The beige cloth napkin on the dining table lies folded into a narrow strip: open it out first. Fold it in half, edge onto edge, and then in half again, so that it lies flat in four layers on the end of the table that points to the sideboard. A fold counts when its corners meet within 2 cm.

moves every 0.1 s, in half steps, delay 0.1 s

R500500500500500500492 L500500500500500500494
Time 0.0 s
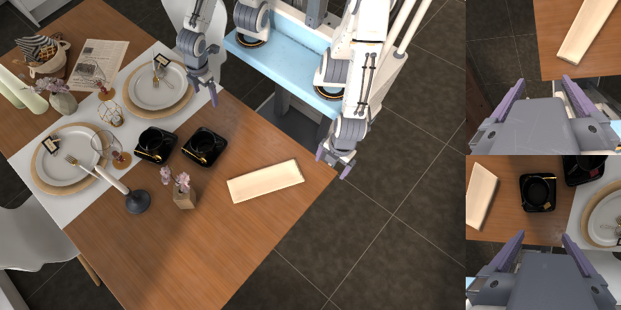C564 R459718411500600500427500569080e490617465 L558731347500600500427500569080e565617400

R509508493500502500500 L497504492500504500500
R525520484500504500482 L491512478500512500485
R546538468502508501500 L484524458500522500500
R567554453502514501484 L476534440500532500487
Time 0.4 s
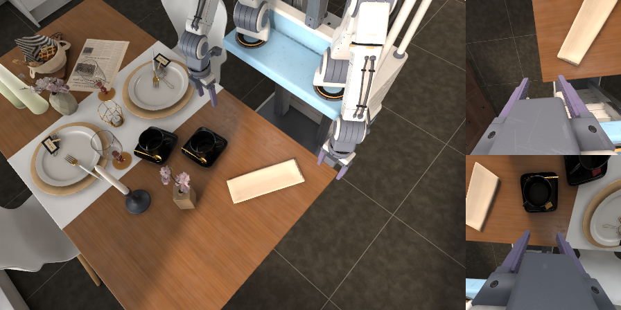C564 R462720409500600500428500570055e490617464 L557732345500600500430500572061e565617398

R581568443502516501500 L472540427500540500500
R590572438502518501489 L468544421500542500487
R592572437502518501500 L468546420500544500500
R595570435502518501500 L468546420500544500495
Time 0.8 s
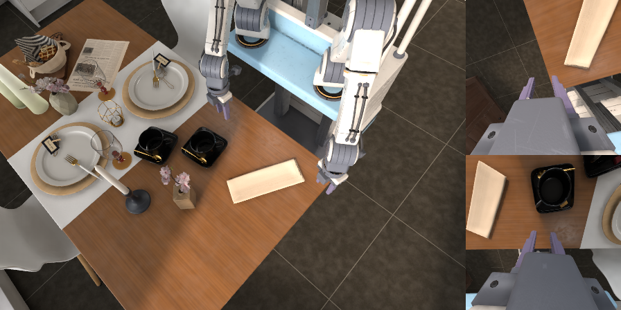C564 R475732400499600502435498576028e491620454 L552739333500600501448500585035e562622385

R597566436500516500500 L471550429499538502500
R601558436500516500500 L476556444497530501500
R603552436500514500500 L486556463497520501500
R606550435500514500500 L493550480
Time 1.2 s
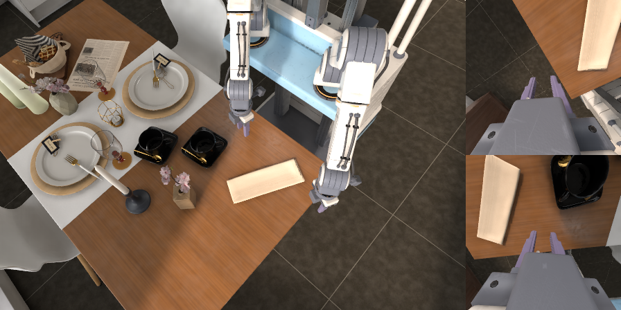C564 R492743389498600503443496582028e496626440 L547748322500600501468499595030e558630372

R606550435500514500500 L498536493
R606550435500514500500
R606550435500516500500 L500508500
R606552435500516500500
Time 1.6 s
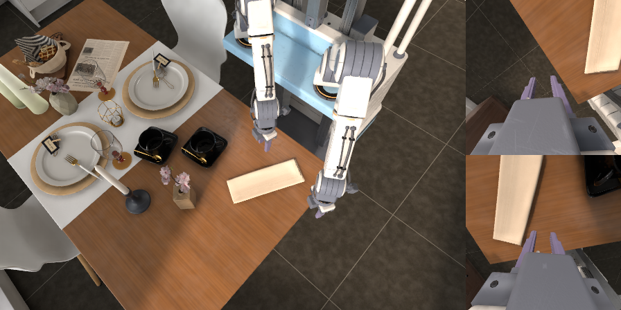C564 R510751377498600504450496587028e505635429 L547754320500600500471500596030e557634367

R602556434502520501500
R596562432502526501500
R583558439502528501500
R566550450502524501500
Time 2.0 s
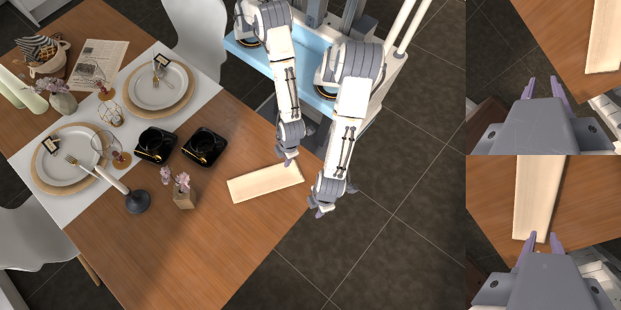C564 R527761366498600506462494592028e515648418 L547754320500600500470500596030e557634367

R545542466500516500500
R524540481500508500500
R509534493
hold
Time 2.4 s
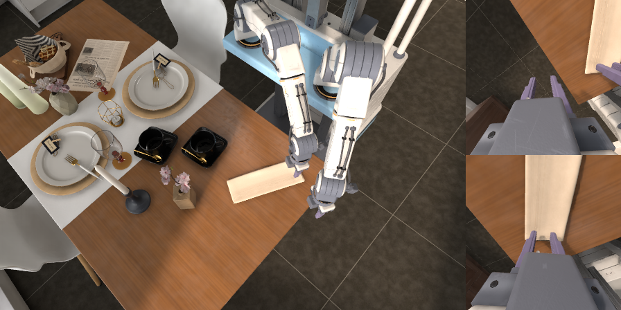C564 R534769361498600507471493595028e520659412 L547754320500600500470500596030e557634367

hold
hold
hold
R500504500
R500512500
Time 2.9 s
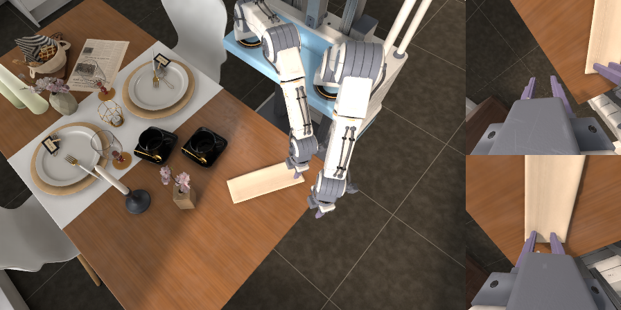C564 R534770360498600507471493595028e520661412 L547754320500600500470500596030e557634367

R500518500
R500516500
R500510500
R499510502500500500490
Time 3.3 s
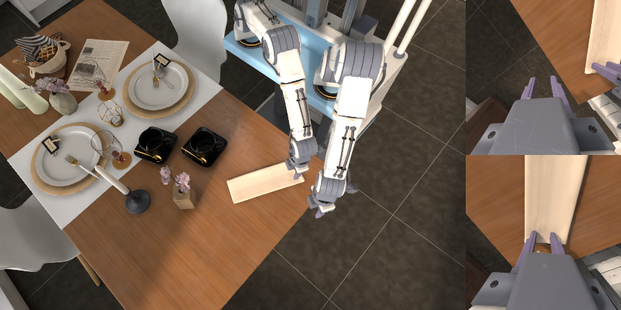C564 R535772360498600507470493595028e521662411 L547754320500600500470500596030e557634367

R499508504500500500490
R497506507500500500493
R496504511
R495504513502500501496
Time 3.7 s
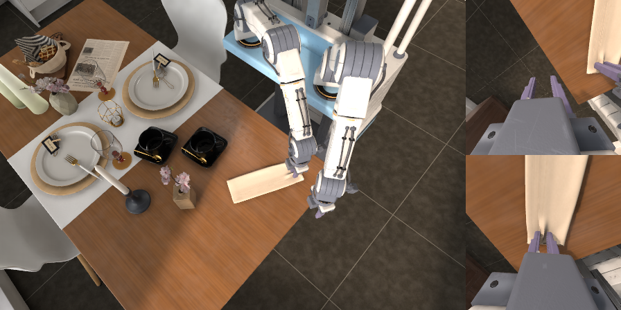C564 R534772360498600506470494595013e521662411 L547754320500600500470500596030e557634367

R494506515502500501495
R495506513
R497506514
R497506514
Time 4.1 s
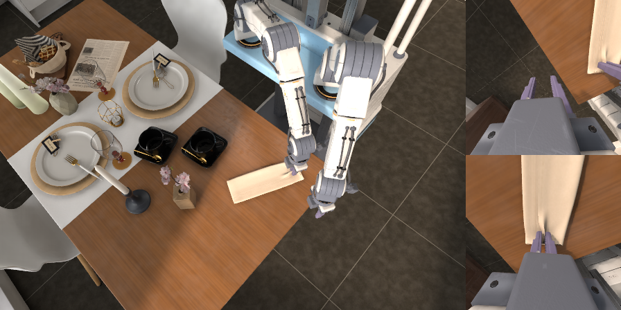C564 R534772362498600506470494595006e520661412 L547754320500600500470500596030e557634367

R496504511
R496504509
hold
R498506506502500501495
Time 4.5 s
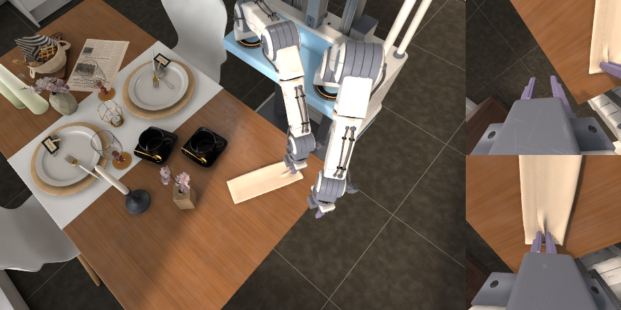C564 R534772363498600506470494595006e520660412 L547754320500600500470500596030e557634367

hold
hold
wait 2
R497490507496498500500
R494474515492496499500
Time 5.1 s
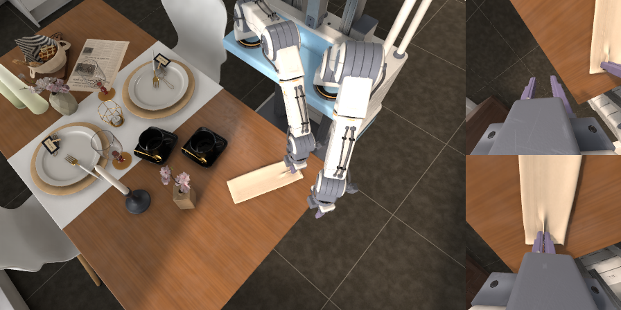C564 R534772363498600506470494595002e520660412 L547754320500600500470500596030e557634367

R483456528490494498500
R472446541493494497500
R458458555
R451478563
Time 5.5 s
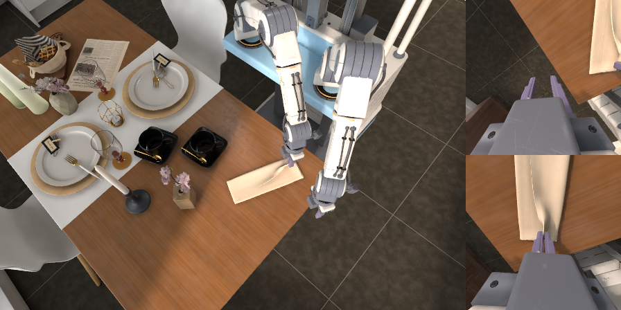C564 R530765368499600501467499595002e518651417 L547754320500600500470500596030e557634367

R449508566
R455530562
R466542551
R480540537500500500514
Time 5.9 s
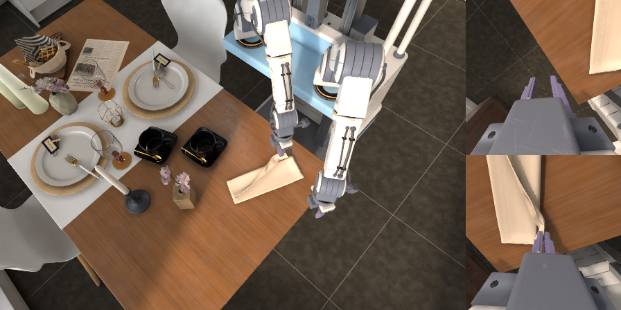C564 R522767379500600501467499594002e514644421 L547754320500600500470500596030e557634367

R490528522500500500512
hold
hold
hold
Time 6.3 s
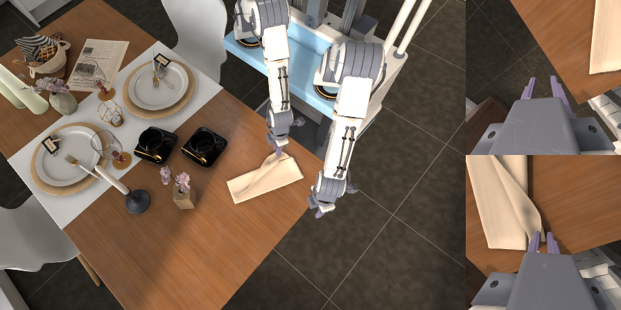C564 R520771383500600501467499594014e513645420 L547754320500600500470500596030e557634367

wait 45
R499500502500500500510
R499498504
R498494506
R497486507
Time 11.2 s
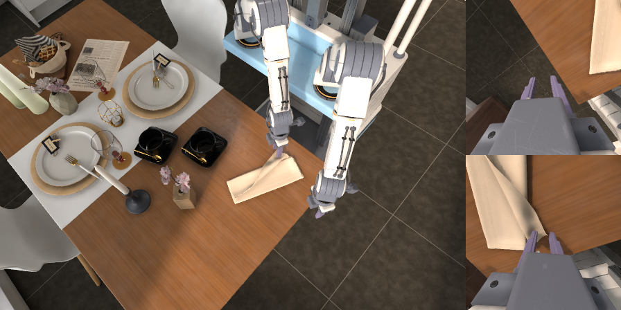C564 R520771383500600501467499594024e513645420 L547754320500600500470500596030e557634367

R497476507
R497464507
R502460501500500500508
R522468470502500501500
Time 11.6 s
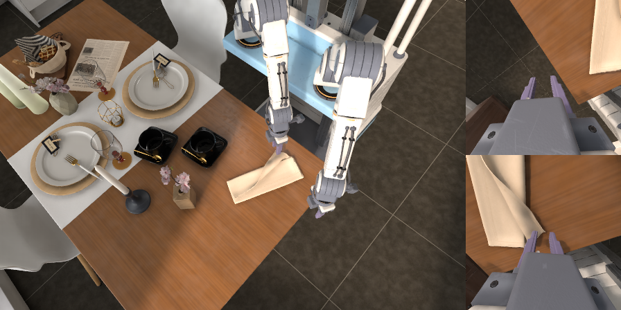C564 R520768384500600501467499594024e512642423 L547754320500600500470500596030e557634367

R546484436506498502500
R562500410507498503500
R566512405507498503500
R554524420506498502500
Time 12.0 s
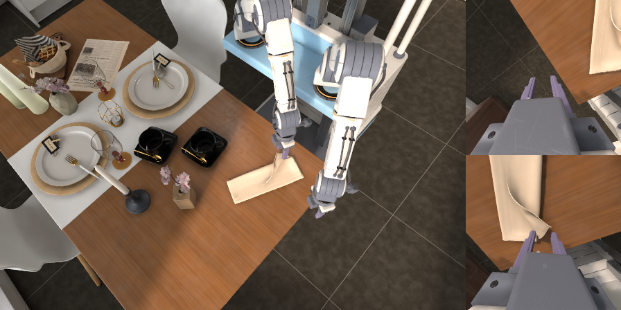C564 R524764378499600502467498594032e515645421 L547754320500600500470500596030e557634367

R542532441504498501500
R524538466
R510536485
R502526494500500500500
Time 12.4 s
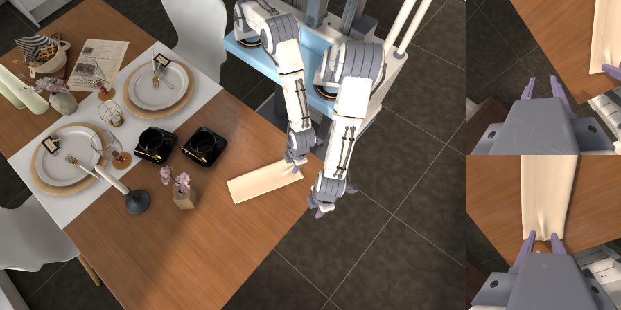C564 R533769364498600506466493594032e520657414 L547754320500600500470500596030e557634367

hold
hold
hold
R500494500
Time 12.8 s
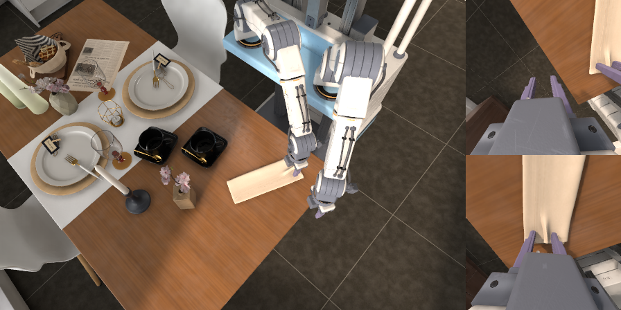C564 R534772364497600506466493594032e521659412 L547754320500600500470500596030e557634367

R503488499500498500490
R512488492500490500500
R518494486500484500494
R516502487500486500500
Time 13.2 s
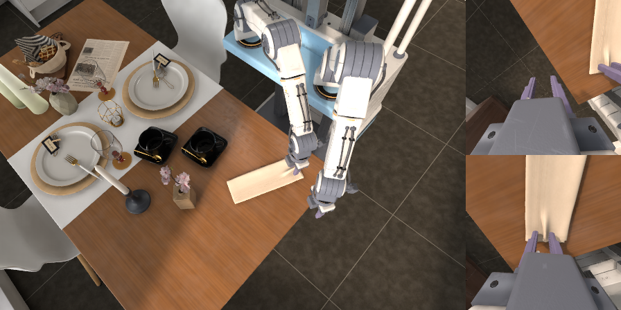C564 R535770363497600506463493593019e521659413 L547754320500600500470500596030e557634367

R510506491500492500500
hold
hold
hold
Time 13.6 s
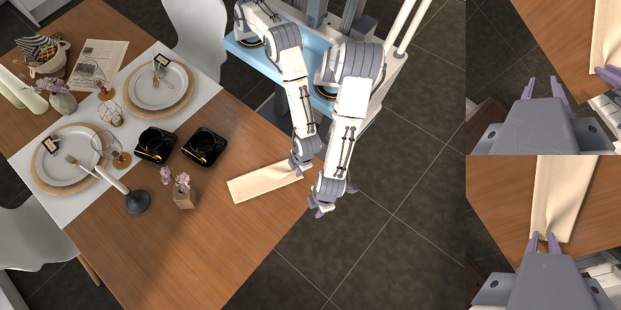C564 R536771361497600506458493591019e522661412 L547754320500600500470500596030e557634367

R500500500500500500505
hold
hold
R499500502500500500497
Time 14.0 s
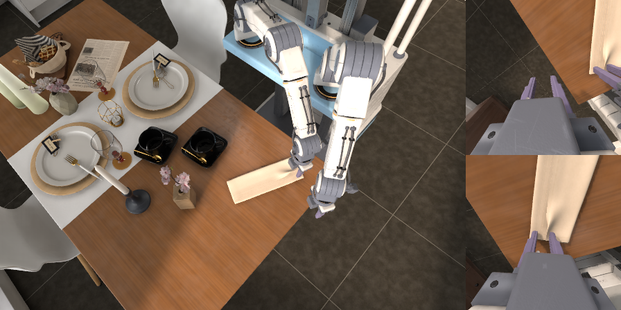C564 R536771361497600506458493591024e522661412 L547754320500600500470500596030e557634367

hold
hold
hold
R499496487496510499500
R499492474494518498500
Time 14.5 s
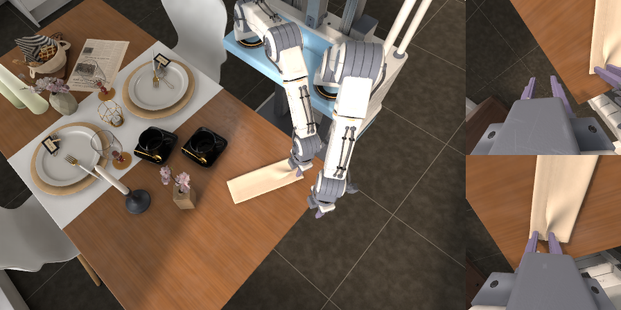C564 R536771361497600506458493591021e522661412 L547754320500600500470500596030e557634367

R502494467494516498500
R506500466
R507506477
R502510488500502500504
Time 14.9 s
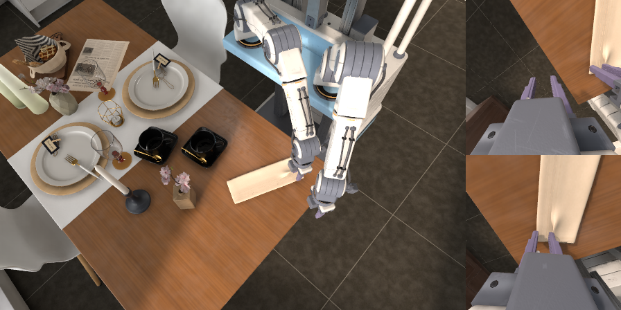C564 R537770357498600504466496594021e521663411 L547754320500600500470500596030e557634367

R497510507
R492506522500500500505
R488502536
R486500542
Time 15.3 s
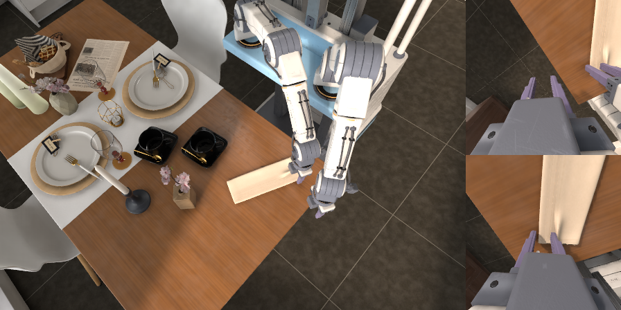C564 R537772357498600504466496594030e521664411 L547754320500600500470500596030e557634367

R488500532
hold
hold
hold
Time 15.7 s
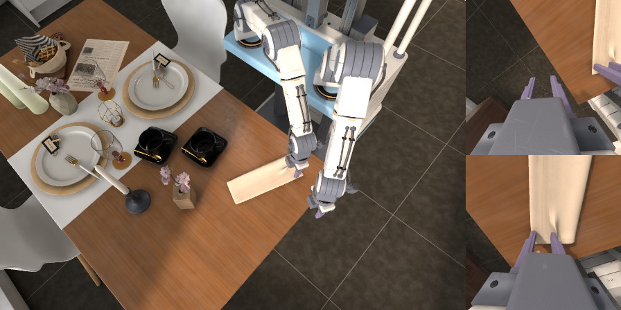C564 R535772362498600504466496594030e521659413 L547754320500600500470500596030e557634367

hold
R501482498
R500468500500500500507
R494466515502494501500
R485482533504490501500
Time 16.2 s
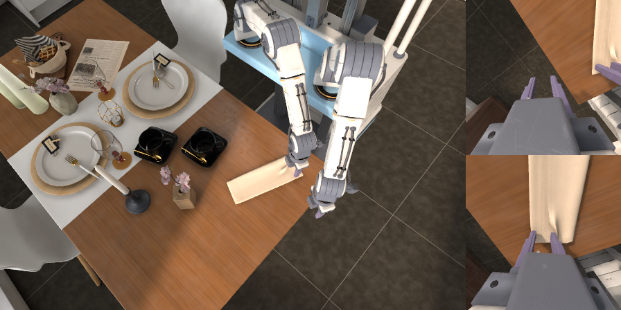C564 R535770362498600504466496594036e520658413 L547754320500600500470500596030e557634367

R486508531
R491526518
R495526507
hold
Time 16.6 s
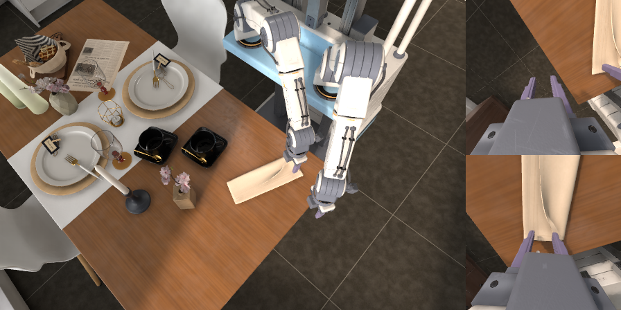C564 R533769366498600505462495592037e520655415 L547754320500600500470500596030e557634367

R500504500
hold
hold
hold
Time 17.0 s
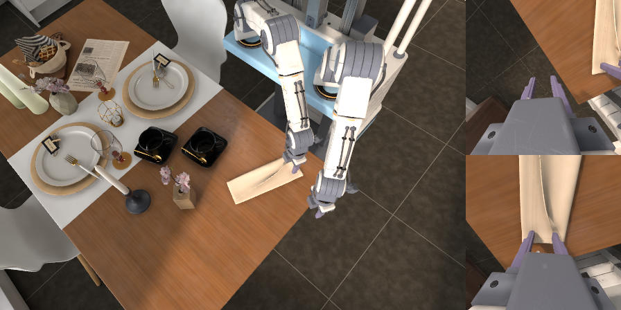C564 R532771367498600505462494592037e520656414 L547754320500600500470500596030e557634367

R500502500502498501500
R501504496
R501506496504498500500
R501506496
R501508498
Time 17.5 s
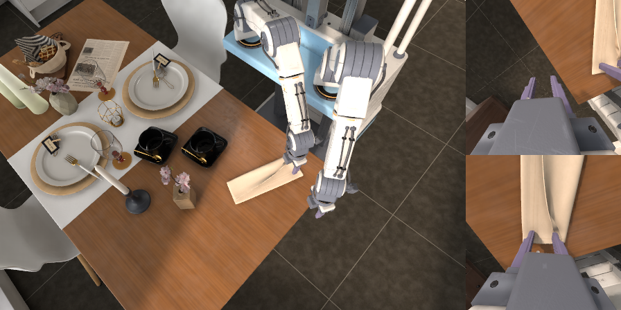C564 R533772366497600507461493592037e520657413 L547754320500600500470500596030e557634367

R500508500
R499506502500500500490
R497506507
R496504511500500500490
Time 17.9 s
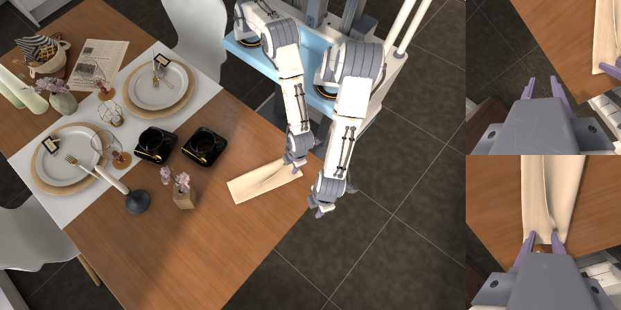C564 R533772366498600507461493592032e520658413 L547754320500600500470500596030e557634367

R494504515500500500490
R494504515500500500490
R494504515502500501491
R494504515502500501493
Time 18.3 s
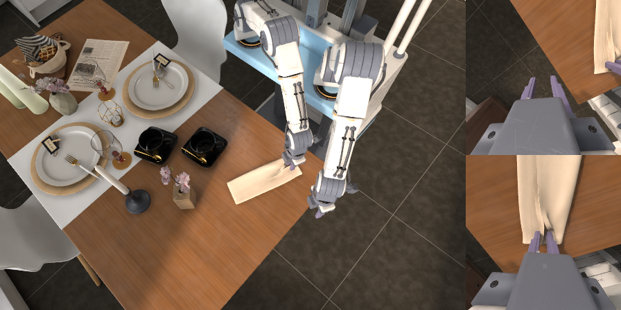C564 R532772368498600507461493592008e520657414 L547754320500600500470500596030e557634367

R494504515
R495504513
hold
hold
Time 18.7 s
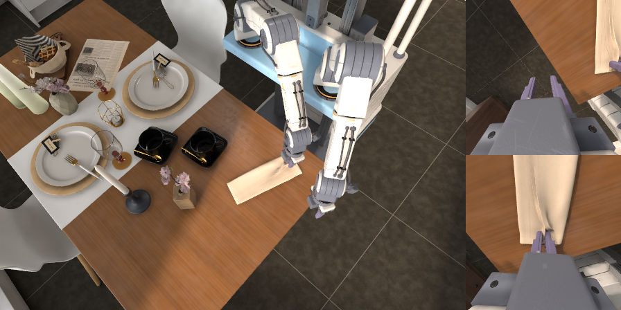C564 R531772370498600507461492592005e519656414 L547754320500600500470500596030e557634367

R499504504500500500490
hold
R499504504
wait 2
R501504498499496502515
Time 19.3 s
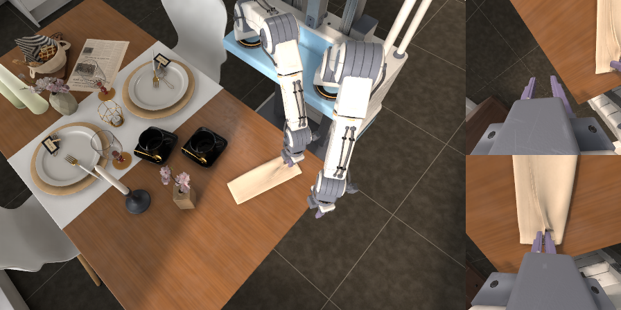C564 R531772370498600507460493592004e519655414 L547754320500600500470500596030e557634367

R502504494499492502517
R504504491
R504504491498496499507
R504504491
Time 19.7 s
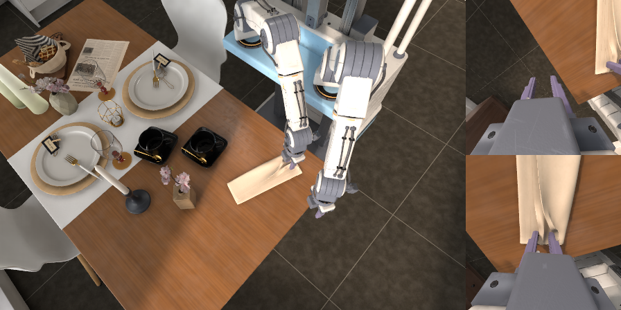C564 R531772369497600507458493590021e520656414 L547754320500600500470500596030e557634367

R504504491
R502504494498500499500
hold
hold
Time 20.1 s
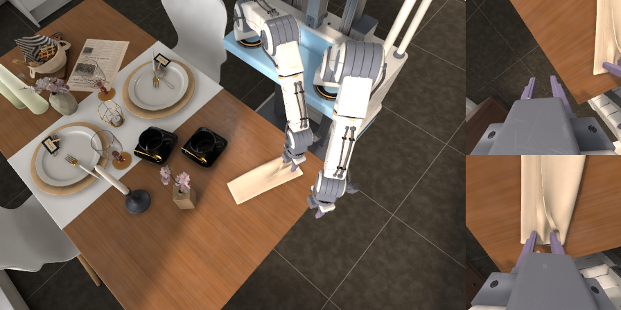C564 R532772368497600506457494590028e520656414 L547754320500600500470500596030e557634367

hold
R500496500498500499500
R499490502496498499492
R496488511
R492490522500500500500
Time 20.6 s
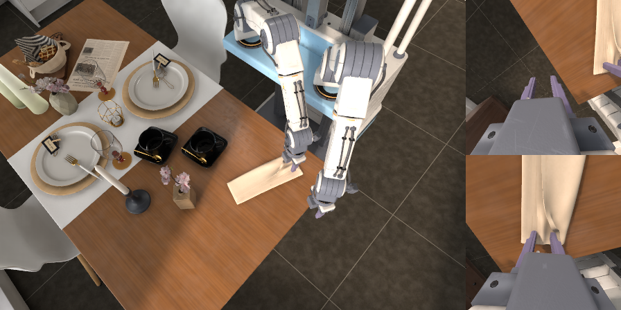C564 R532772368498600505457495590021e520656414 L547754320500600500470500596030e557634367

R492502521504500501500
R495512513505500504500
hold
hold
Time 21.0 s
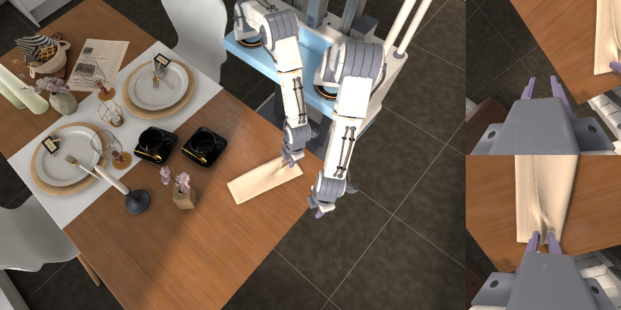C564 R531771371497600505457494590020e519654415 L547754320500600500470500596030e557634367

R499502502500500500505
hold
R500502500500500500496
hold
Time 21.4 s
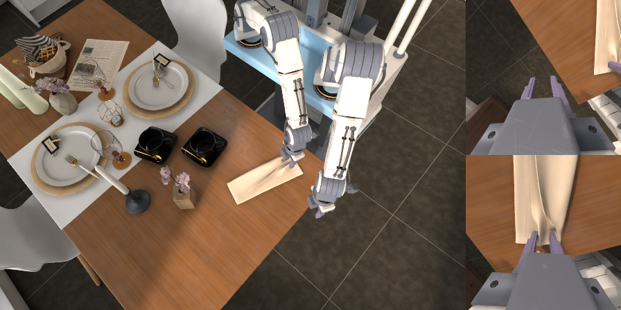C564 R531772371496600506457493590024e520654415 L547754320500600500470500596030e557634367

hold
hold
R501502496500500500497
R503500493500500500490
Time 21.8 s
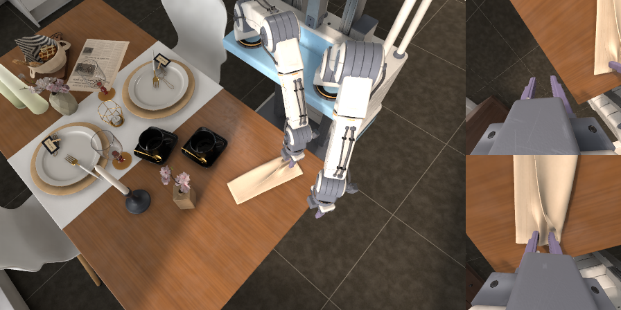C564 R531772371496600506457493590021e520655415 L547754320500600500470500596030e557634367

R505500491
R505500491
hold
hold
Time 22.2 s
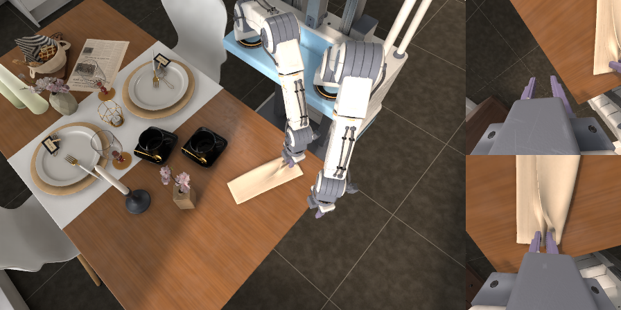C564 R531772370496600506457493590011e520655415 L547754320500600500470500596030e557634367

hold
R501500498500500500494
R501500498500500500494
hold
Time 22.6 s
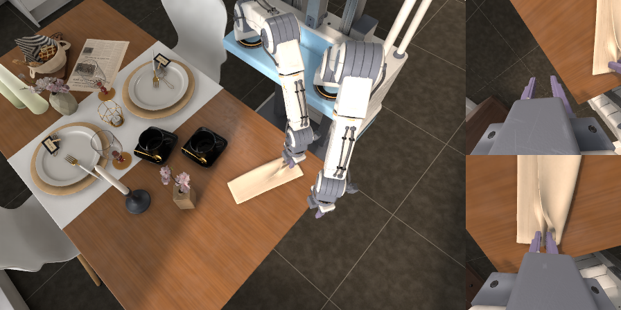C564 R532772369496600506457493590004e520656414 L547754320500600500470500596030e557634367

R500502500
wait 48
R500498500499500497500 L499500504500500500503
R499488504498500493500 L497504518501498496500
R496478509499500487500 L494508538502494494495
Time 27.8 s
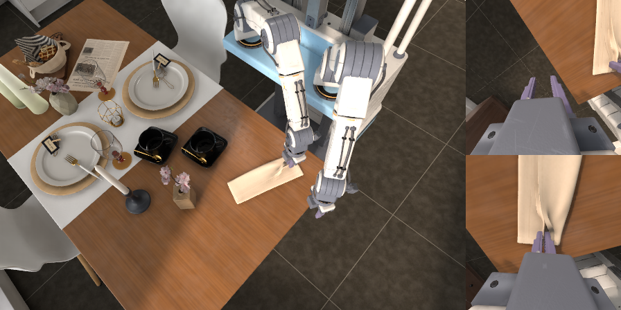C564 R532772369496600506456493590004e520656414 L547754320500600500470500596032e557634367

R492470522496500477500 L487514568504490491500
R487468536492500469500 L483518590507488488496
R481474544487500465500 L480522604508486486500
R478482547486500465500 L480524608508486486500
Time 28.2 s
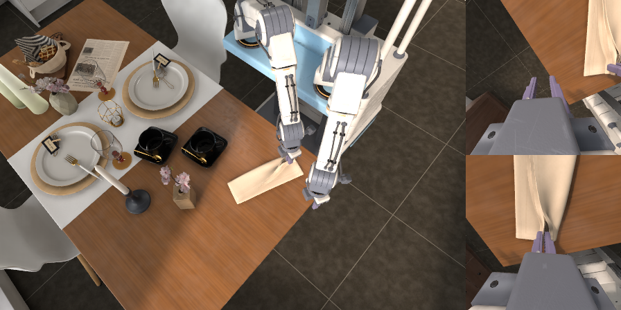C564 R531768372508600504456500590004e515649417 L545756329504600502466500594026e554633369

R474498546487498465500 L480524610506484485500
R472512541487496467500 L478524609506486485500
R475518531489496472500 L473530605506490489500
R481516523491496478500 L467536599505494493503
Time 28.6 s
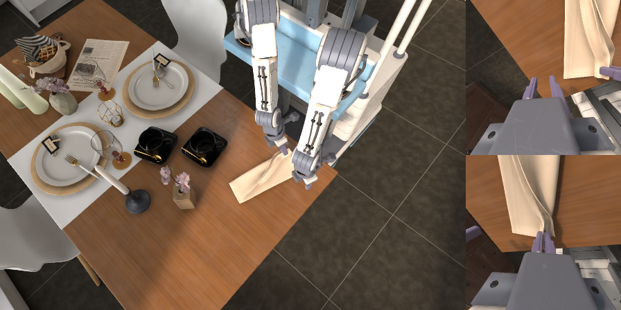C564 R527767380528596497457516589004e506643421 L541760348513599506458500591026e547631374

R491510514494498487500 L469534582
L472530562
R499500502499500497500 L483534539500498500495
R500500500 L491540518
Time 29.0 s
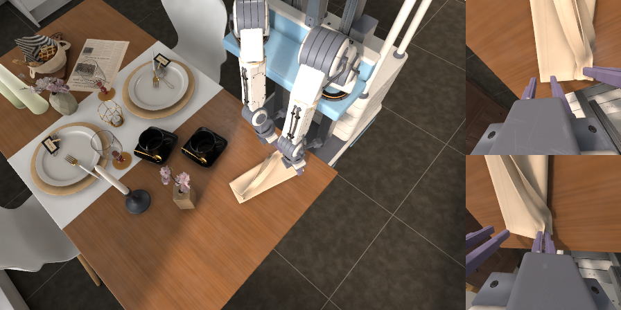C564 R524769383537593493458524588004e500644420 L537765362516598508455500590029e538633376

L496532505
hold
L500506500
hold
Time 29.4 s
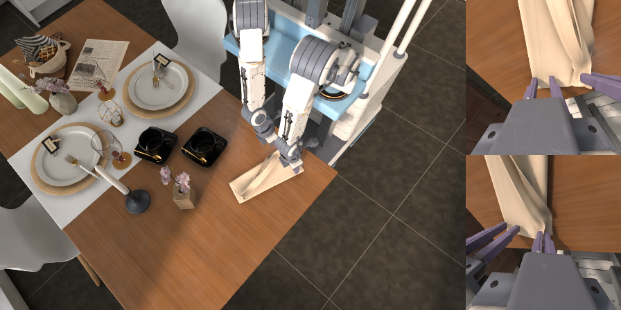C564 R524769383538592493458524587004e500644420 L535771365516598508455500589024e534637373

hold
hold
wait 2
L502500505499500502505
L508500514499496502500
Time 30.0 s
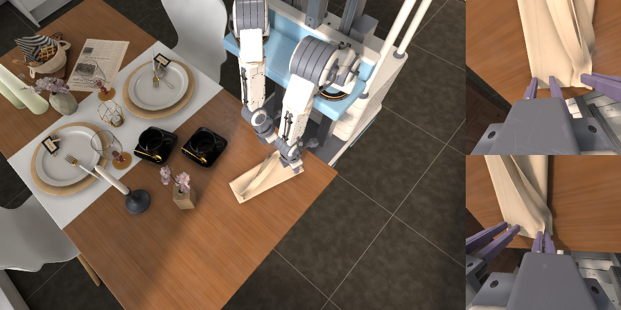C564 R524769383538592493458524587004e500644420 L535772365516598508455500589024e534637373

L509502516499496502497
L508506514
L504508506502498501500
L501508503
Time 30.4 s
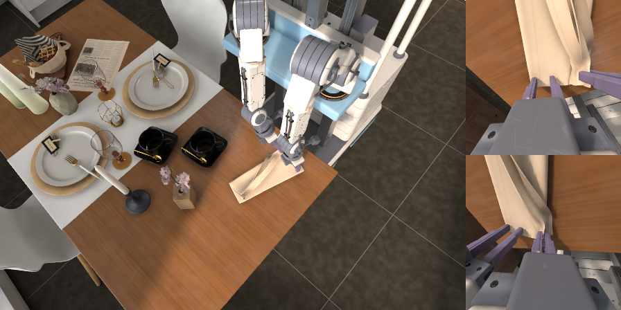C564 R524769383538592493458524587004e500644420 L536772367515599508453500588026e535637373

hold
L500504500
L500504500500500500490
L500504500500500500490
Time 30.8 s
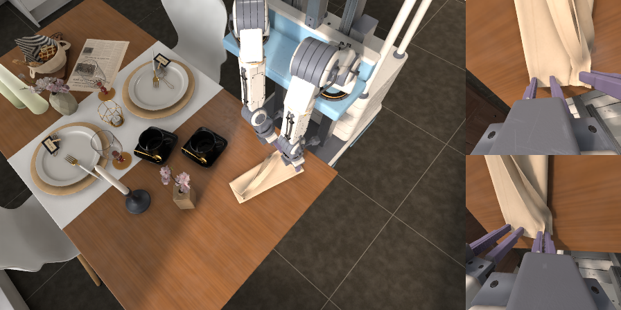C564 R524769383538592493458524587004e500644420 L536773367514599509453499588026e535638372

L500502500500500500497
L501502503500500500503
L502502501500500500492
L500502500500500500490
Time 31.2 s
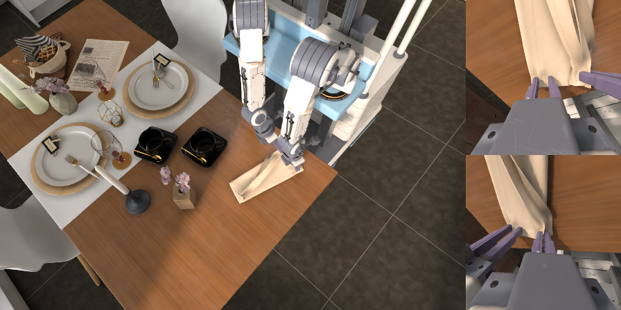C564 R524769383538592493458524587004e500644420 L536773367514599509453499588019e535638372

L500502500500500500497
L500504500500500500503
L500502500500500500495
hold
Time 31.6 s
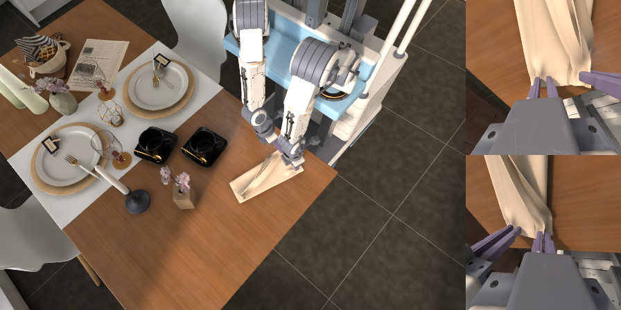C564 R524769383538592493458524587004e500644420 L536773367514599509453499588010e535638372

hold
L500504500500500500504
L500504500500500500495
L500502500
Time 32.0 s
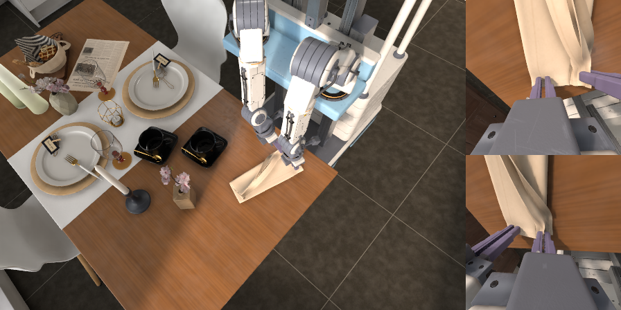C564 R524769383538592493458524587004e500644420 L536773367514599509453499588006e535638372

hold
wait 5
L502496501503500499500
L500490500504498500532
L498488499506498500500
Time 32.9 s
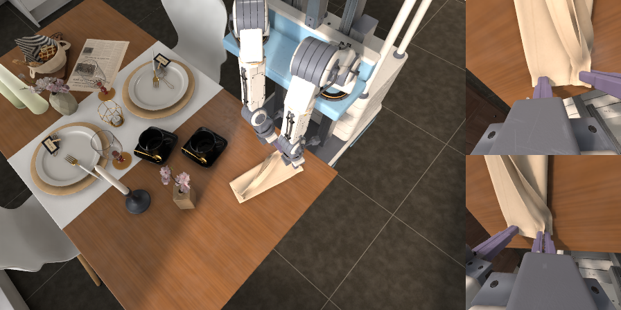C564 R524769383538592493458524587004e500644420 L537772367515598509453499588000e535637372

L493492497507498503500
L494498498
L496504499
hold
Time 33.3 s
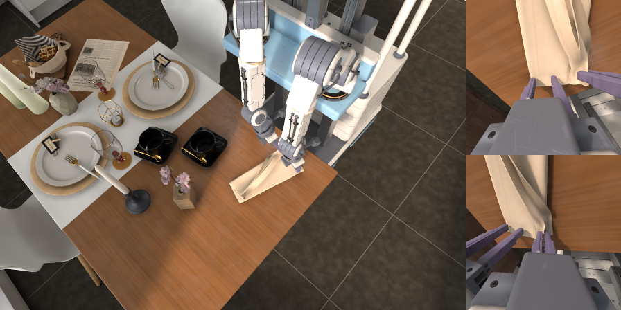C564 R524769383538592493458524587004e500644420 L536771367513598513452495588032e536637372

L500504500
hold
hold
L500500500
hold
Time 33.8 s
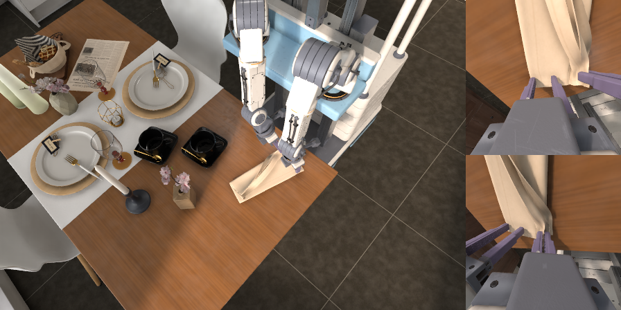C564 R524769383538592493458524587004e500644420 L536772367513598513452495588032e536638372

L500502500
L500504500501502503500
L500508500
hold
L502506501
L502506501
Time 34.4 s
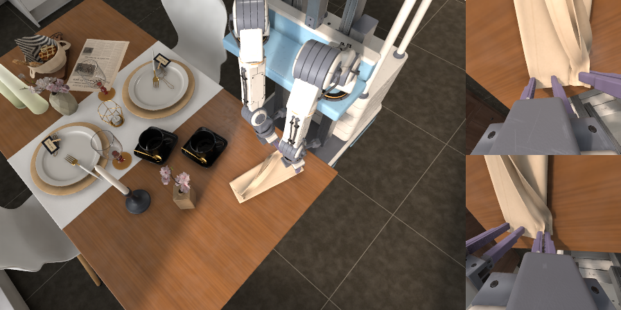C564 R524769383538592493458524587004e500644420 L536773367512598513453494588032e536638371

L499504502500500500490
L498504506500500500490
L496504509500500500490
L496504511500500500490
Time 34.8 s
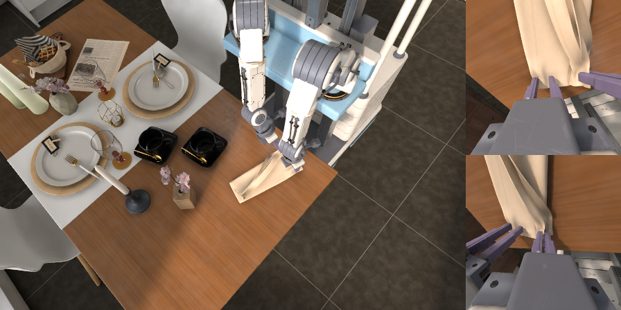C564 R524769383538592493458524587004e500644420 L536773367512598513453494588013e536638371

L495502513502500501495
L495502513
L495502513502500501495
L495504513
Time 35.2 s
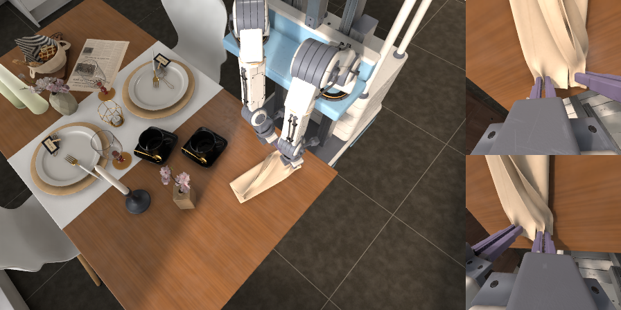C564 R524769383538592493458524587003e500644420 L535773369512598513453494588002e535638372

L496504511
L497502507
hold
hold
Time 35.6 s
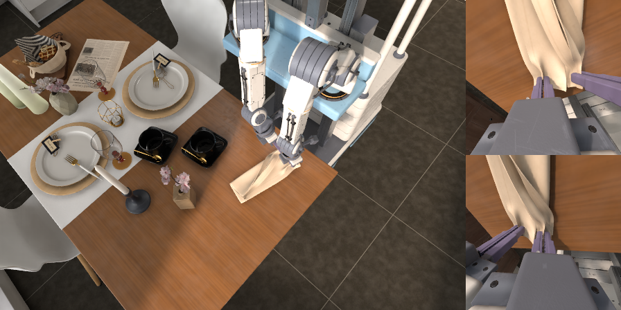C564 R524769383538592493458524587003e500644420 L534773370512598513453494588002e534638373

hold
L502490494502500501500
R501498498 L507478488506500502500
R505492491500500506500 L516466468509498504500
R511486483501500513500 L527464452511498506500
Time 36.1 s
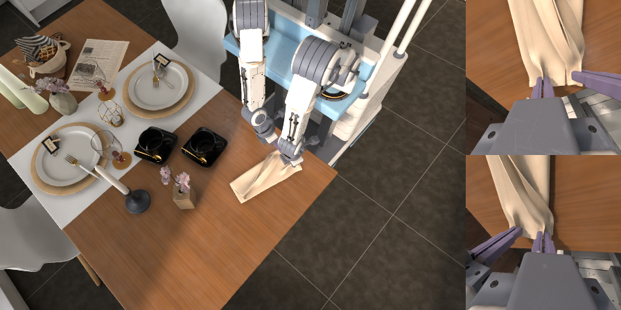C564 R524769383538592493458524587003e500644420 L535771369511598515453492588002e535637373

R518478468503502525500 L535472436512496509500
R523474455503502531500 L540482429511496511500
R528480442501504532500 L541492426509494510500
R530494437499504530500 L541500426507494509500
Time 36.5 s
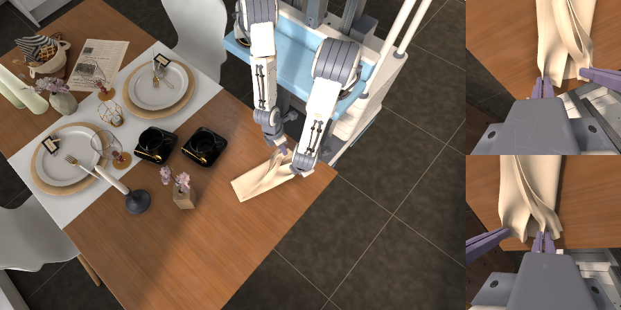C564 R527765378525597495455516588003e506642421 L540766358506597522452483586002e545635369

R530512437498504527500 L541508426505494508500
R529524440497504525500 L540514428505494508500
R525530452497502520500 L535516436504494506500
R518528464497502514514 L525514450503496503500
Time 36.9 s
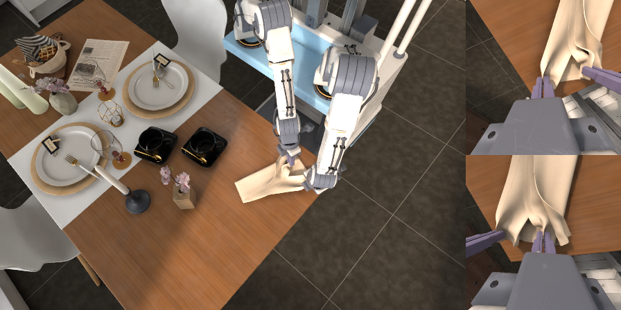C564 R533767367509599493455510589003e515647419 L547767346500597526450477583002e554639362

R510518480 L516508470
R504506491499502504504
R501490498
R500476500502500501506
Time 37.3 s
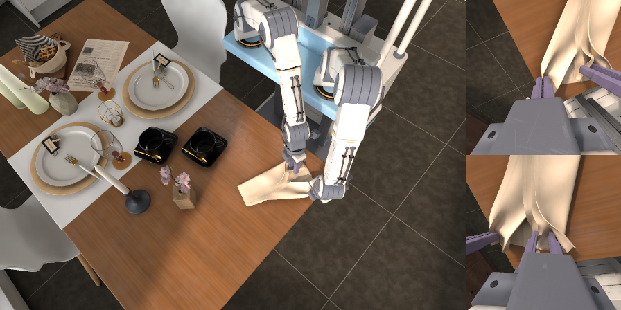C564 R534770364505600492455509589022e519652416 L550769341498596527449476583002e557643358

R497458507509500505500
R492446514514500508500
R484450530514500508500
R478466541
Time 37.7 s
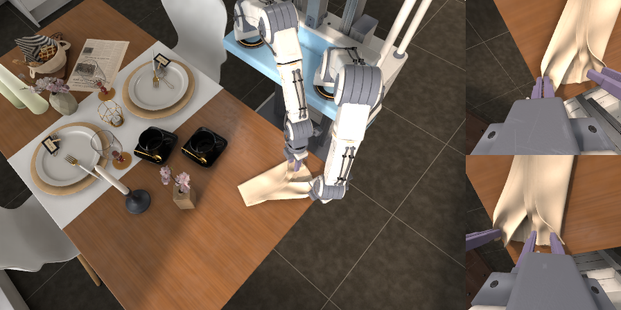C564 R534764364502600496455504589028e519649418 L550769341499596527449476583002e557643358

R480482535
R488494519502500501505
R495498507
R499500502500500500497
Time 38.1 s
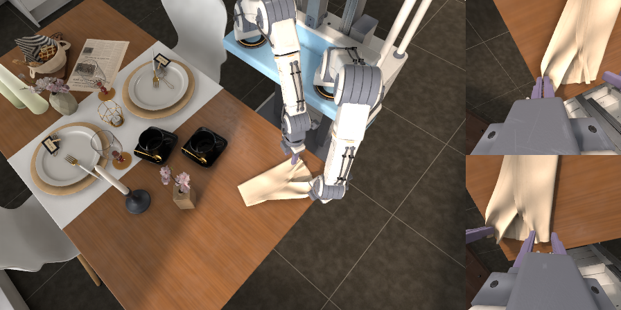C564 R531760370500600500455500589033e517645421 L550769341498596527449476583002e557643358

hold
hold
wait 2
R507504498498492499500
R516508497498484499495
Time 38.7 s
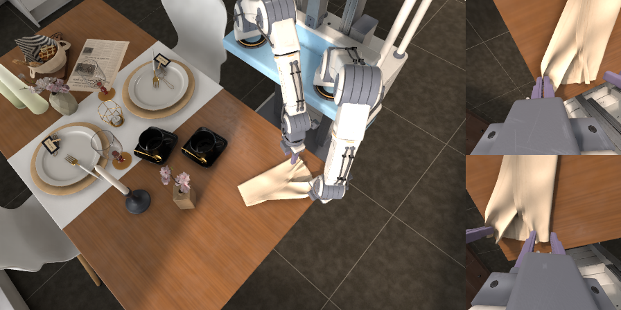C564 R531760370500600500455500589030e517645421 L550769341499596527449476583002e557643358

R527516497496474499500
R536524496494468498494
R538532495495464496500
R536538496495466496500
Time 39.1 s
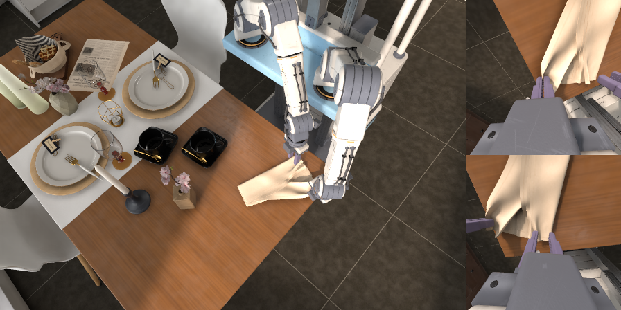C564 R535762370501600498444502583022e519646421 L550769341499596527449476583002e557643358

R525542497497476497500
R513540499
R504528500498496499500
R501514498498500499488
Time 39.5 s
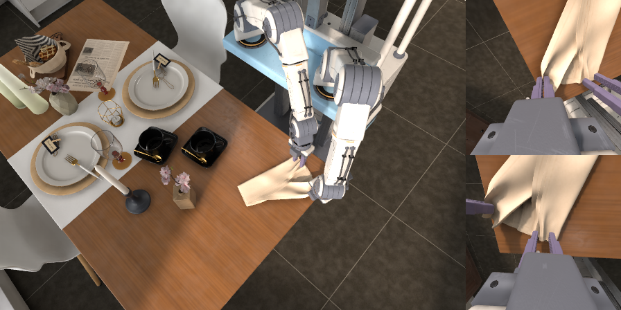C564 R539769369503600497432505573022e522651418 L550769341499596527449476583002e557643358

hold
R503502499
hold
R503500499500500500495
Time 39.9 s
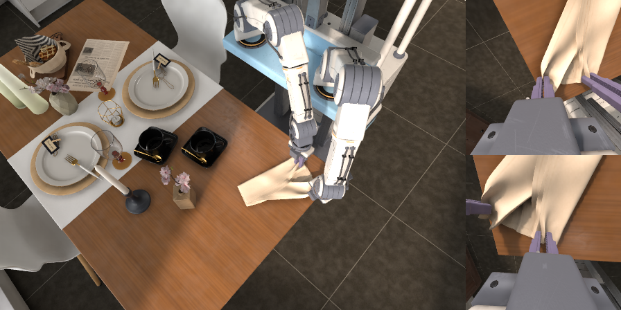C564 R539771369504600496432505573010e522652417 L550769341498596527449476583002e557643358

R501500498500500500495
hold
R500500500
hold
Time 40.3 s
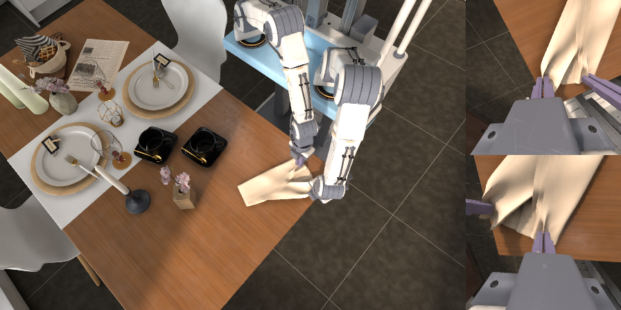C564 R540771369504600496432505573003e522652417 L550769341498596527449476583002e557643358

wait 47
R497492503503500503500
R491478507506500507500
R490472509508500507500
R493480508
hold
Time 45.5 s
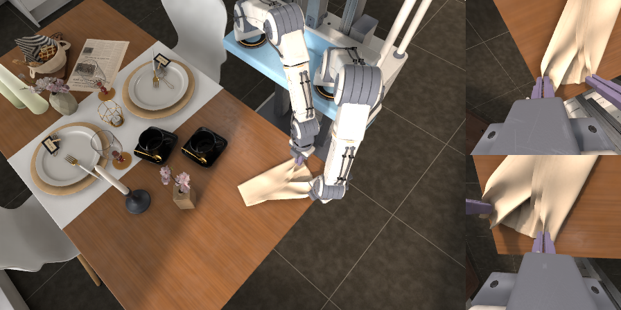C564 R539769369502600498432503573003e522651418 L550769341498596527449476583002e557643358

hold
hold
R490490515501506498500 L501494498499496504500
R476478534503510497500 L504488495498494506500
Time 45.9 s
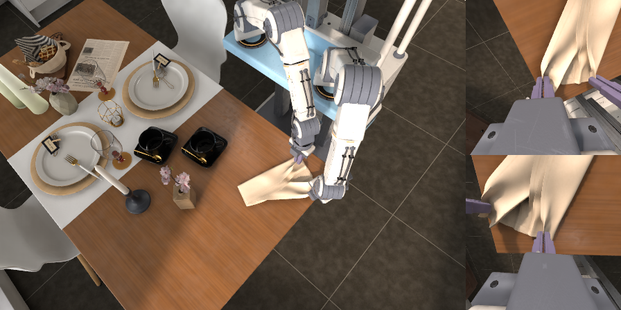C564 R538767370500600500432500573003e522650419 L550769341498596527449476583002e557643358

R459460557504518495500 L506476489495490509500
R445448573504522495500 L509464488493486512500
R429440580498516499500 L516442487492486514500
R419436574492508505500 L520420486490488515500
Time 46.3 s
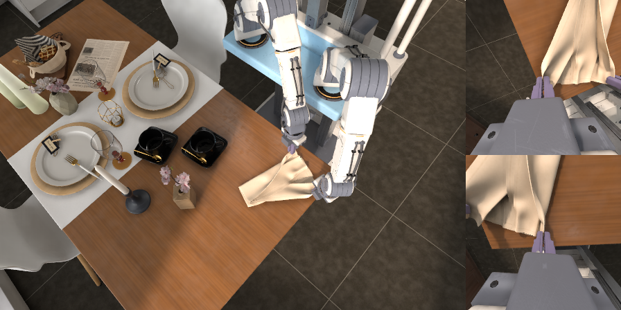C564 R531760380503600501440501580003e518642423 L551764339491597523445476580002e560640360

R416428547483498511500 L514402480487490518500
R417418516480492514500 L502394471485490522500
R424406480475490516500 L487392461483490523500
R433400457474488518500 L475392454483490523500
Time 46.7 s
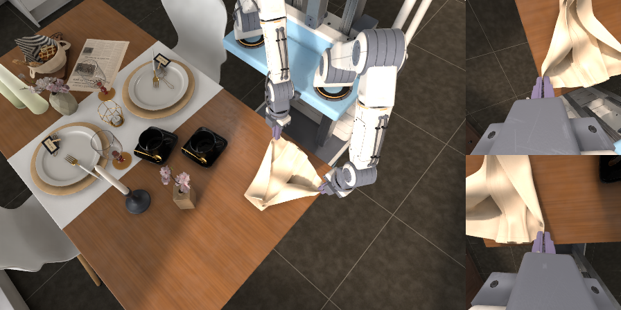C564 R517748387498600491439505579003e510629437 L553748335479597515443476578002e566630370

R437396446472488517500 L467392451481490523500
R440396439472488517500 L462394449480490525500
R435398435472490517500 L456398447480490525500
R432402431473490520500 L454402442478492524500
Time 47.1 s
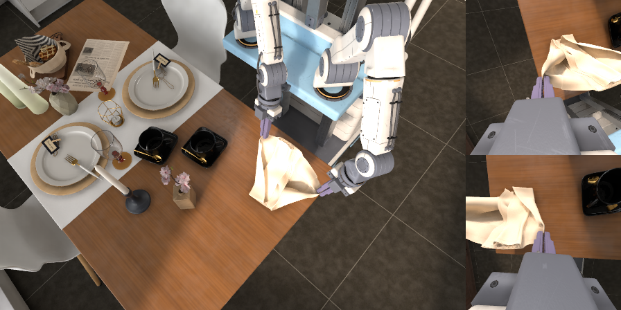C564 R506730377489596475433512573003e506622448 L547730327466594502441477578002e568624381

R430406426473490520500 L449408438478492524500
R428410424473490520500 L443412436476492523500
R427412421471492519500 L439414434476492523500
R425414420471492519500 L439414434474492522500
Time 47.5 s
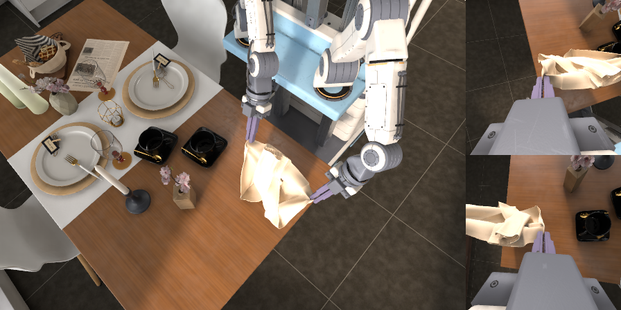C564 R494714365481589459427515567003e503620454 L538714316454588488440479578002e568621386

R428410424473492520500 L441410435475492521500
R430406426473492520500 L442406438473492520500
R434398432473492520500 L444398440473494520500
R439394436473494520500 L445396443473494520500
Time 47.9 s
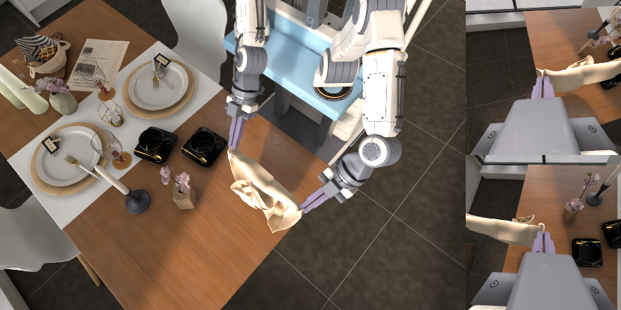C564 R484701353475581446423517561003e500619454 L530701306446580475439483578002e567620389

R440392437473494520500 L447392442475492521500
R442392438475494521500 L447392443475492521500
R440392439475494521500 L447390443473492520500
R440392439475494521500 L447392443473492520500
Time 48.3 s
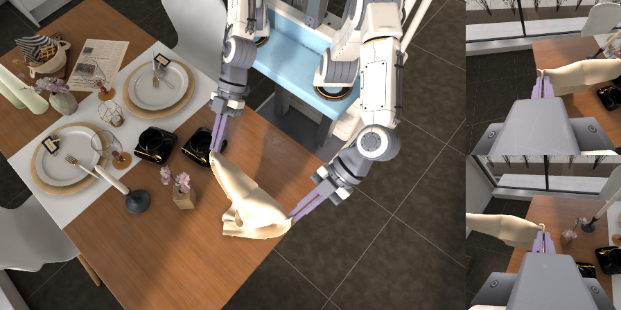C564 R473683342469568434419517556003e498619455 L520683297439569462438487577002e565619391

R437394435475494521500 L443394442474492518500
R434400432475494521500 L438400438474490518500
R430406431475494521500 L433406434474490518500
R426408429475494521500 L431408433476488519500
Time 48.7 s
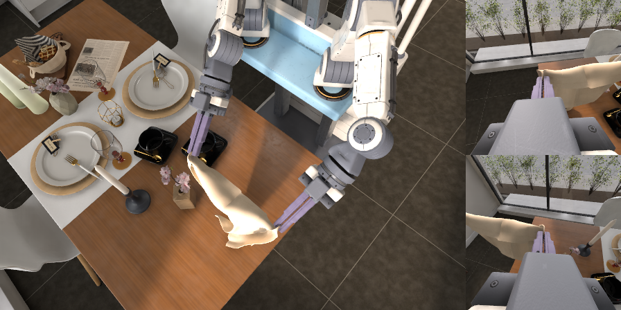C564 R461663330464552423414514550003e496620452 L509663285434554448435493575002e563619391

R424410429476494519500 L429410433476488519500
R424412429478496519500 L429412433474488518500
R429422434478496517500 L433424438477490517500
R433436440481496516500 L440436445479490516500
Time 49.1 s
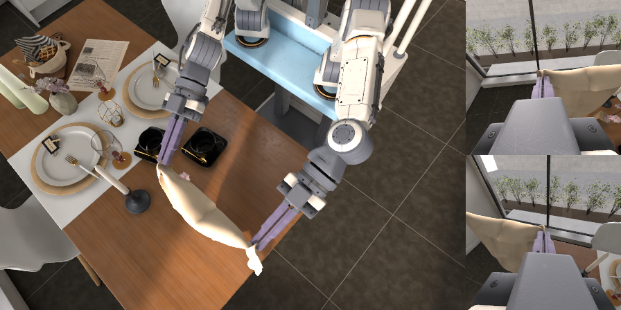C564 R449648318461537416411510545003e491625444 L497648274433539437430497572002e559622386

R439450447484496513500 L447452454482492513500
R447462454485496511500 L455462461485492511500
R458472465488498508500 L466472470488494508500
R471480476491498507500 L474480477492494505500
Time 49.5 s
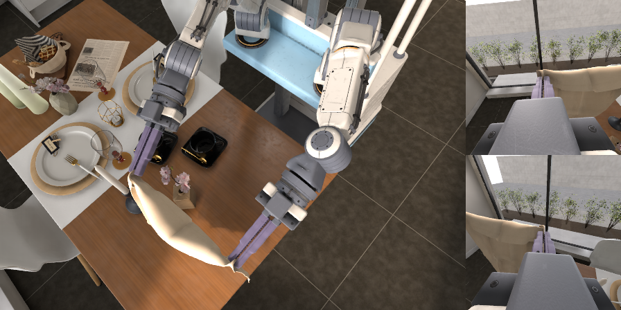C564 R439640309461527412410508542003e486631435 L488640266434527430427498569002e555625380

R482486485 L485488488
hold
L498498499
hold
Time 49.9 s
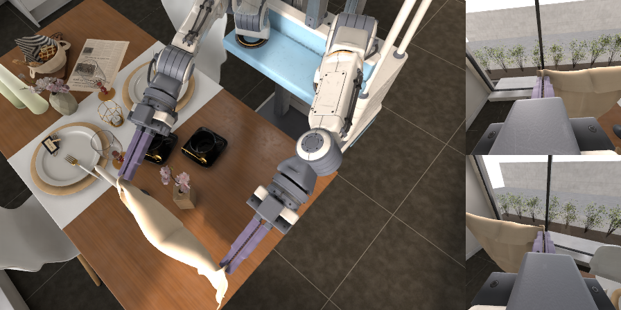C564 R435638306461523411409507542003e483635432 L486638264435524428426499567002e552627378

hold
hold
hold
hold
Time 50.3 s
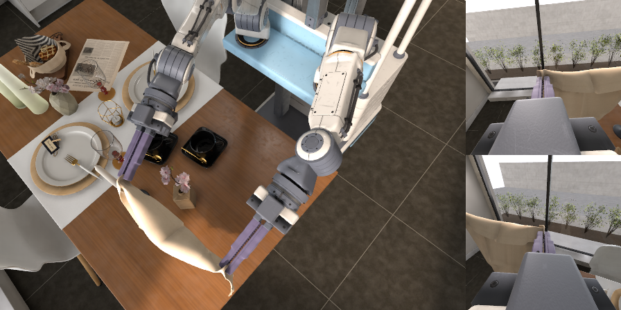C564 R435638306461523411409507542003e483635432 L486638264435524428426499567002e552627378

hold
hold
hold
hold
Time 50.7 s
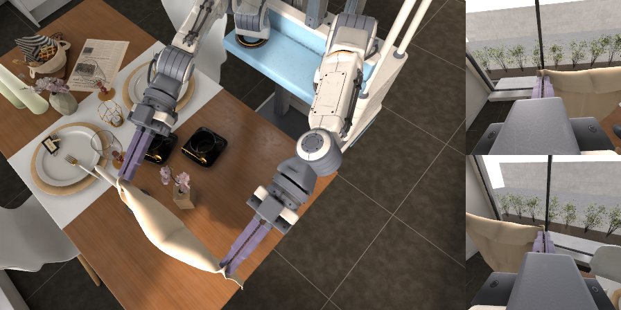C564 R435638306461523411409507542003e483635432 L486638264435524428426499567002e552627378

hold
hold
hold
hold
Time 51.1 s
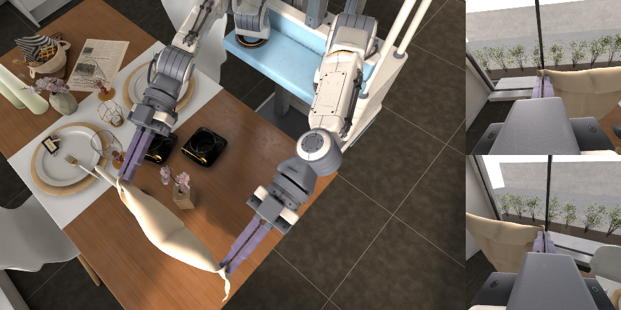C564 R435638306461523411409507542003e483635432 L486638264435524428426499567002e552627378

hold
hold
hold
hold
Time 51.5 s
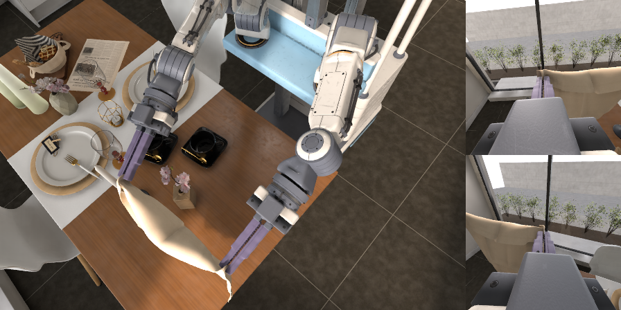C564 R435638306461523411409507542003e483635432 L486638264435524428426499567002e552627378

hold
hold
hold
hold
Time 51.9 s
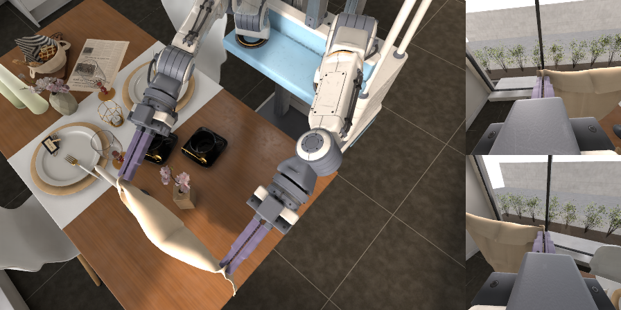C564 R435638306461523411409507542003e483635432 L486638264435524428426499567002e552627378

hold
hold
hold
hold
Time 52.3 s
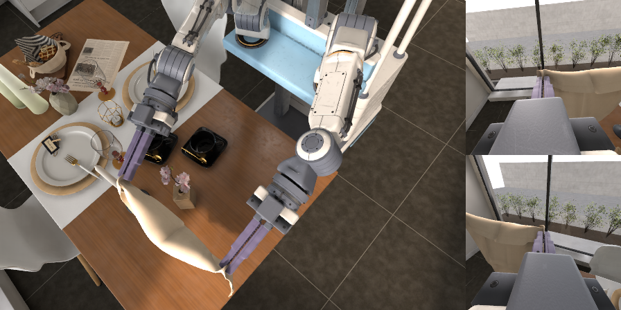C564 R435638306461523411409507542003e483635432 L486638264435524428426499567002e552627378

hold
hold
hold
hold
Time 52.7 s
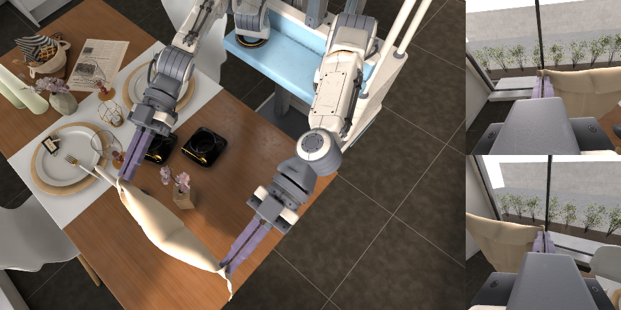C564 R435638306461523411409507542003e483635432 L486638264435524428426499567002e552627378

hold
hold
hold
hold
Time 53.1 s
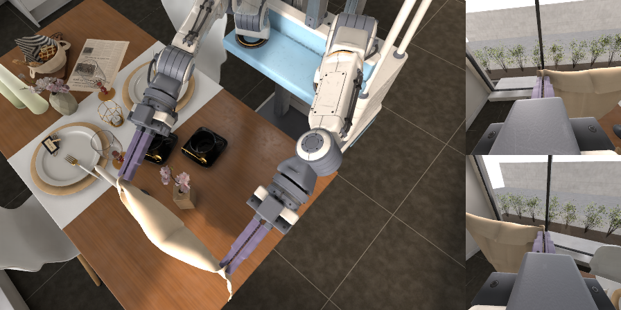C564 R435638306461523411409507542003e483635432 L486638264435524428426499567002e552627378

hold
hold
hold
hold
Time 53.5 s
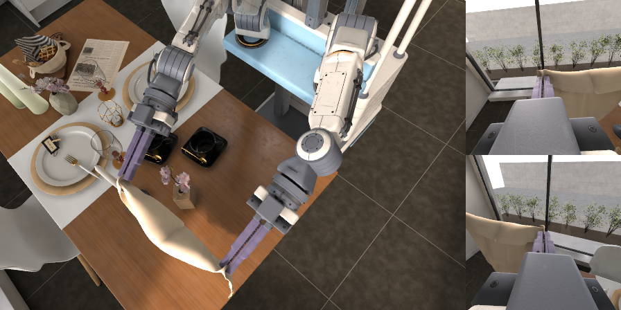C564 R435638306461523411409507542003e483635432 L486638264435524428426499567002e552627378

hold
hold
hold
hold
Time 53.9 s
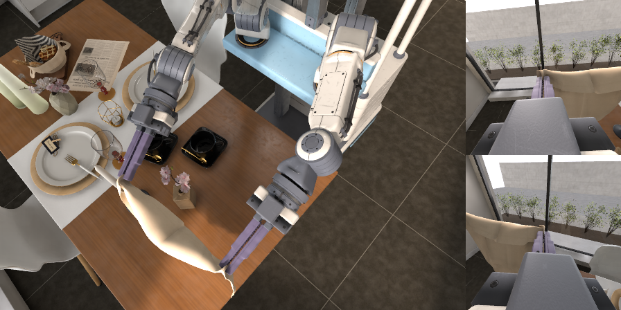C564 R435638306461523411409507542003e483635432 L486638264435524428426499567002e552627378

hold
hold
R502514505503502497500 L503512503503500499500
R505530508507502494500 L508530507507502494500
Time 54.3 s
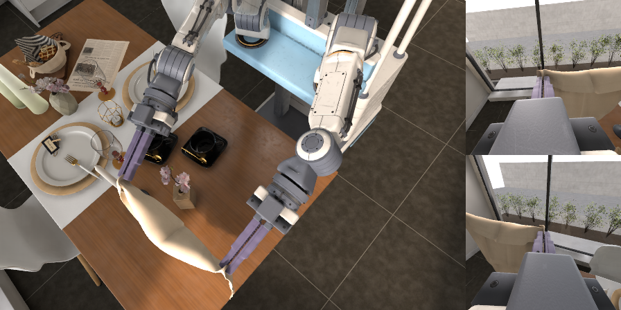C564 R435638306461523411409507542003e483635432 L486638264435524428426499567002e552627378

R507552515512502490500 L514552514512502490500
R511572521518502487500 L518572520518502487500
R516592532523502483500 L525592531523502483500
R525606542526504482500 L534606541527502480500
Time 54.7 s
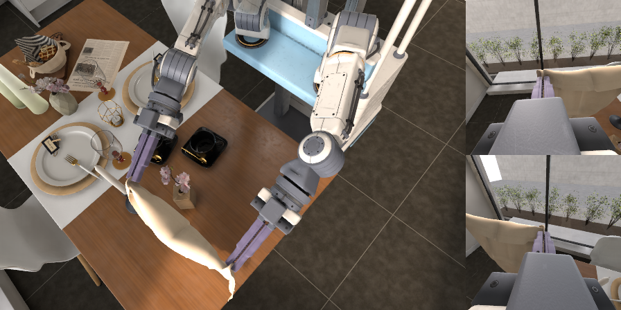C564 R437647309461532414410509543003e484633433 L488647266435533431427498568002e553626379

R536606557526504482500 L546604554527502480500
R548596570525504484500 L556598566524502481500
R558588580525506484500 L563590575522502483500
R561586583525506486500 L564586580521504484500
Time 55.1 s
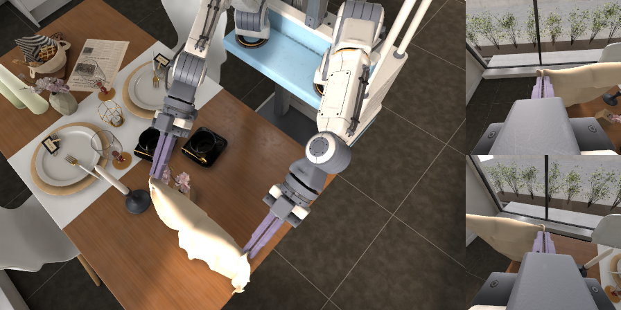C564 R443665318464548420412511547003e487629438 L496665275439549438427496568002e556624383

R561586581523506485500 L565586578523504485500
R561586583523504485500 L566586579523502485500
R563586582525504486500 L564586580523502483500
R561588583525504486500 L565586578523502483500
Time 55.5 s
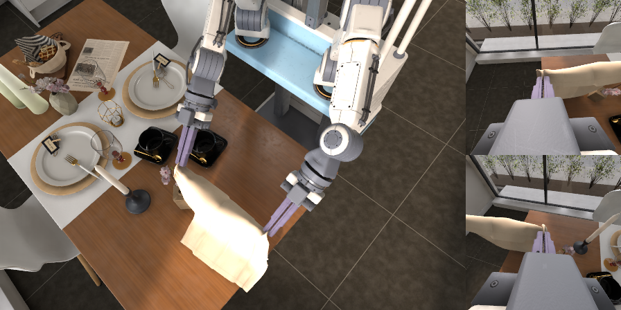C564 R454679332466561429415512551003e491623446 L507679289443562446428494569002e560620390

R562588579527504485500 L565588578524502481500
R562590579530504483500 L565590578525500479500
R562590579530504483500 L565590578526500478500
R562592579532504484500 L565592576526500478500
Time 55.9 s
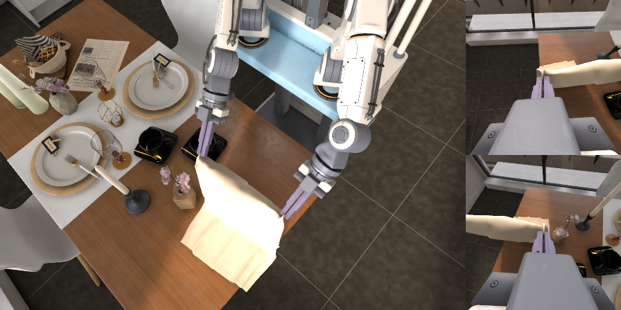C564 R464694346470575440417511555003e495621451 L518694302450574456428492568002e563618396

R562592579532504484500 L565592576527500478500
R563590577532504482500 L563592575527500478500
R562590579530506482500 L563590577528500476500
R563590577530504482500 L565590576528500476500
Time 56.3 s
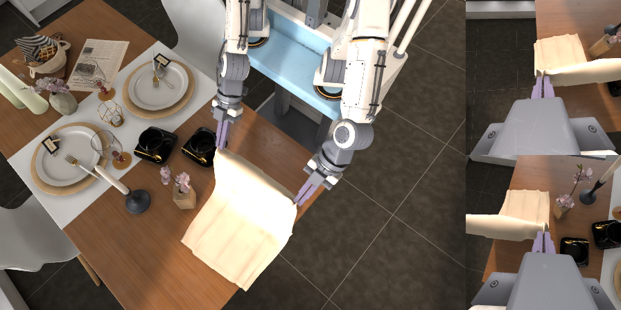C564 R475710359477587456420509559003e497620452 L529710315460586468426491567002e564617397

R562592579530504483500 L563592575526500478500
R563592577530502483500 L563592575526500478500
R561594576532502484500 L562592575526500478500
R559592576532502484500 L562592575526500478500
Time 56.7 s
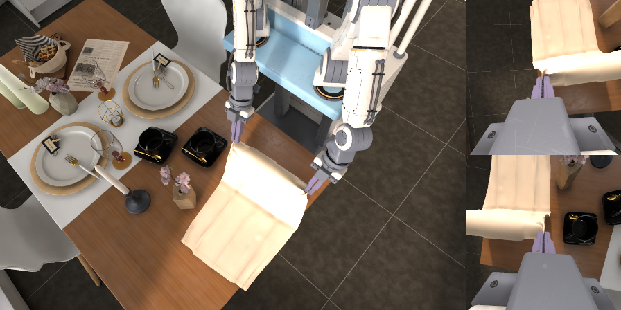C564 R484724371484594470422506562003e498621450 L538724326470594481426490566002e564618395

R559594576532502484500 L562592573526500478500
R560592574530502483500 L562592575526500478500
R560594574528502483500 L560592572525500479500
R557594571527500485500 L557594571525500479500
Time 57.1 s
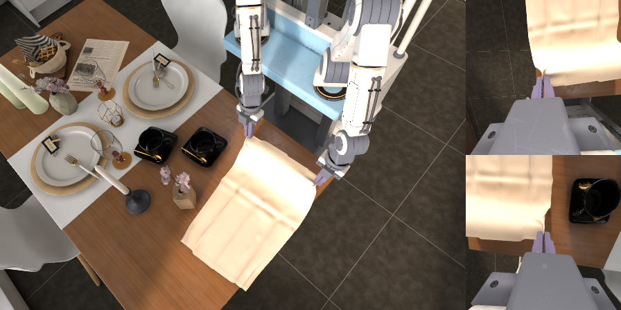C564 R496742385494599490423502564003e500624443 L550742340484599497424490564002e565620388

R552598565522500487500 L553598563522500481500
R546602558514500490500 L547602556519500484500
R537596548508500495500 L538596546515500489500
R529584537504500495500 L529584537510500491500
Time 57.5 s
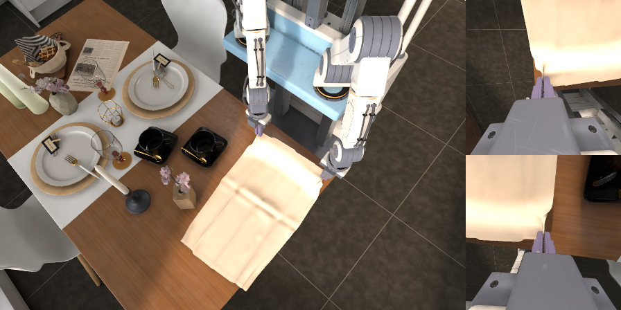C564 R504759396501600502423499564003e502631433 L559759351494599510423489563002e564627376

R519566524 L521566525507500494500
R511550517501500498500 L513550516504500495500
R507530509 L507530509
R502514505
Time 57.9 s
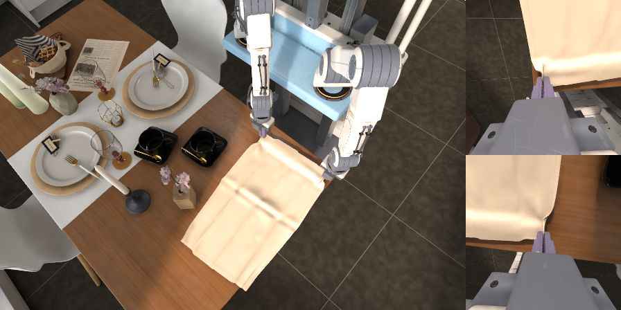C564 R508770400502600503423500564003e504638426 L562770355498599515423489562002e565635365

hold
hold
hold
R500500500500500500511 L500500500500500500514
L500500500500500500511
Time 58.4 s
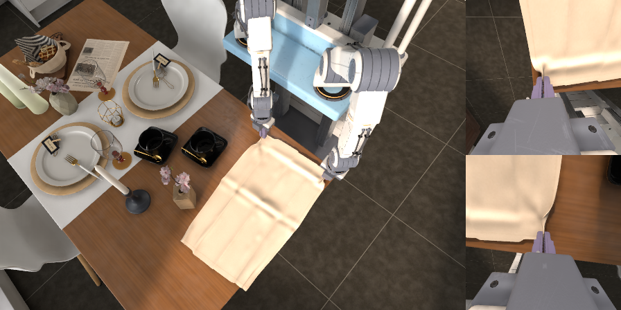C564 R508771401502600503423500564003e505639425 L562771356498599515423489562002e565636363

hold
hold
R500498500500500500510 L500498500500500500510
R500496500 L500496500
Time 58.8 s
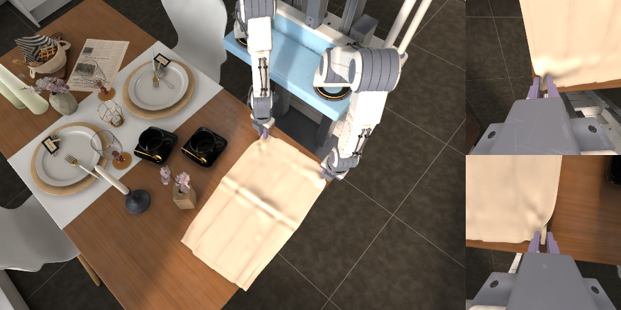C564 R508771401502600503423500564014e505639425 L562771356498599514423489562013e565637363

R500486500 L500486500500500500503
R500470500 L500472500
R501462498500486500505 L499462502503486499503
R505462498499460502500 L499464504504460500500
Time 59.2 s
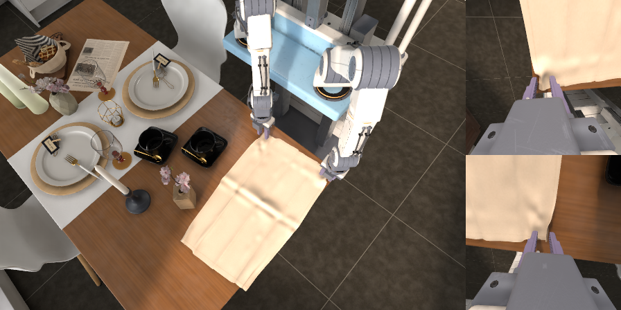C564 R508769401502600503423500564024e505637426 L562769356498599514423489562025e565635365

R508470497501436503500 L497472507507436498500
R508478497499424502500 L497478507508424497500
R508486497501418503500 L496486509508420497503
R508494497499418502500 L496494509510420497500
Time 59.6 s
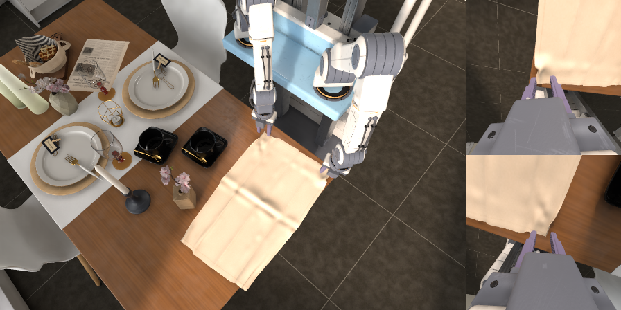C564 R509764400501600503410499543029e506634430 L562764356495599516410489542028e566631369

R510498495499418502504 L496500509510420497500
R510502497499418502500 L496502509510420497500
R510502497499418504500 L496502509508420497500
R508504497499418504500 L496502509507420498500
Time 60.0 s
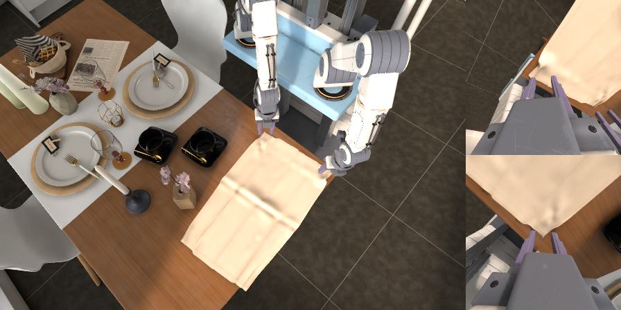C564 R510763399498600502401498490033e508633431 L561763358488598518401490489031e569631370

R508508497499418502500 L497508507507420498505
R508518497501418503500 L498518506509420499500
R505526498501426503500 L500526504508426497497
R503532499499438502504 L501530503507438498500
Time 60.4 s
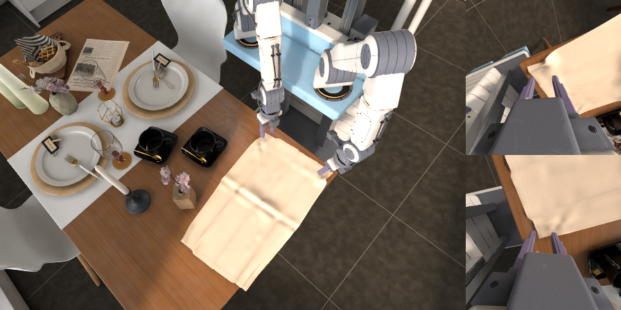C564 R512764399495600500417496444033e509634430 L561764359481597515417493444036e571632369

R500526500499458502500 L501526503505458498500
R499516502500476500497 L499516502503478499500
hold
L500502500
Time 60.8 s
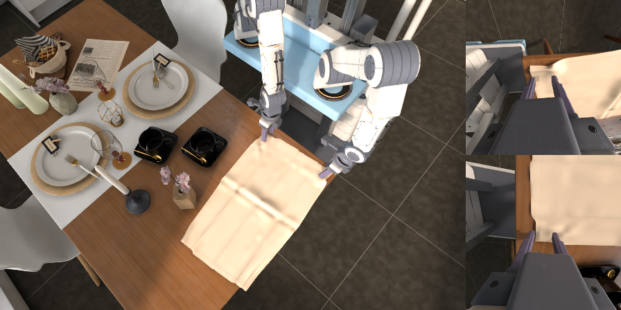C564 R512769399494600499437496423035e511637427 L561769360479597512437496423033e573635365

hold
R500500500
hold
hold
R501502503500502500503 L506500507501500503503
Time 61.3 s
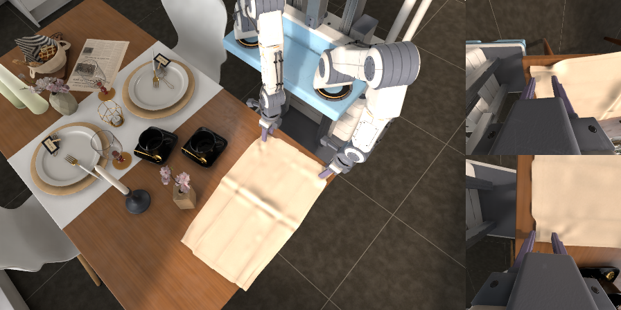C564 R512769399495600499438496422034e511637427 L561769360479597512437496422033e573635365

R506506507 L515504516504500506500
R507512509500500500495 L520510520504500506497
R506516507500500500500 L516516515
R503514503
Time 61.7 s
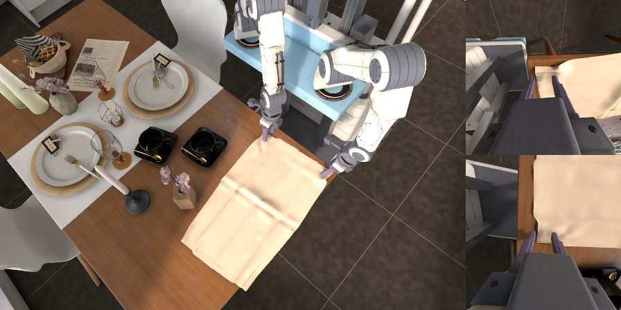C564 R513770400495600499437496422032e511638426 L563770362476596514437496422031e576636364

R502504501
hold
R500498500 L500502500
R500502500
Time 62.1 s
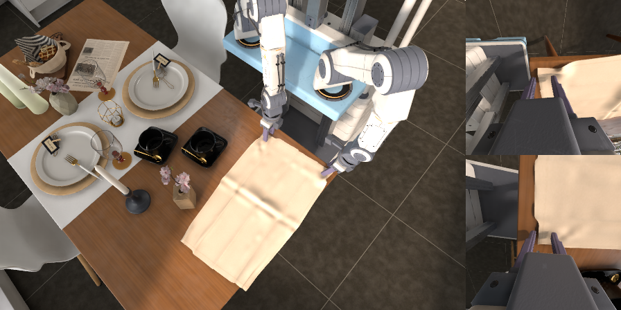C564 R513771400495600499437496422032e512639426 L564771362476596514437496422031e578637363

R500504500 L500502500
R498504499500500500492 L499502497500500500492
R496502494 L496502494
R494500493500500500492 L494500493500500500491
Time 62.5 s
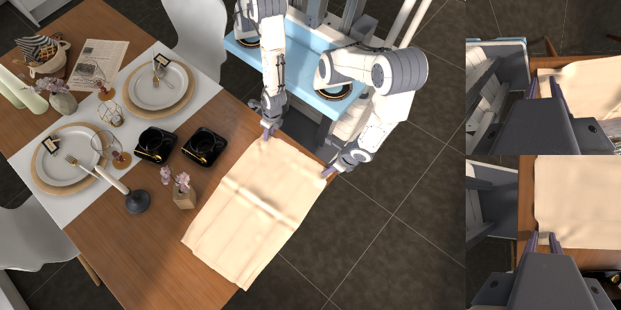C564 R513772400495600499437496422024e512639425 L564772362476596514437496422023e578638363

R493500491 L492500493
R493500491500500500493 L492500493500500500492
R493500491 L493502491500500500493
R492500493500500500492 L493500491500500500494
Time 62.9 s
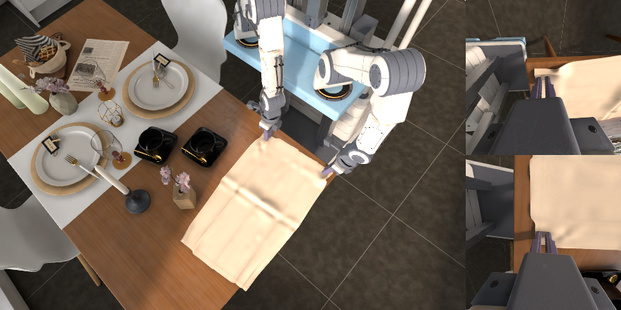C564 R512772398495600499437496422008e511639425 L563772361476596514437496422007e576638362

R492500493 L493500491
R494500493 L495500492
R496502494 L496502494
hold
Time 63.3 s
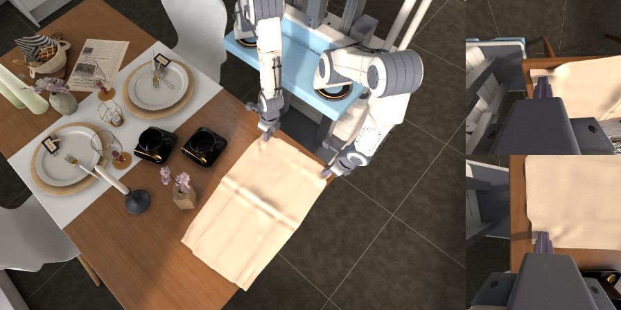C564 R511772397495600499437496422000e510640424 L562772359476596514437496422000e575638362

hold
hold
R507496509500500500518 L507494509500500500518
R513490518500498500532 L513488516502500501532
R516492521 L516490519
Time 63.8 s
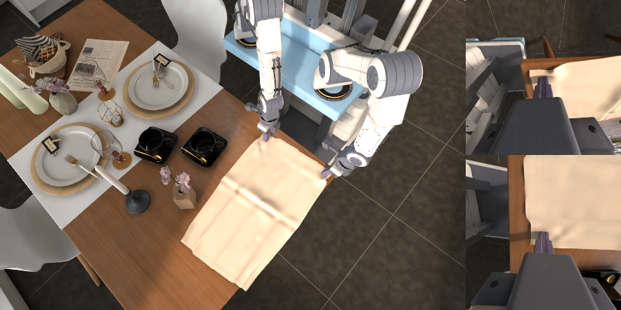C564 R511772397495600499437496422009e510640424 L561772359476596514437496422009e575638362

R513498516 L513496516
R507510509 L508508512
R505516504 L504514506
R501516503 L501514503
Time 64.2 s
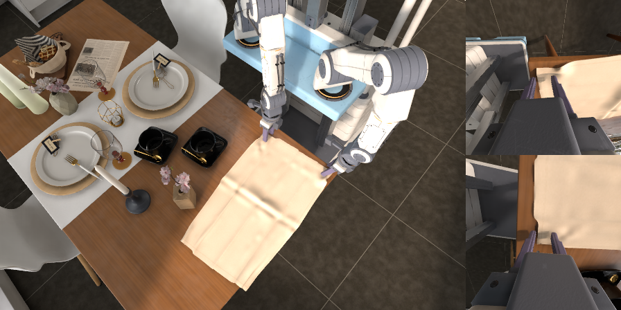C564 R513771400495600499438496422032e512639425 L564771362476596515437496422032e578637363

hold
hold
hold
hold
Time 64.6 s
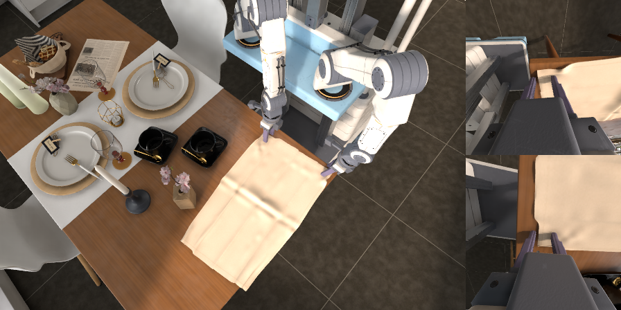C564 R513774400495600499438496422032e512640424 L564773363476596515437496422032e578639361

hold
R500502500 L500504500
R500508500 L500508500498498499500
R500508500502502501500
R500506500
R500504500 L500504500
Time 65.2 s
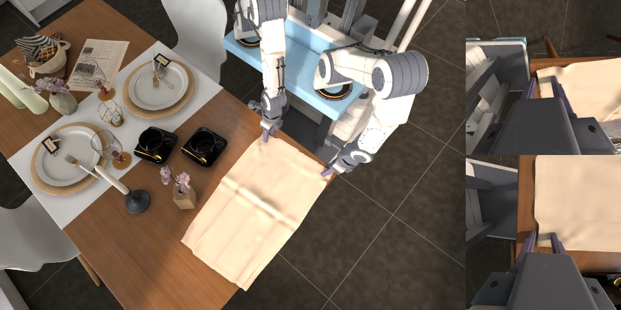C564 R513774400495600500437496422031e512641424 L564773363476596514438496422031e578639361

hold
R499502497498500499492 L501502498500500500493
R496502494 L498502495
R493502491498500499486 L495500492500500500485
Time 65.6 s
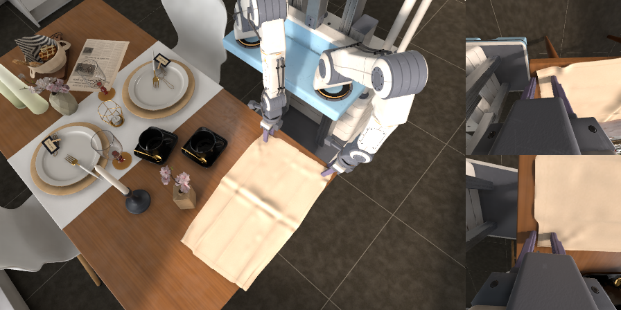C564 R513774400495600500437497422024e512641424 L564773363477596514438496422025e578639361

R491502490 L493500489
R493502491501500503492 L493502489500500500492
R493502491 L493502491
R493504491 L491502490
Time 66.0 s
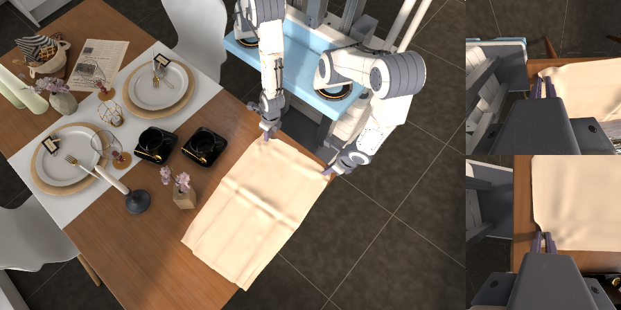C564 R512774399495600499437496422007e511641423 L563773361476596514438496422008e577639361

R491504490500500500500 L492502488
R493502491 L493502491
hold
hold
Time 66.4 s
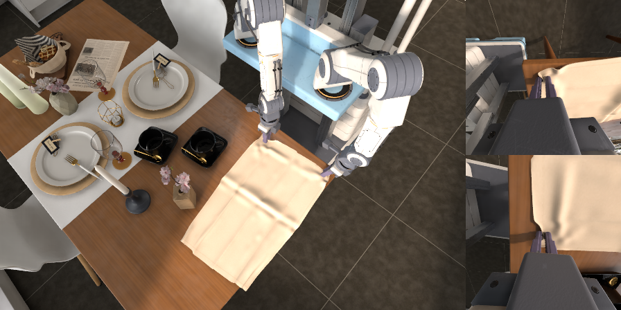C564 R511774397495600499437496422007e510641423 L562773360476596514438496422007e576639361

hold
hold
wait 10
R499500502500500500504 L501500498500500500503
R499498502500500500495 L501498498500500500495
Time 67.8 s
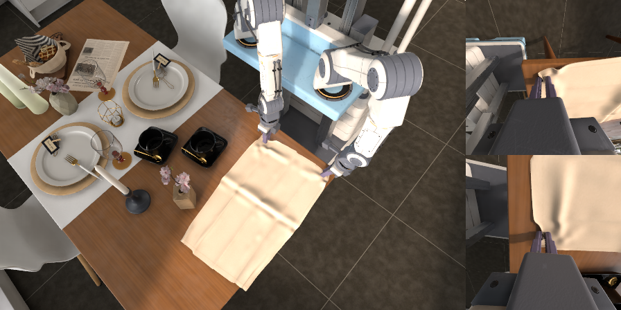C564 R511774397495600499437496422008e510641423 L562773360476596514438496422008e575639361

R499498502500500500494 L501498498500500500495
hold
R500500500
L500500500
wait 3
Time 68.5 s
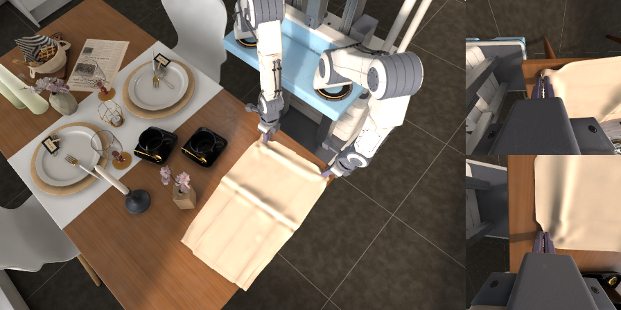C564 R511773397495600499437496422002e510641423 L562773359476596514438496422003e575639361

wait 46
R499484502501500498500 L500486500499500497500
R499468502 L500468500
R499442504501500496500 L498444499498500493500
R499428504502500494500 L498430499499500491500
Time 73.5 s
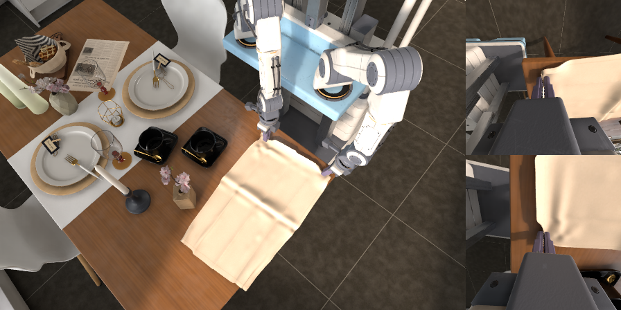C564 R511770397496600500437497422002e509639424 L562770359477596514438497422003e575637363

R499428504504500495500 L500432500499500491500
R499442504 L500444500500500494500
R499464502 L502466501
R499482502501500498500
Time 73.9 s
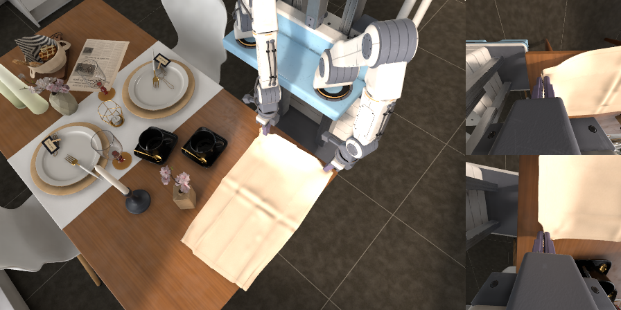C564 R510759398498600501437500422002e507632432 L561759359482597513438499422003e571628374

hold
hold
hold
hold
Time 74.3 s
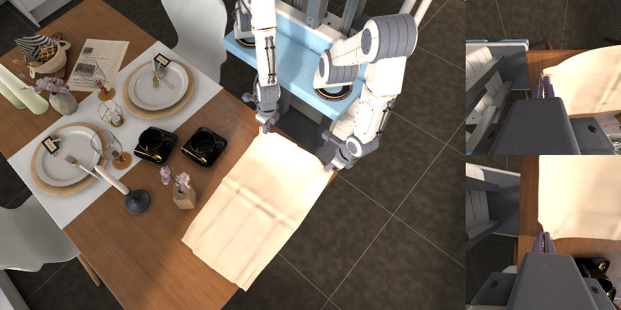C564 R510758398499600501437500422002e507631434 L562758359482597514438499422003e571627376

R499480504500498500500 L497480501499500497500
R498458506 L495456502498500495500
R496426509498498499500 L492424503495500492500
R495404513 L491402507493500491500
R494386515 L491386507493500491500
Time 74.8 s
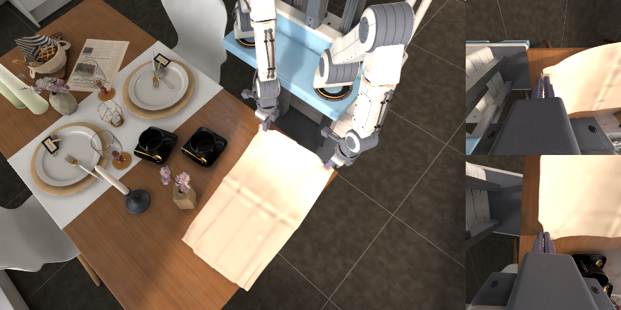C564 R510752399499600501438500422002e506627439 L561752360484598512438500422003e569623383

R494380515 L491380507495500492500
R496380511501502498500 L492380505495502492500
R496380511 L492378505495502492500
R498378510 L494378504495504492500
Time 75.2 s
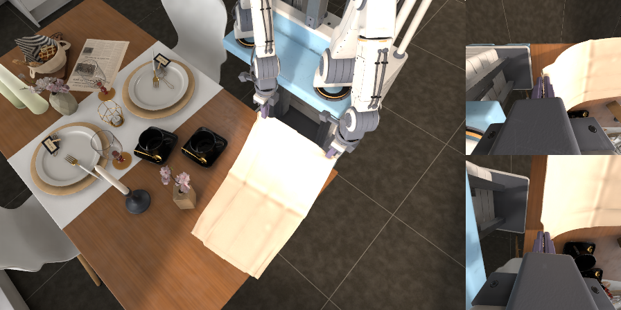C564 R509732401499600500438500422002e504619455 L559732361489599508437500422003e567615405

R498378510500504500500 L494378504496504494500
R498378510 L495378502496504494500
R499382508 L495380502
R500392506502502501500 L497392501498502495500
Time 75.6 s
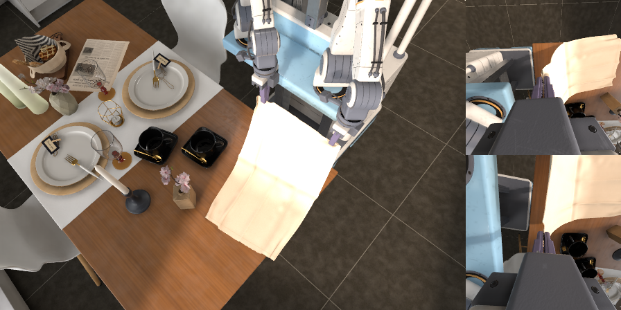C564 R509711402500600500436500423002e502615468 L558711361494600505436500423003e568614423

R500408504502502501500 L497406501
R501428503 L500428500499502497500
R501446503 L500446500
R502468501 L500468500
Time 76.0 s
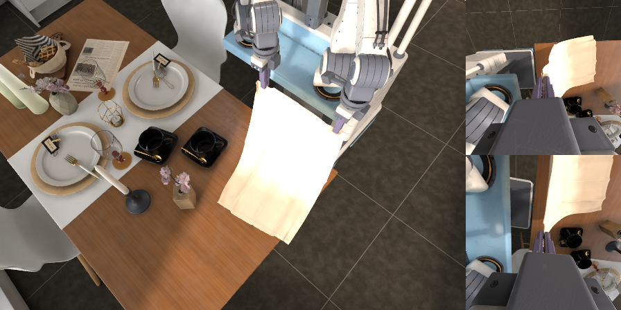C564 R509696403500600500436500424002e502614475 L558696362496600504435500424003e569615430

hold
R500496500
hold
hold
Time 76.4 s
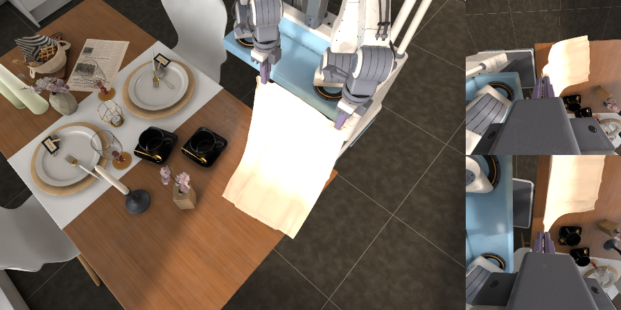C564 R509690403500600500435500424002e502614475 L558690362496600504435500424003e569615431

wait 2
R490488488494502504500 L489488485495502502500
R480472473490504509500 L477474470487502506500
R464452454481504516500 L458452446478504513500
R452438439477506521500 L447438431472504517500
R445428430471506525500 L439428419469504520500
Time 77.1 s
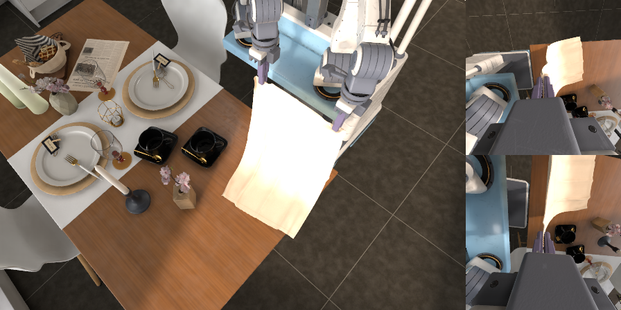C564 R506687400496600495434493425002e502614475 L554687357493600498434494425003e569615431

R442424427471506525500 L435426418468504522500
R444422427471508525500 L433424417468506522500
R443422431473508526500 L432422419470508523500
R446422435475510527500 L432420419474508524500
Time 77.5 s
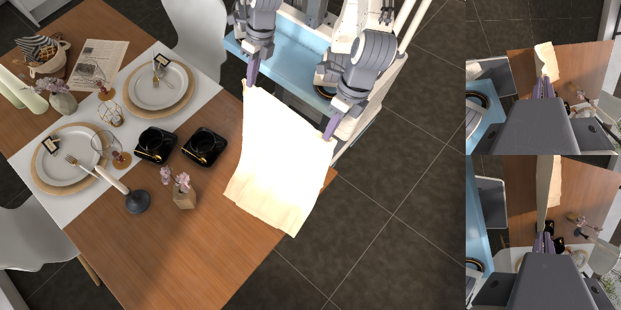C564 R497674387481596479434472430002e502615474 L544674344481596480434472430003e569614428

R448420435476510525500 L434420421476510525500
R449420436476510525500 L434420421476510525500
R449420438476510525500 L434420421476510525500
R448418440477510526500 L433418423476510525500
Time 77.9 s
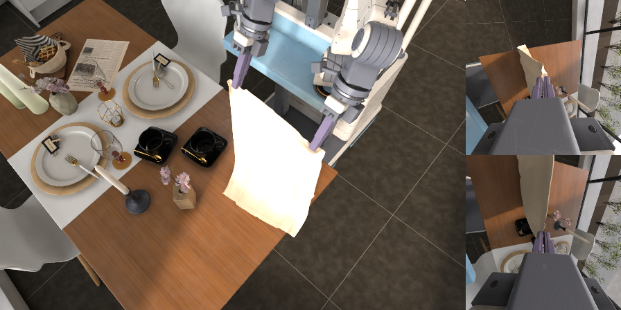C564 R488661376466588468436453439002e502615469 L532661330466589468436454439003e568614422

R451418443477510526500 L432418425477510526500
R455422449481510523500 L437422434480510525500
R461430457481510521500 L443430442481510521500
R469440465485510516500 L454440453485508516500
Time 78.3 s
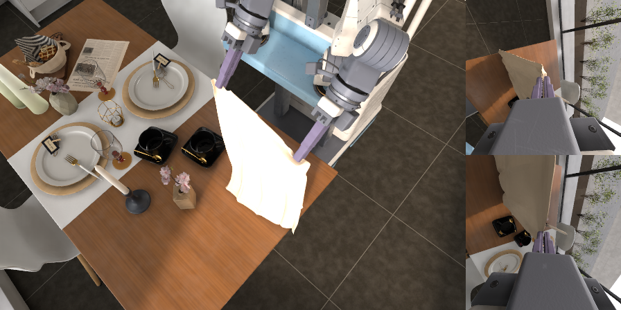C564 R479647366452578459441437450002e503617463 L521647317452578460440438450003e566614413

R474448473488508515500 L461448462489508513500
R480460480491506512500 L471460470491506512500
R485470484495504509500 L479470477493504508500
R491482490 L488482487
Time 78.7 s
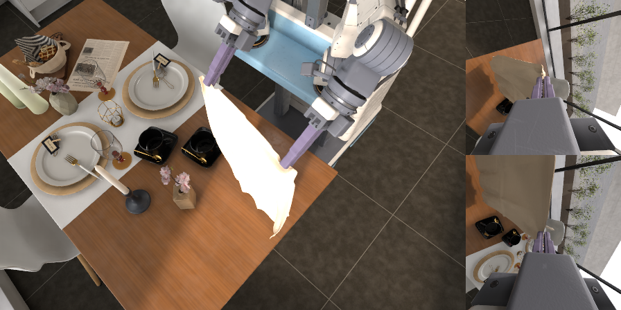C564 R475638361443570456444429458002e503618457 L513638310444571457443429457003e564615405

L494492493
L498498499499500502500
hold
L500500500
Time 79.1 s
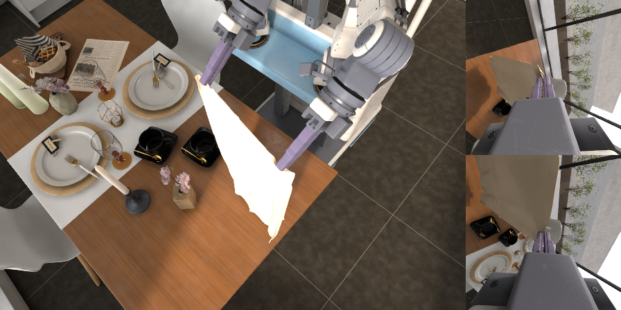C564 R473635360442569456445427459002e504619455 L512635308442569456445427459003e564616404

hold
hold
hold
hold
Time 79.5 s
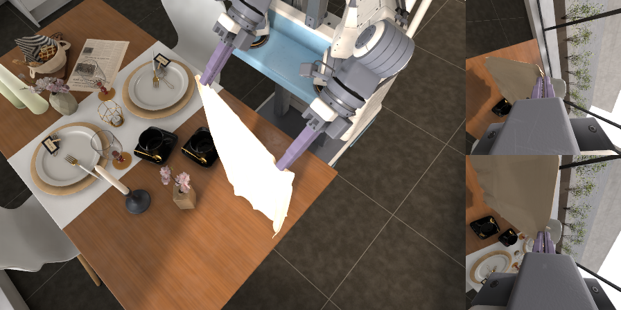C564 R473635360442568456445427459002e504619455 L512635308442569456445427459003e564616404

hold
hold
hold
hold
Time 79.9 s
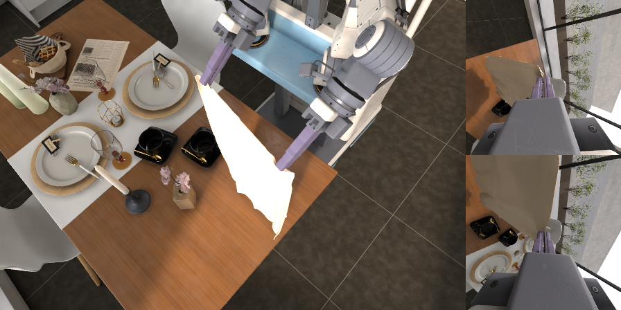C564 R473635360442568456445427459002e504619455 L512635308442569456445427459003e564616404

hold
hold
hold
hold
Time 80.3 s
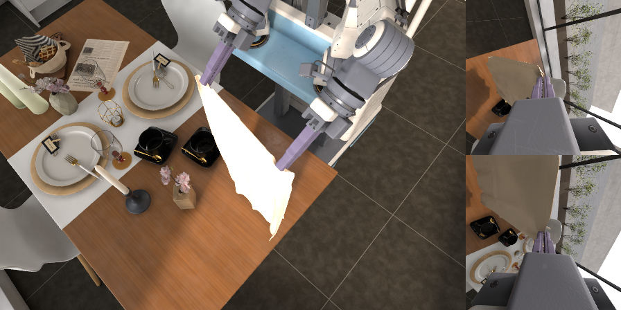C564 R473635360442568456445427459002e504619455 L512635308442569456445427459003e564616404

hold
hold
hold
hold
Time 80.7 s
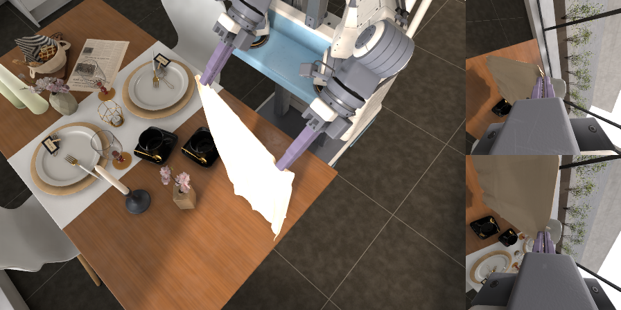C564 R473635360442568456445427459002e504619455 L512635308442569456445427459003e564616404

hold
hold
hold
hold
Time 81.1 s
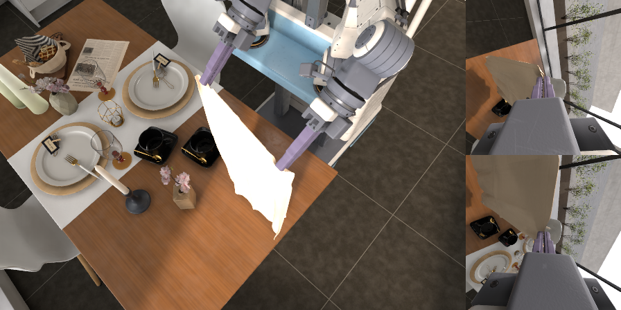C564 R473635360442568456445427459002e504619455 L512635308442569456445427459003e564616404

hold
hold
hold
hold
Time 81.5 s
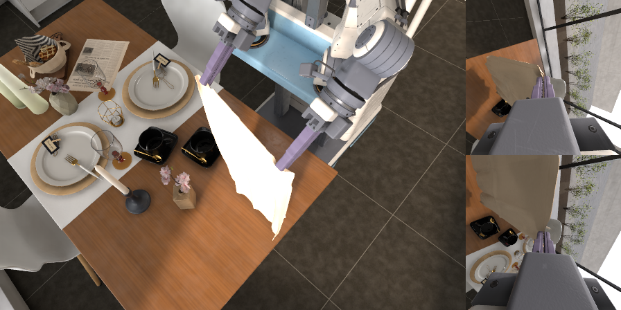C564 R473635360442568456445427459002e504619455 L512635308442569456445427459003e564616404

hold
hold
hold
hold
hold
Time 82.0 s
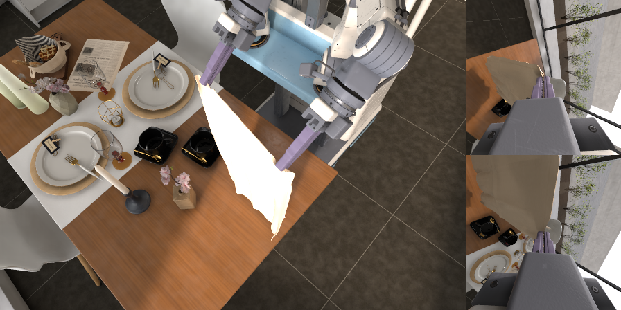C564 R473635360442568456445427459002e504619455 L512635308442569456445427459003e564616404

hold
hold
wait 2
R492506499 L493504497
R482514497 L484512496
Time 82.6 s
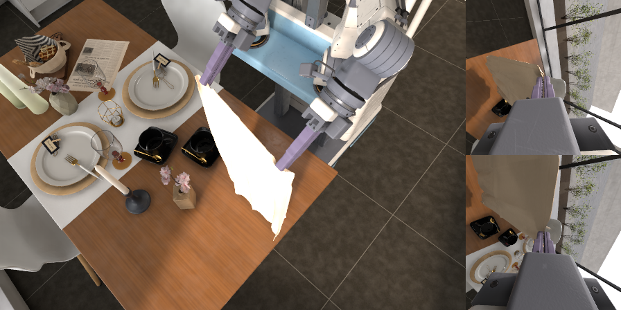C564 R473635360442568456445427459002e504619455 L512635308442569456445427459003e564616404

R474528496501502498500 L475526497501500496500
R475540499504500495500 L475540499504500495500
R491558512508500490500 L491558512508500490500
R512574524512500485500 L514574525512500485500
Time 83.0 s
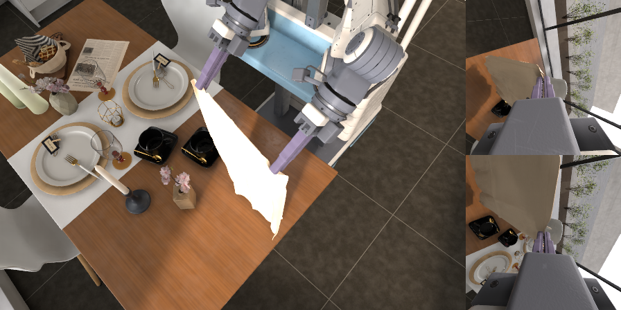C564 R470639359442569457444428459002e502619456 L508639308443570457444428458003e563616403

R540586541516500480500 L540584541514500480500
R557592552517500477500 L557592552517500477500
R568594558518500475500 L570594558518500475500
R573592562518500475500 L575592561520498475500
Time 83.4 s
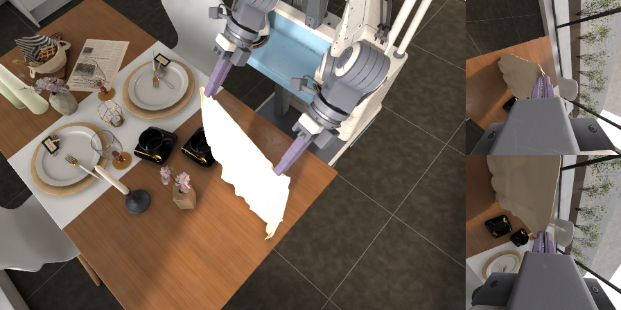C564 R475653365450578463437438453002e502617460 L513653313450578463437438453003e564615407

R575592562521500474500 L577592561521498474500
R575592562521498474500 L577592563521498474500
R574592560521498474500 L577592563519500473500
R575592561521498474500 L577592561519500473500
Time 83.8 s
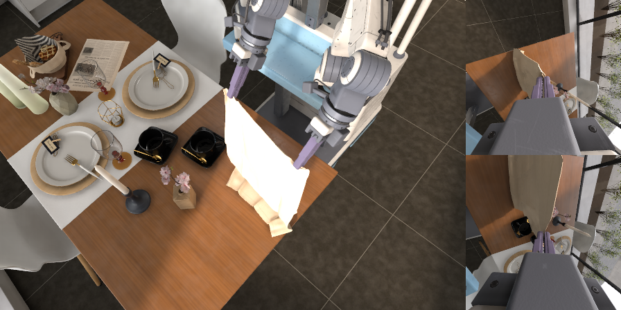C564 R487669375462588472429453447002e503616466 L526669324463588472430453446003e566614413

R575592561521500474500 L578592559521500474500
R574592558521500472500 L576594559521498472500
R572594557521500472500 L576594559521498472500
R571596555521498472500 L574596558521498472500
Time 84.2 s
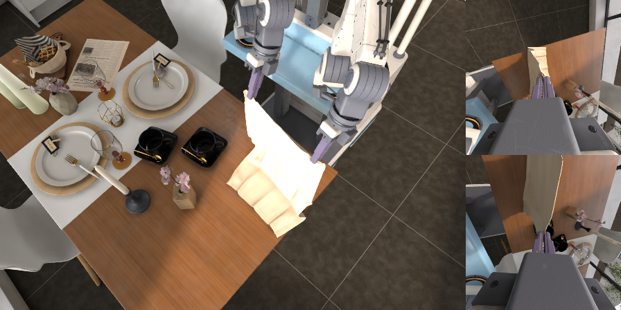C564 R500685385477596482424471442002e503615468 L539685334477596482424471442003e567614417

R564600550523498472500 L570600552521498472500
R554604538521496472500 L559604542521496472500
R519600505517496479500 L528600511517496477500
R483592472512496485500 L491592479512496485500
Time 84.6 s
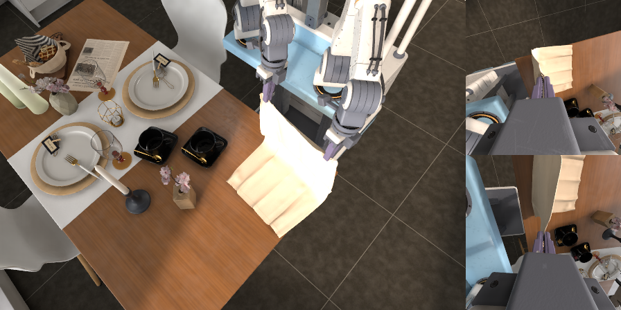C564 R510700393491599493422488439002e504616466 L550700342491599493422489439003e567614415

R448578444505496491500 L457578450505496491500
R431566429501496496500 L437564435501496496500
R418554422500496500500 L424554429500496500500
R415550421500496500500 L421550427
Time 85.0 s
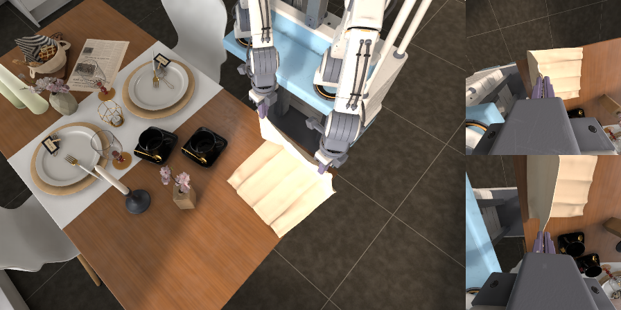C564 R506716387500600500423500436002e502620452 L547716337500600500423500436003e562617399

R413554424 L421556427499496502500
R418562428 L423562432
R423572432499498502500 L426572436
R426580436499496502500 L431580440498498499500
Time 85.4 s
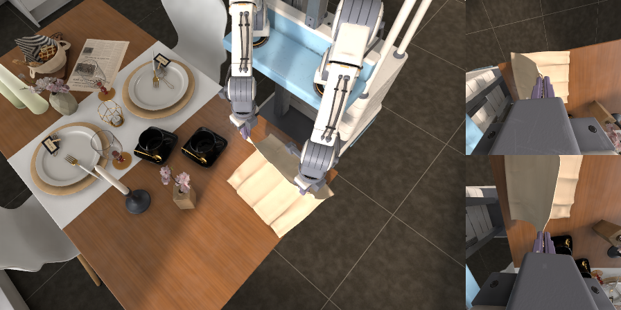C564 R491726373500600500424500435002e497628438 L533726325500600500424500435003e555624384

R432588442 L437588446
R438592449 L443592453500498500500
R450590457497498501500 L453590461499498502500
R461582466 L465582469499498502500
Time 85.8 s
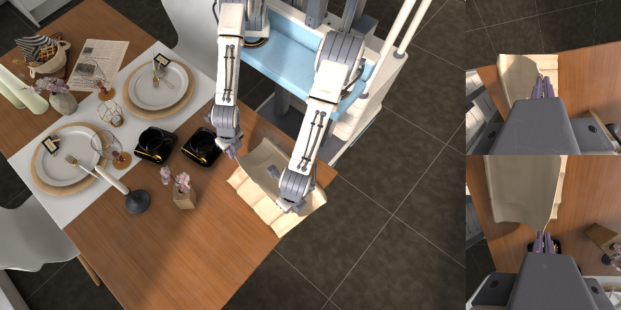C564 R479740363500600501425500434002e490639425 L522740315501600500425501434003e546634370

R472566477 L474564477
R480548484 L482548485
R488528491 L489528489
R493512495
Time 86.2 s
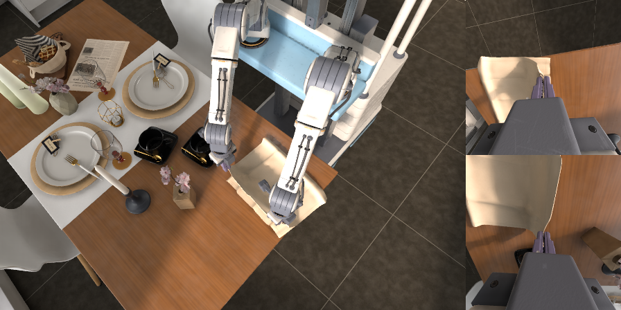C564 R474752358500600500425500433002e487648418 L517752311500600500426500433003e541643363

hold
hold
hold
R510486508 L508486507
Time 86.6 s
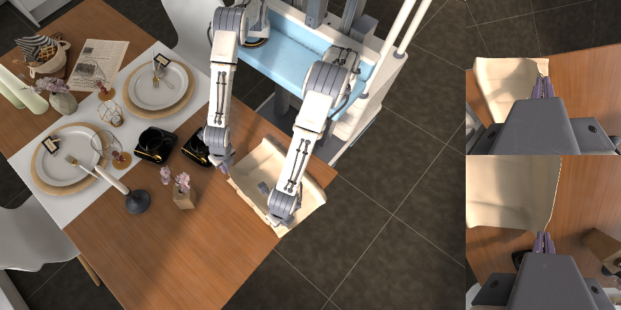C564 R473754358499600499425499433002e486649417 L516754310500600500426500433003e541644362

R520470514 L518470513
R534448524 L532448523
R544434531503500499500 L542434531
R552424537 L548424537
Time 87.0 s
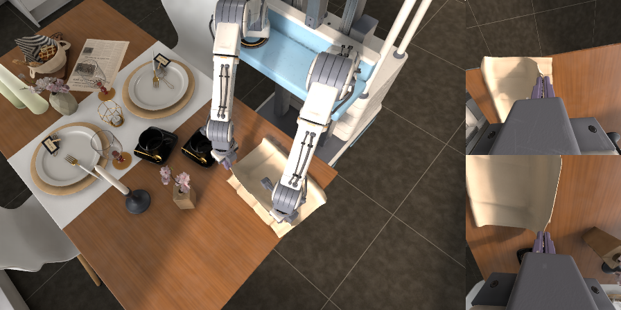C564 R476750359499600499425499433002e488645420 L519750312500600500426500433003e543641365

R556422538 L551422541
R559424542 L554424544
R560428544 L558428545
R563432549 L561432549501502498500
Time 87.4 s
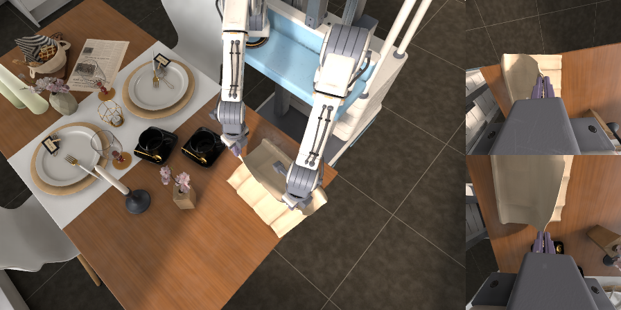C564 R486735367500600500425500433002e493636428 L528735319499600500426499433003e549630374

R563432549 L561434549
R564434550 L563434549
R564434550501502498500 L562434551
R566440553 L563440554
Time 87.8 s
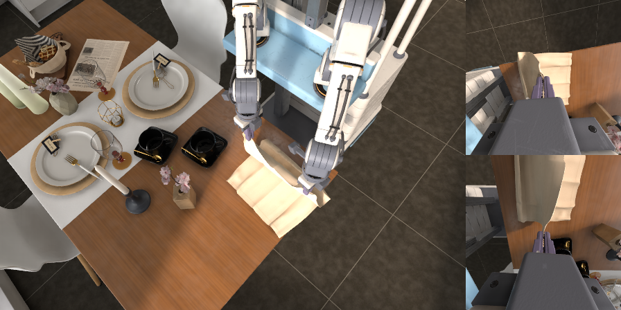C564 R496725374500600500425500433002e499627439 L537725327500600499425500434003e557622386

R568448558 L564448556
R571454561 L567454560
R571464561 L567464560500502500500
R559492548 L556492549
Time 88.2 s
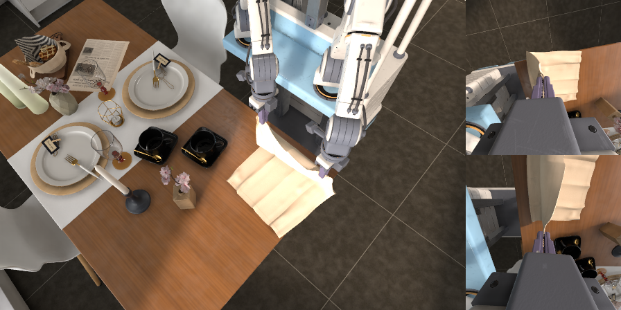C564 R509715385500600500425500434002e503621450 L550715337500600499425499434003e563617399

R542526531 L539524532
R506554500 L506552500
R477566476500502500500 L476566474
R455570455 L452570456
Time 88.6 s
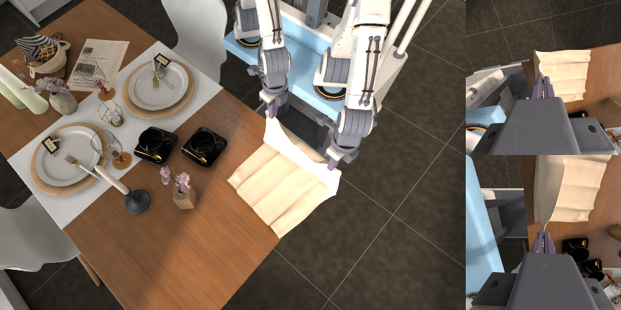C564 R515718390500600500425500434002e505620454 L556718342499600499425499434003e565615404

R445568447 L444570449
R444568445500500500500 L441568448
R441568446 L441568446
R443568446 L443568448
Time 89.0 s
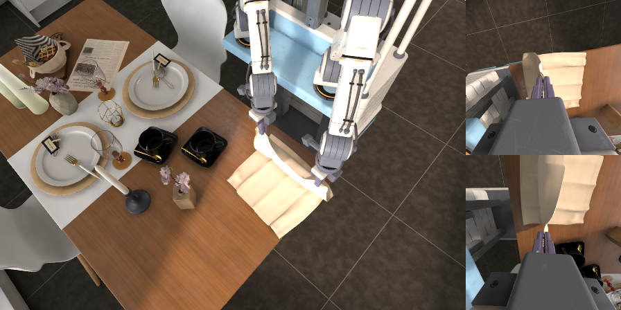C564 R505731380500600500424500435002e503625442 L546731333500600500425500434003e561620390

R443570446 L443570448500500500500
R445570447 L443570448
R445570447 L444570449
R451562454 L449562453
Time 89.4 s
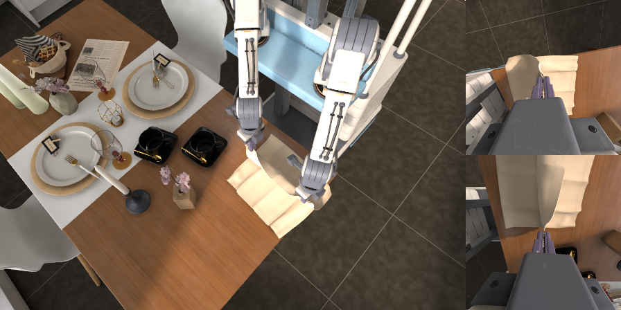C564 R496743371500600501424501435002e499633430 L536743324500600500425501434003e554628376

R457554460 L457554460
R467542468 L466540470
R475530476 L476530478
R486518486 L485518488
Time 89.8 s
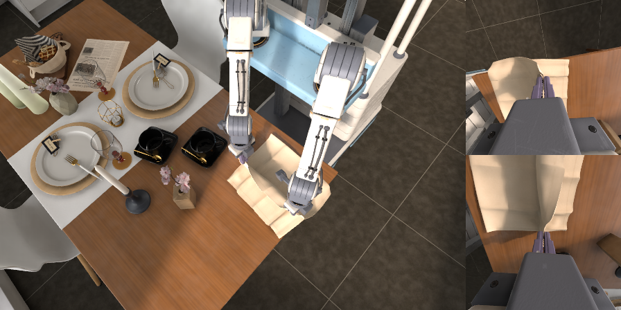C564 R489751365500600501424501435002e495642422 L530751318500600500425501434003e548636367

hold
hold
hold
L500500500
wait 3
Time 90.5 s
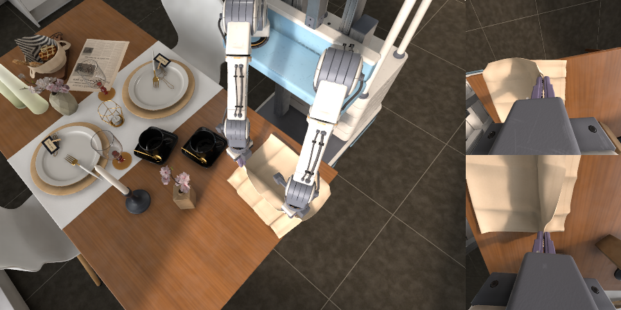C564 R488754363500600500424500435002e494644420 L528754317500600500425500434003e547638365

R492508493 L494508493
R485518484 L485518484
R474532473 L474532473
R466542466 L466542466
R461550462 L461550462
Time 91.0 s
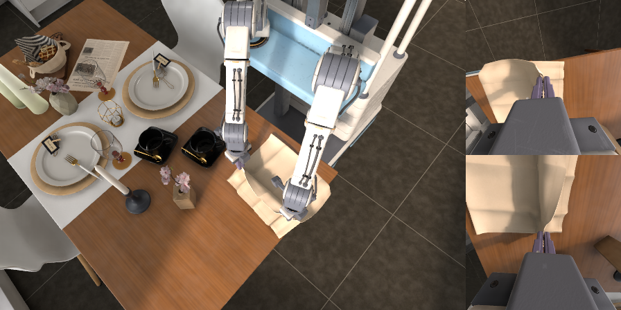C564 R486756361500600500424500435002e493647418 L526756314500600500425500434003e545641363

R461554462 L461554462500502500500
R466550466 L466550466
R470544472 L470544472
R478534479 L476534478
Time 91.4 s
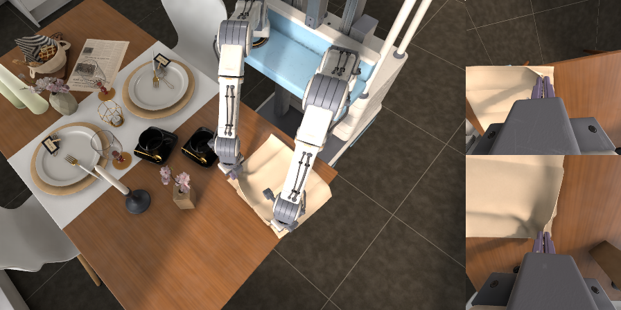C564 R480764355500600501424501435002e489657412 L520764309500600500424501435003e540651357

R485526484 L483526483
R491516490 L491516490
hold
hold
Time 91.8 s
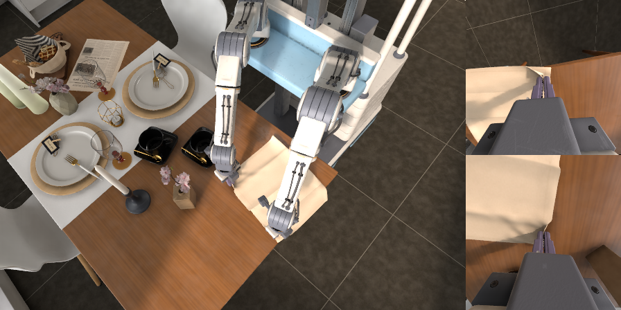C564 R476770351500600500424500435002e487663409 L516770305500600500424501435003e538657354

hold
hold
R500500500500502500510 L500500500500500500509
hold
hold
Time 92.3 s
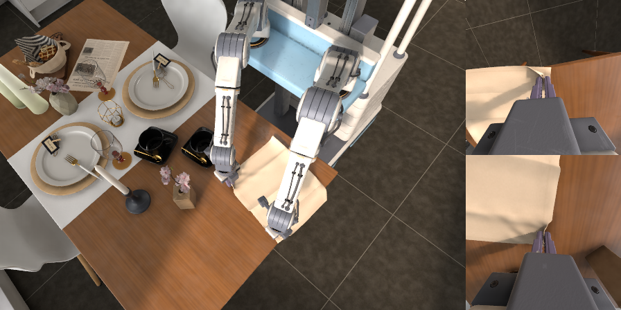C564 R476770351500600500424500435004e487663409 L516770305500600500424500435005e538657354

hold
R498502499 L498502499
R495510496 L495510496
R488514491 L488514491
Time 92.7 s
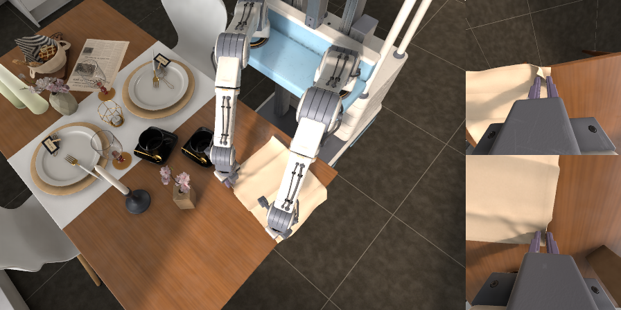C564 R476770351500600500424500435012e487663409 L516770305500600500424500435012e538657354

R482514485 L482514485
R479508481 L477508481
R475502480 L475502480
R477490481500498500504 L475490480499500502504
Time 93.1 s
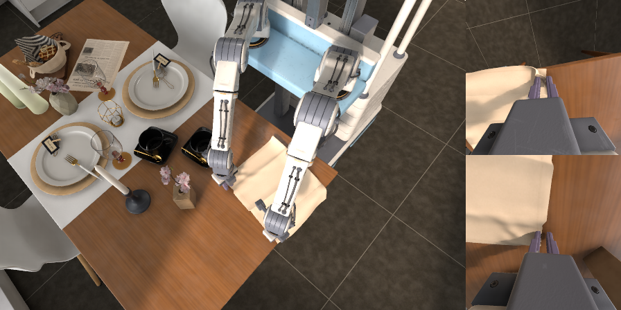C564 R473772349500600500424500435012e485667408 L513773302500600500424500435012e536661352

R479472483 L479472483
R487452489500500500506 L487452489500500500506
R497434497 L497434497500500500500
R505434504500500500504 L505434504500500500504
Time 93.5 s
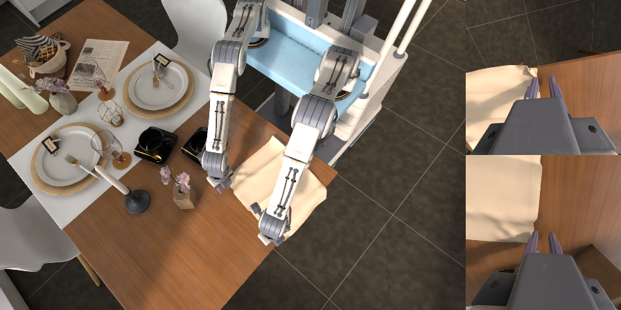C564 R470769346500600500424500435022e484668408 L510769300500600500424500435022e535661353

R508446507 L508446507
R508466507 L508466507
R505484504500500500500
hold
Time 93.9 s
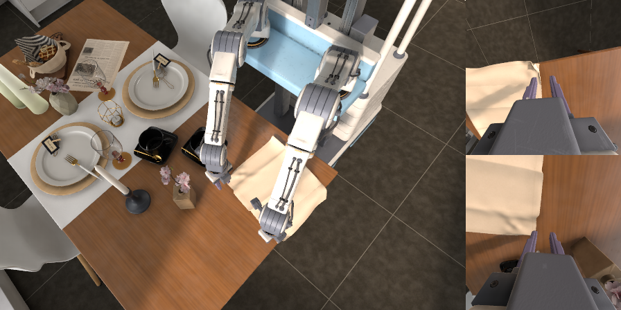C564 R471759347500600500424500435026e485662410 L511759300500600500424500435026e537655355

hold
hold
R500500504501514498503 L509498521500512500503
R503500508503528499500 L517498545503524499500
R506500513505550498496 L532496579505542498497
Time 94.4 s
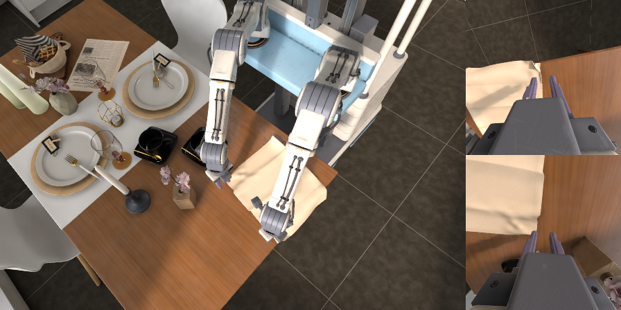C564 R471759347500600500423500436028e485661411 L511759301500600500423500436028e537654356

R509500516507564498500 L541494601508556497500
R510502519508576497500 L550494617508564497500
R511502521508578497500 L549494625508568497500
R509504521508578497500 L540498633508570497500
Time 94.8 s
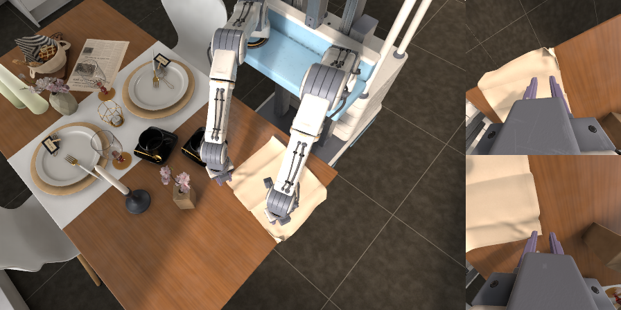C564 R472759349502600503406503465024e485661411 L517758316502600503408503461025e540644363

R509504521508578497500 L525502638510572497500
R507506520508576497500 L511504641510574495500
R507508520508574497500 L501506644510574495500
R508508518508572497500 L496508646510576495500
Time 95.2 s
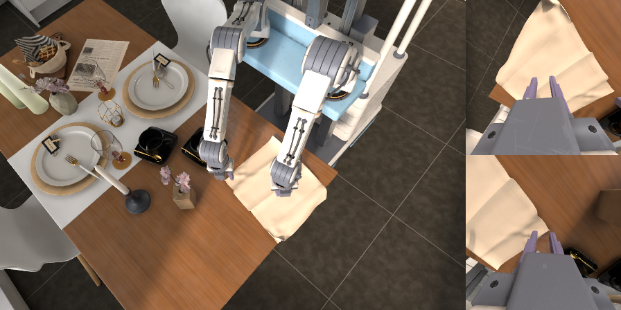C564 R474760353506600506401506511024e484660412 L522758339506600506400505502025e540635372

R508508518507570498500 L493510647510574497500
R509512516507564498500 L486514644510570497500
R507516515505556498500 L477520641508564497500
R505524515505546498500 L462528635508554497500
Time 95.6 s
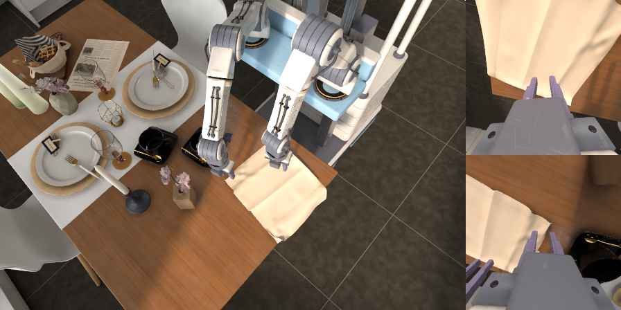C564 R475761356510599506412506546024e483659412 L521760361510599507409507540025e535630383

R503528514503534499500 L454534628507544498500
R503526510503524499500 L457532608507532498500
R502522507503516499500 L464528583504524500500
R500524504501510498500 L477528549
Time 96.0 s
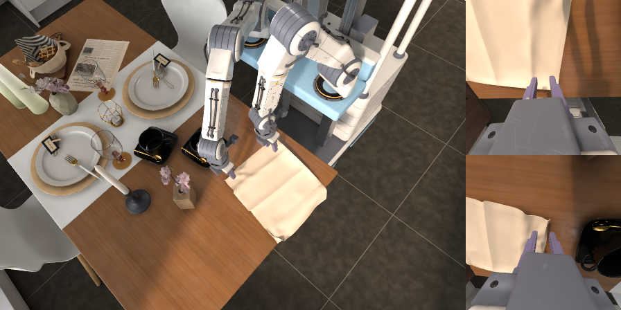C564 R476765358513599506427505568024e483659412 L515764384515599507426506567025e524632393

R501530503 L489532524502506501500
R501532503500502500500 L495532507
R502528501 L499528502
R500518500
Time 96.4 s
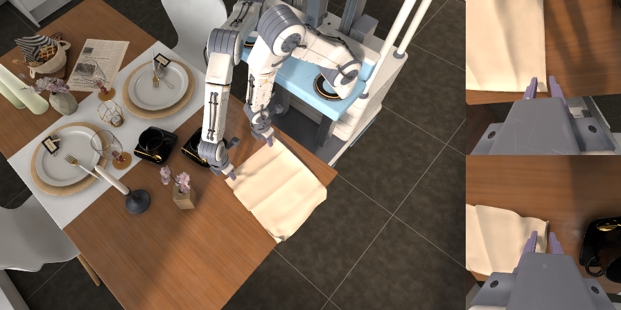C564 R476770359514599506431505572024e482662411 L512770392516598507432506573025e517636395

L500508500
hold
hold
hold
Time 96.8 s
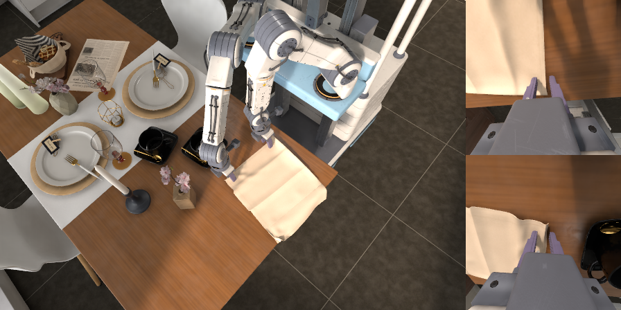C564 R476772359514599506431505572024e482663410 L511772392515599507432505573025e516638395

R502504501 L500504500
R502510501 L501510498
R502514501 L503512499
R502512501 L503510499
R502510501
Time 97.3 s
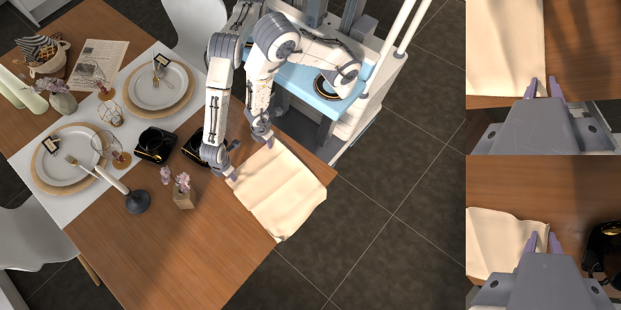C564 R476773359514599506431505572024e482664410 L512773392515599507432505573025e515639394

hold
R503508499500500500494 L503506499500500500494
R503506497 L504504495
R506506496500500500492 L507504494502500501493
R506506496 L507502494
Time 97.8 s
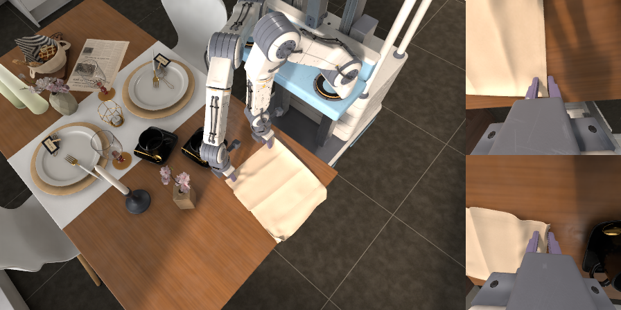C564 R477773359514599505431506572018e482664410 L512773392515599507432506573018e515639394

R506506496502500501493 L507502494501500498493
R508506495 L507504494
R508506495 L507504494500502500495
R508504495 L509504493
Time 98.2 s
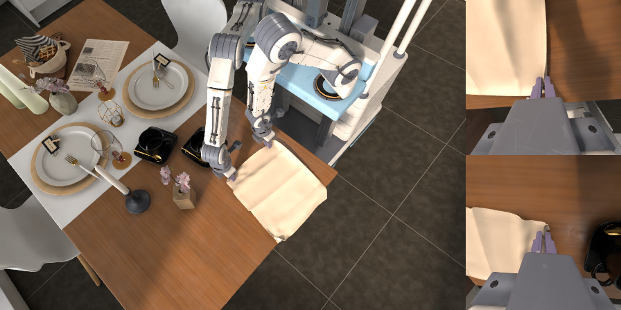C564 R477773358513599505431505572005e483664410 L513773391516599507432505573005e516639393

R506504496 L508504495
R503506497 L506502496
hold
hold
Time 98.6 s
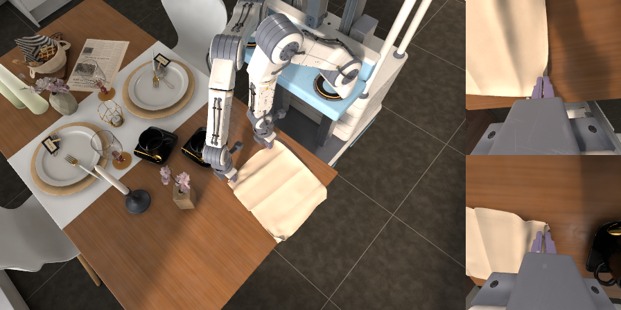C564 R478773357513599506431505572005e483665409 L513773390515599507433505574002e516638392

hold
R499502502500500500513
R497500503500500500529
R493494506497500501500
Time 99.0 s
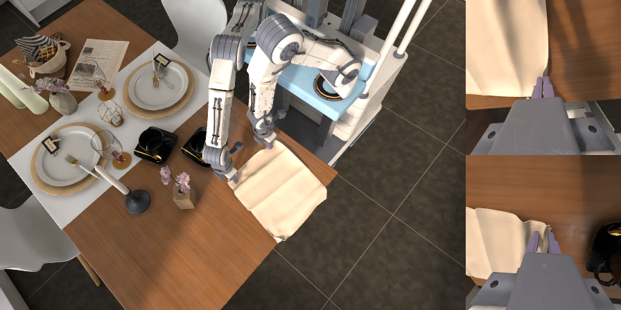C564 R478773357513599506431505572031e483665409 L514773390515599507433505574002e516638392

R492490505492500503500
R494490500490500505500
R498496495489500507500
R498504495
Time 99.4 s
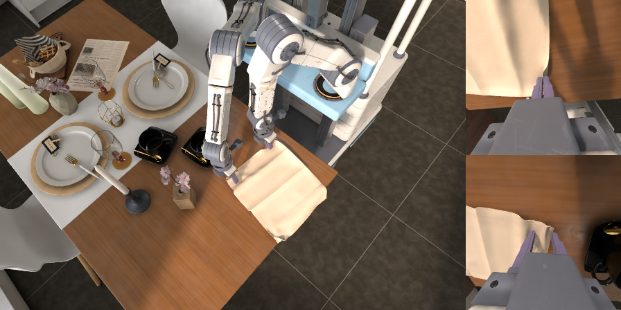C564 R477772357511599502431507572034e483662411 L514773390515599507433505574002e516638392

R500510496497500503505
hold
hold
R500502500500500500495
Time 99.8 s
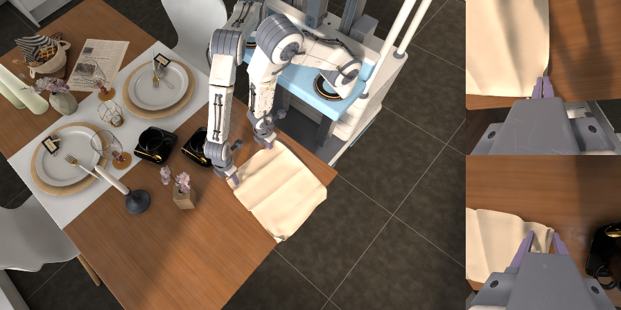C564 R477773357510600499431507572039e484661411 L514773390515599507433505574002e516638392

hold
hold
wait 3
R500496500
R499492502500500500505
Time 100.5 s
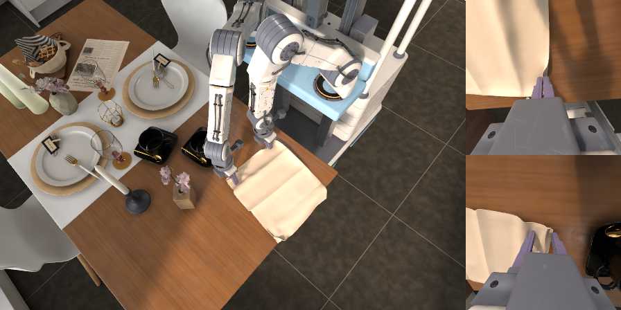C564 R477773357509600499431507572034e484661411 L514773390515599507433505574002e516638392

R495492507
R493496512
R493504512
R495508507500500500505
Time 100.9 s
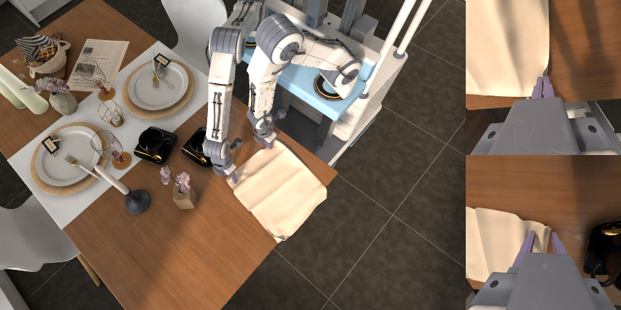C564 R476772358510600499431507572039e483660411 L514773390515599507433505574002e516638392

R497508501500500500497
hold
hold
hold
hold
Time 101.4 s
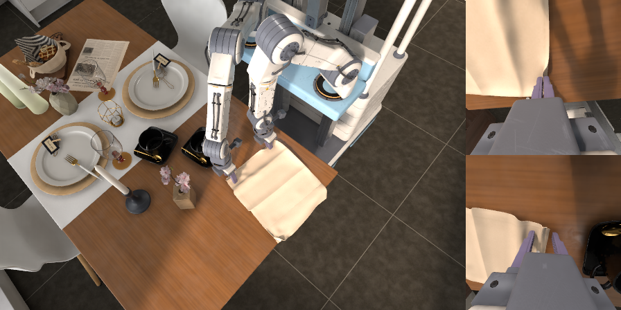C564 R476773358510600499431507572036e483660411 L514773390515599507433505574002e516638392

hold
R500504500
R500508500499500502500
R500512500
hold
R500510500
R503508499 L502502501501500498500
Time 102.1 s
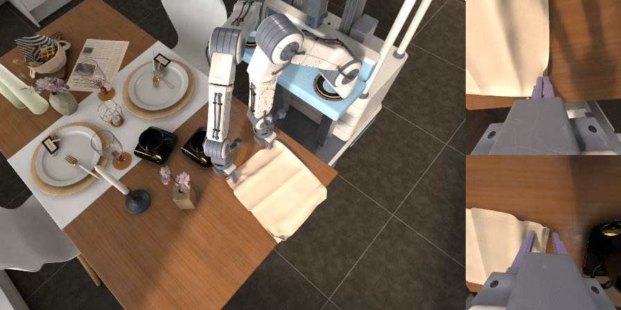C564 R476774358508600499431506572036e483660411 L514773390515599507433505574002e516638392

R503508497499500497495
R506506496
R507506492497500497494
R510506491
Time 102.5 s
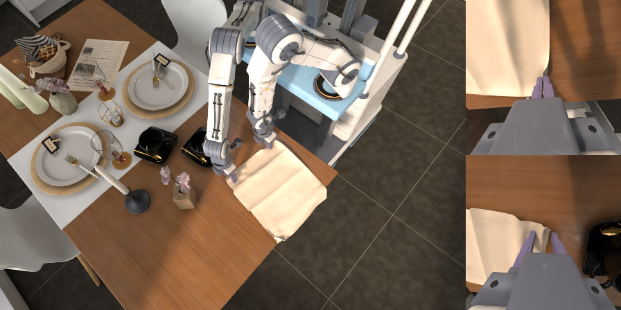C564 R476774358508600500431506572027e483661411 L514773390516599507433505574002e516638392

R509506493497500497492
hold
R507506494497500497497
R508506495
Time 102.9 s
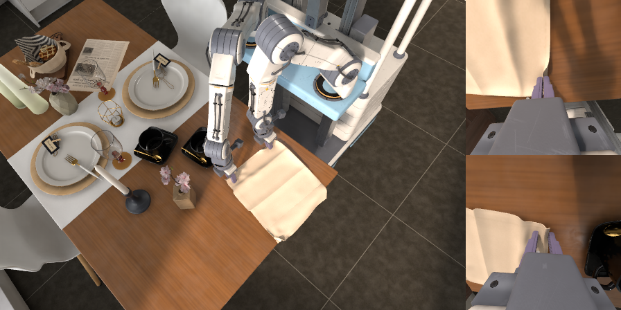C564 R477774357509600499431507572019e483661411 L514773390515599507432505574002e516638392

R509506493497500497493
hold
R508506495497500497496
R508508495
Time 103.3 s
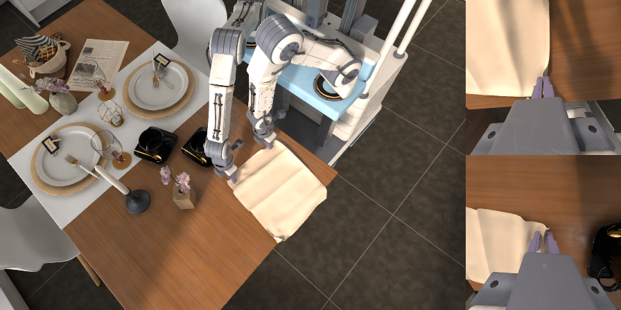C564 R477774356510599497431509572013e484661411 L514773390515599507432505574002e516638392

R508508495499500497496
hold
R505506498
hold
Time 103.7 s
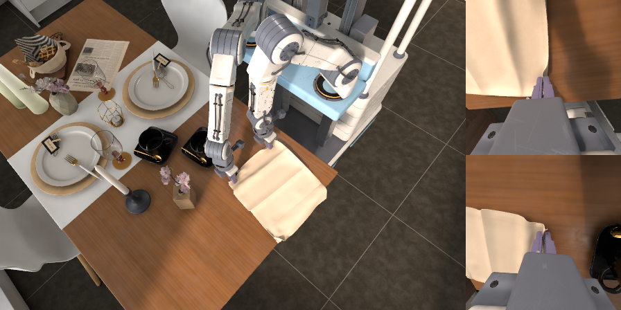C564 R478774355511599496432510572005e484661411 L514773390516599507432505574002e516638392

R502508501
hold
hold
hold
hold
hold
hold
hold
hold
hold
hold
hold
hold
hold
R502510501
hold
R501508503
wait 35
R502502501503498499500 L499496502500500500500
R502492501504498500500 L499486502499500502500
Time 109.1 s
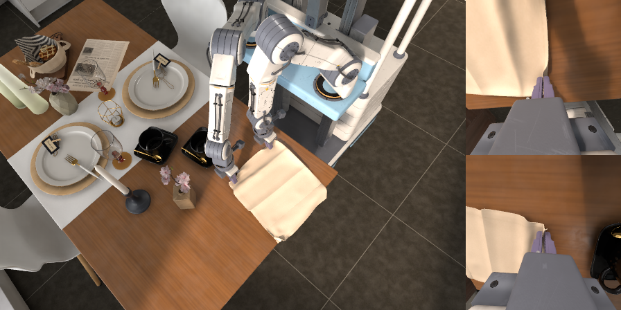C564 R479774355511599496432511572004e484661411 L514773390516599507432505574002e516638392

R502478501507498498500 L499474502
R502462501509498499500 L499462502500500504500
R500448500509500499500 L499450504
R500438500511500500500 L497440503502498505500
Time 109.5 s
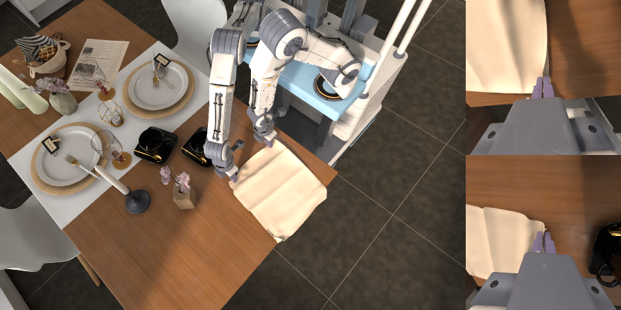C564 R479771355512599499431509572004e484661411 L514770390514599507433505574002e519635394

R502432501510500502500 L496434505
R503430499507500503500 L498432506503500503500
R502430501507500505500 L498430506
R501430498504500506500 L498432506503500503500
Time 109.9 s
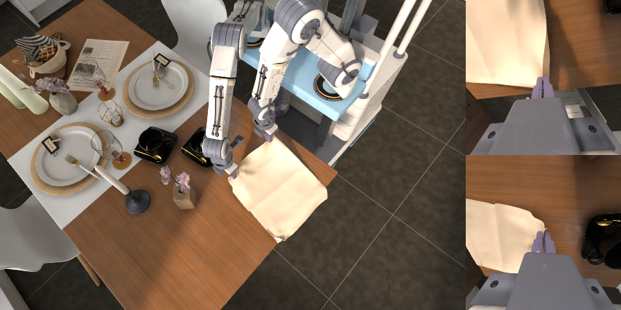C564 R479760355511599505431504572004e485657413 L513759391512599508432502573002e528627398

R500442500504500506500 L497442503
R501454498503500503500 L499456504
R500474500 L499474502
hold
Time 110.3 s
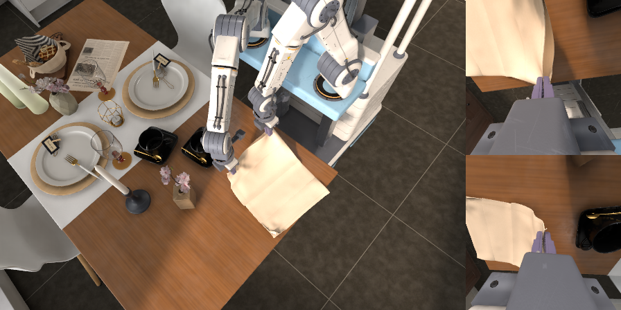C564 R479749355508599507431501572004e487653415 L513748391510599509432500573002e538621403

L500496500
hold
hold
hold
R498488499 L497484501
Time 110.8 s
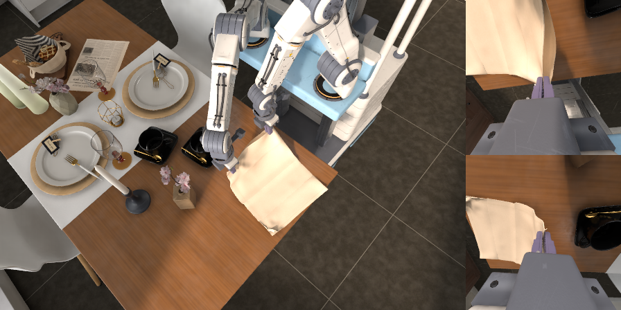C564 R479748355508599507431500572004e487652415 L513747391510599509432500573002e539621404

R496474499502500501500 L499466502499500502500
R493456495 L499440504499500504500
R493446491503500499500 L501426503
R501448479500502500500 L515428484
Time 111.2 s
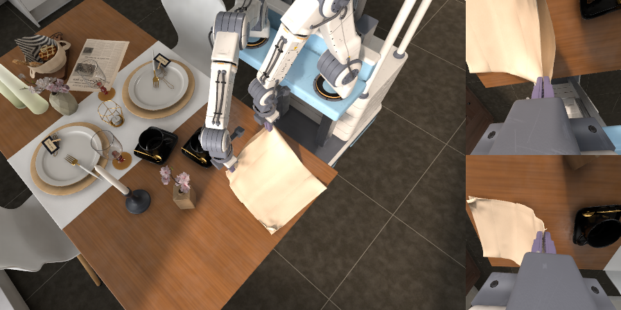C564 R478743355508599508431499572004e487651416 L512740392509599509432500573002e543619406

R515458467 L533446463
R530480456496502500500 L549474444
R537498448491502501500 L555500435
R539514447485502499500 L558518432
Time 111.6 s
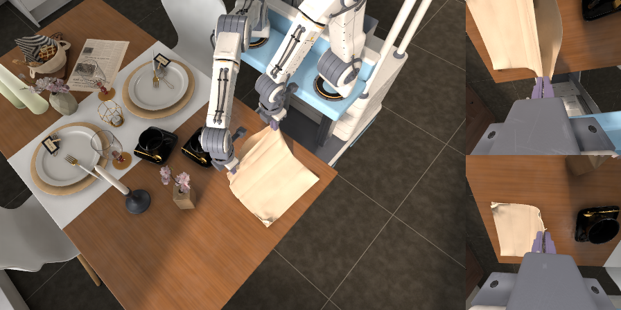C564 R480737350508599508431500573004e488653415 L517732387508599509432499573002e553616410

R540522445484502498500 L556532431
R539534448484500498500 L554544437501502496500
R537542452485500499500 L547554443
R532542461487500499500 L539552455
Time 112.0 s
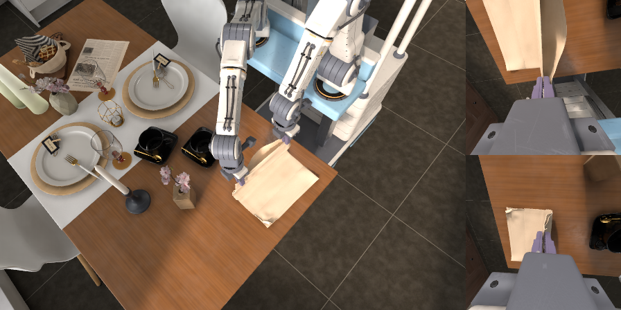C564 R488741340509600498432507573004e491657412 L527737374509599510432499573002e553617404

R525534469490502498500 L530544466
R513520482 L519528479
R505510491496500499500
hold
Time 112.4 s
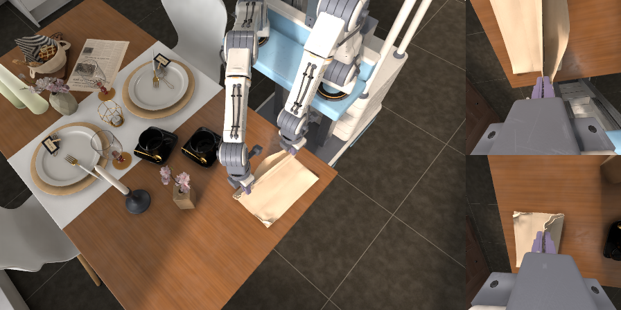C564 R492746335509599493433511573004e493661409 L532744368510599510432499574002e550620395

R500500500 L502500501
hold
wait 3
R507498492498500499500 L507496492
R516496480496500499500 L515494482
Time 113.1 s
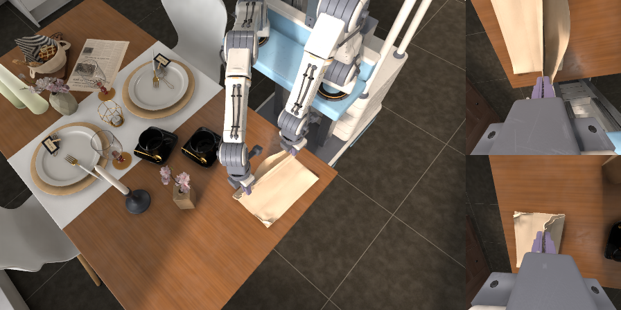C564 R492746335510599493432512573004e493661409 L532745368510599510432500574002e549620395

R528494466492502499500 L528490470500498500500
R536496456488502498500 L536492460498498499500
R537508454488502498500 L538506457
R533526459489502496500 L535524458497500501500
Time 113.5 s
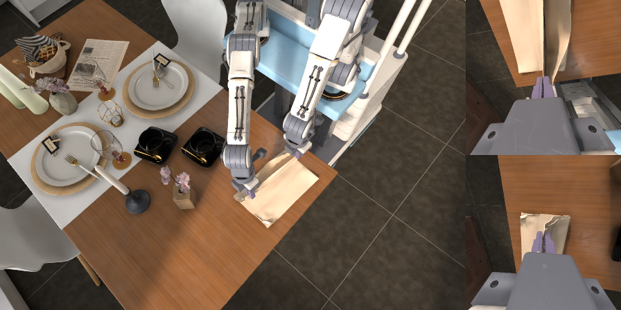C564 R496746330510599489433515573004e495664408 L536743364509599510432499573002e552620394

R529540464489502496500 L532542461497500501500
R525544469489500496500 L530548466
R521540474490500498500 L523544472497500501500
R516532480 L516534480
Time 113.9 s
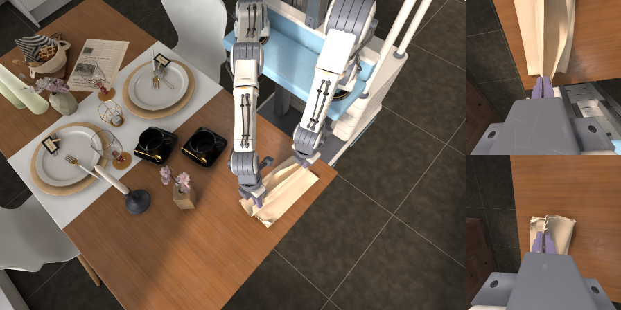C564 R501750324512598484434520572004e497669406 L541748358509599509432500573002e552623386

R509520488496500499500 L511520489
hold
hold
hold
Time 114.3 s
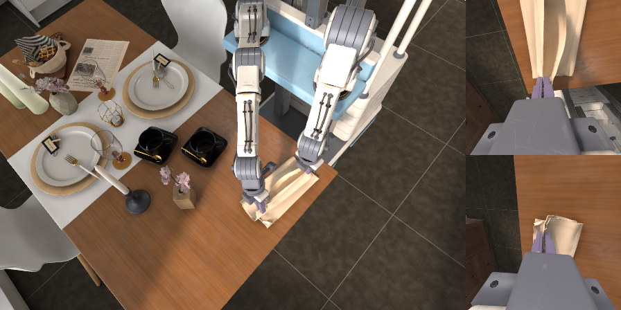C564 R503756321514597480434524571004e497673404 L544753354508599508432500573002e552625381

hold
hold
R493490506502500501500 L495490509
R488480515506500502500 L487478518
R479464528510500502500 L477462532503500497500
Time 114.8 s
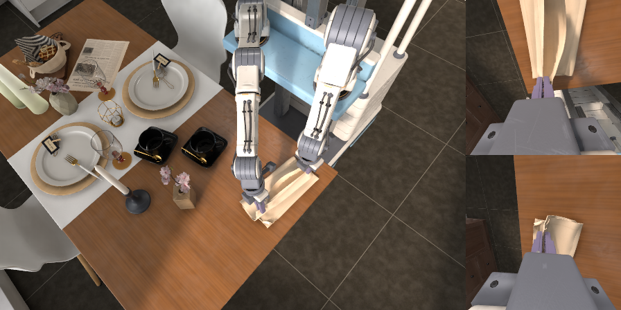C564 R503755322514597481434523571004e497673404 L543753355508599508432500573002e552625382

R471454538513500501500 L471452543
R463450546516498502500 L464448550503502497500
R459452551518498503500 L462452556503502497500
R459460551518498503500 L458460559503500497500
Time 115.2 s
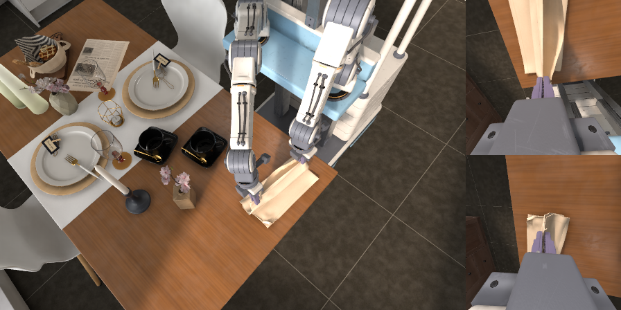C564 R498748328513598488433517573004e495667406 L538745362510599508432501573002e552621391

R462472550517498500500 L459474557505500498500
R475500531 L469502544505500498500
R495528509504500495500 L482534525505500498500
R515552484498500493500 L501556503
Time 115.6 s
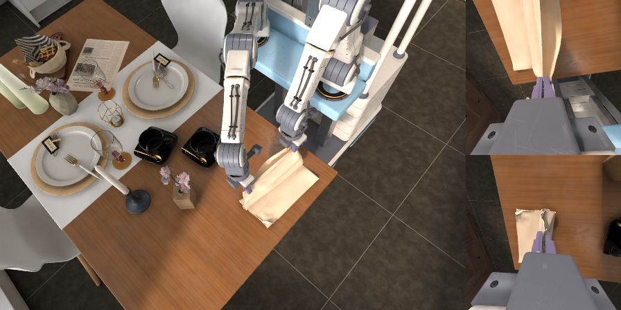C564 R493744335513599496433511573004e492663408 L532742371512599510432500574002e551619398

R527558469493500491500 L514562486
R531552465490500492500 L520552480
R527540469492500493500 L518540481
R516524480 L513524488
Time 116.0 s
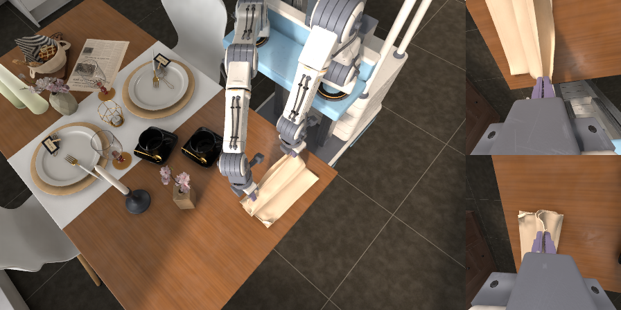C564 R497753331518598493433517573004e492670406 L533751369512599511432500574002e546623390

hold
R501502496498500499500
L503502499
hold
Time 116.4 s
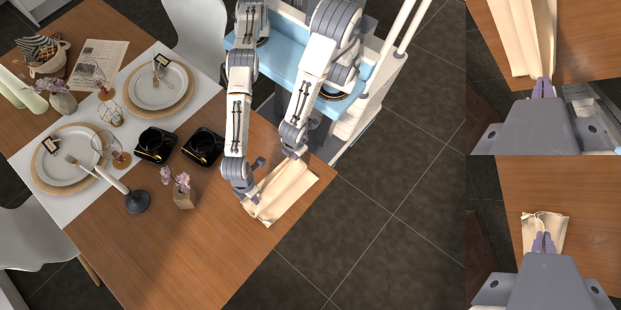C564 R498756329519598492434519572004e493674404 L534753368512599511432500574002e545624387

hold
R493484508501500503500 L496486505
R485466516503500503500 L491466514
R475440527507500505500 L483440521
R465422536511500506500 L475424531501498498500
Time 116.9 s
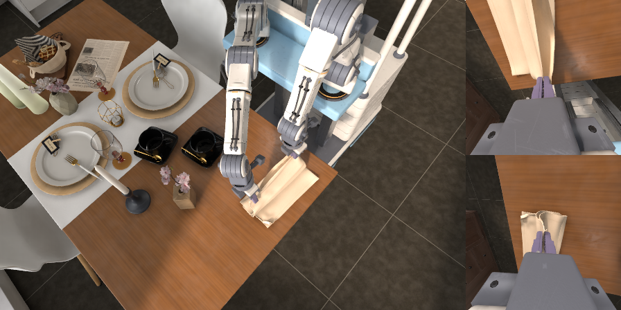C564 R497752330518598493433518572004e493672405 L533750369512599511432500574002e546623389

R454420549514500508500 L463422542500498500500
R443430560517500511500 L452430553499500502500
R433452569517500511500 L444452562499500504500
R432474573515500510500 L438474568499500504500
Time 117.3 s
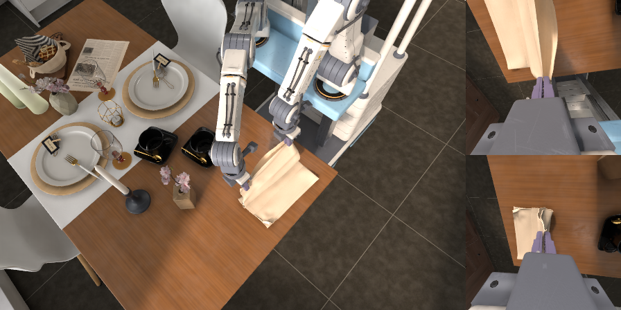C564 R489740338514599501433509573004e491663409 L527737376512599510432501573002e551618402

R432498573512500509500 L434500573499500504500
R433520569509500505500 L432522573499500504500
R439542565505500504500 L436548568
R445558556 L443564560
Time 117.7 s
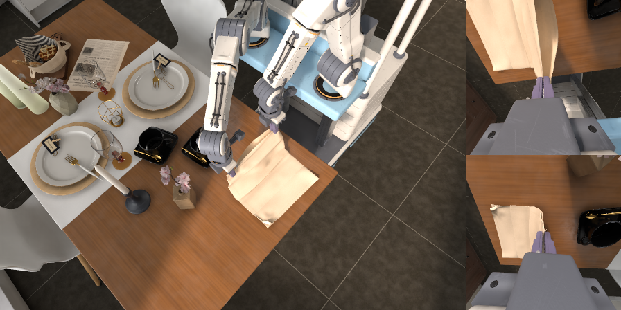C564 R478740350510599507432502574004e487655414 L515737388510599508432501573002e550617408

R457558546 L456564548
R468548533 L465552536
R480528520 L480532520
hold
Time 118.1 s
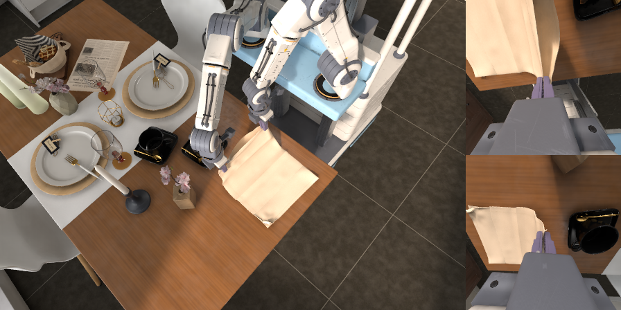C564 R472749357509599507432501574004e483653416 L508746395510599508432501573002e538621406

L499506504
hold
hold
hold
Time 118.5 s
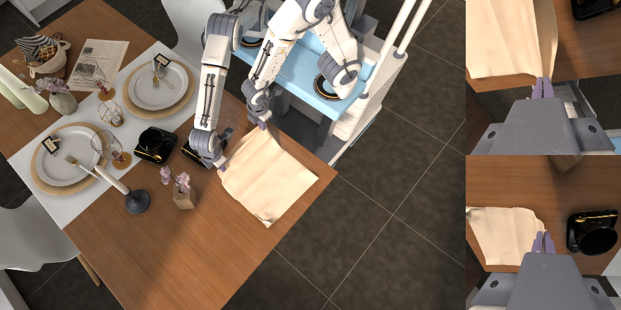C564 R470750358509599508432501574004e482653416 L507748396509599508432500573002e536622406

hold
R511494489 L511496489501500498500
R522488476502500501500 L524490475
R539480459 L544480457503500497500
R552476447 L558476443504500495500
R560478437498498499500 L566476433504500495500
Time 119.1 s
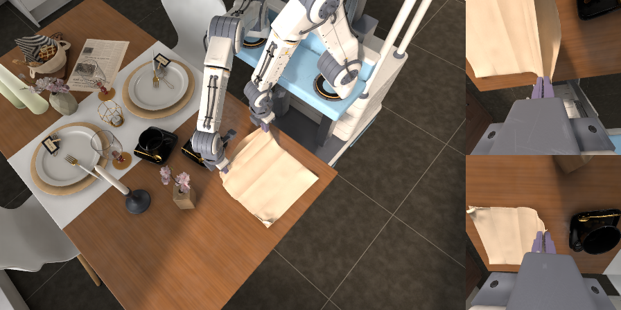C564 R474749355509599508432500574004e484655414 L510746393510599509432500573002e539621405

R564484432495498496500 L569484430504500495500
R566496433490500492500 L570496428
R566506433486500491500 L570510428501500496500
R564522432485500490500 L567526431
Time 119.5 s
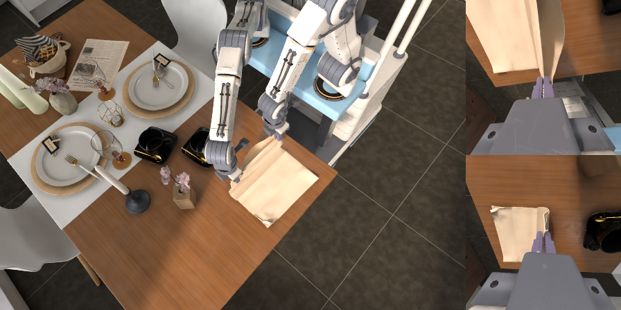C564 R483746346510599507432501573004e489662410 L520743383511599512432499573002e545620400

R561534435483500489500 L563540434
R551544444483500489500 L554546443
R540544455485502490500 L543548454
R530538466488500491500 L532540465498502499500
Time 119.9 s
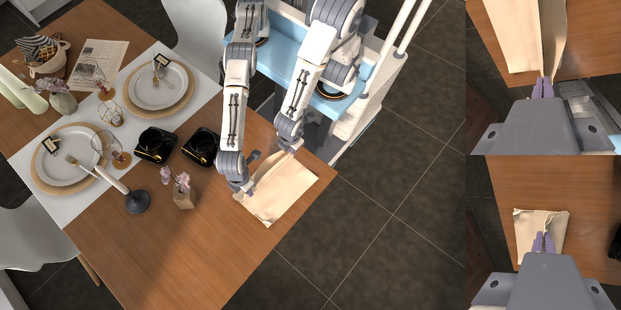C564 R495751333517599498432513572004e492670406 L532749370512598512432499573002e546622391

R522530476 L522532476
R515516484495500496500 L514518486
hold
hold
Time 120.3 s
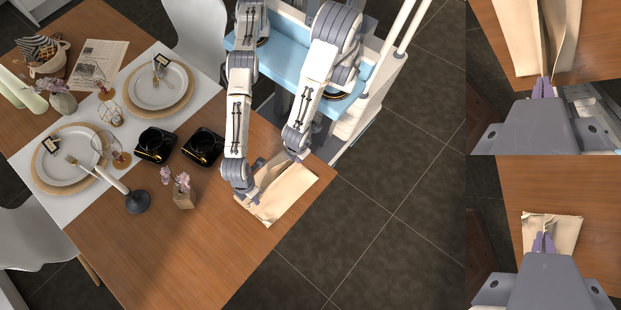C564 R499756329520598493433519572004e493675404 L537754366513599512432500574002e545625384

hold
hold
R501504496497502501500 L507504494501500503500
R505508491496504500500 L511508487502500507500
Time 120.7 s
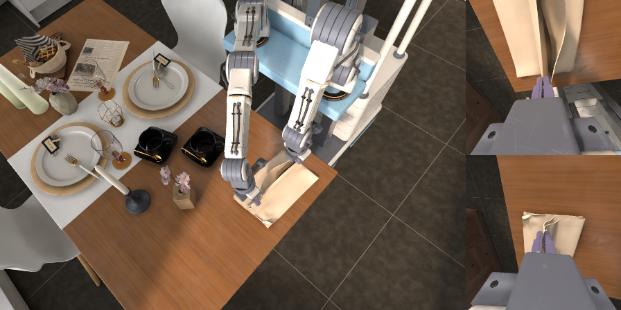C564 R499757328521597492433520572004e493676404 L537755365513599511432500574002e545626384

R510514485494506500500 L519514479507498511500
R513518482492508499500 L523520472507498515500
R517522479490508498500 L527524469509498516500
R517524479490510498500 L526528471508500518500
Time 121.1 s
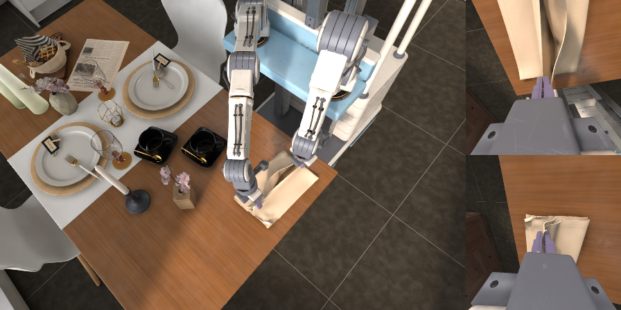C564 R501759326521597488436523573004e494676404 L540758361506599515432493573002e548627380

R513520482492508499500 L522526476507500515500
R511518487494506500500 L517520483506500513500
L511512489503500508500
R504504495498502499500
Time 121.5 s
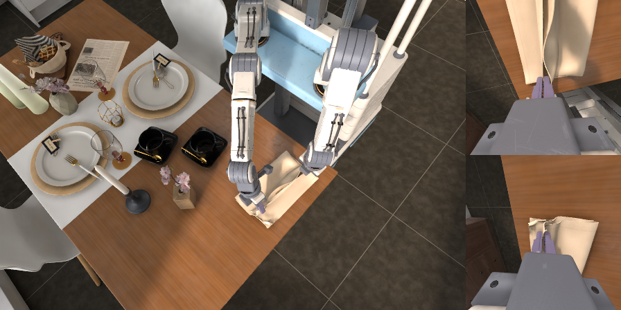C564 R503763323521596482439527575004e495677403 L544762357497598519433484572002e553631372

hold
hold
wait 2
R501504496498500499500 L504504500503500503500
R505508493496502500500 L507508494507500509500
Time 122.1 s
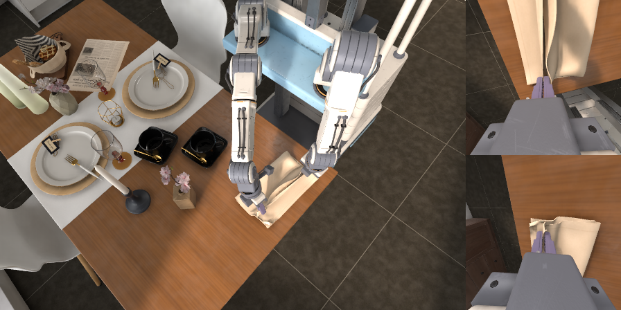C564 R504763323521596482440527575004e495677403 L544762357496598519433483572002e554631371

R511512489494504500500 L512516490511498515500
R515516484492504499500 L515522484514498518500
R515518482492504499500 L516526485517498522500
R513522483493504502500 L516528485517498522500
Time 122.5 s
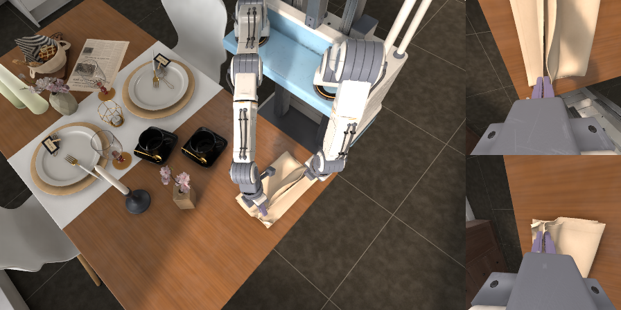C564 R505765321521595479441530575004e496678403 L546764355489596524434474571002e558635366

R509518486493506502500 L514524486514500518500
R508514490 L510520491510500514500
R505506493 L505512493505500508500
R503502497497502501500
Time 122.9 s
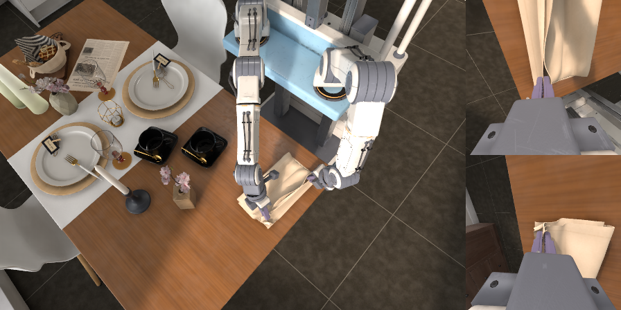C564 R507768319520595475443532576004e497680403 L548769353478592533437461567002e564642358

R501500498
hold
hold
hold
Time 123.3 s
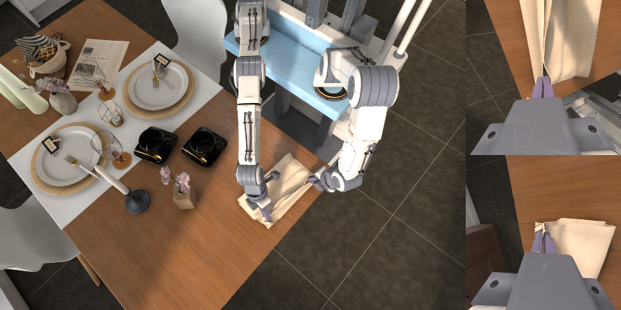C564 R508768318519594474444533576004e498680403 L548770352476591534438459567002e565643357

R498500499500500500509 L501500503500500500514
L501500503500500500507
hold
R502500501
L501498498
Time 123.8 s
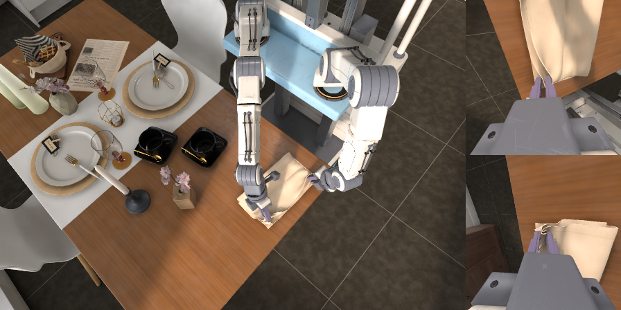C564 R507768318519594473444533576013e498680403 L548770353476591534438459567007e565643357

R503496497 L502494494
R505492491 L508488490
R511482487496500499500 L515478484
R511472487493500502504 L518468481501500498503
R501456498498498512500 L507448492495500490500
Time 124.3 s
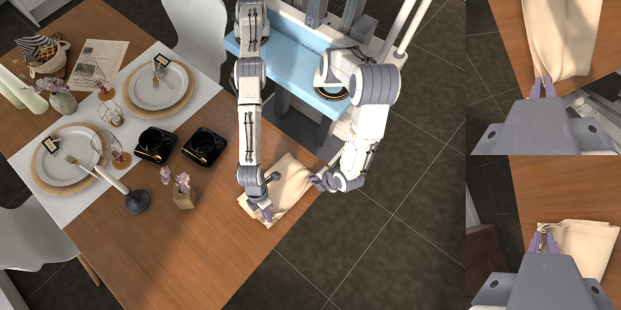C564 R508767317520594473444533576013e498680402 L550768351476591534438459567007e566642358

R487446512506494524500 L491436512488502481503
R468458533515492534500 L467450541483504472500
R453480546518492537500 L449476560480504467500
R443508555524492539500 L440508569482502468500
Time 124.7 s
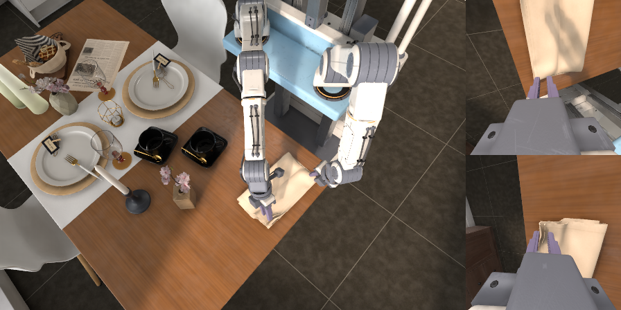C564 R507759318510596475438526574017e501675404 L549759352485595529435469569013e562633367

R441522555525492535500 L440524569482502470500
R451528545525492531503 L448532557486502475500
R462526537519494524500 L460530545489502483505
R479516522511496515500 L477520528493500491500
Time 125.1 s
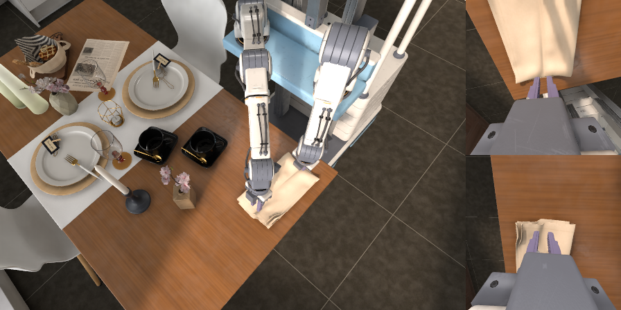C564 R498762327491599489432502573018e502675404 L539761364504598519433489573013e547630375

R489508511506498507496 L489510513
R497502503
hold
hold
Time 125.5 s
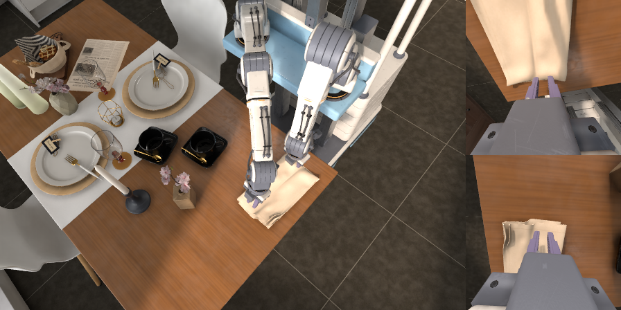C564 R495764330485599493430494572016e503677403 L536764367508599515432494573018e542631376

hold
R500500500 L500500500500500500503
hold
L500500500500500500497
hold
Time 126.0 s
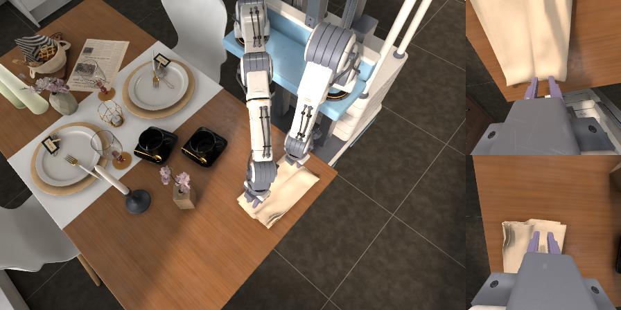C564 R495764330485599494431494572016e503677403 L536764367508599515432494573021e542631376

hold
R491520496499500504500 L506520502505500498500
R484538492497502507500 L512538502508500497500
R484546492497502507500 L512546502
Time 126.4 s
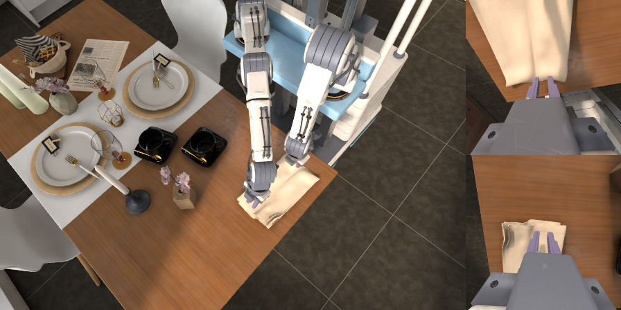C564 R494765330484598493431493572016e503677403 L536766367508598517432493573016e542632376

R491540495 L506538500
R498526499 L502526501501500498500
R500518500 L500516500
R497508503498500499500 L496508505499500497500
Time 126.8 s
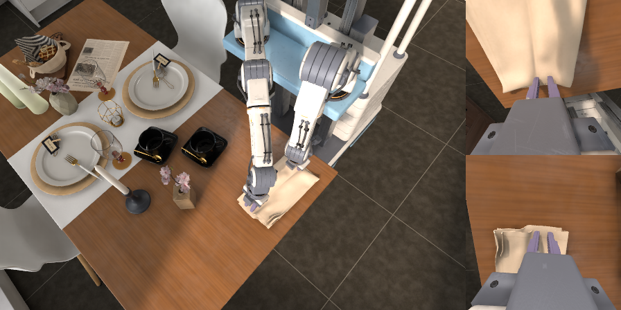C564 R493772329481598492431492572016e503683402 L537772367510598519432492573016e539638369

R493504506496500499510 L493502508497500497511
R491502512497500497500 L489500511
R491502512497500497512 L489500513496500499515
R489502511 L489502513496500499500
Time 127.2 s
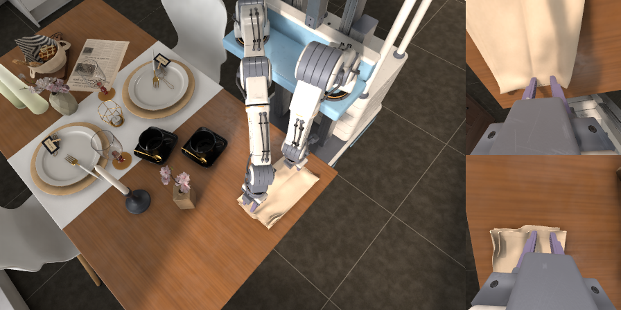C564 R492772330482598491431494572034e502680403 L536772369511598518432495573038e537638370

R489502511499500497510 L489500513497500497511
R489502513 L489500513
R489502513499500497511 L489500513499500497512
R489502511 L489500513
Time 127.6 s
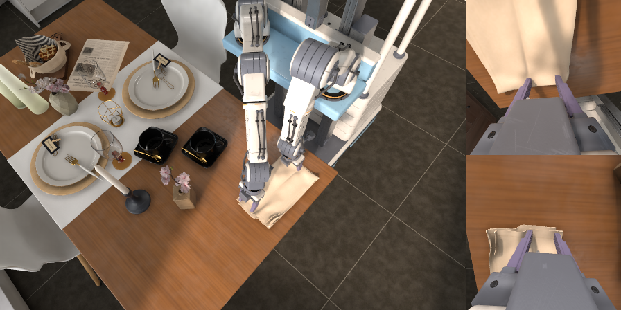C564 R490772332484598489431496572055e501677403 L534772371513598516432497573060e535638372

R489502511498500499509 L489500511500500500512
L493500508
L496502505500500500500
R497502501500500500500 L499502502498500499500
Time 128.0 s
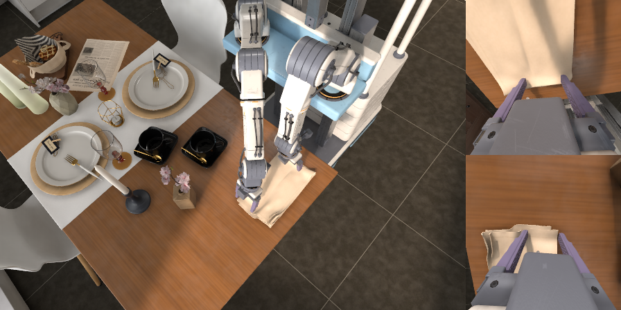C564 R489772333484598488431498572065e500673404 L533772372513598516432497573073e533638373

R499504502499500497500 L499504502496500499500
hold
R499502502 L500500500
R498490499 L500490500501500498500
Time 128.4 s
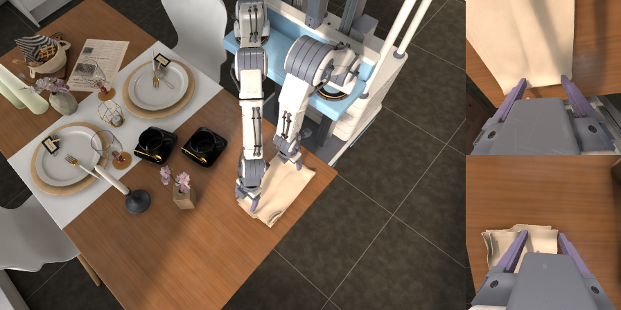C564 R489773333486598487431499572065e499673404 L533773373514598514432499573073e532638374

R498476499 L500476500503500497500
R500452500 L500452500
R500436500 L500438500503500497500
R500448500 L502450501
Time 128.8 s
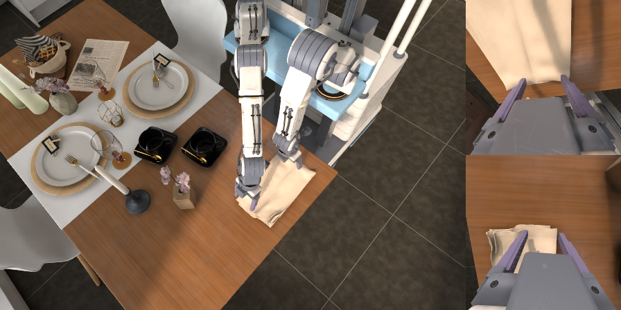C564 R488768333486598488431499572065e499671405 L533768372515598515432499573073e534635376

L500472500
R500492500
hold
hold
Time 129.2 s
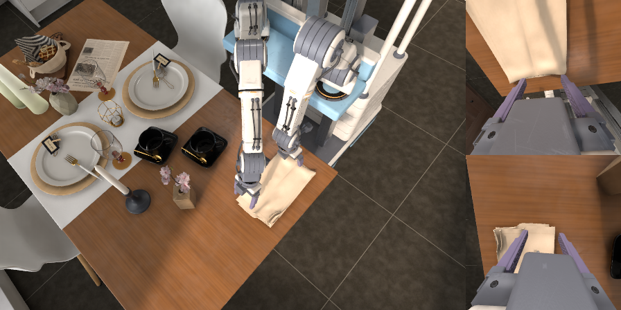C564 R488763333486598488431499572065e499667406 L533763373516597516432499573073e537631380

hold
R489490517502500494496 L506494483499500504491
R478480536507500488487 L512488462495498507475
R461464564509498482500 L507480430492496510500
R453454585510496478494 L494480408489496511485
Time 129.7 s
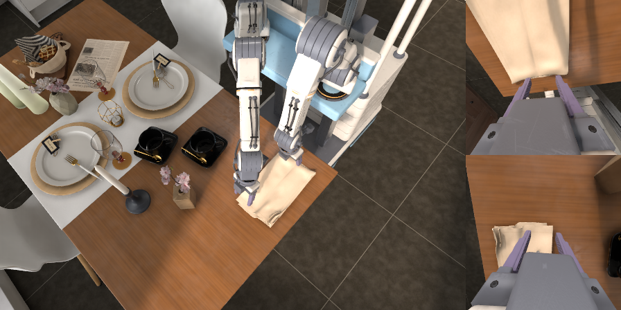C564 R488762334487598488431500572052e497664407 L533762371515598516432498573051e539630380

R452446597509494482500 L468486392487496512500
R457446601508494486494 L447492386485496511486
R466446602508492490500 L429498383486496510500
R472448603507492492500 L418502388486496510491
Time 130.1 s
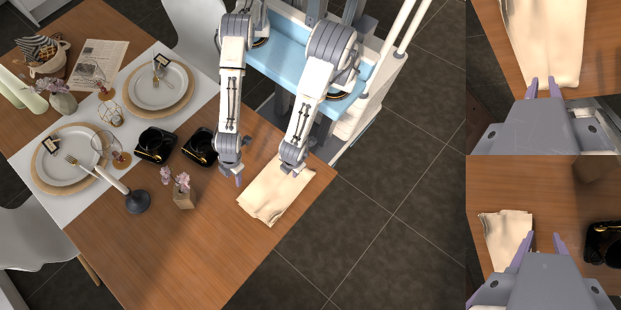C564 R479753350499600493429504571040e490650416 L530759353507599509430498571019e542631377

R490456601507490494500 L408512399488496508500
R509464600503488497500 L401520411491496507490
R523470598503486499500 L396528418
R530472597502486501500 L398536425496498505500
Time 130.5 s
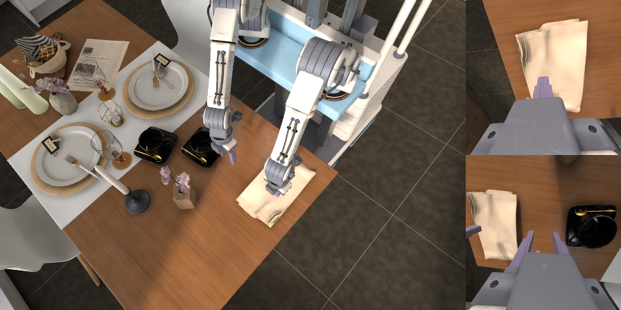C564 R477745368503600496426505567040e488637427 L515761335502600503428500570000e537638371

R528480579502488501500 L420544440497498503500
R523490558500492500500 L450550457
R513496533 L481540471
L503528475
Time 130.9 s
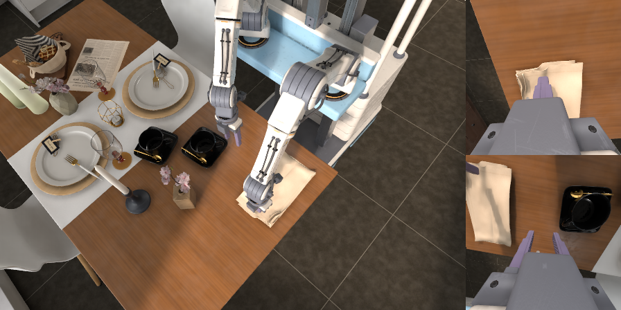C564 R481742382503600496421505561040e491629437 L500768324501600501427500569000e529650364

L518514475
L528506472
L530502471
L532500472
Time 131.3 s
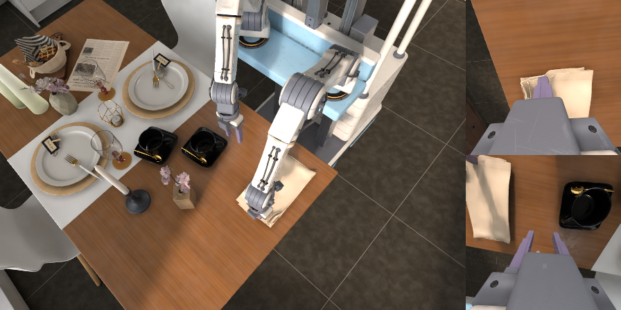C564 R482741384503600496421505561040e491628439 L502771320500600501427500569000e529653361

L530500473
L526500476
L520502482
L513502488
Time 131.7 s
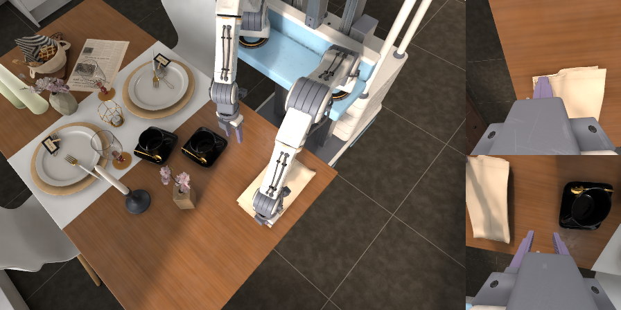C564 R482741383503600497421505561040e491628438 L507771315500600501427500569000e532654358

hold
L503500497
hold
hold
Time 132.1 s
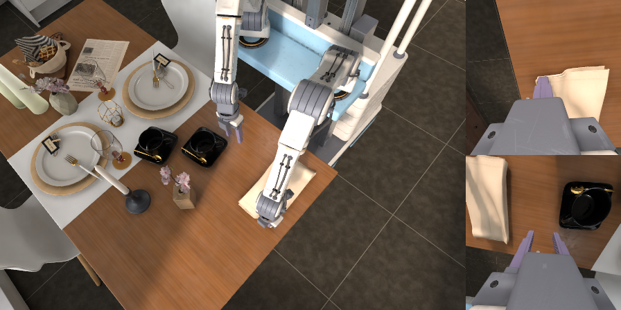C564 R482741383503600497421505561040e491628438 L509772314500600500427500569000e533655358

L502504501496500499500
L502510501493498495500
L501510503491498495500
hold
L503504499497500497500
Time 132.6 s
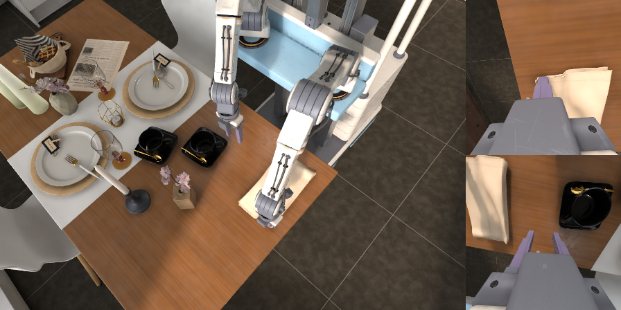C564 R482741383503600497421505561040e491628438 L509773314502600498427503568000e532655358

L505504498499500497514
L506504496501500498508
L506504496500500500506
L505504498503500503500
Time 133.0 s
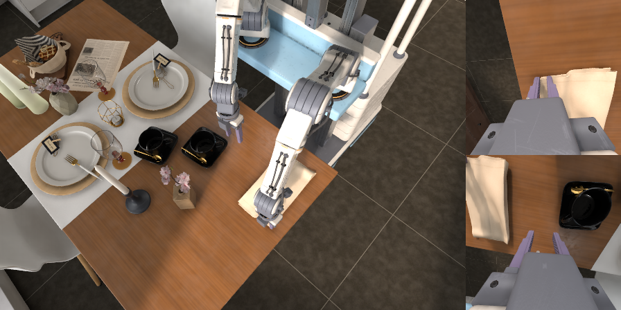C564 R482741383503600497421505561040e491628438 L510773313503600496427505568013e532655358

L503504499504500506500
L503506499508500507500
L502506501511500511500
L502506501510500508500
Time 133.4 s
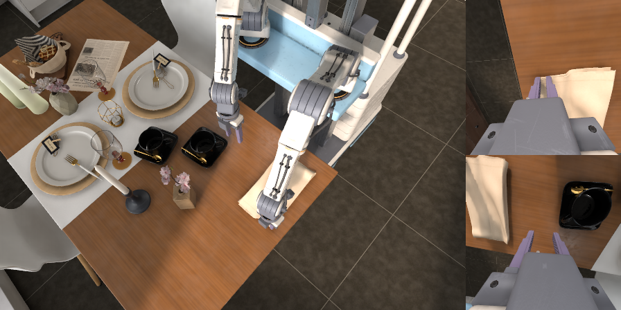C564 R482741384503600497421505561040e491628438 L510773313501600498427502568010e533655357

L502506501508500507500
hold
hold
hold
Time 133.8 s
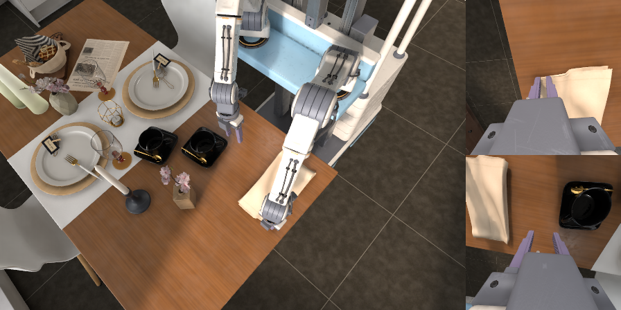C564 R482741384503600497421505561040e491628438 L510773313496600503427495568010e535656356

hold
hold
L501496503499502497500
L503484503
L507462503499502497500
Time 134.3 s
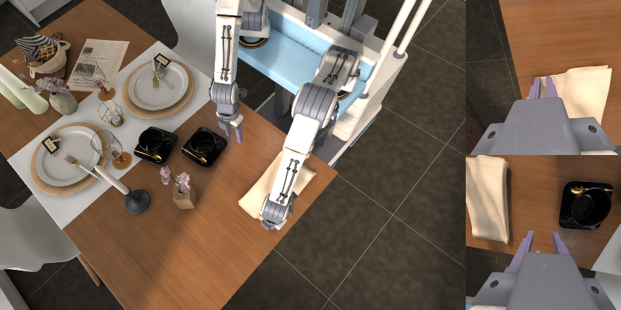C564 R482742383503600497421505561040e491628438 L510773313497600503427495568011e535656356

L515442501
L523434500
L526438499
L520458497
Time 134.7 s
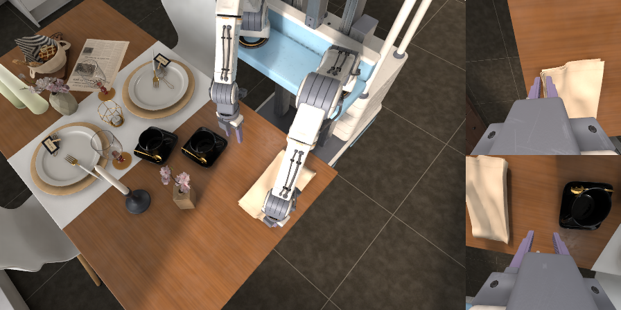C564 R482741383503600497421505561040e491628438 L513764313497600502427496569011e537650359

hold
hold
hold
L500500522502500501504
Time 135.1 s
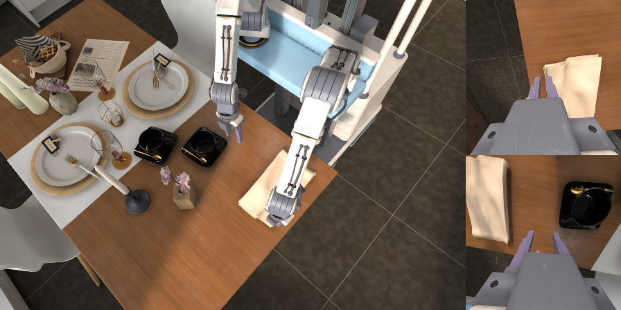C564 R482741383503600497421505561040e491628438 L515760313497600503427496569011e540647360

L502500546502500501503
L504500579503500503500
L507502601504498506500
L506510614506498507500
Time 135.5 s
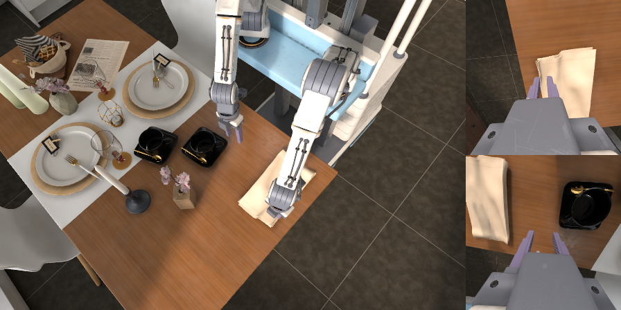C564 R482741383503600497421505561040e491628438 L515760321496600504427495569014e540644363

L502520618506498507504
L498532617507498505500
L499540611505498504500
L498544578503498503500
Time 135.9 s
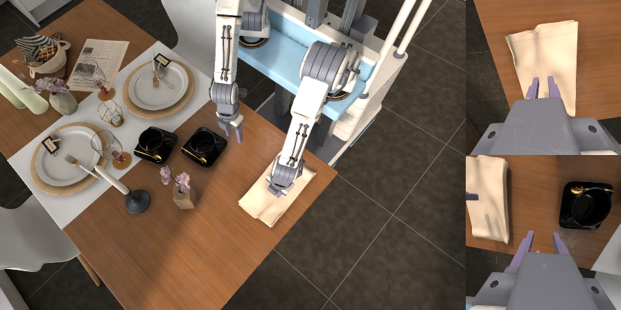C564 R482741383503600497421505561040e491628438 L516764341493599507427490567018e540638369

L500546540
L499540513
L500532504
L497518503499500497500
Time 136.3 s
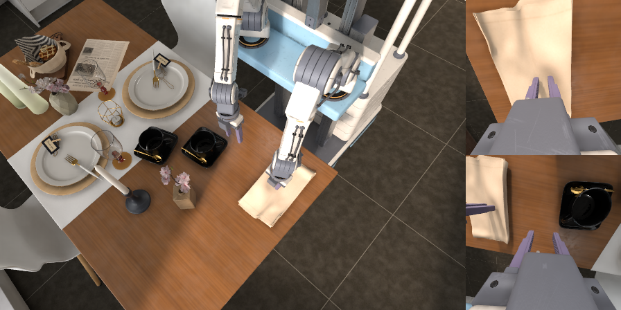C564 R482741383503600497421505561040e491628438 L515771349491599508426488567018e536640369

L491510507497500497512
L488502510497500497500
L487500512497500497523
L488502510497500497500
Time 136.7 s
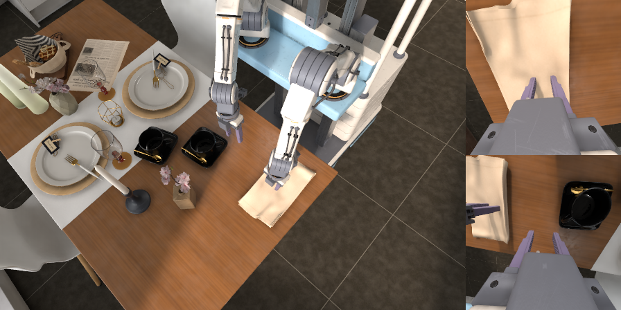C564 R482741384503600497421505561040e491628438 L514773350493600506426491567040e534641369

L487502512497500497512
L487500512
L487502512499500497513
L487500512
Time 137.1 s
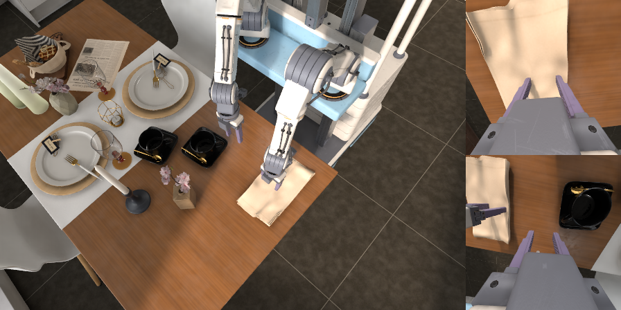C564 R482741383503600497421505561040e491628438 L512773351495600505426493567052e532641371

L487502512499500497513
L490502509497500497500
L496504505497500497500
L499504502496500494500
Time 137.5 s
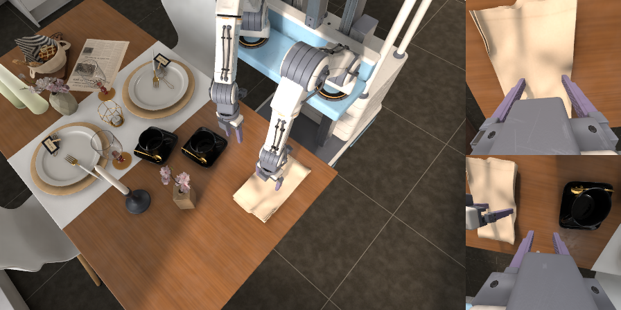C564 R482741383503600497421505561040e491628438 L510773353497600503426496567077e530641372

L500506500494500493500
hold
hold
hold
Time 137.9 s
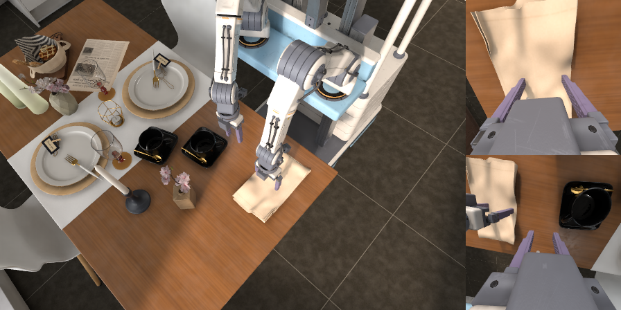C564 R482741383503600497421505561040e491628438 L510773353499600500426499567077e528641374

L500502500
L500490500
L500474500
L500450500
L502434501
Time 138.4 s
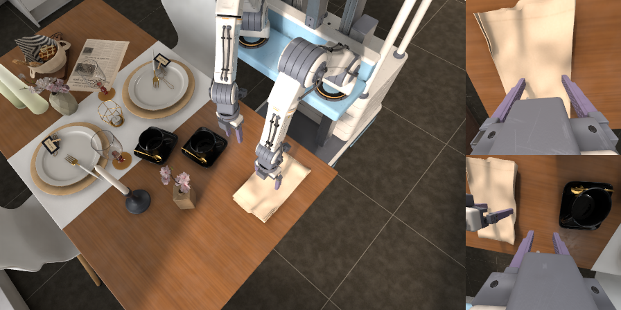C564 R482742383503600497421505561040e491628438 L510770353500600500426500567077e529640375

L502446501
L502470501
hold
hold
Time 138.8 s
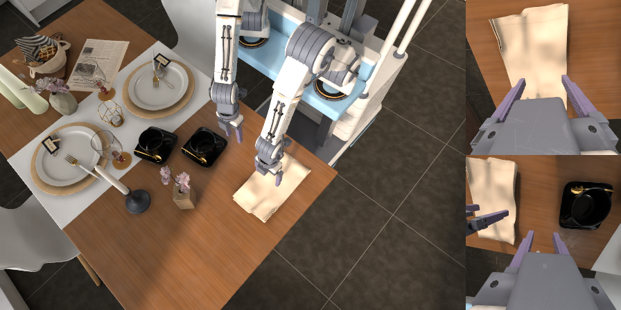C564 R482741383503600497421505561040e491628438 L510762354500600500426500567077e533634379

hold
hold
R500502496500488500500 L499498491501512503495
R498506489500474500500 L499496480500528504485
R495510479497456501500 L498492465502548507500
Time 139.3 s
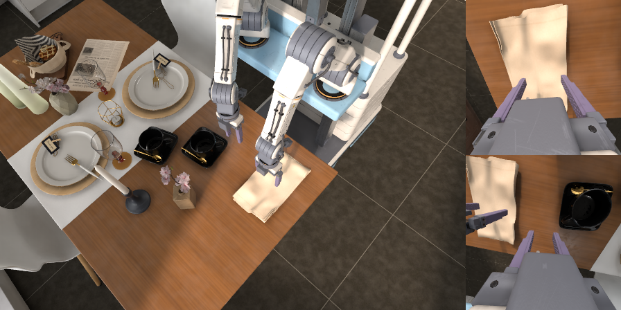C564 R482742383503600497420505559040e491628438 L510762353500600500427500568074e533634379

R492512471496442500500 L498490454503564508490
R491512467496432500500 L498488448503574510500
R492514465496430500500 L499488446505578510491
R493514461495428502500 L499490446502578511500
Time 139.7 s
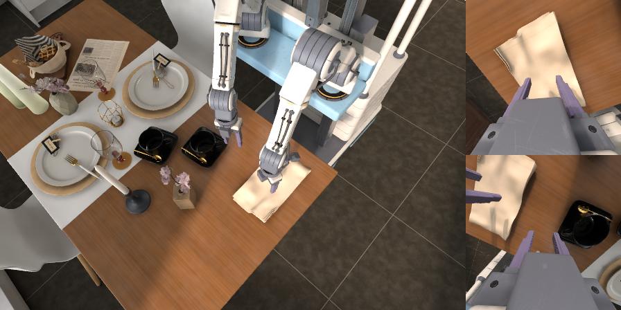C564 R481743379504600496406505532040e490631435 L510761346496600503453496588052e535635376

R495518457495428502500 L497494445502578511493
R499524451497426503500 L493500444499578513500
R504530444497426503500 L491506445499578515494
R508534439497426503500 L491508445498578516500
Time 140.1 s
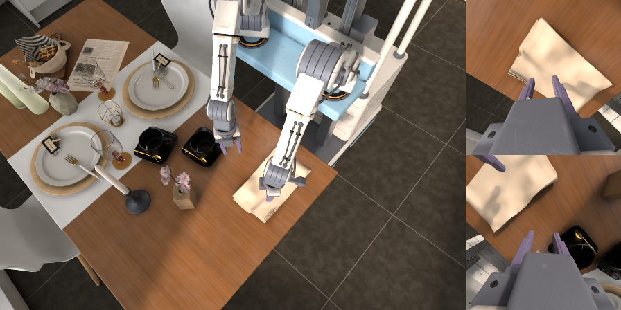C564 R480747371505600496401504485040e489635429 L509760336491599508503493600030e538638370

R509536437495426502500 L491510445498578516493
R510538433494426504500 L491514445498578516500
R512540434494428504500 L491518445496574516500
R517540438497442503500 L494528455497558514500
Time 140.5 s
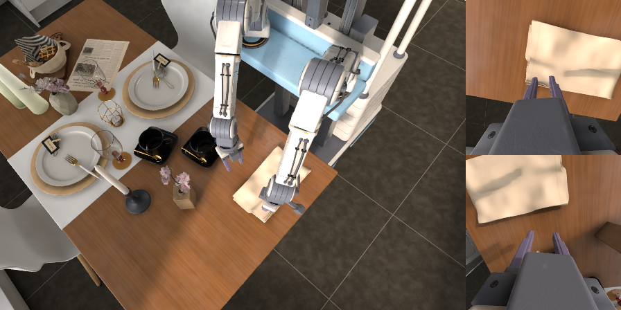C564 R482753360505600496417502444040e489644421 L507762327486598513548496588023e539644363

R520538448497458501500 L496534464498540510500
R524536453 L502538477500522506500
R524534458497490501500 L506538485499510504503
R522532465 L508534490499502502500
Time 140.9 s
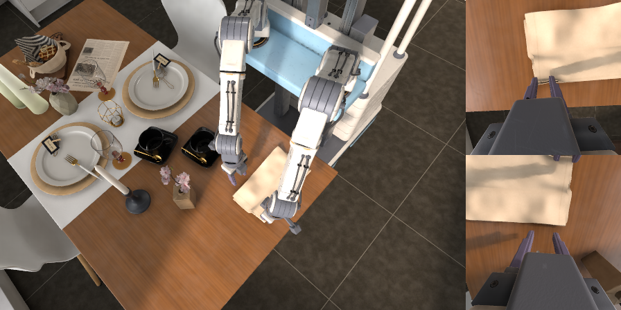C564 R485760351505600496433500426040e490653414 L507767321484597516567499574024e539651357

R520528471 L507530492500500500496
R514522480 L507524494
R509516486 L503520497500500500494
R505510493 L503512499500500500490
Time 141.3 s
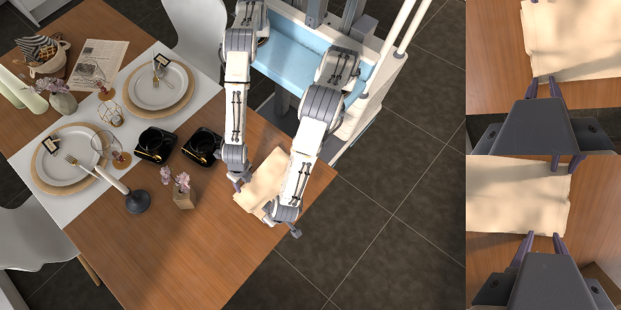C564 R488765346505600496433500426040e492660410 L508772319483597516567500574020e539655354

hold
L500506500500500500509
hold
hold
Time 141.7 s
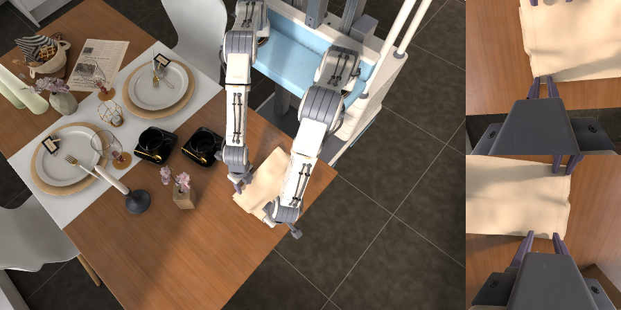C564 R489765345505600495433500426040e492661409 L508773319483597516567500574021e539656354

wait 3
R497514503501500498500
R493526506
R489536511
R489534513
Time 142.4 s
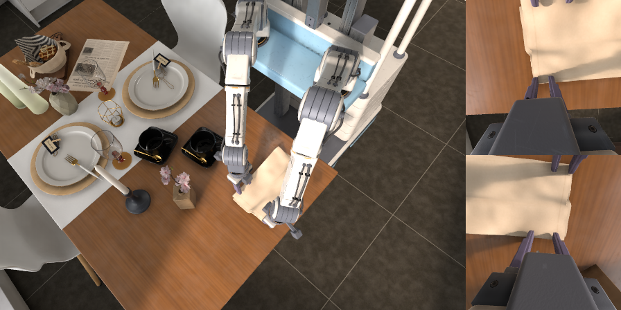C564 R488767346505600495433500426040e492662409 L508773319483597516567500574021e539656354

R490528509
R493522506
R497514503
hold
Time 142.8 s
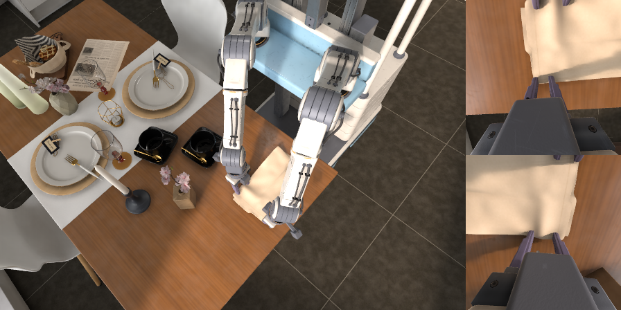C564 R487772347505600496433500426040e491664408 L508773319483597516567500574021e539656354

hold
R499502502
R499494502
R500482504
R513460516
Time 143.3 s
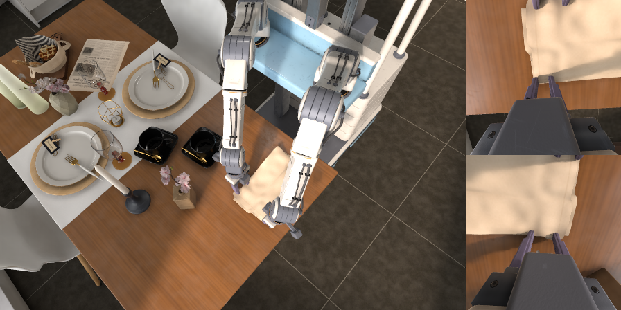C564 R486772348506600496433500426040e490664408 L508773319483597516567500574021e539656354

R531444531
R554450550
R567468566
R576484576
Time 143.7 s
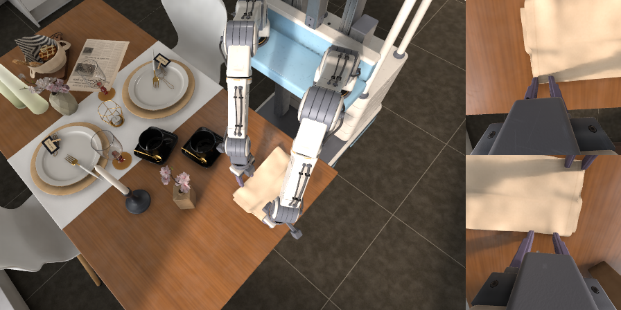C564 R492765354505600495433500426040e493656412 L508773319483597516567500574021e539656354

R579492579
R581498580
R581504580
R577512580
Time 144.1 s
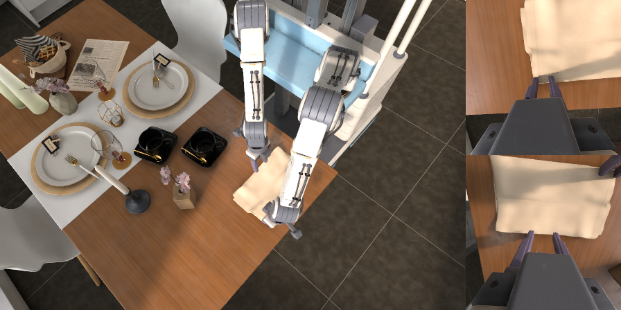C564 R506763367505600495433500426040e501646418 L508773319483597516567500574021e539656354

R570520576
R545526556
R521530534
R499534519
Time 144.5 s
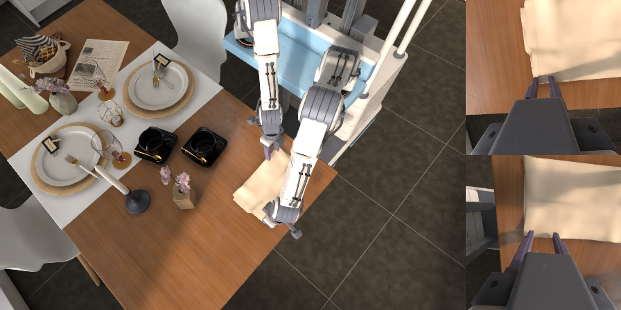C564 R516767378505600495433500426040e508642422 L508773319483597516567500574021e539656354

R491534514
R490528509
R493522506
R497512503
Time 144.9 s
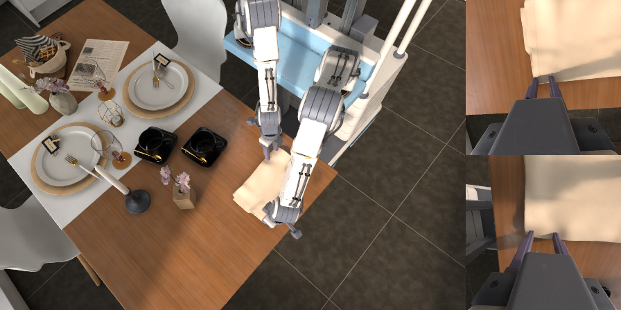C564 R515772381505600495433500426040e508644420 L508773319483597516567500574021e539656354

hold
hold
hold
R500492500
R497480501 L501504503
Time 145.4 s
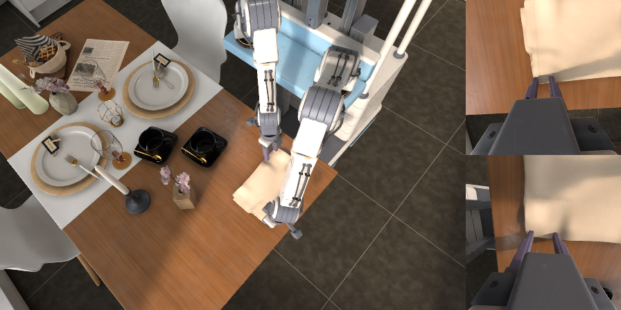C564 R515773381505600495433500426039e508645419 L508773319483597516567500574021e539656354

R488450508502504501500 L504492501498500499500
R475422521503510503500 L504478500
R458410538505518504500 L513452494
R447414550506526507500 L521430484
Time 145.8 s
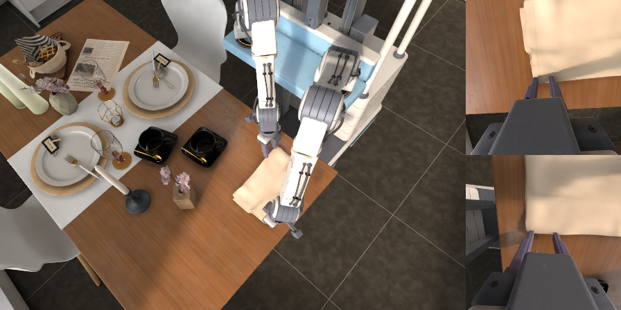C564 R513766382505600496431500427040e506640423 L509772319483597515567500574022e539655354

R447432549508526507500 L529424481
R455448539506522507500 L531432480
R472470524505514504500 L525454486
hold
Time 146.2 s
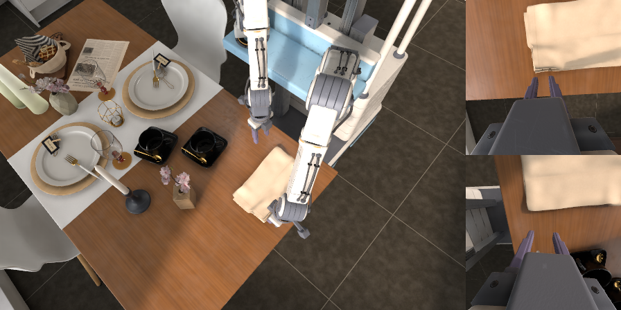C564 R506754389501600499423500436040e502630434 L512761317483597515567501574022e543648357

R496496505
hold
hold
hold
R504504484500498500504 L501500498501492498503
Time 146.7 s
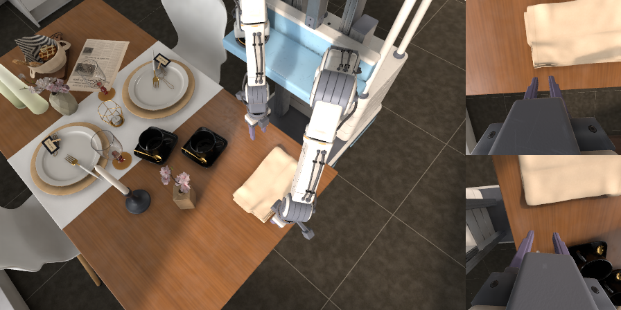C564 R503751391500600500420500440040e502629436 L514757315483597515567500574022e545647358

R508510467499496497511 L501502496501482496497
R516518442497492497500 L504502491502470494500
R519524426493488495508 L506502489502462494492
R522528414493486495500 L507502488503456493500
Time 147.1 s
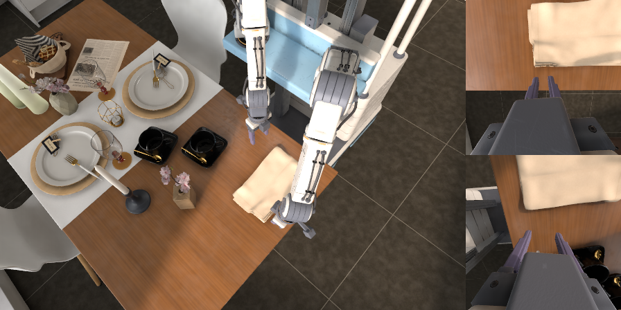C564 R504753387501600500421501438051e502631433 L515757315484598514561499580019e544647358

R523530410492486493507 L507502488503454493500
R522530408494486493500 L507502488503454493500
R523530410494486493504 L507502488503454493496
R521538416493488495500 L507502488503452493500
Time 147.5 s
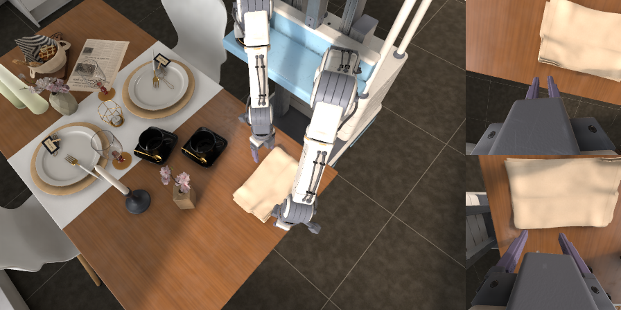C564 R508758372505600496427501432066e503640424 L516758313484598511538495593017e545647358

R519548426493490495500 L505502487503452493500
R516556446 L505502487503452493500
R510558467 L507502488505454493497
R506550485 L507502488505454493506
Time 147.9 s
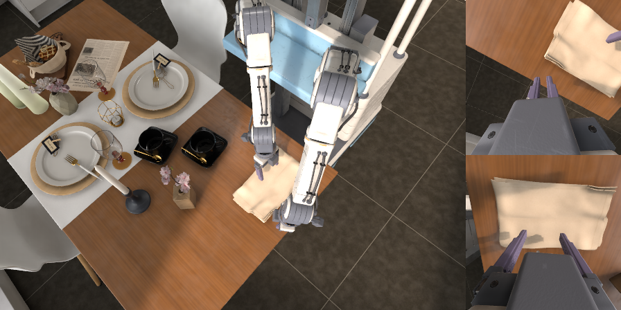C564 R511765359508600494431501427070e504650415 L517758310486599509510492599013e545648357

R502540494 L506502489503456493500
R501524498 L503500493502468494500
L501500496
hold
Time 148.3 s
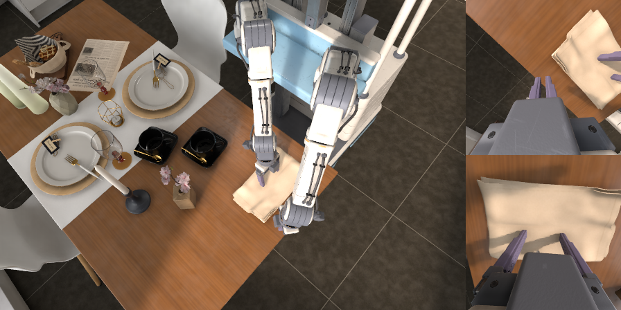C564 R512773357508599493431501427070e504656412 L518758309488599508484490598009e545648357

hold
hold
L501500496501486498503
R503502499500498500500 L505500491501470496503
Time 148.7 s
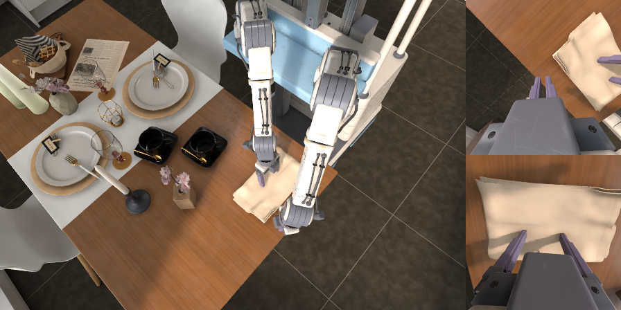C564 R512773357508599493431500427069e504656412 L518758308488599508482490598009e545649357

R506502496 L507500488503458493496
R510502491 L507500488503454493495
R511502489 L505502487503454493500
R512502490 L504502489503456493500
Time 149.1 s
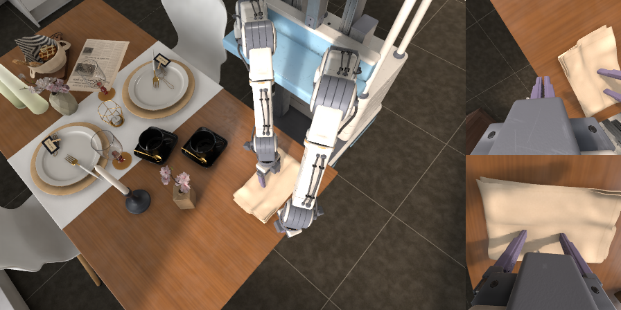C564 R513773356508599493432500427070e505656411 L519758306490599506459490591004e545649356

L504502491502468494500
hold
hold
hold
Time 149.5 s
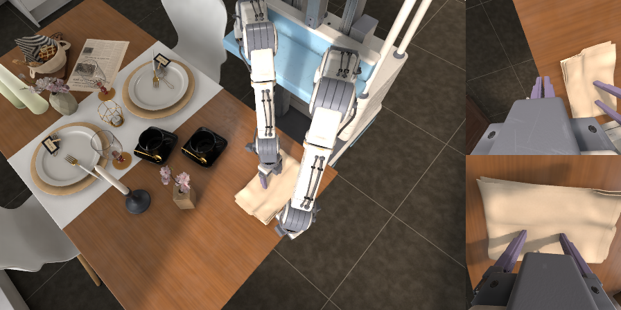C564 R514773355508599493432500427070e506657411 L520759305492599506444490582004e544650356

hold
R506502496500502500500 L501504498500494500500
R512502490 L501508496501488498495
R520502480 L502514494501478496500
R527502474 L503518493501472496500
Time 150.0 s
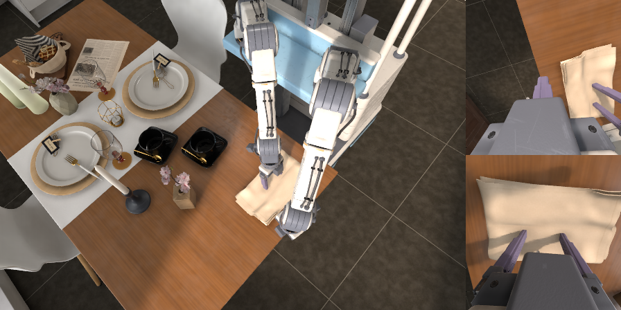C564 R515773354507599493432500427070e506658411 L520759305492599506441490580000e544651355

R533502470 L503518493501474496500
R533502470 L503514493501478496500
R534502468
R533502470 L501504498
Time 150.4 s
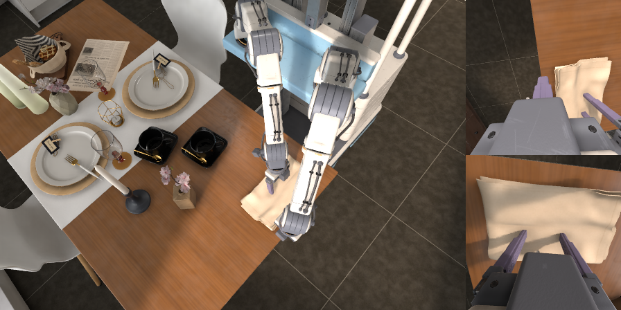C564 R520773349507600493431500427070e509661409 L520762303494600506429491570000e544653354

R535502469 L500502500500498500500
R533502470
R529502475 L500500500
R522502481
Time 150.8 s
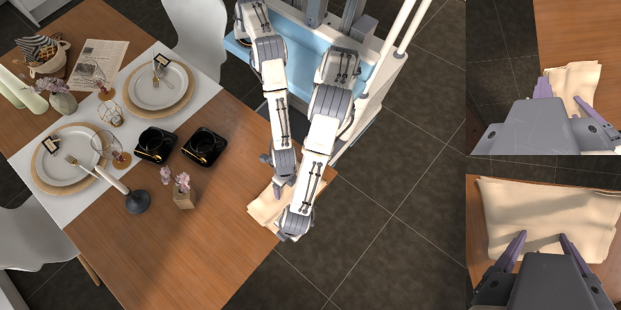C564 R526773344507600493431500427070e512666407 L520763303494600506428491568000e544654354

R515502489
R507502494
hold
hold
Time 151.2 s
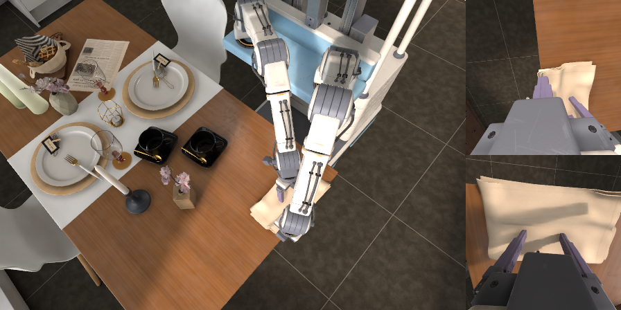C564 R528773342507599493431500427070e513669407 L520763303494600506428491568000e544654354

R501502496 L496516505
R504502495498500499500 L495534509
L495542509
R503502497 L499538504
L503530499
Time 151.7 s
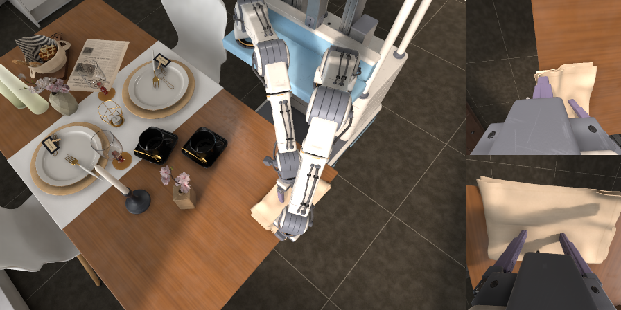C564 R529773341507599493432500427070e514669407 L520767304494600506428491568000e543656353

L503526497
L503522497
L503518497
hold
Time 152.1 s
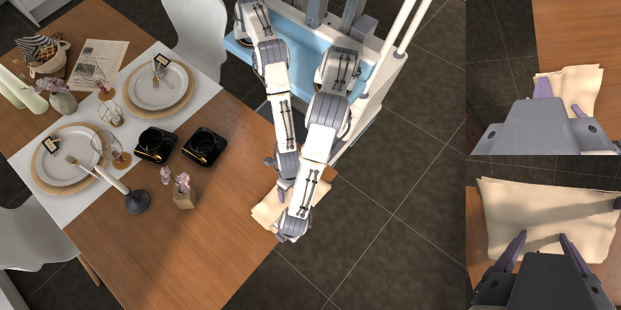C564 R529773341508599493432500427069e514669407 L520772304494600506428491568000e543659351

hold
hold
L502504501511498511514
L503506499522498521511
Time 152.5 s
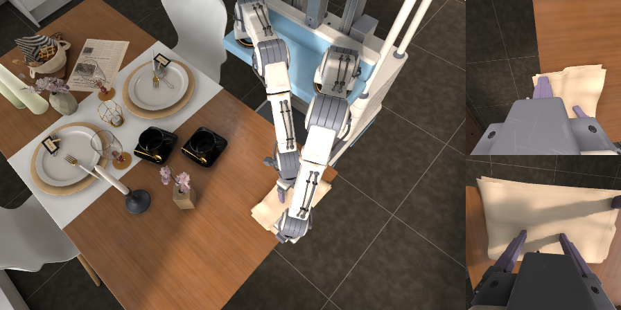C564 R529773341508599492432500427069e514669407 L520773304494600506428491568000e543659350

L505506498530498528500
L506508496532500534500
L503508497532500534500
L501508498531500535500
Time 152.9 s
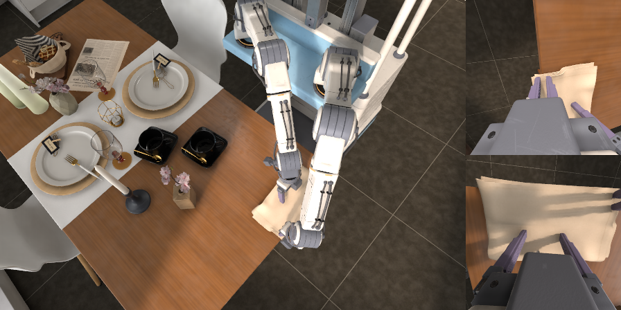C564 R529773341508599492432500427070e514669407 L521773303480596520429472565011e548666346

L497508501531500535500
L497506501530500533500
L497506503521500523500
L497504503512500513500
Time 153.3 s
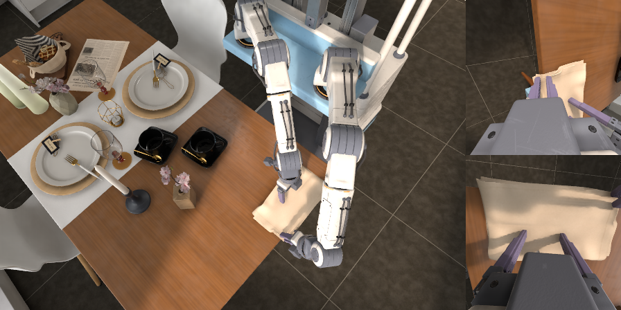C564 R529773341508599492432500427069e514669407 L521774303464587534436450559011e555679340

hold
hold
hold
L497502503499500502504
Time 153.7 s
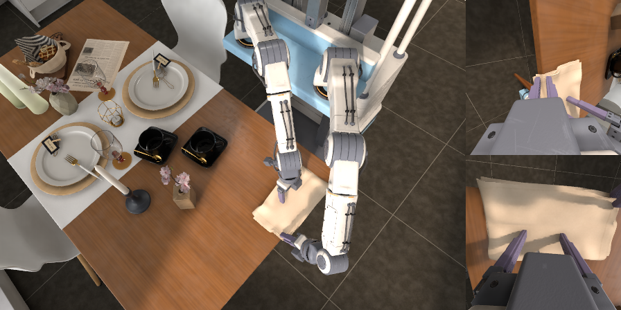C564 R529773341508599492432500427069e514669407 L521774303457581541441441555011e557684339

R499502502502502501500 L496500505
L496500505
hold
R497502503
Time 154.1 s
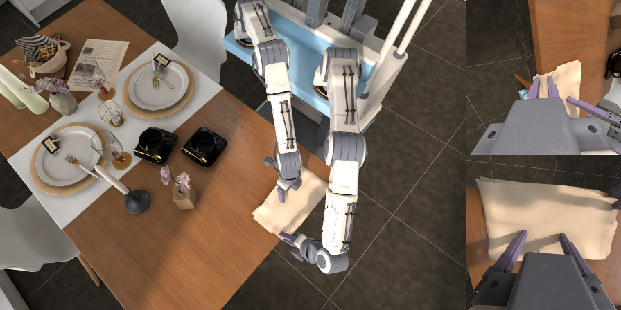C564 R529773341507599493431500427069e514670406 L521774303457581540441441555015e557683339

R496502505
R493502508
R490502509
R490502509
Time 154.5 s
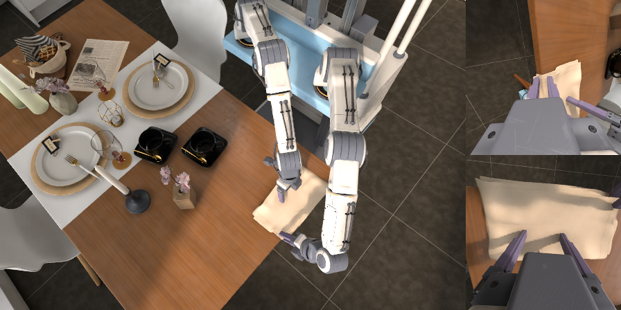C564 R529773341507599493431500428069e514669407 L521774303457581540441441555015e557683339

R490502509
R489502511
R487502512
R487502512
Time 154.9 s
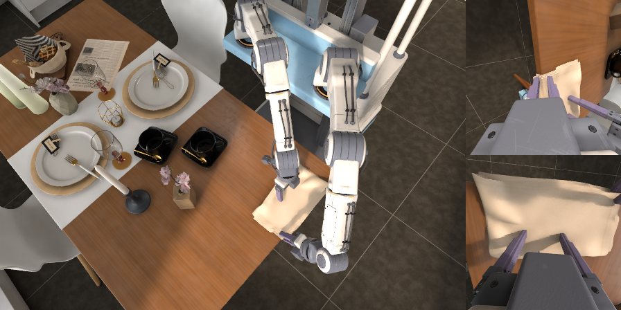C564 R527773343507599493431500428069e513668407 L521774303457581540441441555015e557683339

R487502512
R489502513 L497500501500500500497
R488502515 L498498499500500500509
R485504516 L503492497
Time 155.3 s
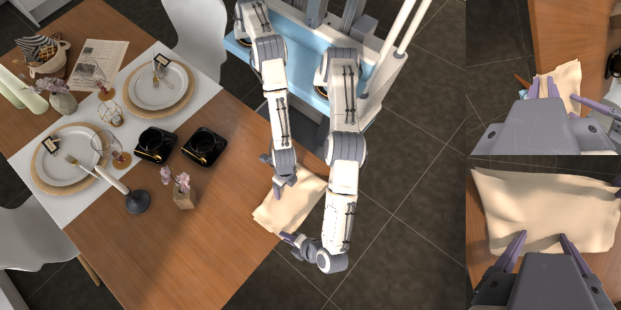C564 R525773344507599492431500427070e512666408 L521774303457581540441441555015e557683339

R482504519 L510480491
R480504520 L517464483495500496500
R479502522 L522450476491500490500
R479502522 L521438474485500484500
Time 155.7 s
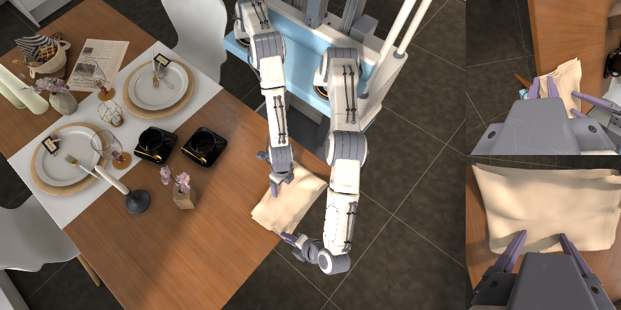C564 R523773347507599492431499427070e511663408 L522771302458581540441442556014e557682339

R480504520 L514434473482500480500
R484504515 L507438477479500477500
R489504513 L504450484480500480500
L501468492486500486500
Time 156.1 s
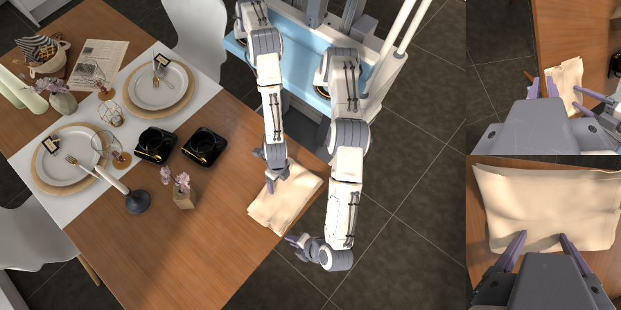C564 R519773350507599492431499428069e509661409 L525760298466589531435454561014e556670342

hold
L501496498
hold
hold
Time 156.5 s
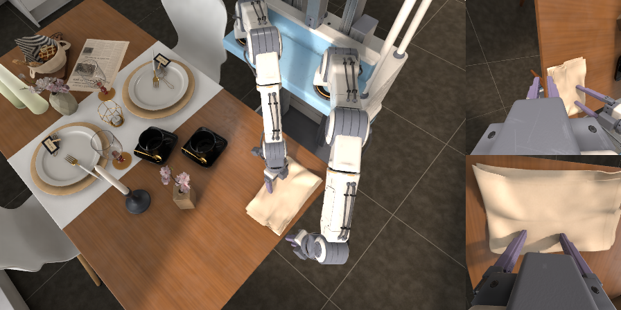C564 R519773351507599492431499428070e508660410 L525756297472592526433462563014e554665345

hold
R496502505501500498500
R493502508503498499500
R487504512
R484504515
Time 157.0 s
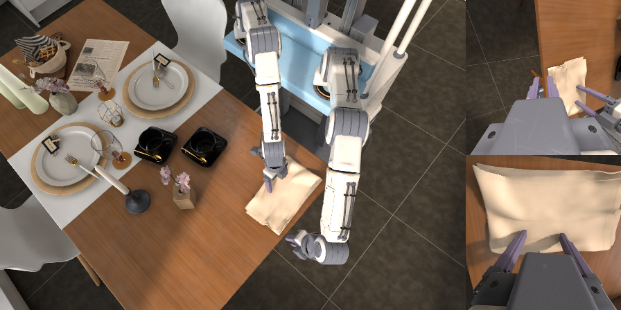C564 R518773351508599493432500427070e508660410 L525756296472592526433462563014e554665345

R483504517501500498500
R482504519
R485504518
R486502514
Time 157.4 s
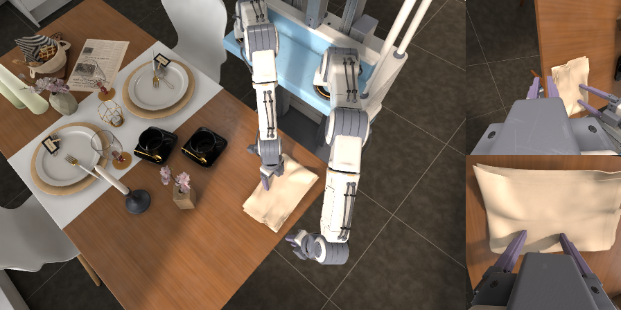C564 R515773354508599493432500427070e506658410 L525756297472592526433462563014e554665345

R490500509
R493494506
R499484504
R499472502
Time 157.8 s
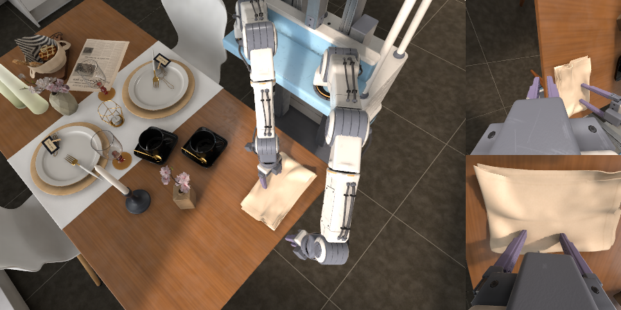C564 R514772355508599493432501427070e505657411 L525756296472592526433462563014e554665345

R497460501
R497454503
R494458504
R496468505
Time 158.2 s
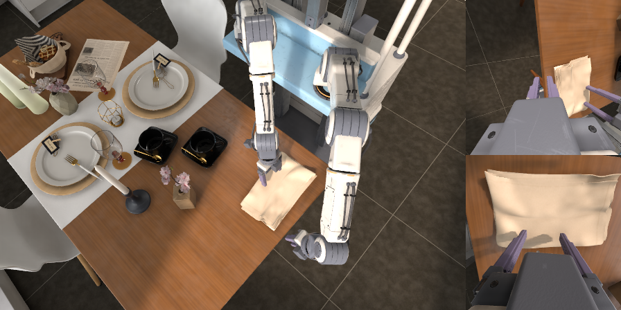C564 R514766356508599493432501427070e505653413 L525756296472592526433462563014e554665345

R497482503
hold
hold
hold
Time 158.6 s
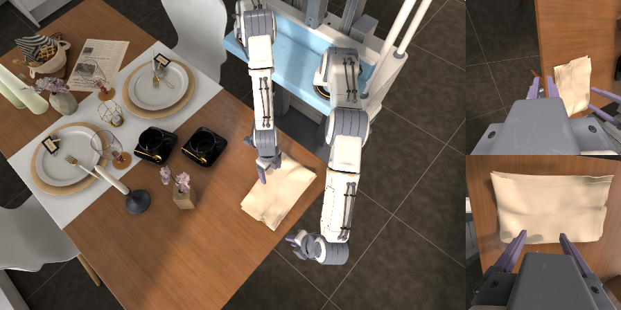C564 R513763356508599493432501427070e505651415 L525756296472592526433462563014e554665345

R488500481497500503487 L489504513500500500497
R473500458493500508462 L477508528504500501490
R451502426486500514500 L459514551505500504497
R437502401480500518470 L447518566508500507500
R425504386477500521500 L439520577508500507493
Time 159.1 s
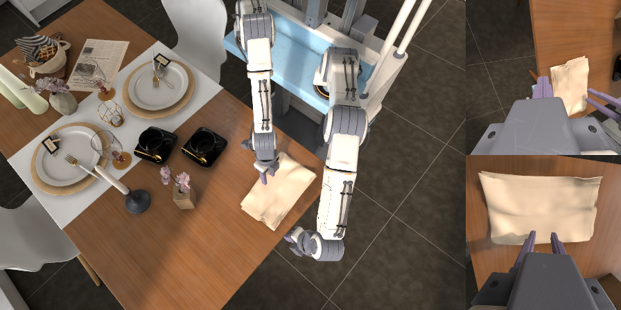C564 R509763350505599490432496427032e504653413 L522758300471592527433460563006e553663346

R424506384477500521495 L436522578508502507500
R433514395480500520500 L439524575508500507500
R445524413481502516500 L444524569507500509500
R460528436484500513500 L455524558506500507500
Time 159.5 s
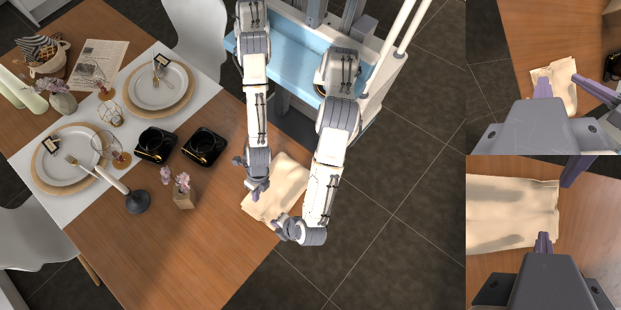C564 R497764331493597478433479428000e501663408 L511761313467589531435455561000e548659349

R472524455488500510500 L466520545504500506500
R484516475 L479512526503500503500
hold
hold
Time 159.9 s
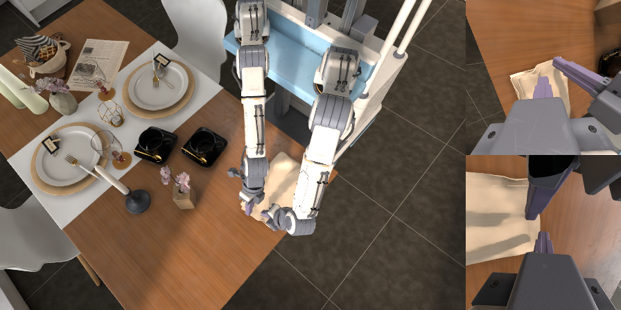C564 R491768322487595471435470430000e500672405 L505765322464587534437451560000e544659350

hold
hold
R503508499 L503506499
R504518500 L503512497
R504524500 L503516497
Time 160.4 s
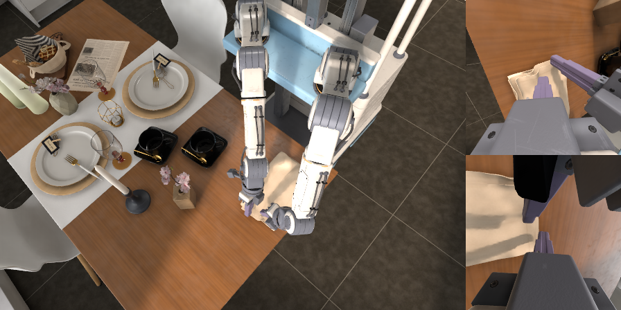C564 R491769322486595470435469431000e500672405 L504765322464587534437450559000e544659350

R503522499 L504516495
R501514498 L506514496
R500508500 L507514494
L508516495
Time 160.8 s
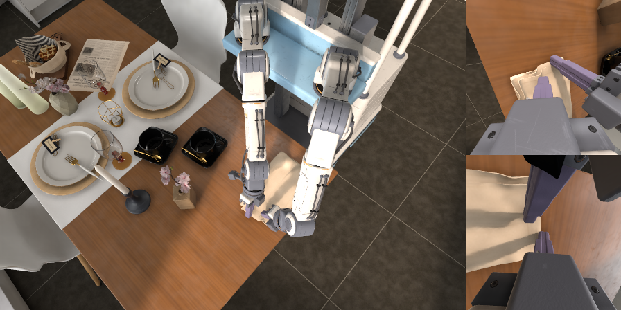C564 R492772322486595470435469431000e500675404 L505768321464587534437450559000e544661349

L509518493
R500504500 L507518492
L505514491
hold
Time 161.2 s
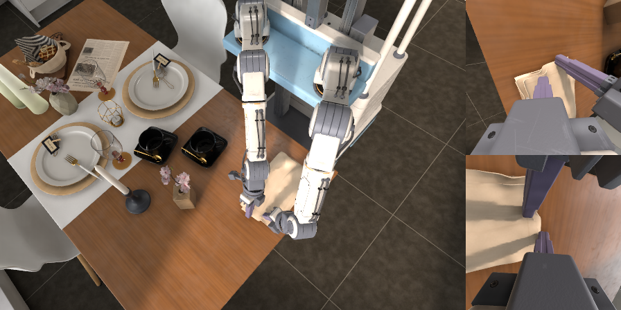C564 R492772322486594470435469431000e500675404 L506771320464587534437450559000e545663348

hold
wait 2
L501502498
L503502497502500501500
L504502495
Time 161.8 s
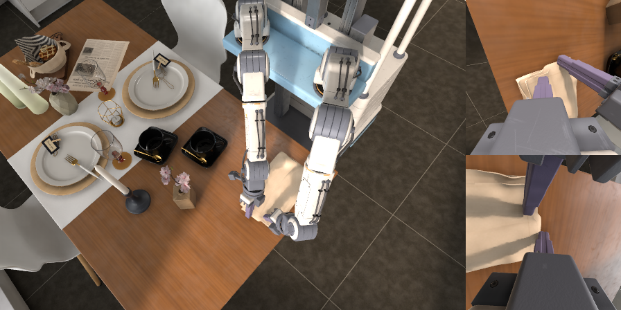C564 R492772321486594470435469431000e500675404 L507772319464587534437450559000e545664347

L505502493
L505502491
L505502491
L505502491
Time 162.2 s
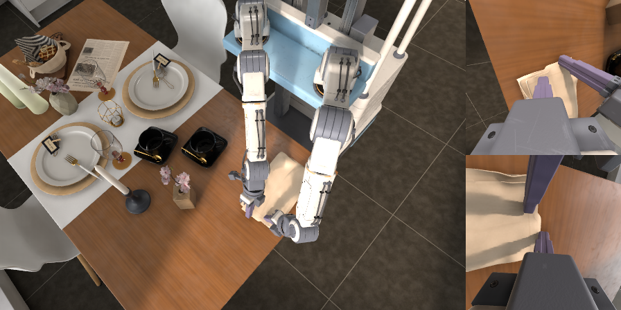C564 R492772321486594470435469431000e500675404 L507772318463586535437449559000e546665347

L505502491
hold
L503502497
hold
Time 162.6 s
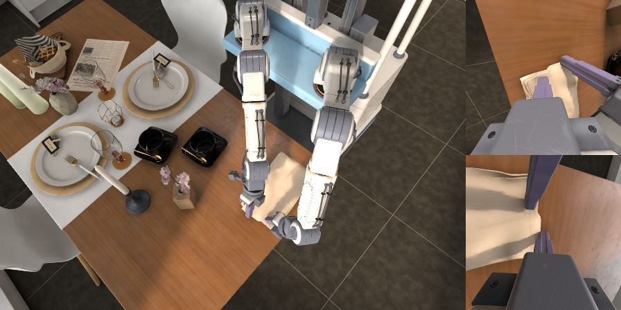C564 R492772321486594470435469431000e500675404 L508772317463586535437449559000e546666346

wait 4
L500498500498500499500
L502494501
R499500502503502499500 L503486499
R497494501 L503474497
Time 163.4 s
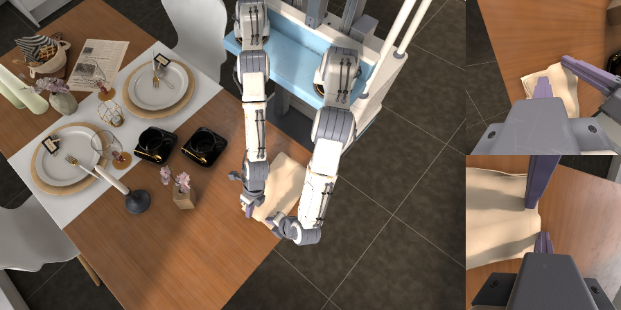C564 R492772321486594470435469431000e500675404 L508771317463586534437450559000e547666346

R496480500 L508456490
R494464500 L516438485499500497525
R495438507503500499500 L534422472494500493500
R497418518506500496530 L553414462490500488539
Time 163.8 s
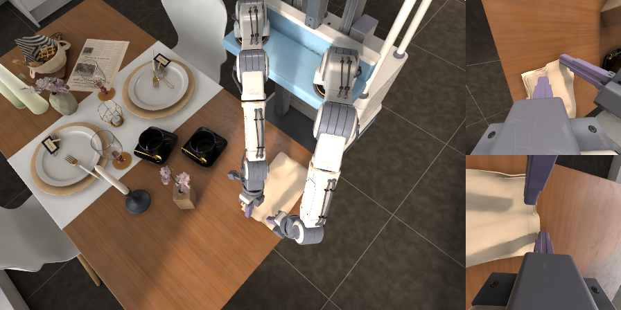C564 R491770321487595471434470431000e500674404 L510765316464587534437450560005e548662348

R505404538510500491500 L572416457483500483500
R512406554514500486525 L583426456481500478505
R516424564515500484500 L578446463479500477500
R517446562514500486500 L564464473482500480500
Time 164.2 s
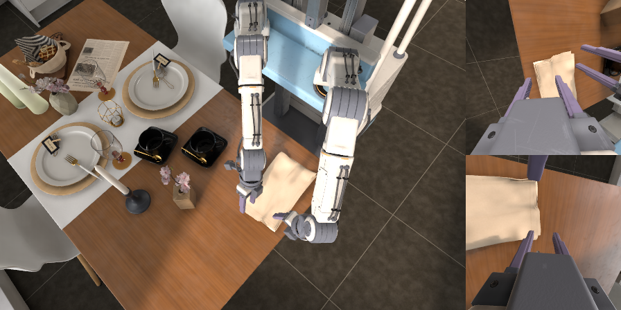C564 R492755327491597476433476430040e499662408 L520751309471592526433461563049e552652352

R513470545510500491500 L540482485488500487500
hold
hold
hold
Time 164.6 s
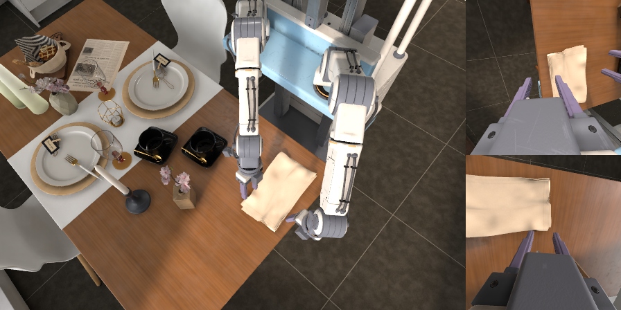C564 R494748335497598481432484428040e498654413 L529746305480596518430473566049e554647355

hold
hold
R510506514504498500504
R520514533507496498500
R534524558511496498500
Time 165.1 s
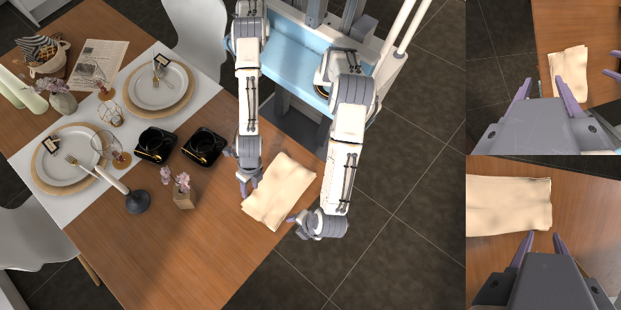C564 R494748335497598482432485428040e498654413 L529746305480596518430473566049e554647355

R542530576515494499503
R548536589518494498500
R551538592518494498500
R551540592518494498500
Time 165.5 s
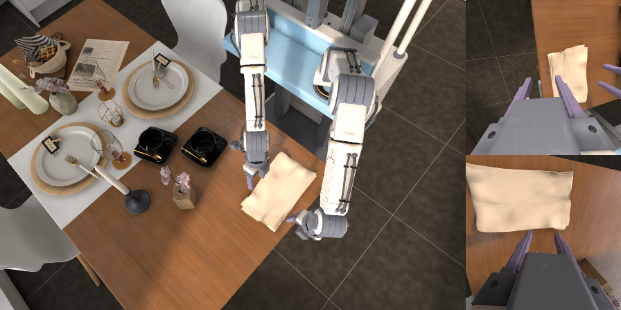C564 R501753347498599490434491425047e501650415 L529746305480596518430473566049e554647355

R552546588516494497500
R549556580511496498500
R544564570507498498505
R530562546
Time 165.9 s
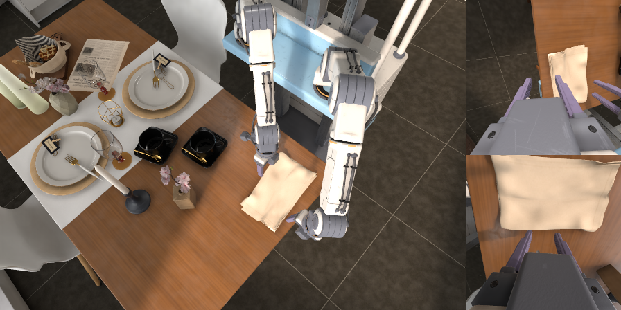C564 R509761362500600499437499423047e506648417 L529746305480596518430473566049e554647355

R515552523500500500497
R504538506500500500500
R501530503
R500520500
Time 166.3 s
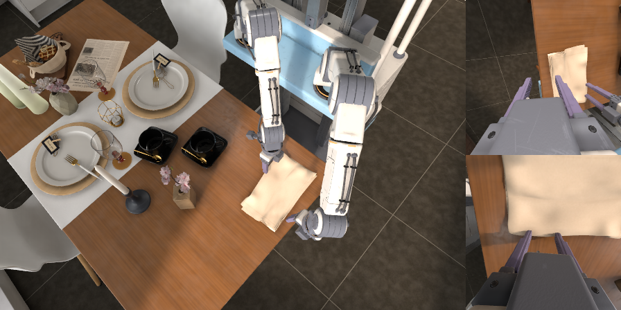C564 R513770368500600500437500423049e508651415 L529746305480596518430473566049e554647355

R500514500
hold
R500502500
R500488500
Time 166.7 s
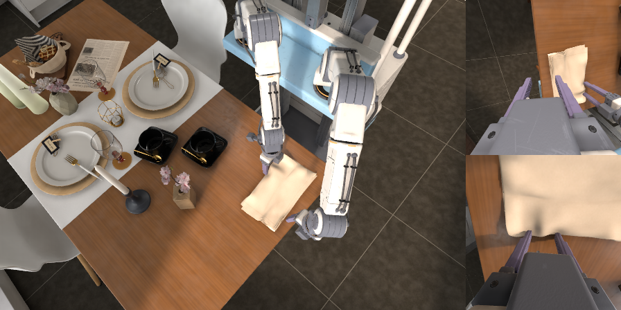C564 R513773368500600500437500422049e508653414 L529746305480596518430473566049e554647355

R501476503
R508462512
R517458523
R525470531
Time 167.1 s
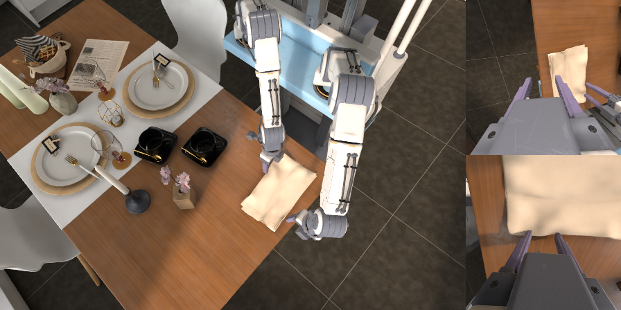C564 R513770368500600500437500422049e508650415 L529747305480596518430473566049e554647355

R527494531
R519518522
R510530512
R502532505
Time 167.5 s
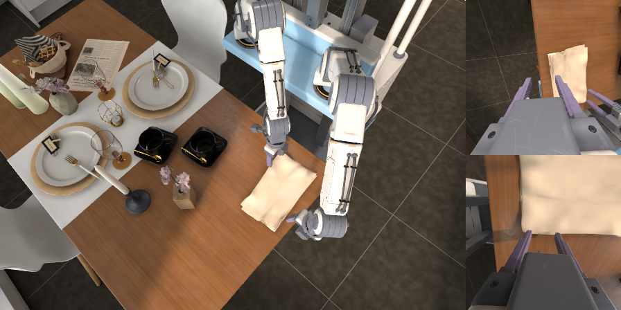C564 R517767373500600500437500422049e511647418 L529746305480596518430473566049e554647355

R499528502
R500520500
R500514500
hold
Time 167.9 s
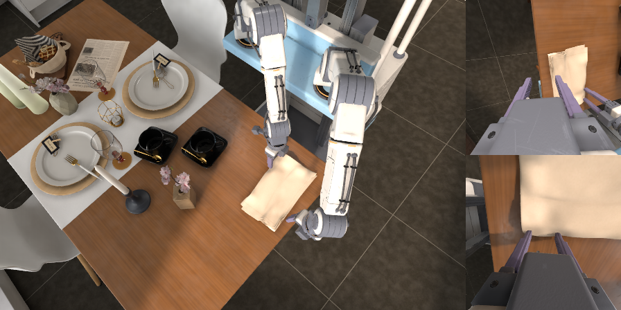C564 R518772374500600500437500422049e511650416 L529747305480596518430473566049e554647355

hold
hold
hold
R499494502
R499484502
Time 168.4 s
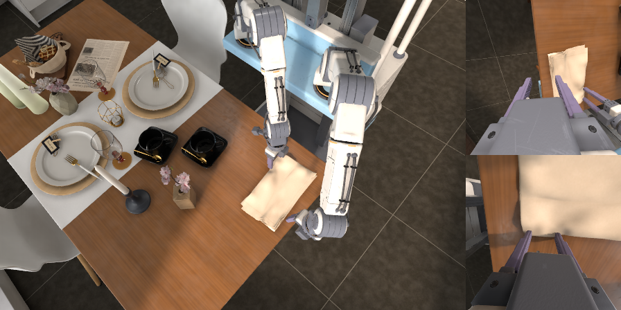C564 R518773373500600500437500422049e511650416 L529746305480596518430473566049e554647355

R499466502498500499500
R499446504 L500498500
R490420515
R479404533500502500500
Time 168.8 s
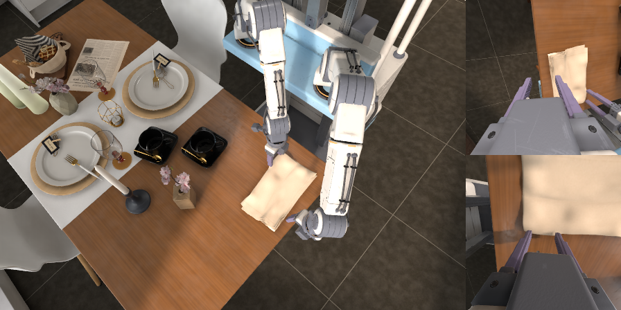C564 R518768374500600500437500422049e511647419 L529747305480596518430473566049e554647355

R462404554500508500500
R452416571502516501500
R448434576502520501500
R454450570502520501500
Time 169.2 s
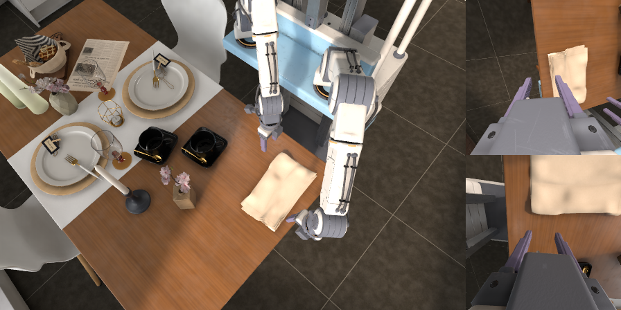C564 R512753381500600499434500425049e507634430 L529746305480596518430473566049e554647355

R464464557502516501500
R474474541502512501500
R483484523
R491492512
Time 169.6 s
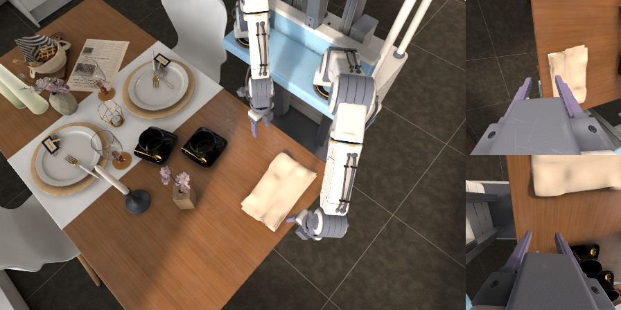C564 R505745392500600500426500433049e503626440 L529746305480596518430473566049e554647355

hold
R499500502500500500500
hold
hold
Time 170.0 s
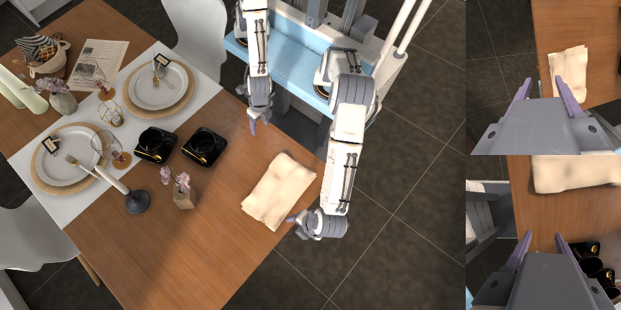C564 R505744393500600500426500433049e502625442 L529746305480596518430473566049e554647355

hold
hold
hold
hold
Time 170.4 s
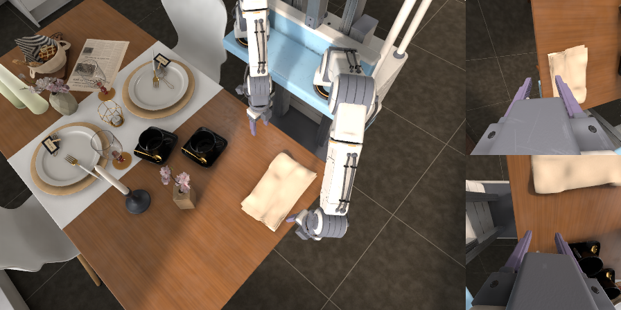C564 R505744393500600500426500433049e502625442 L529746305480596518430473566049e554647355

hold
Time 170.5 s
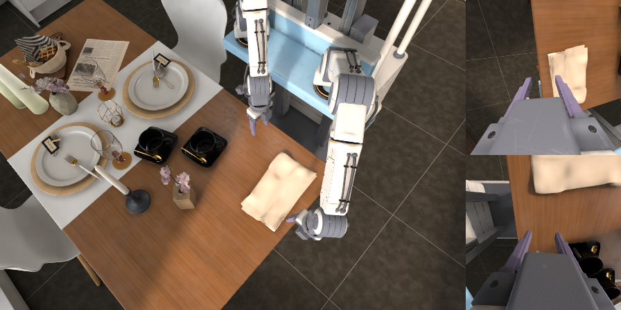C564 R505744393500600500426500433049e502625442 L529746305480596518430473566049e554647355

hold
hold
hold
hold
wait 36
done
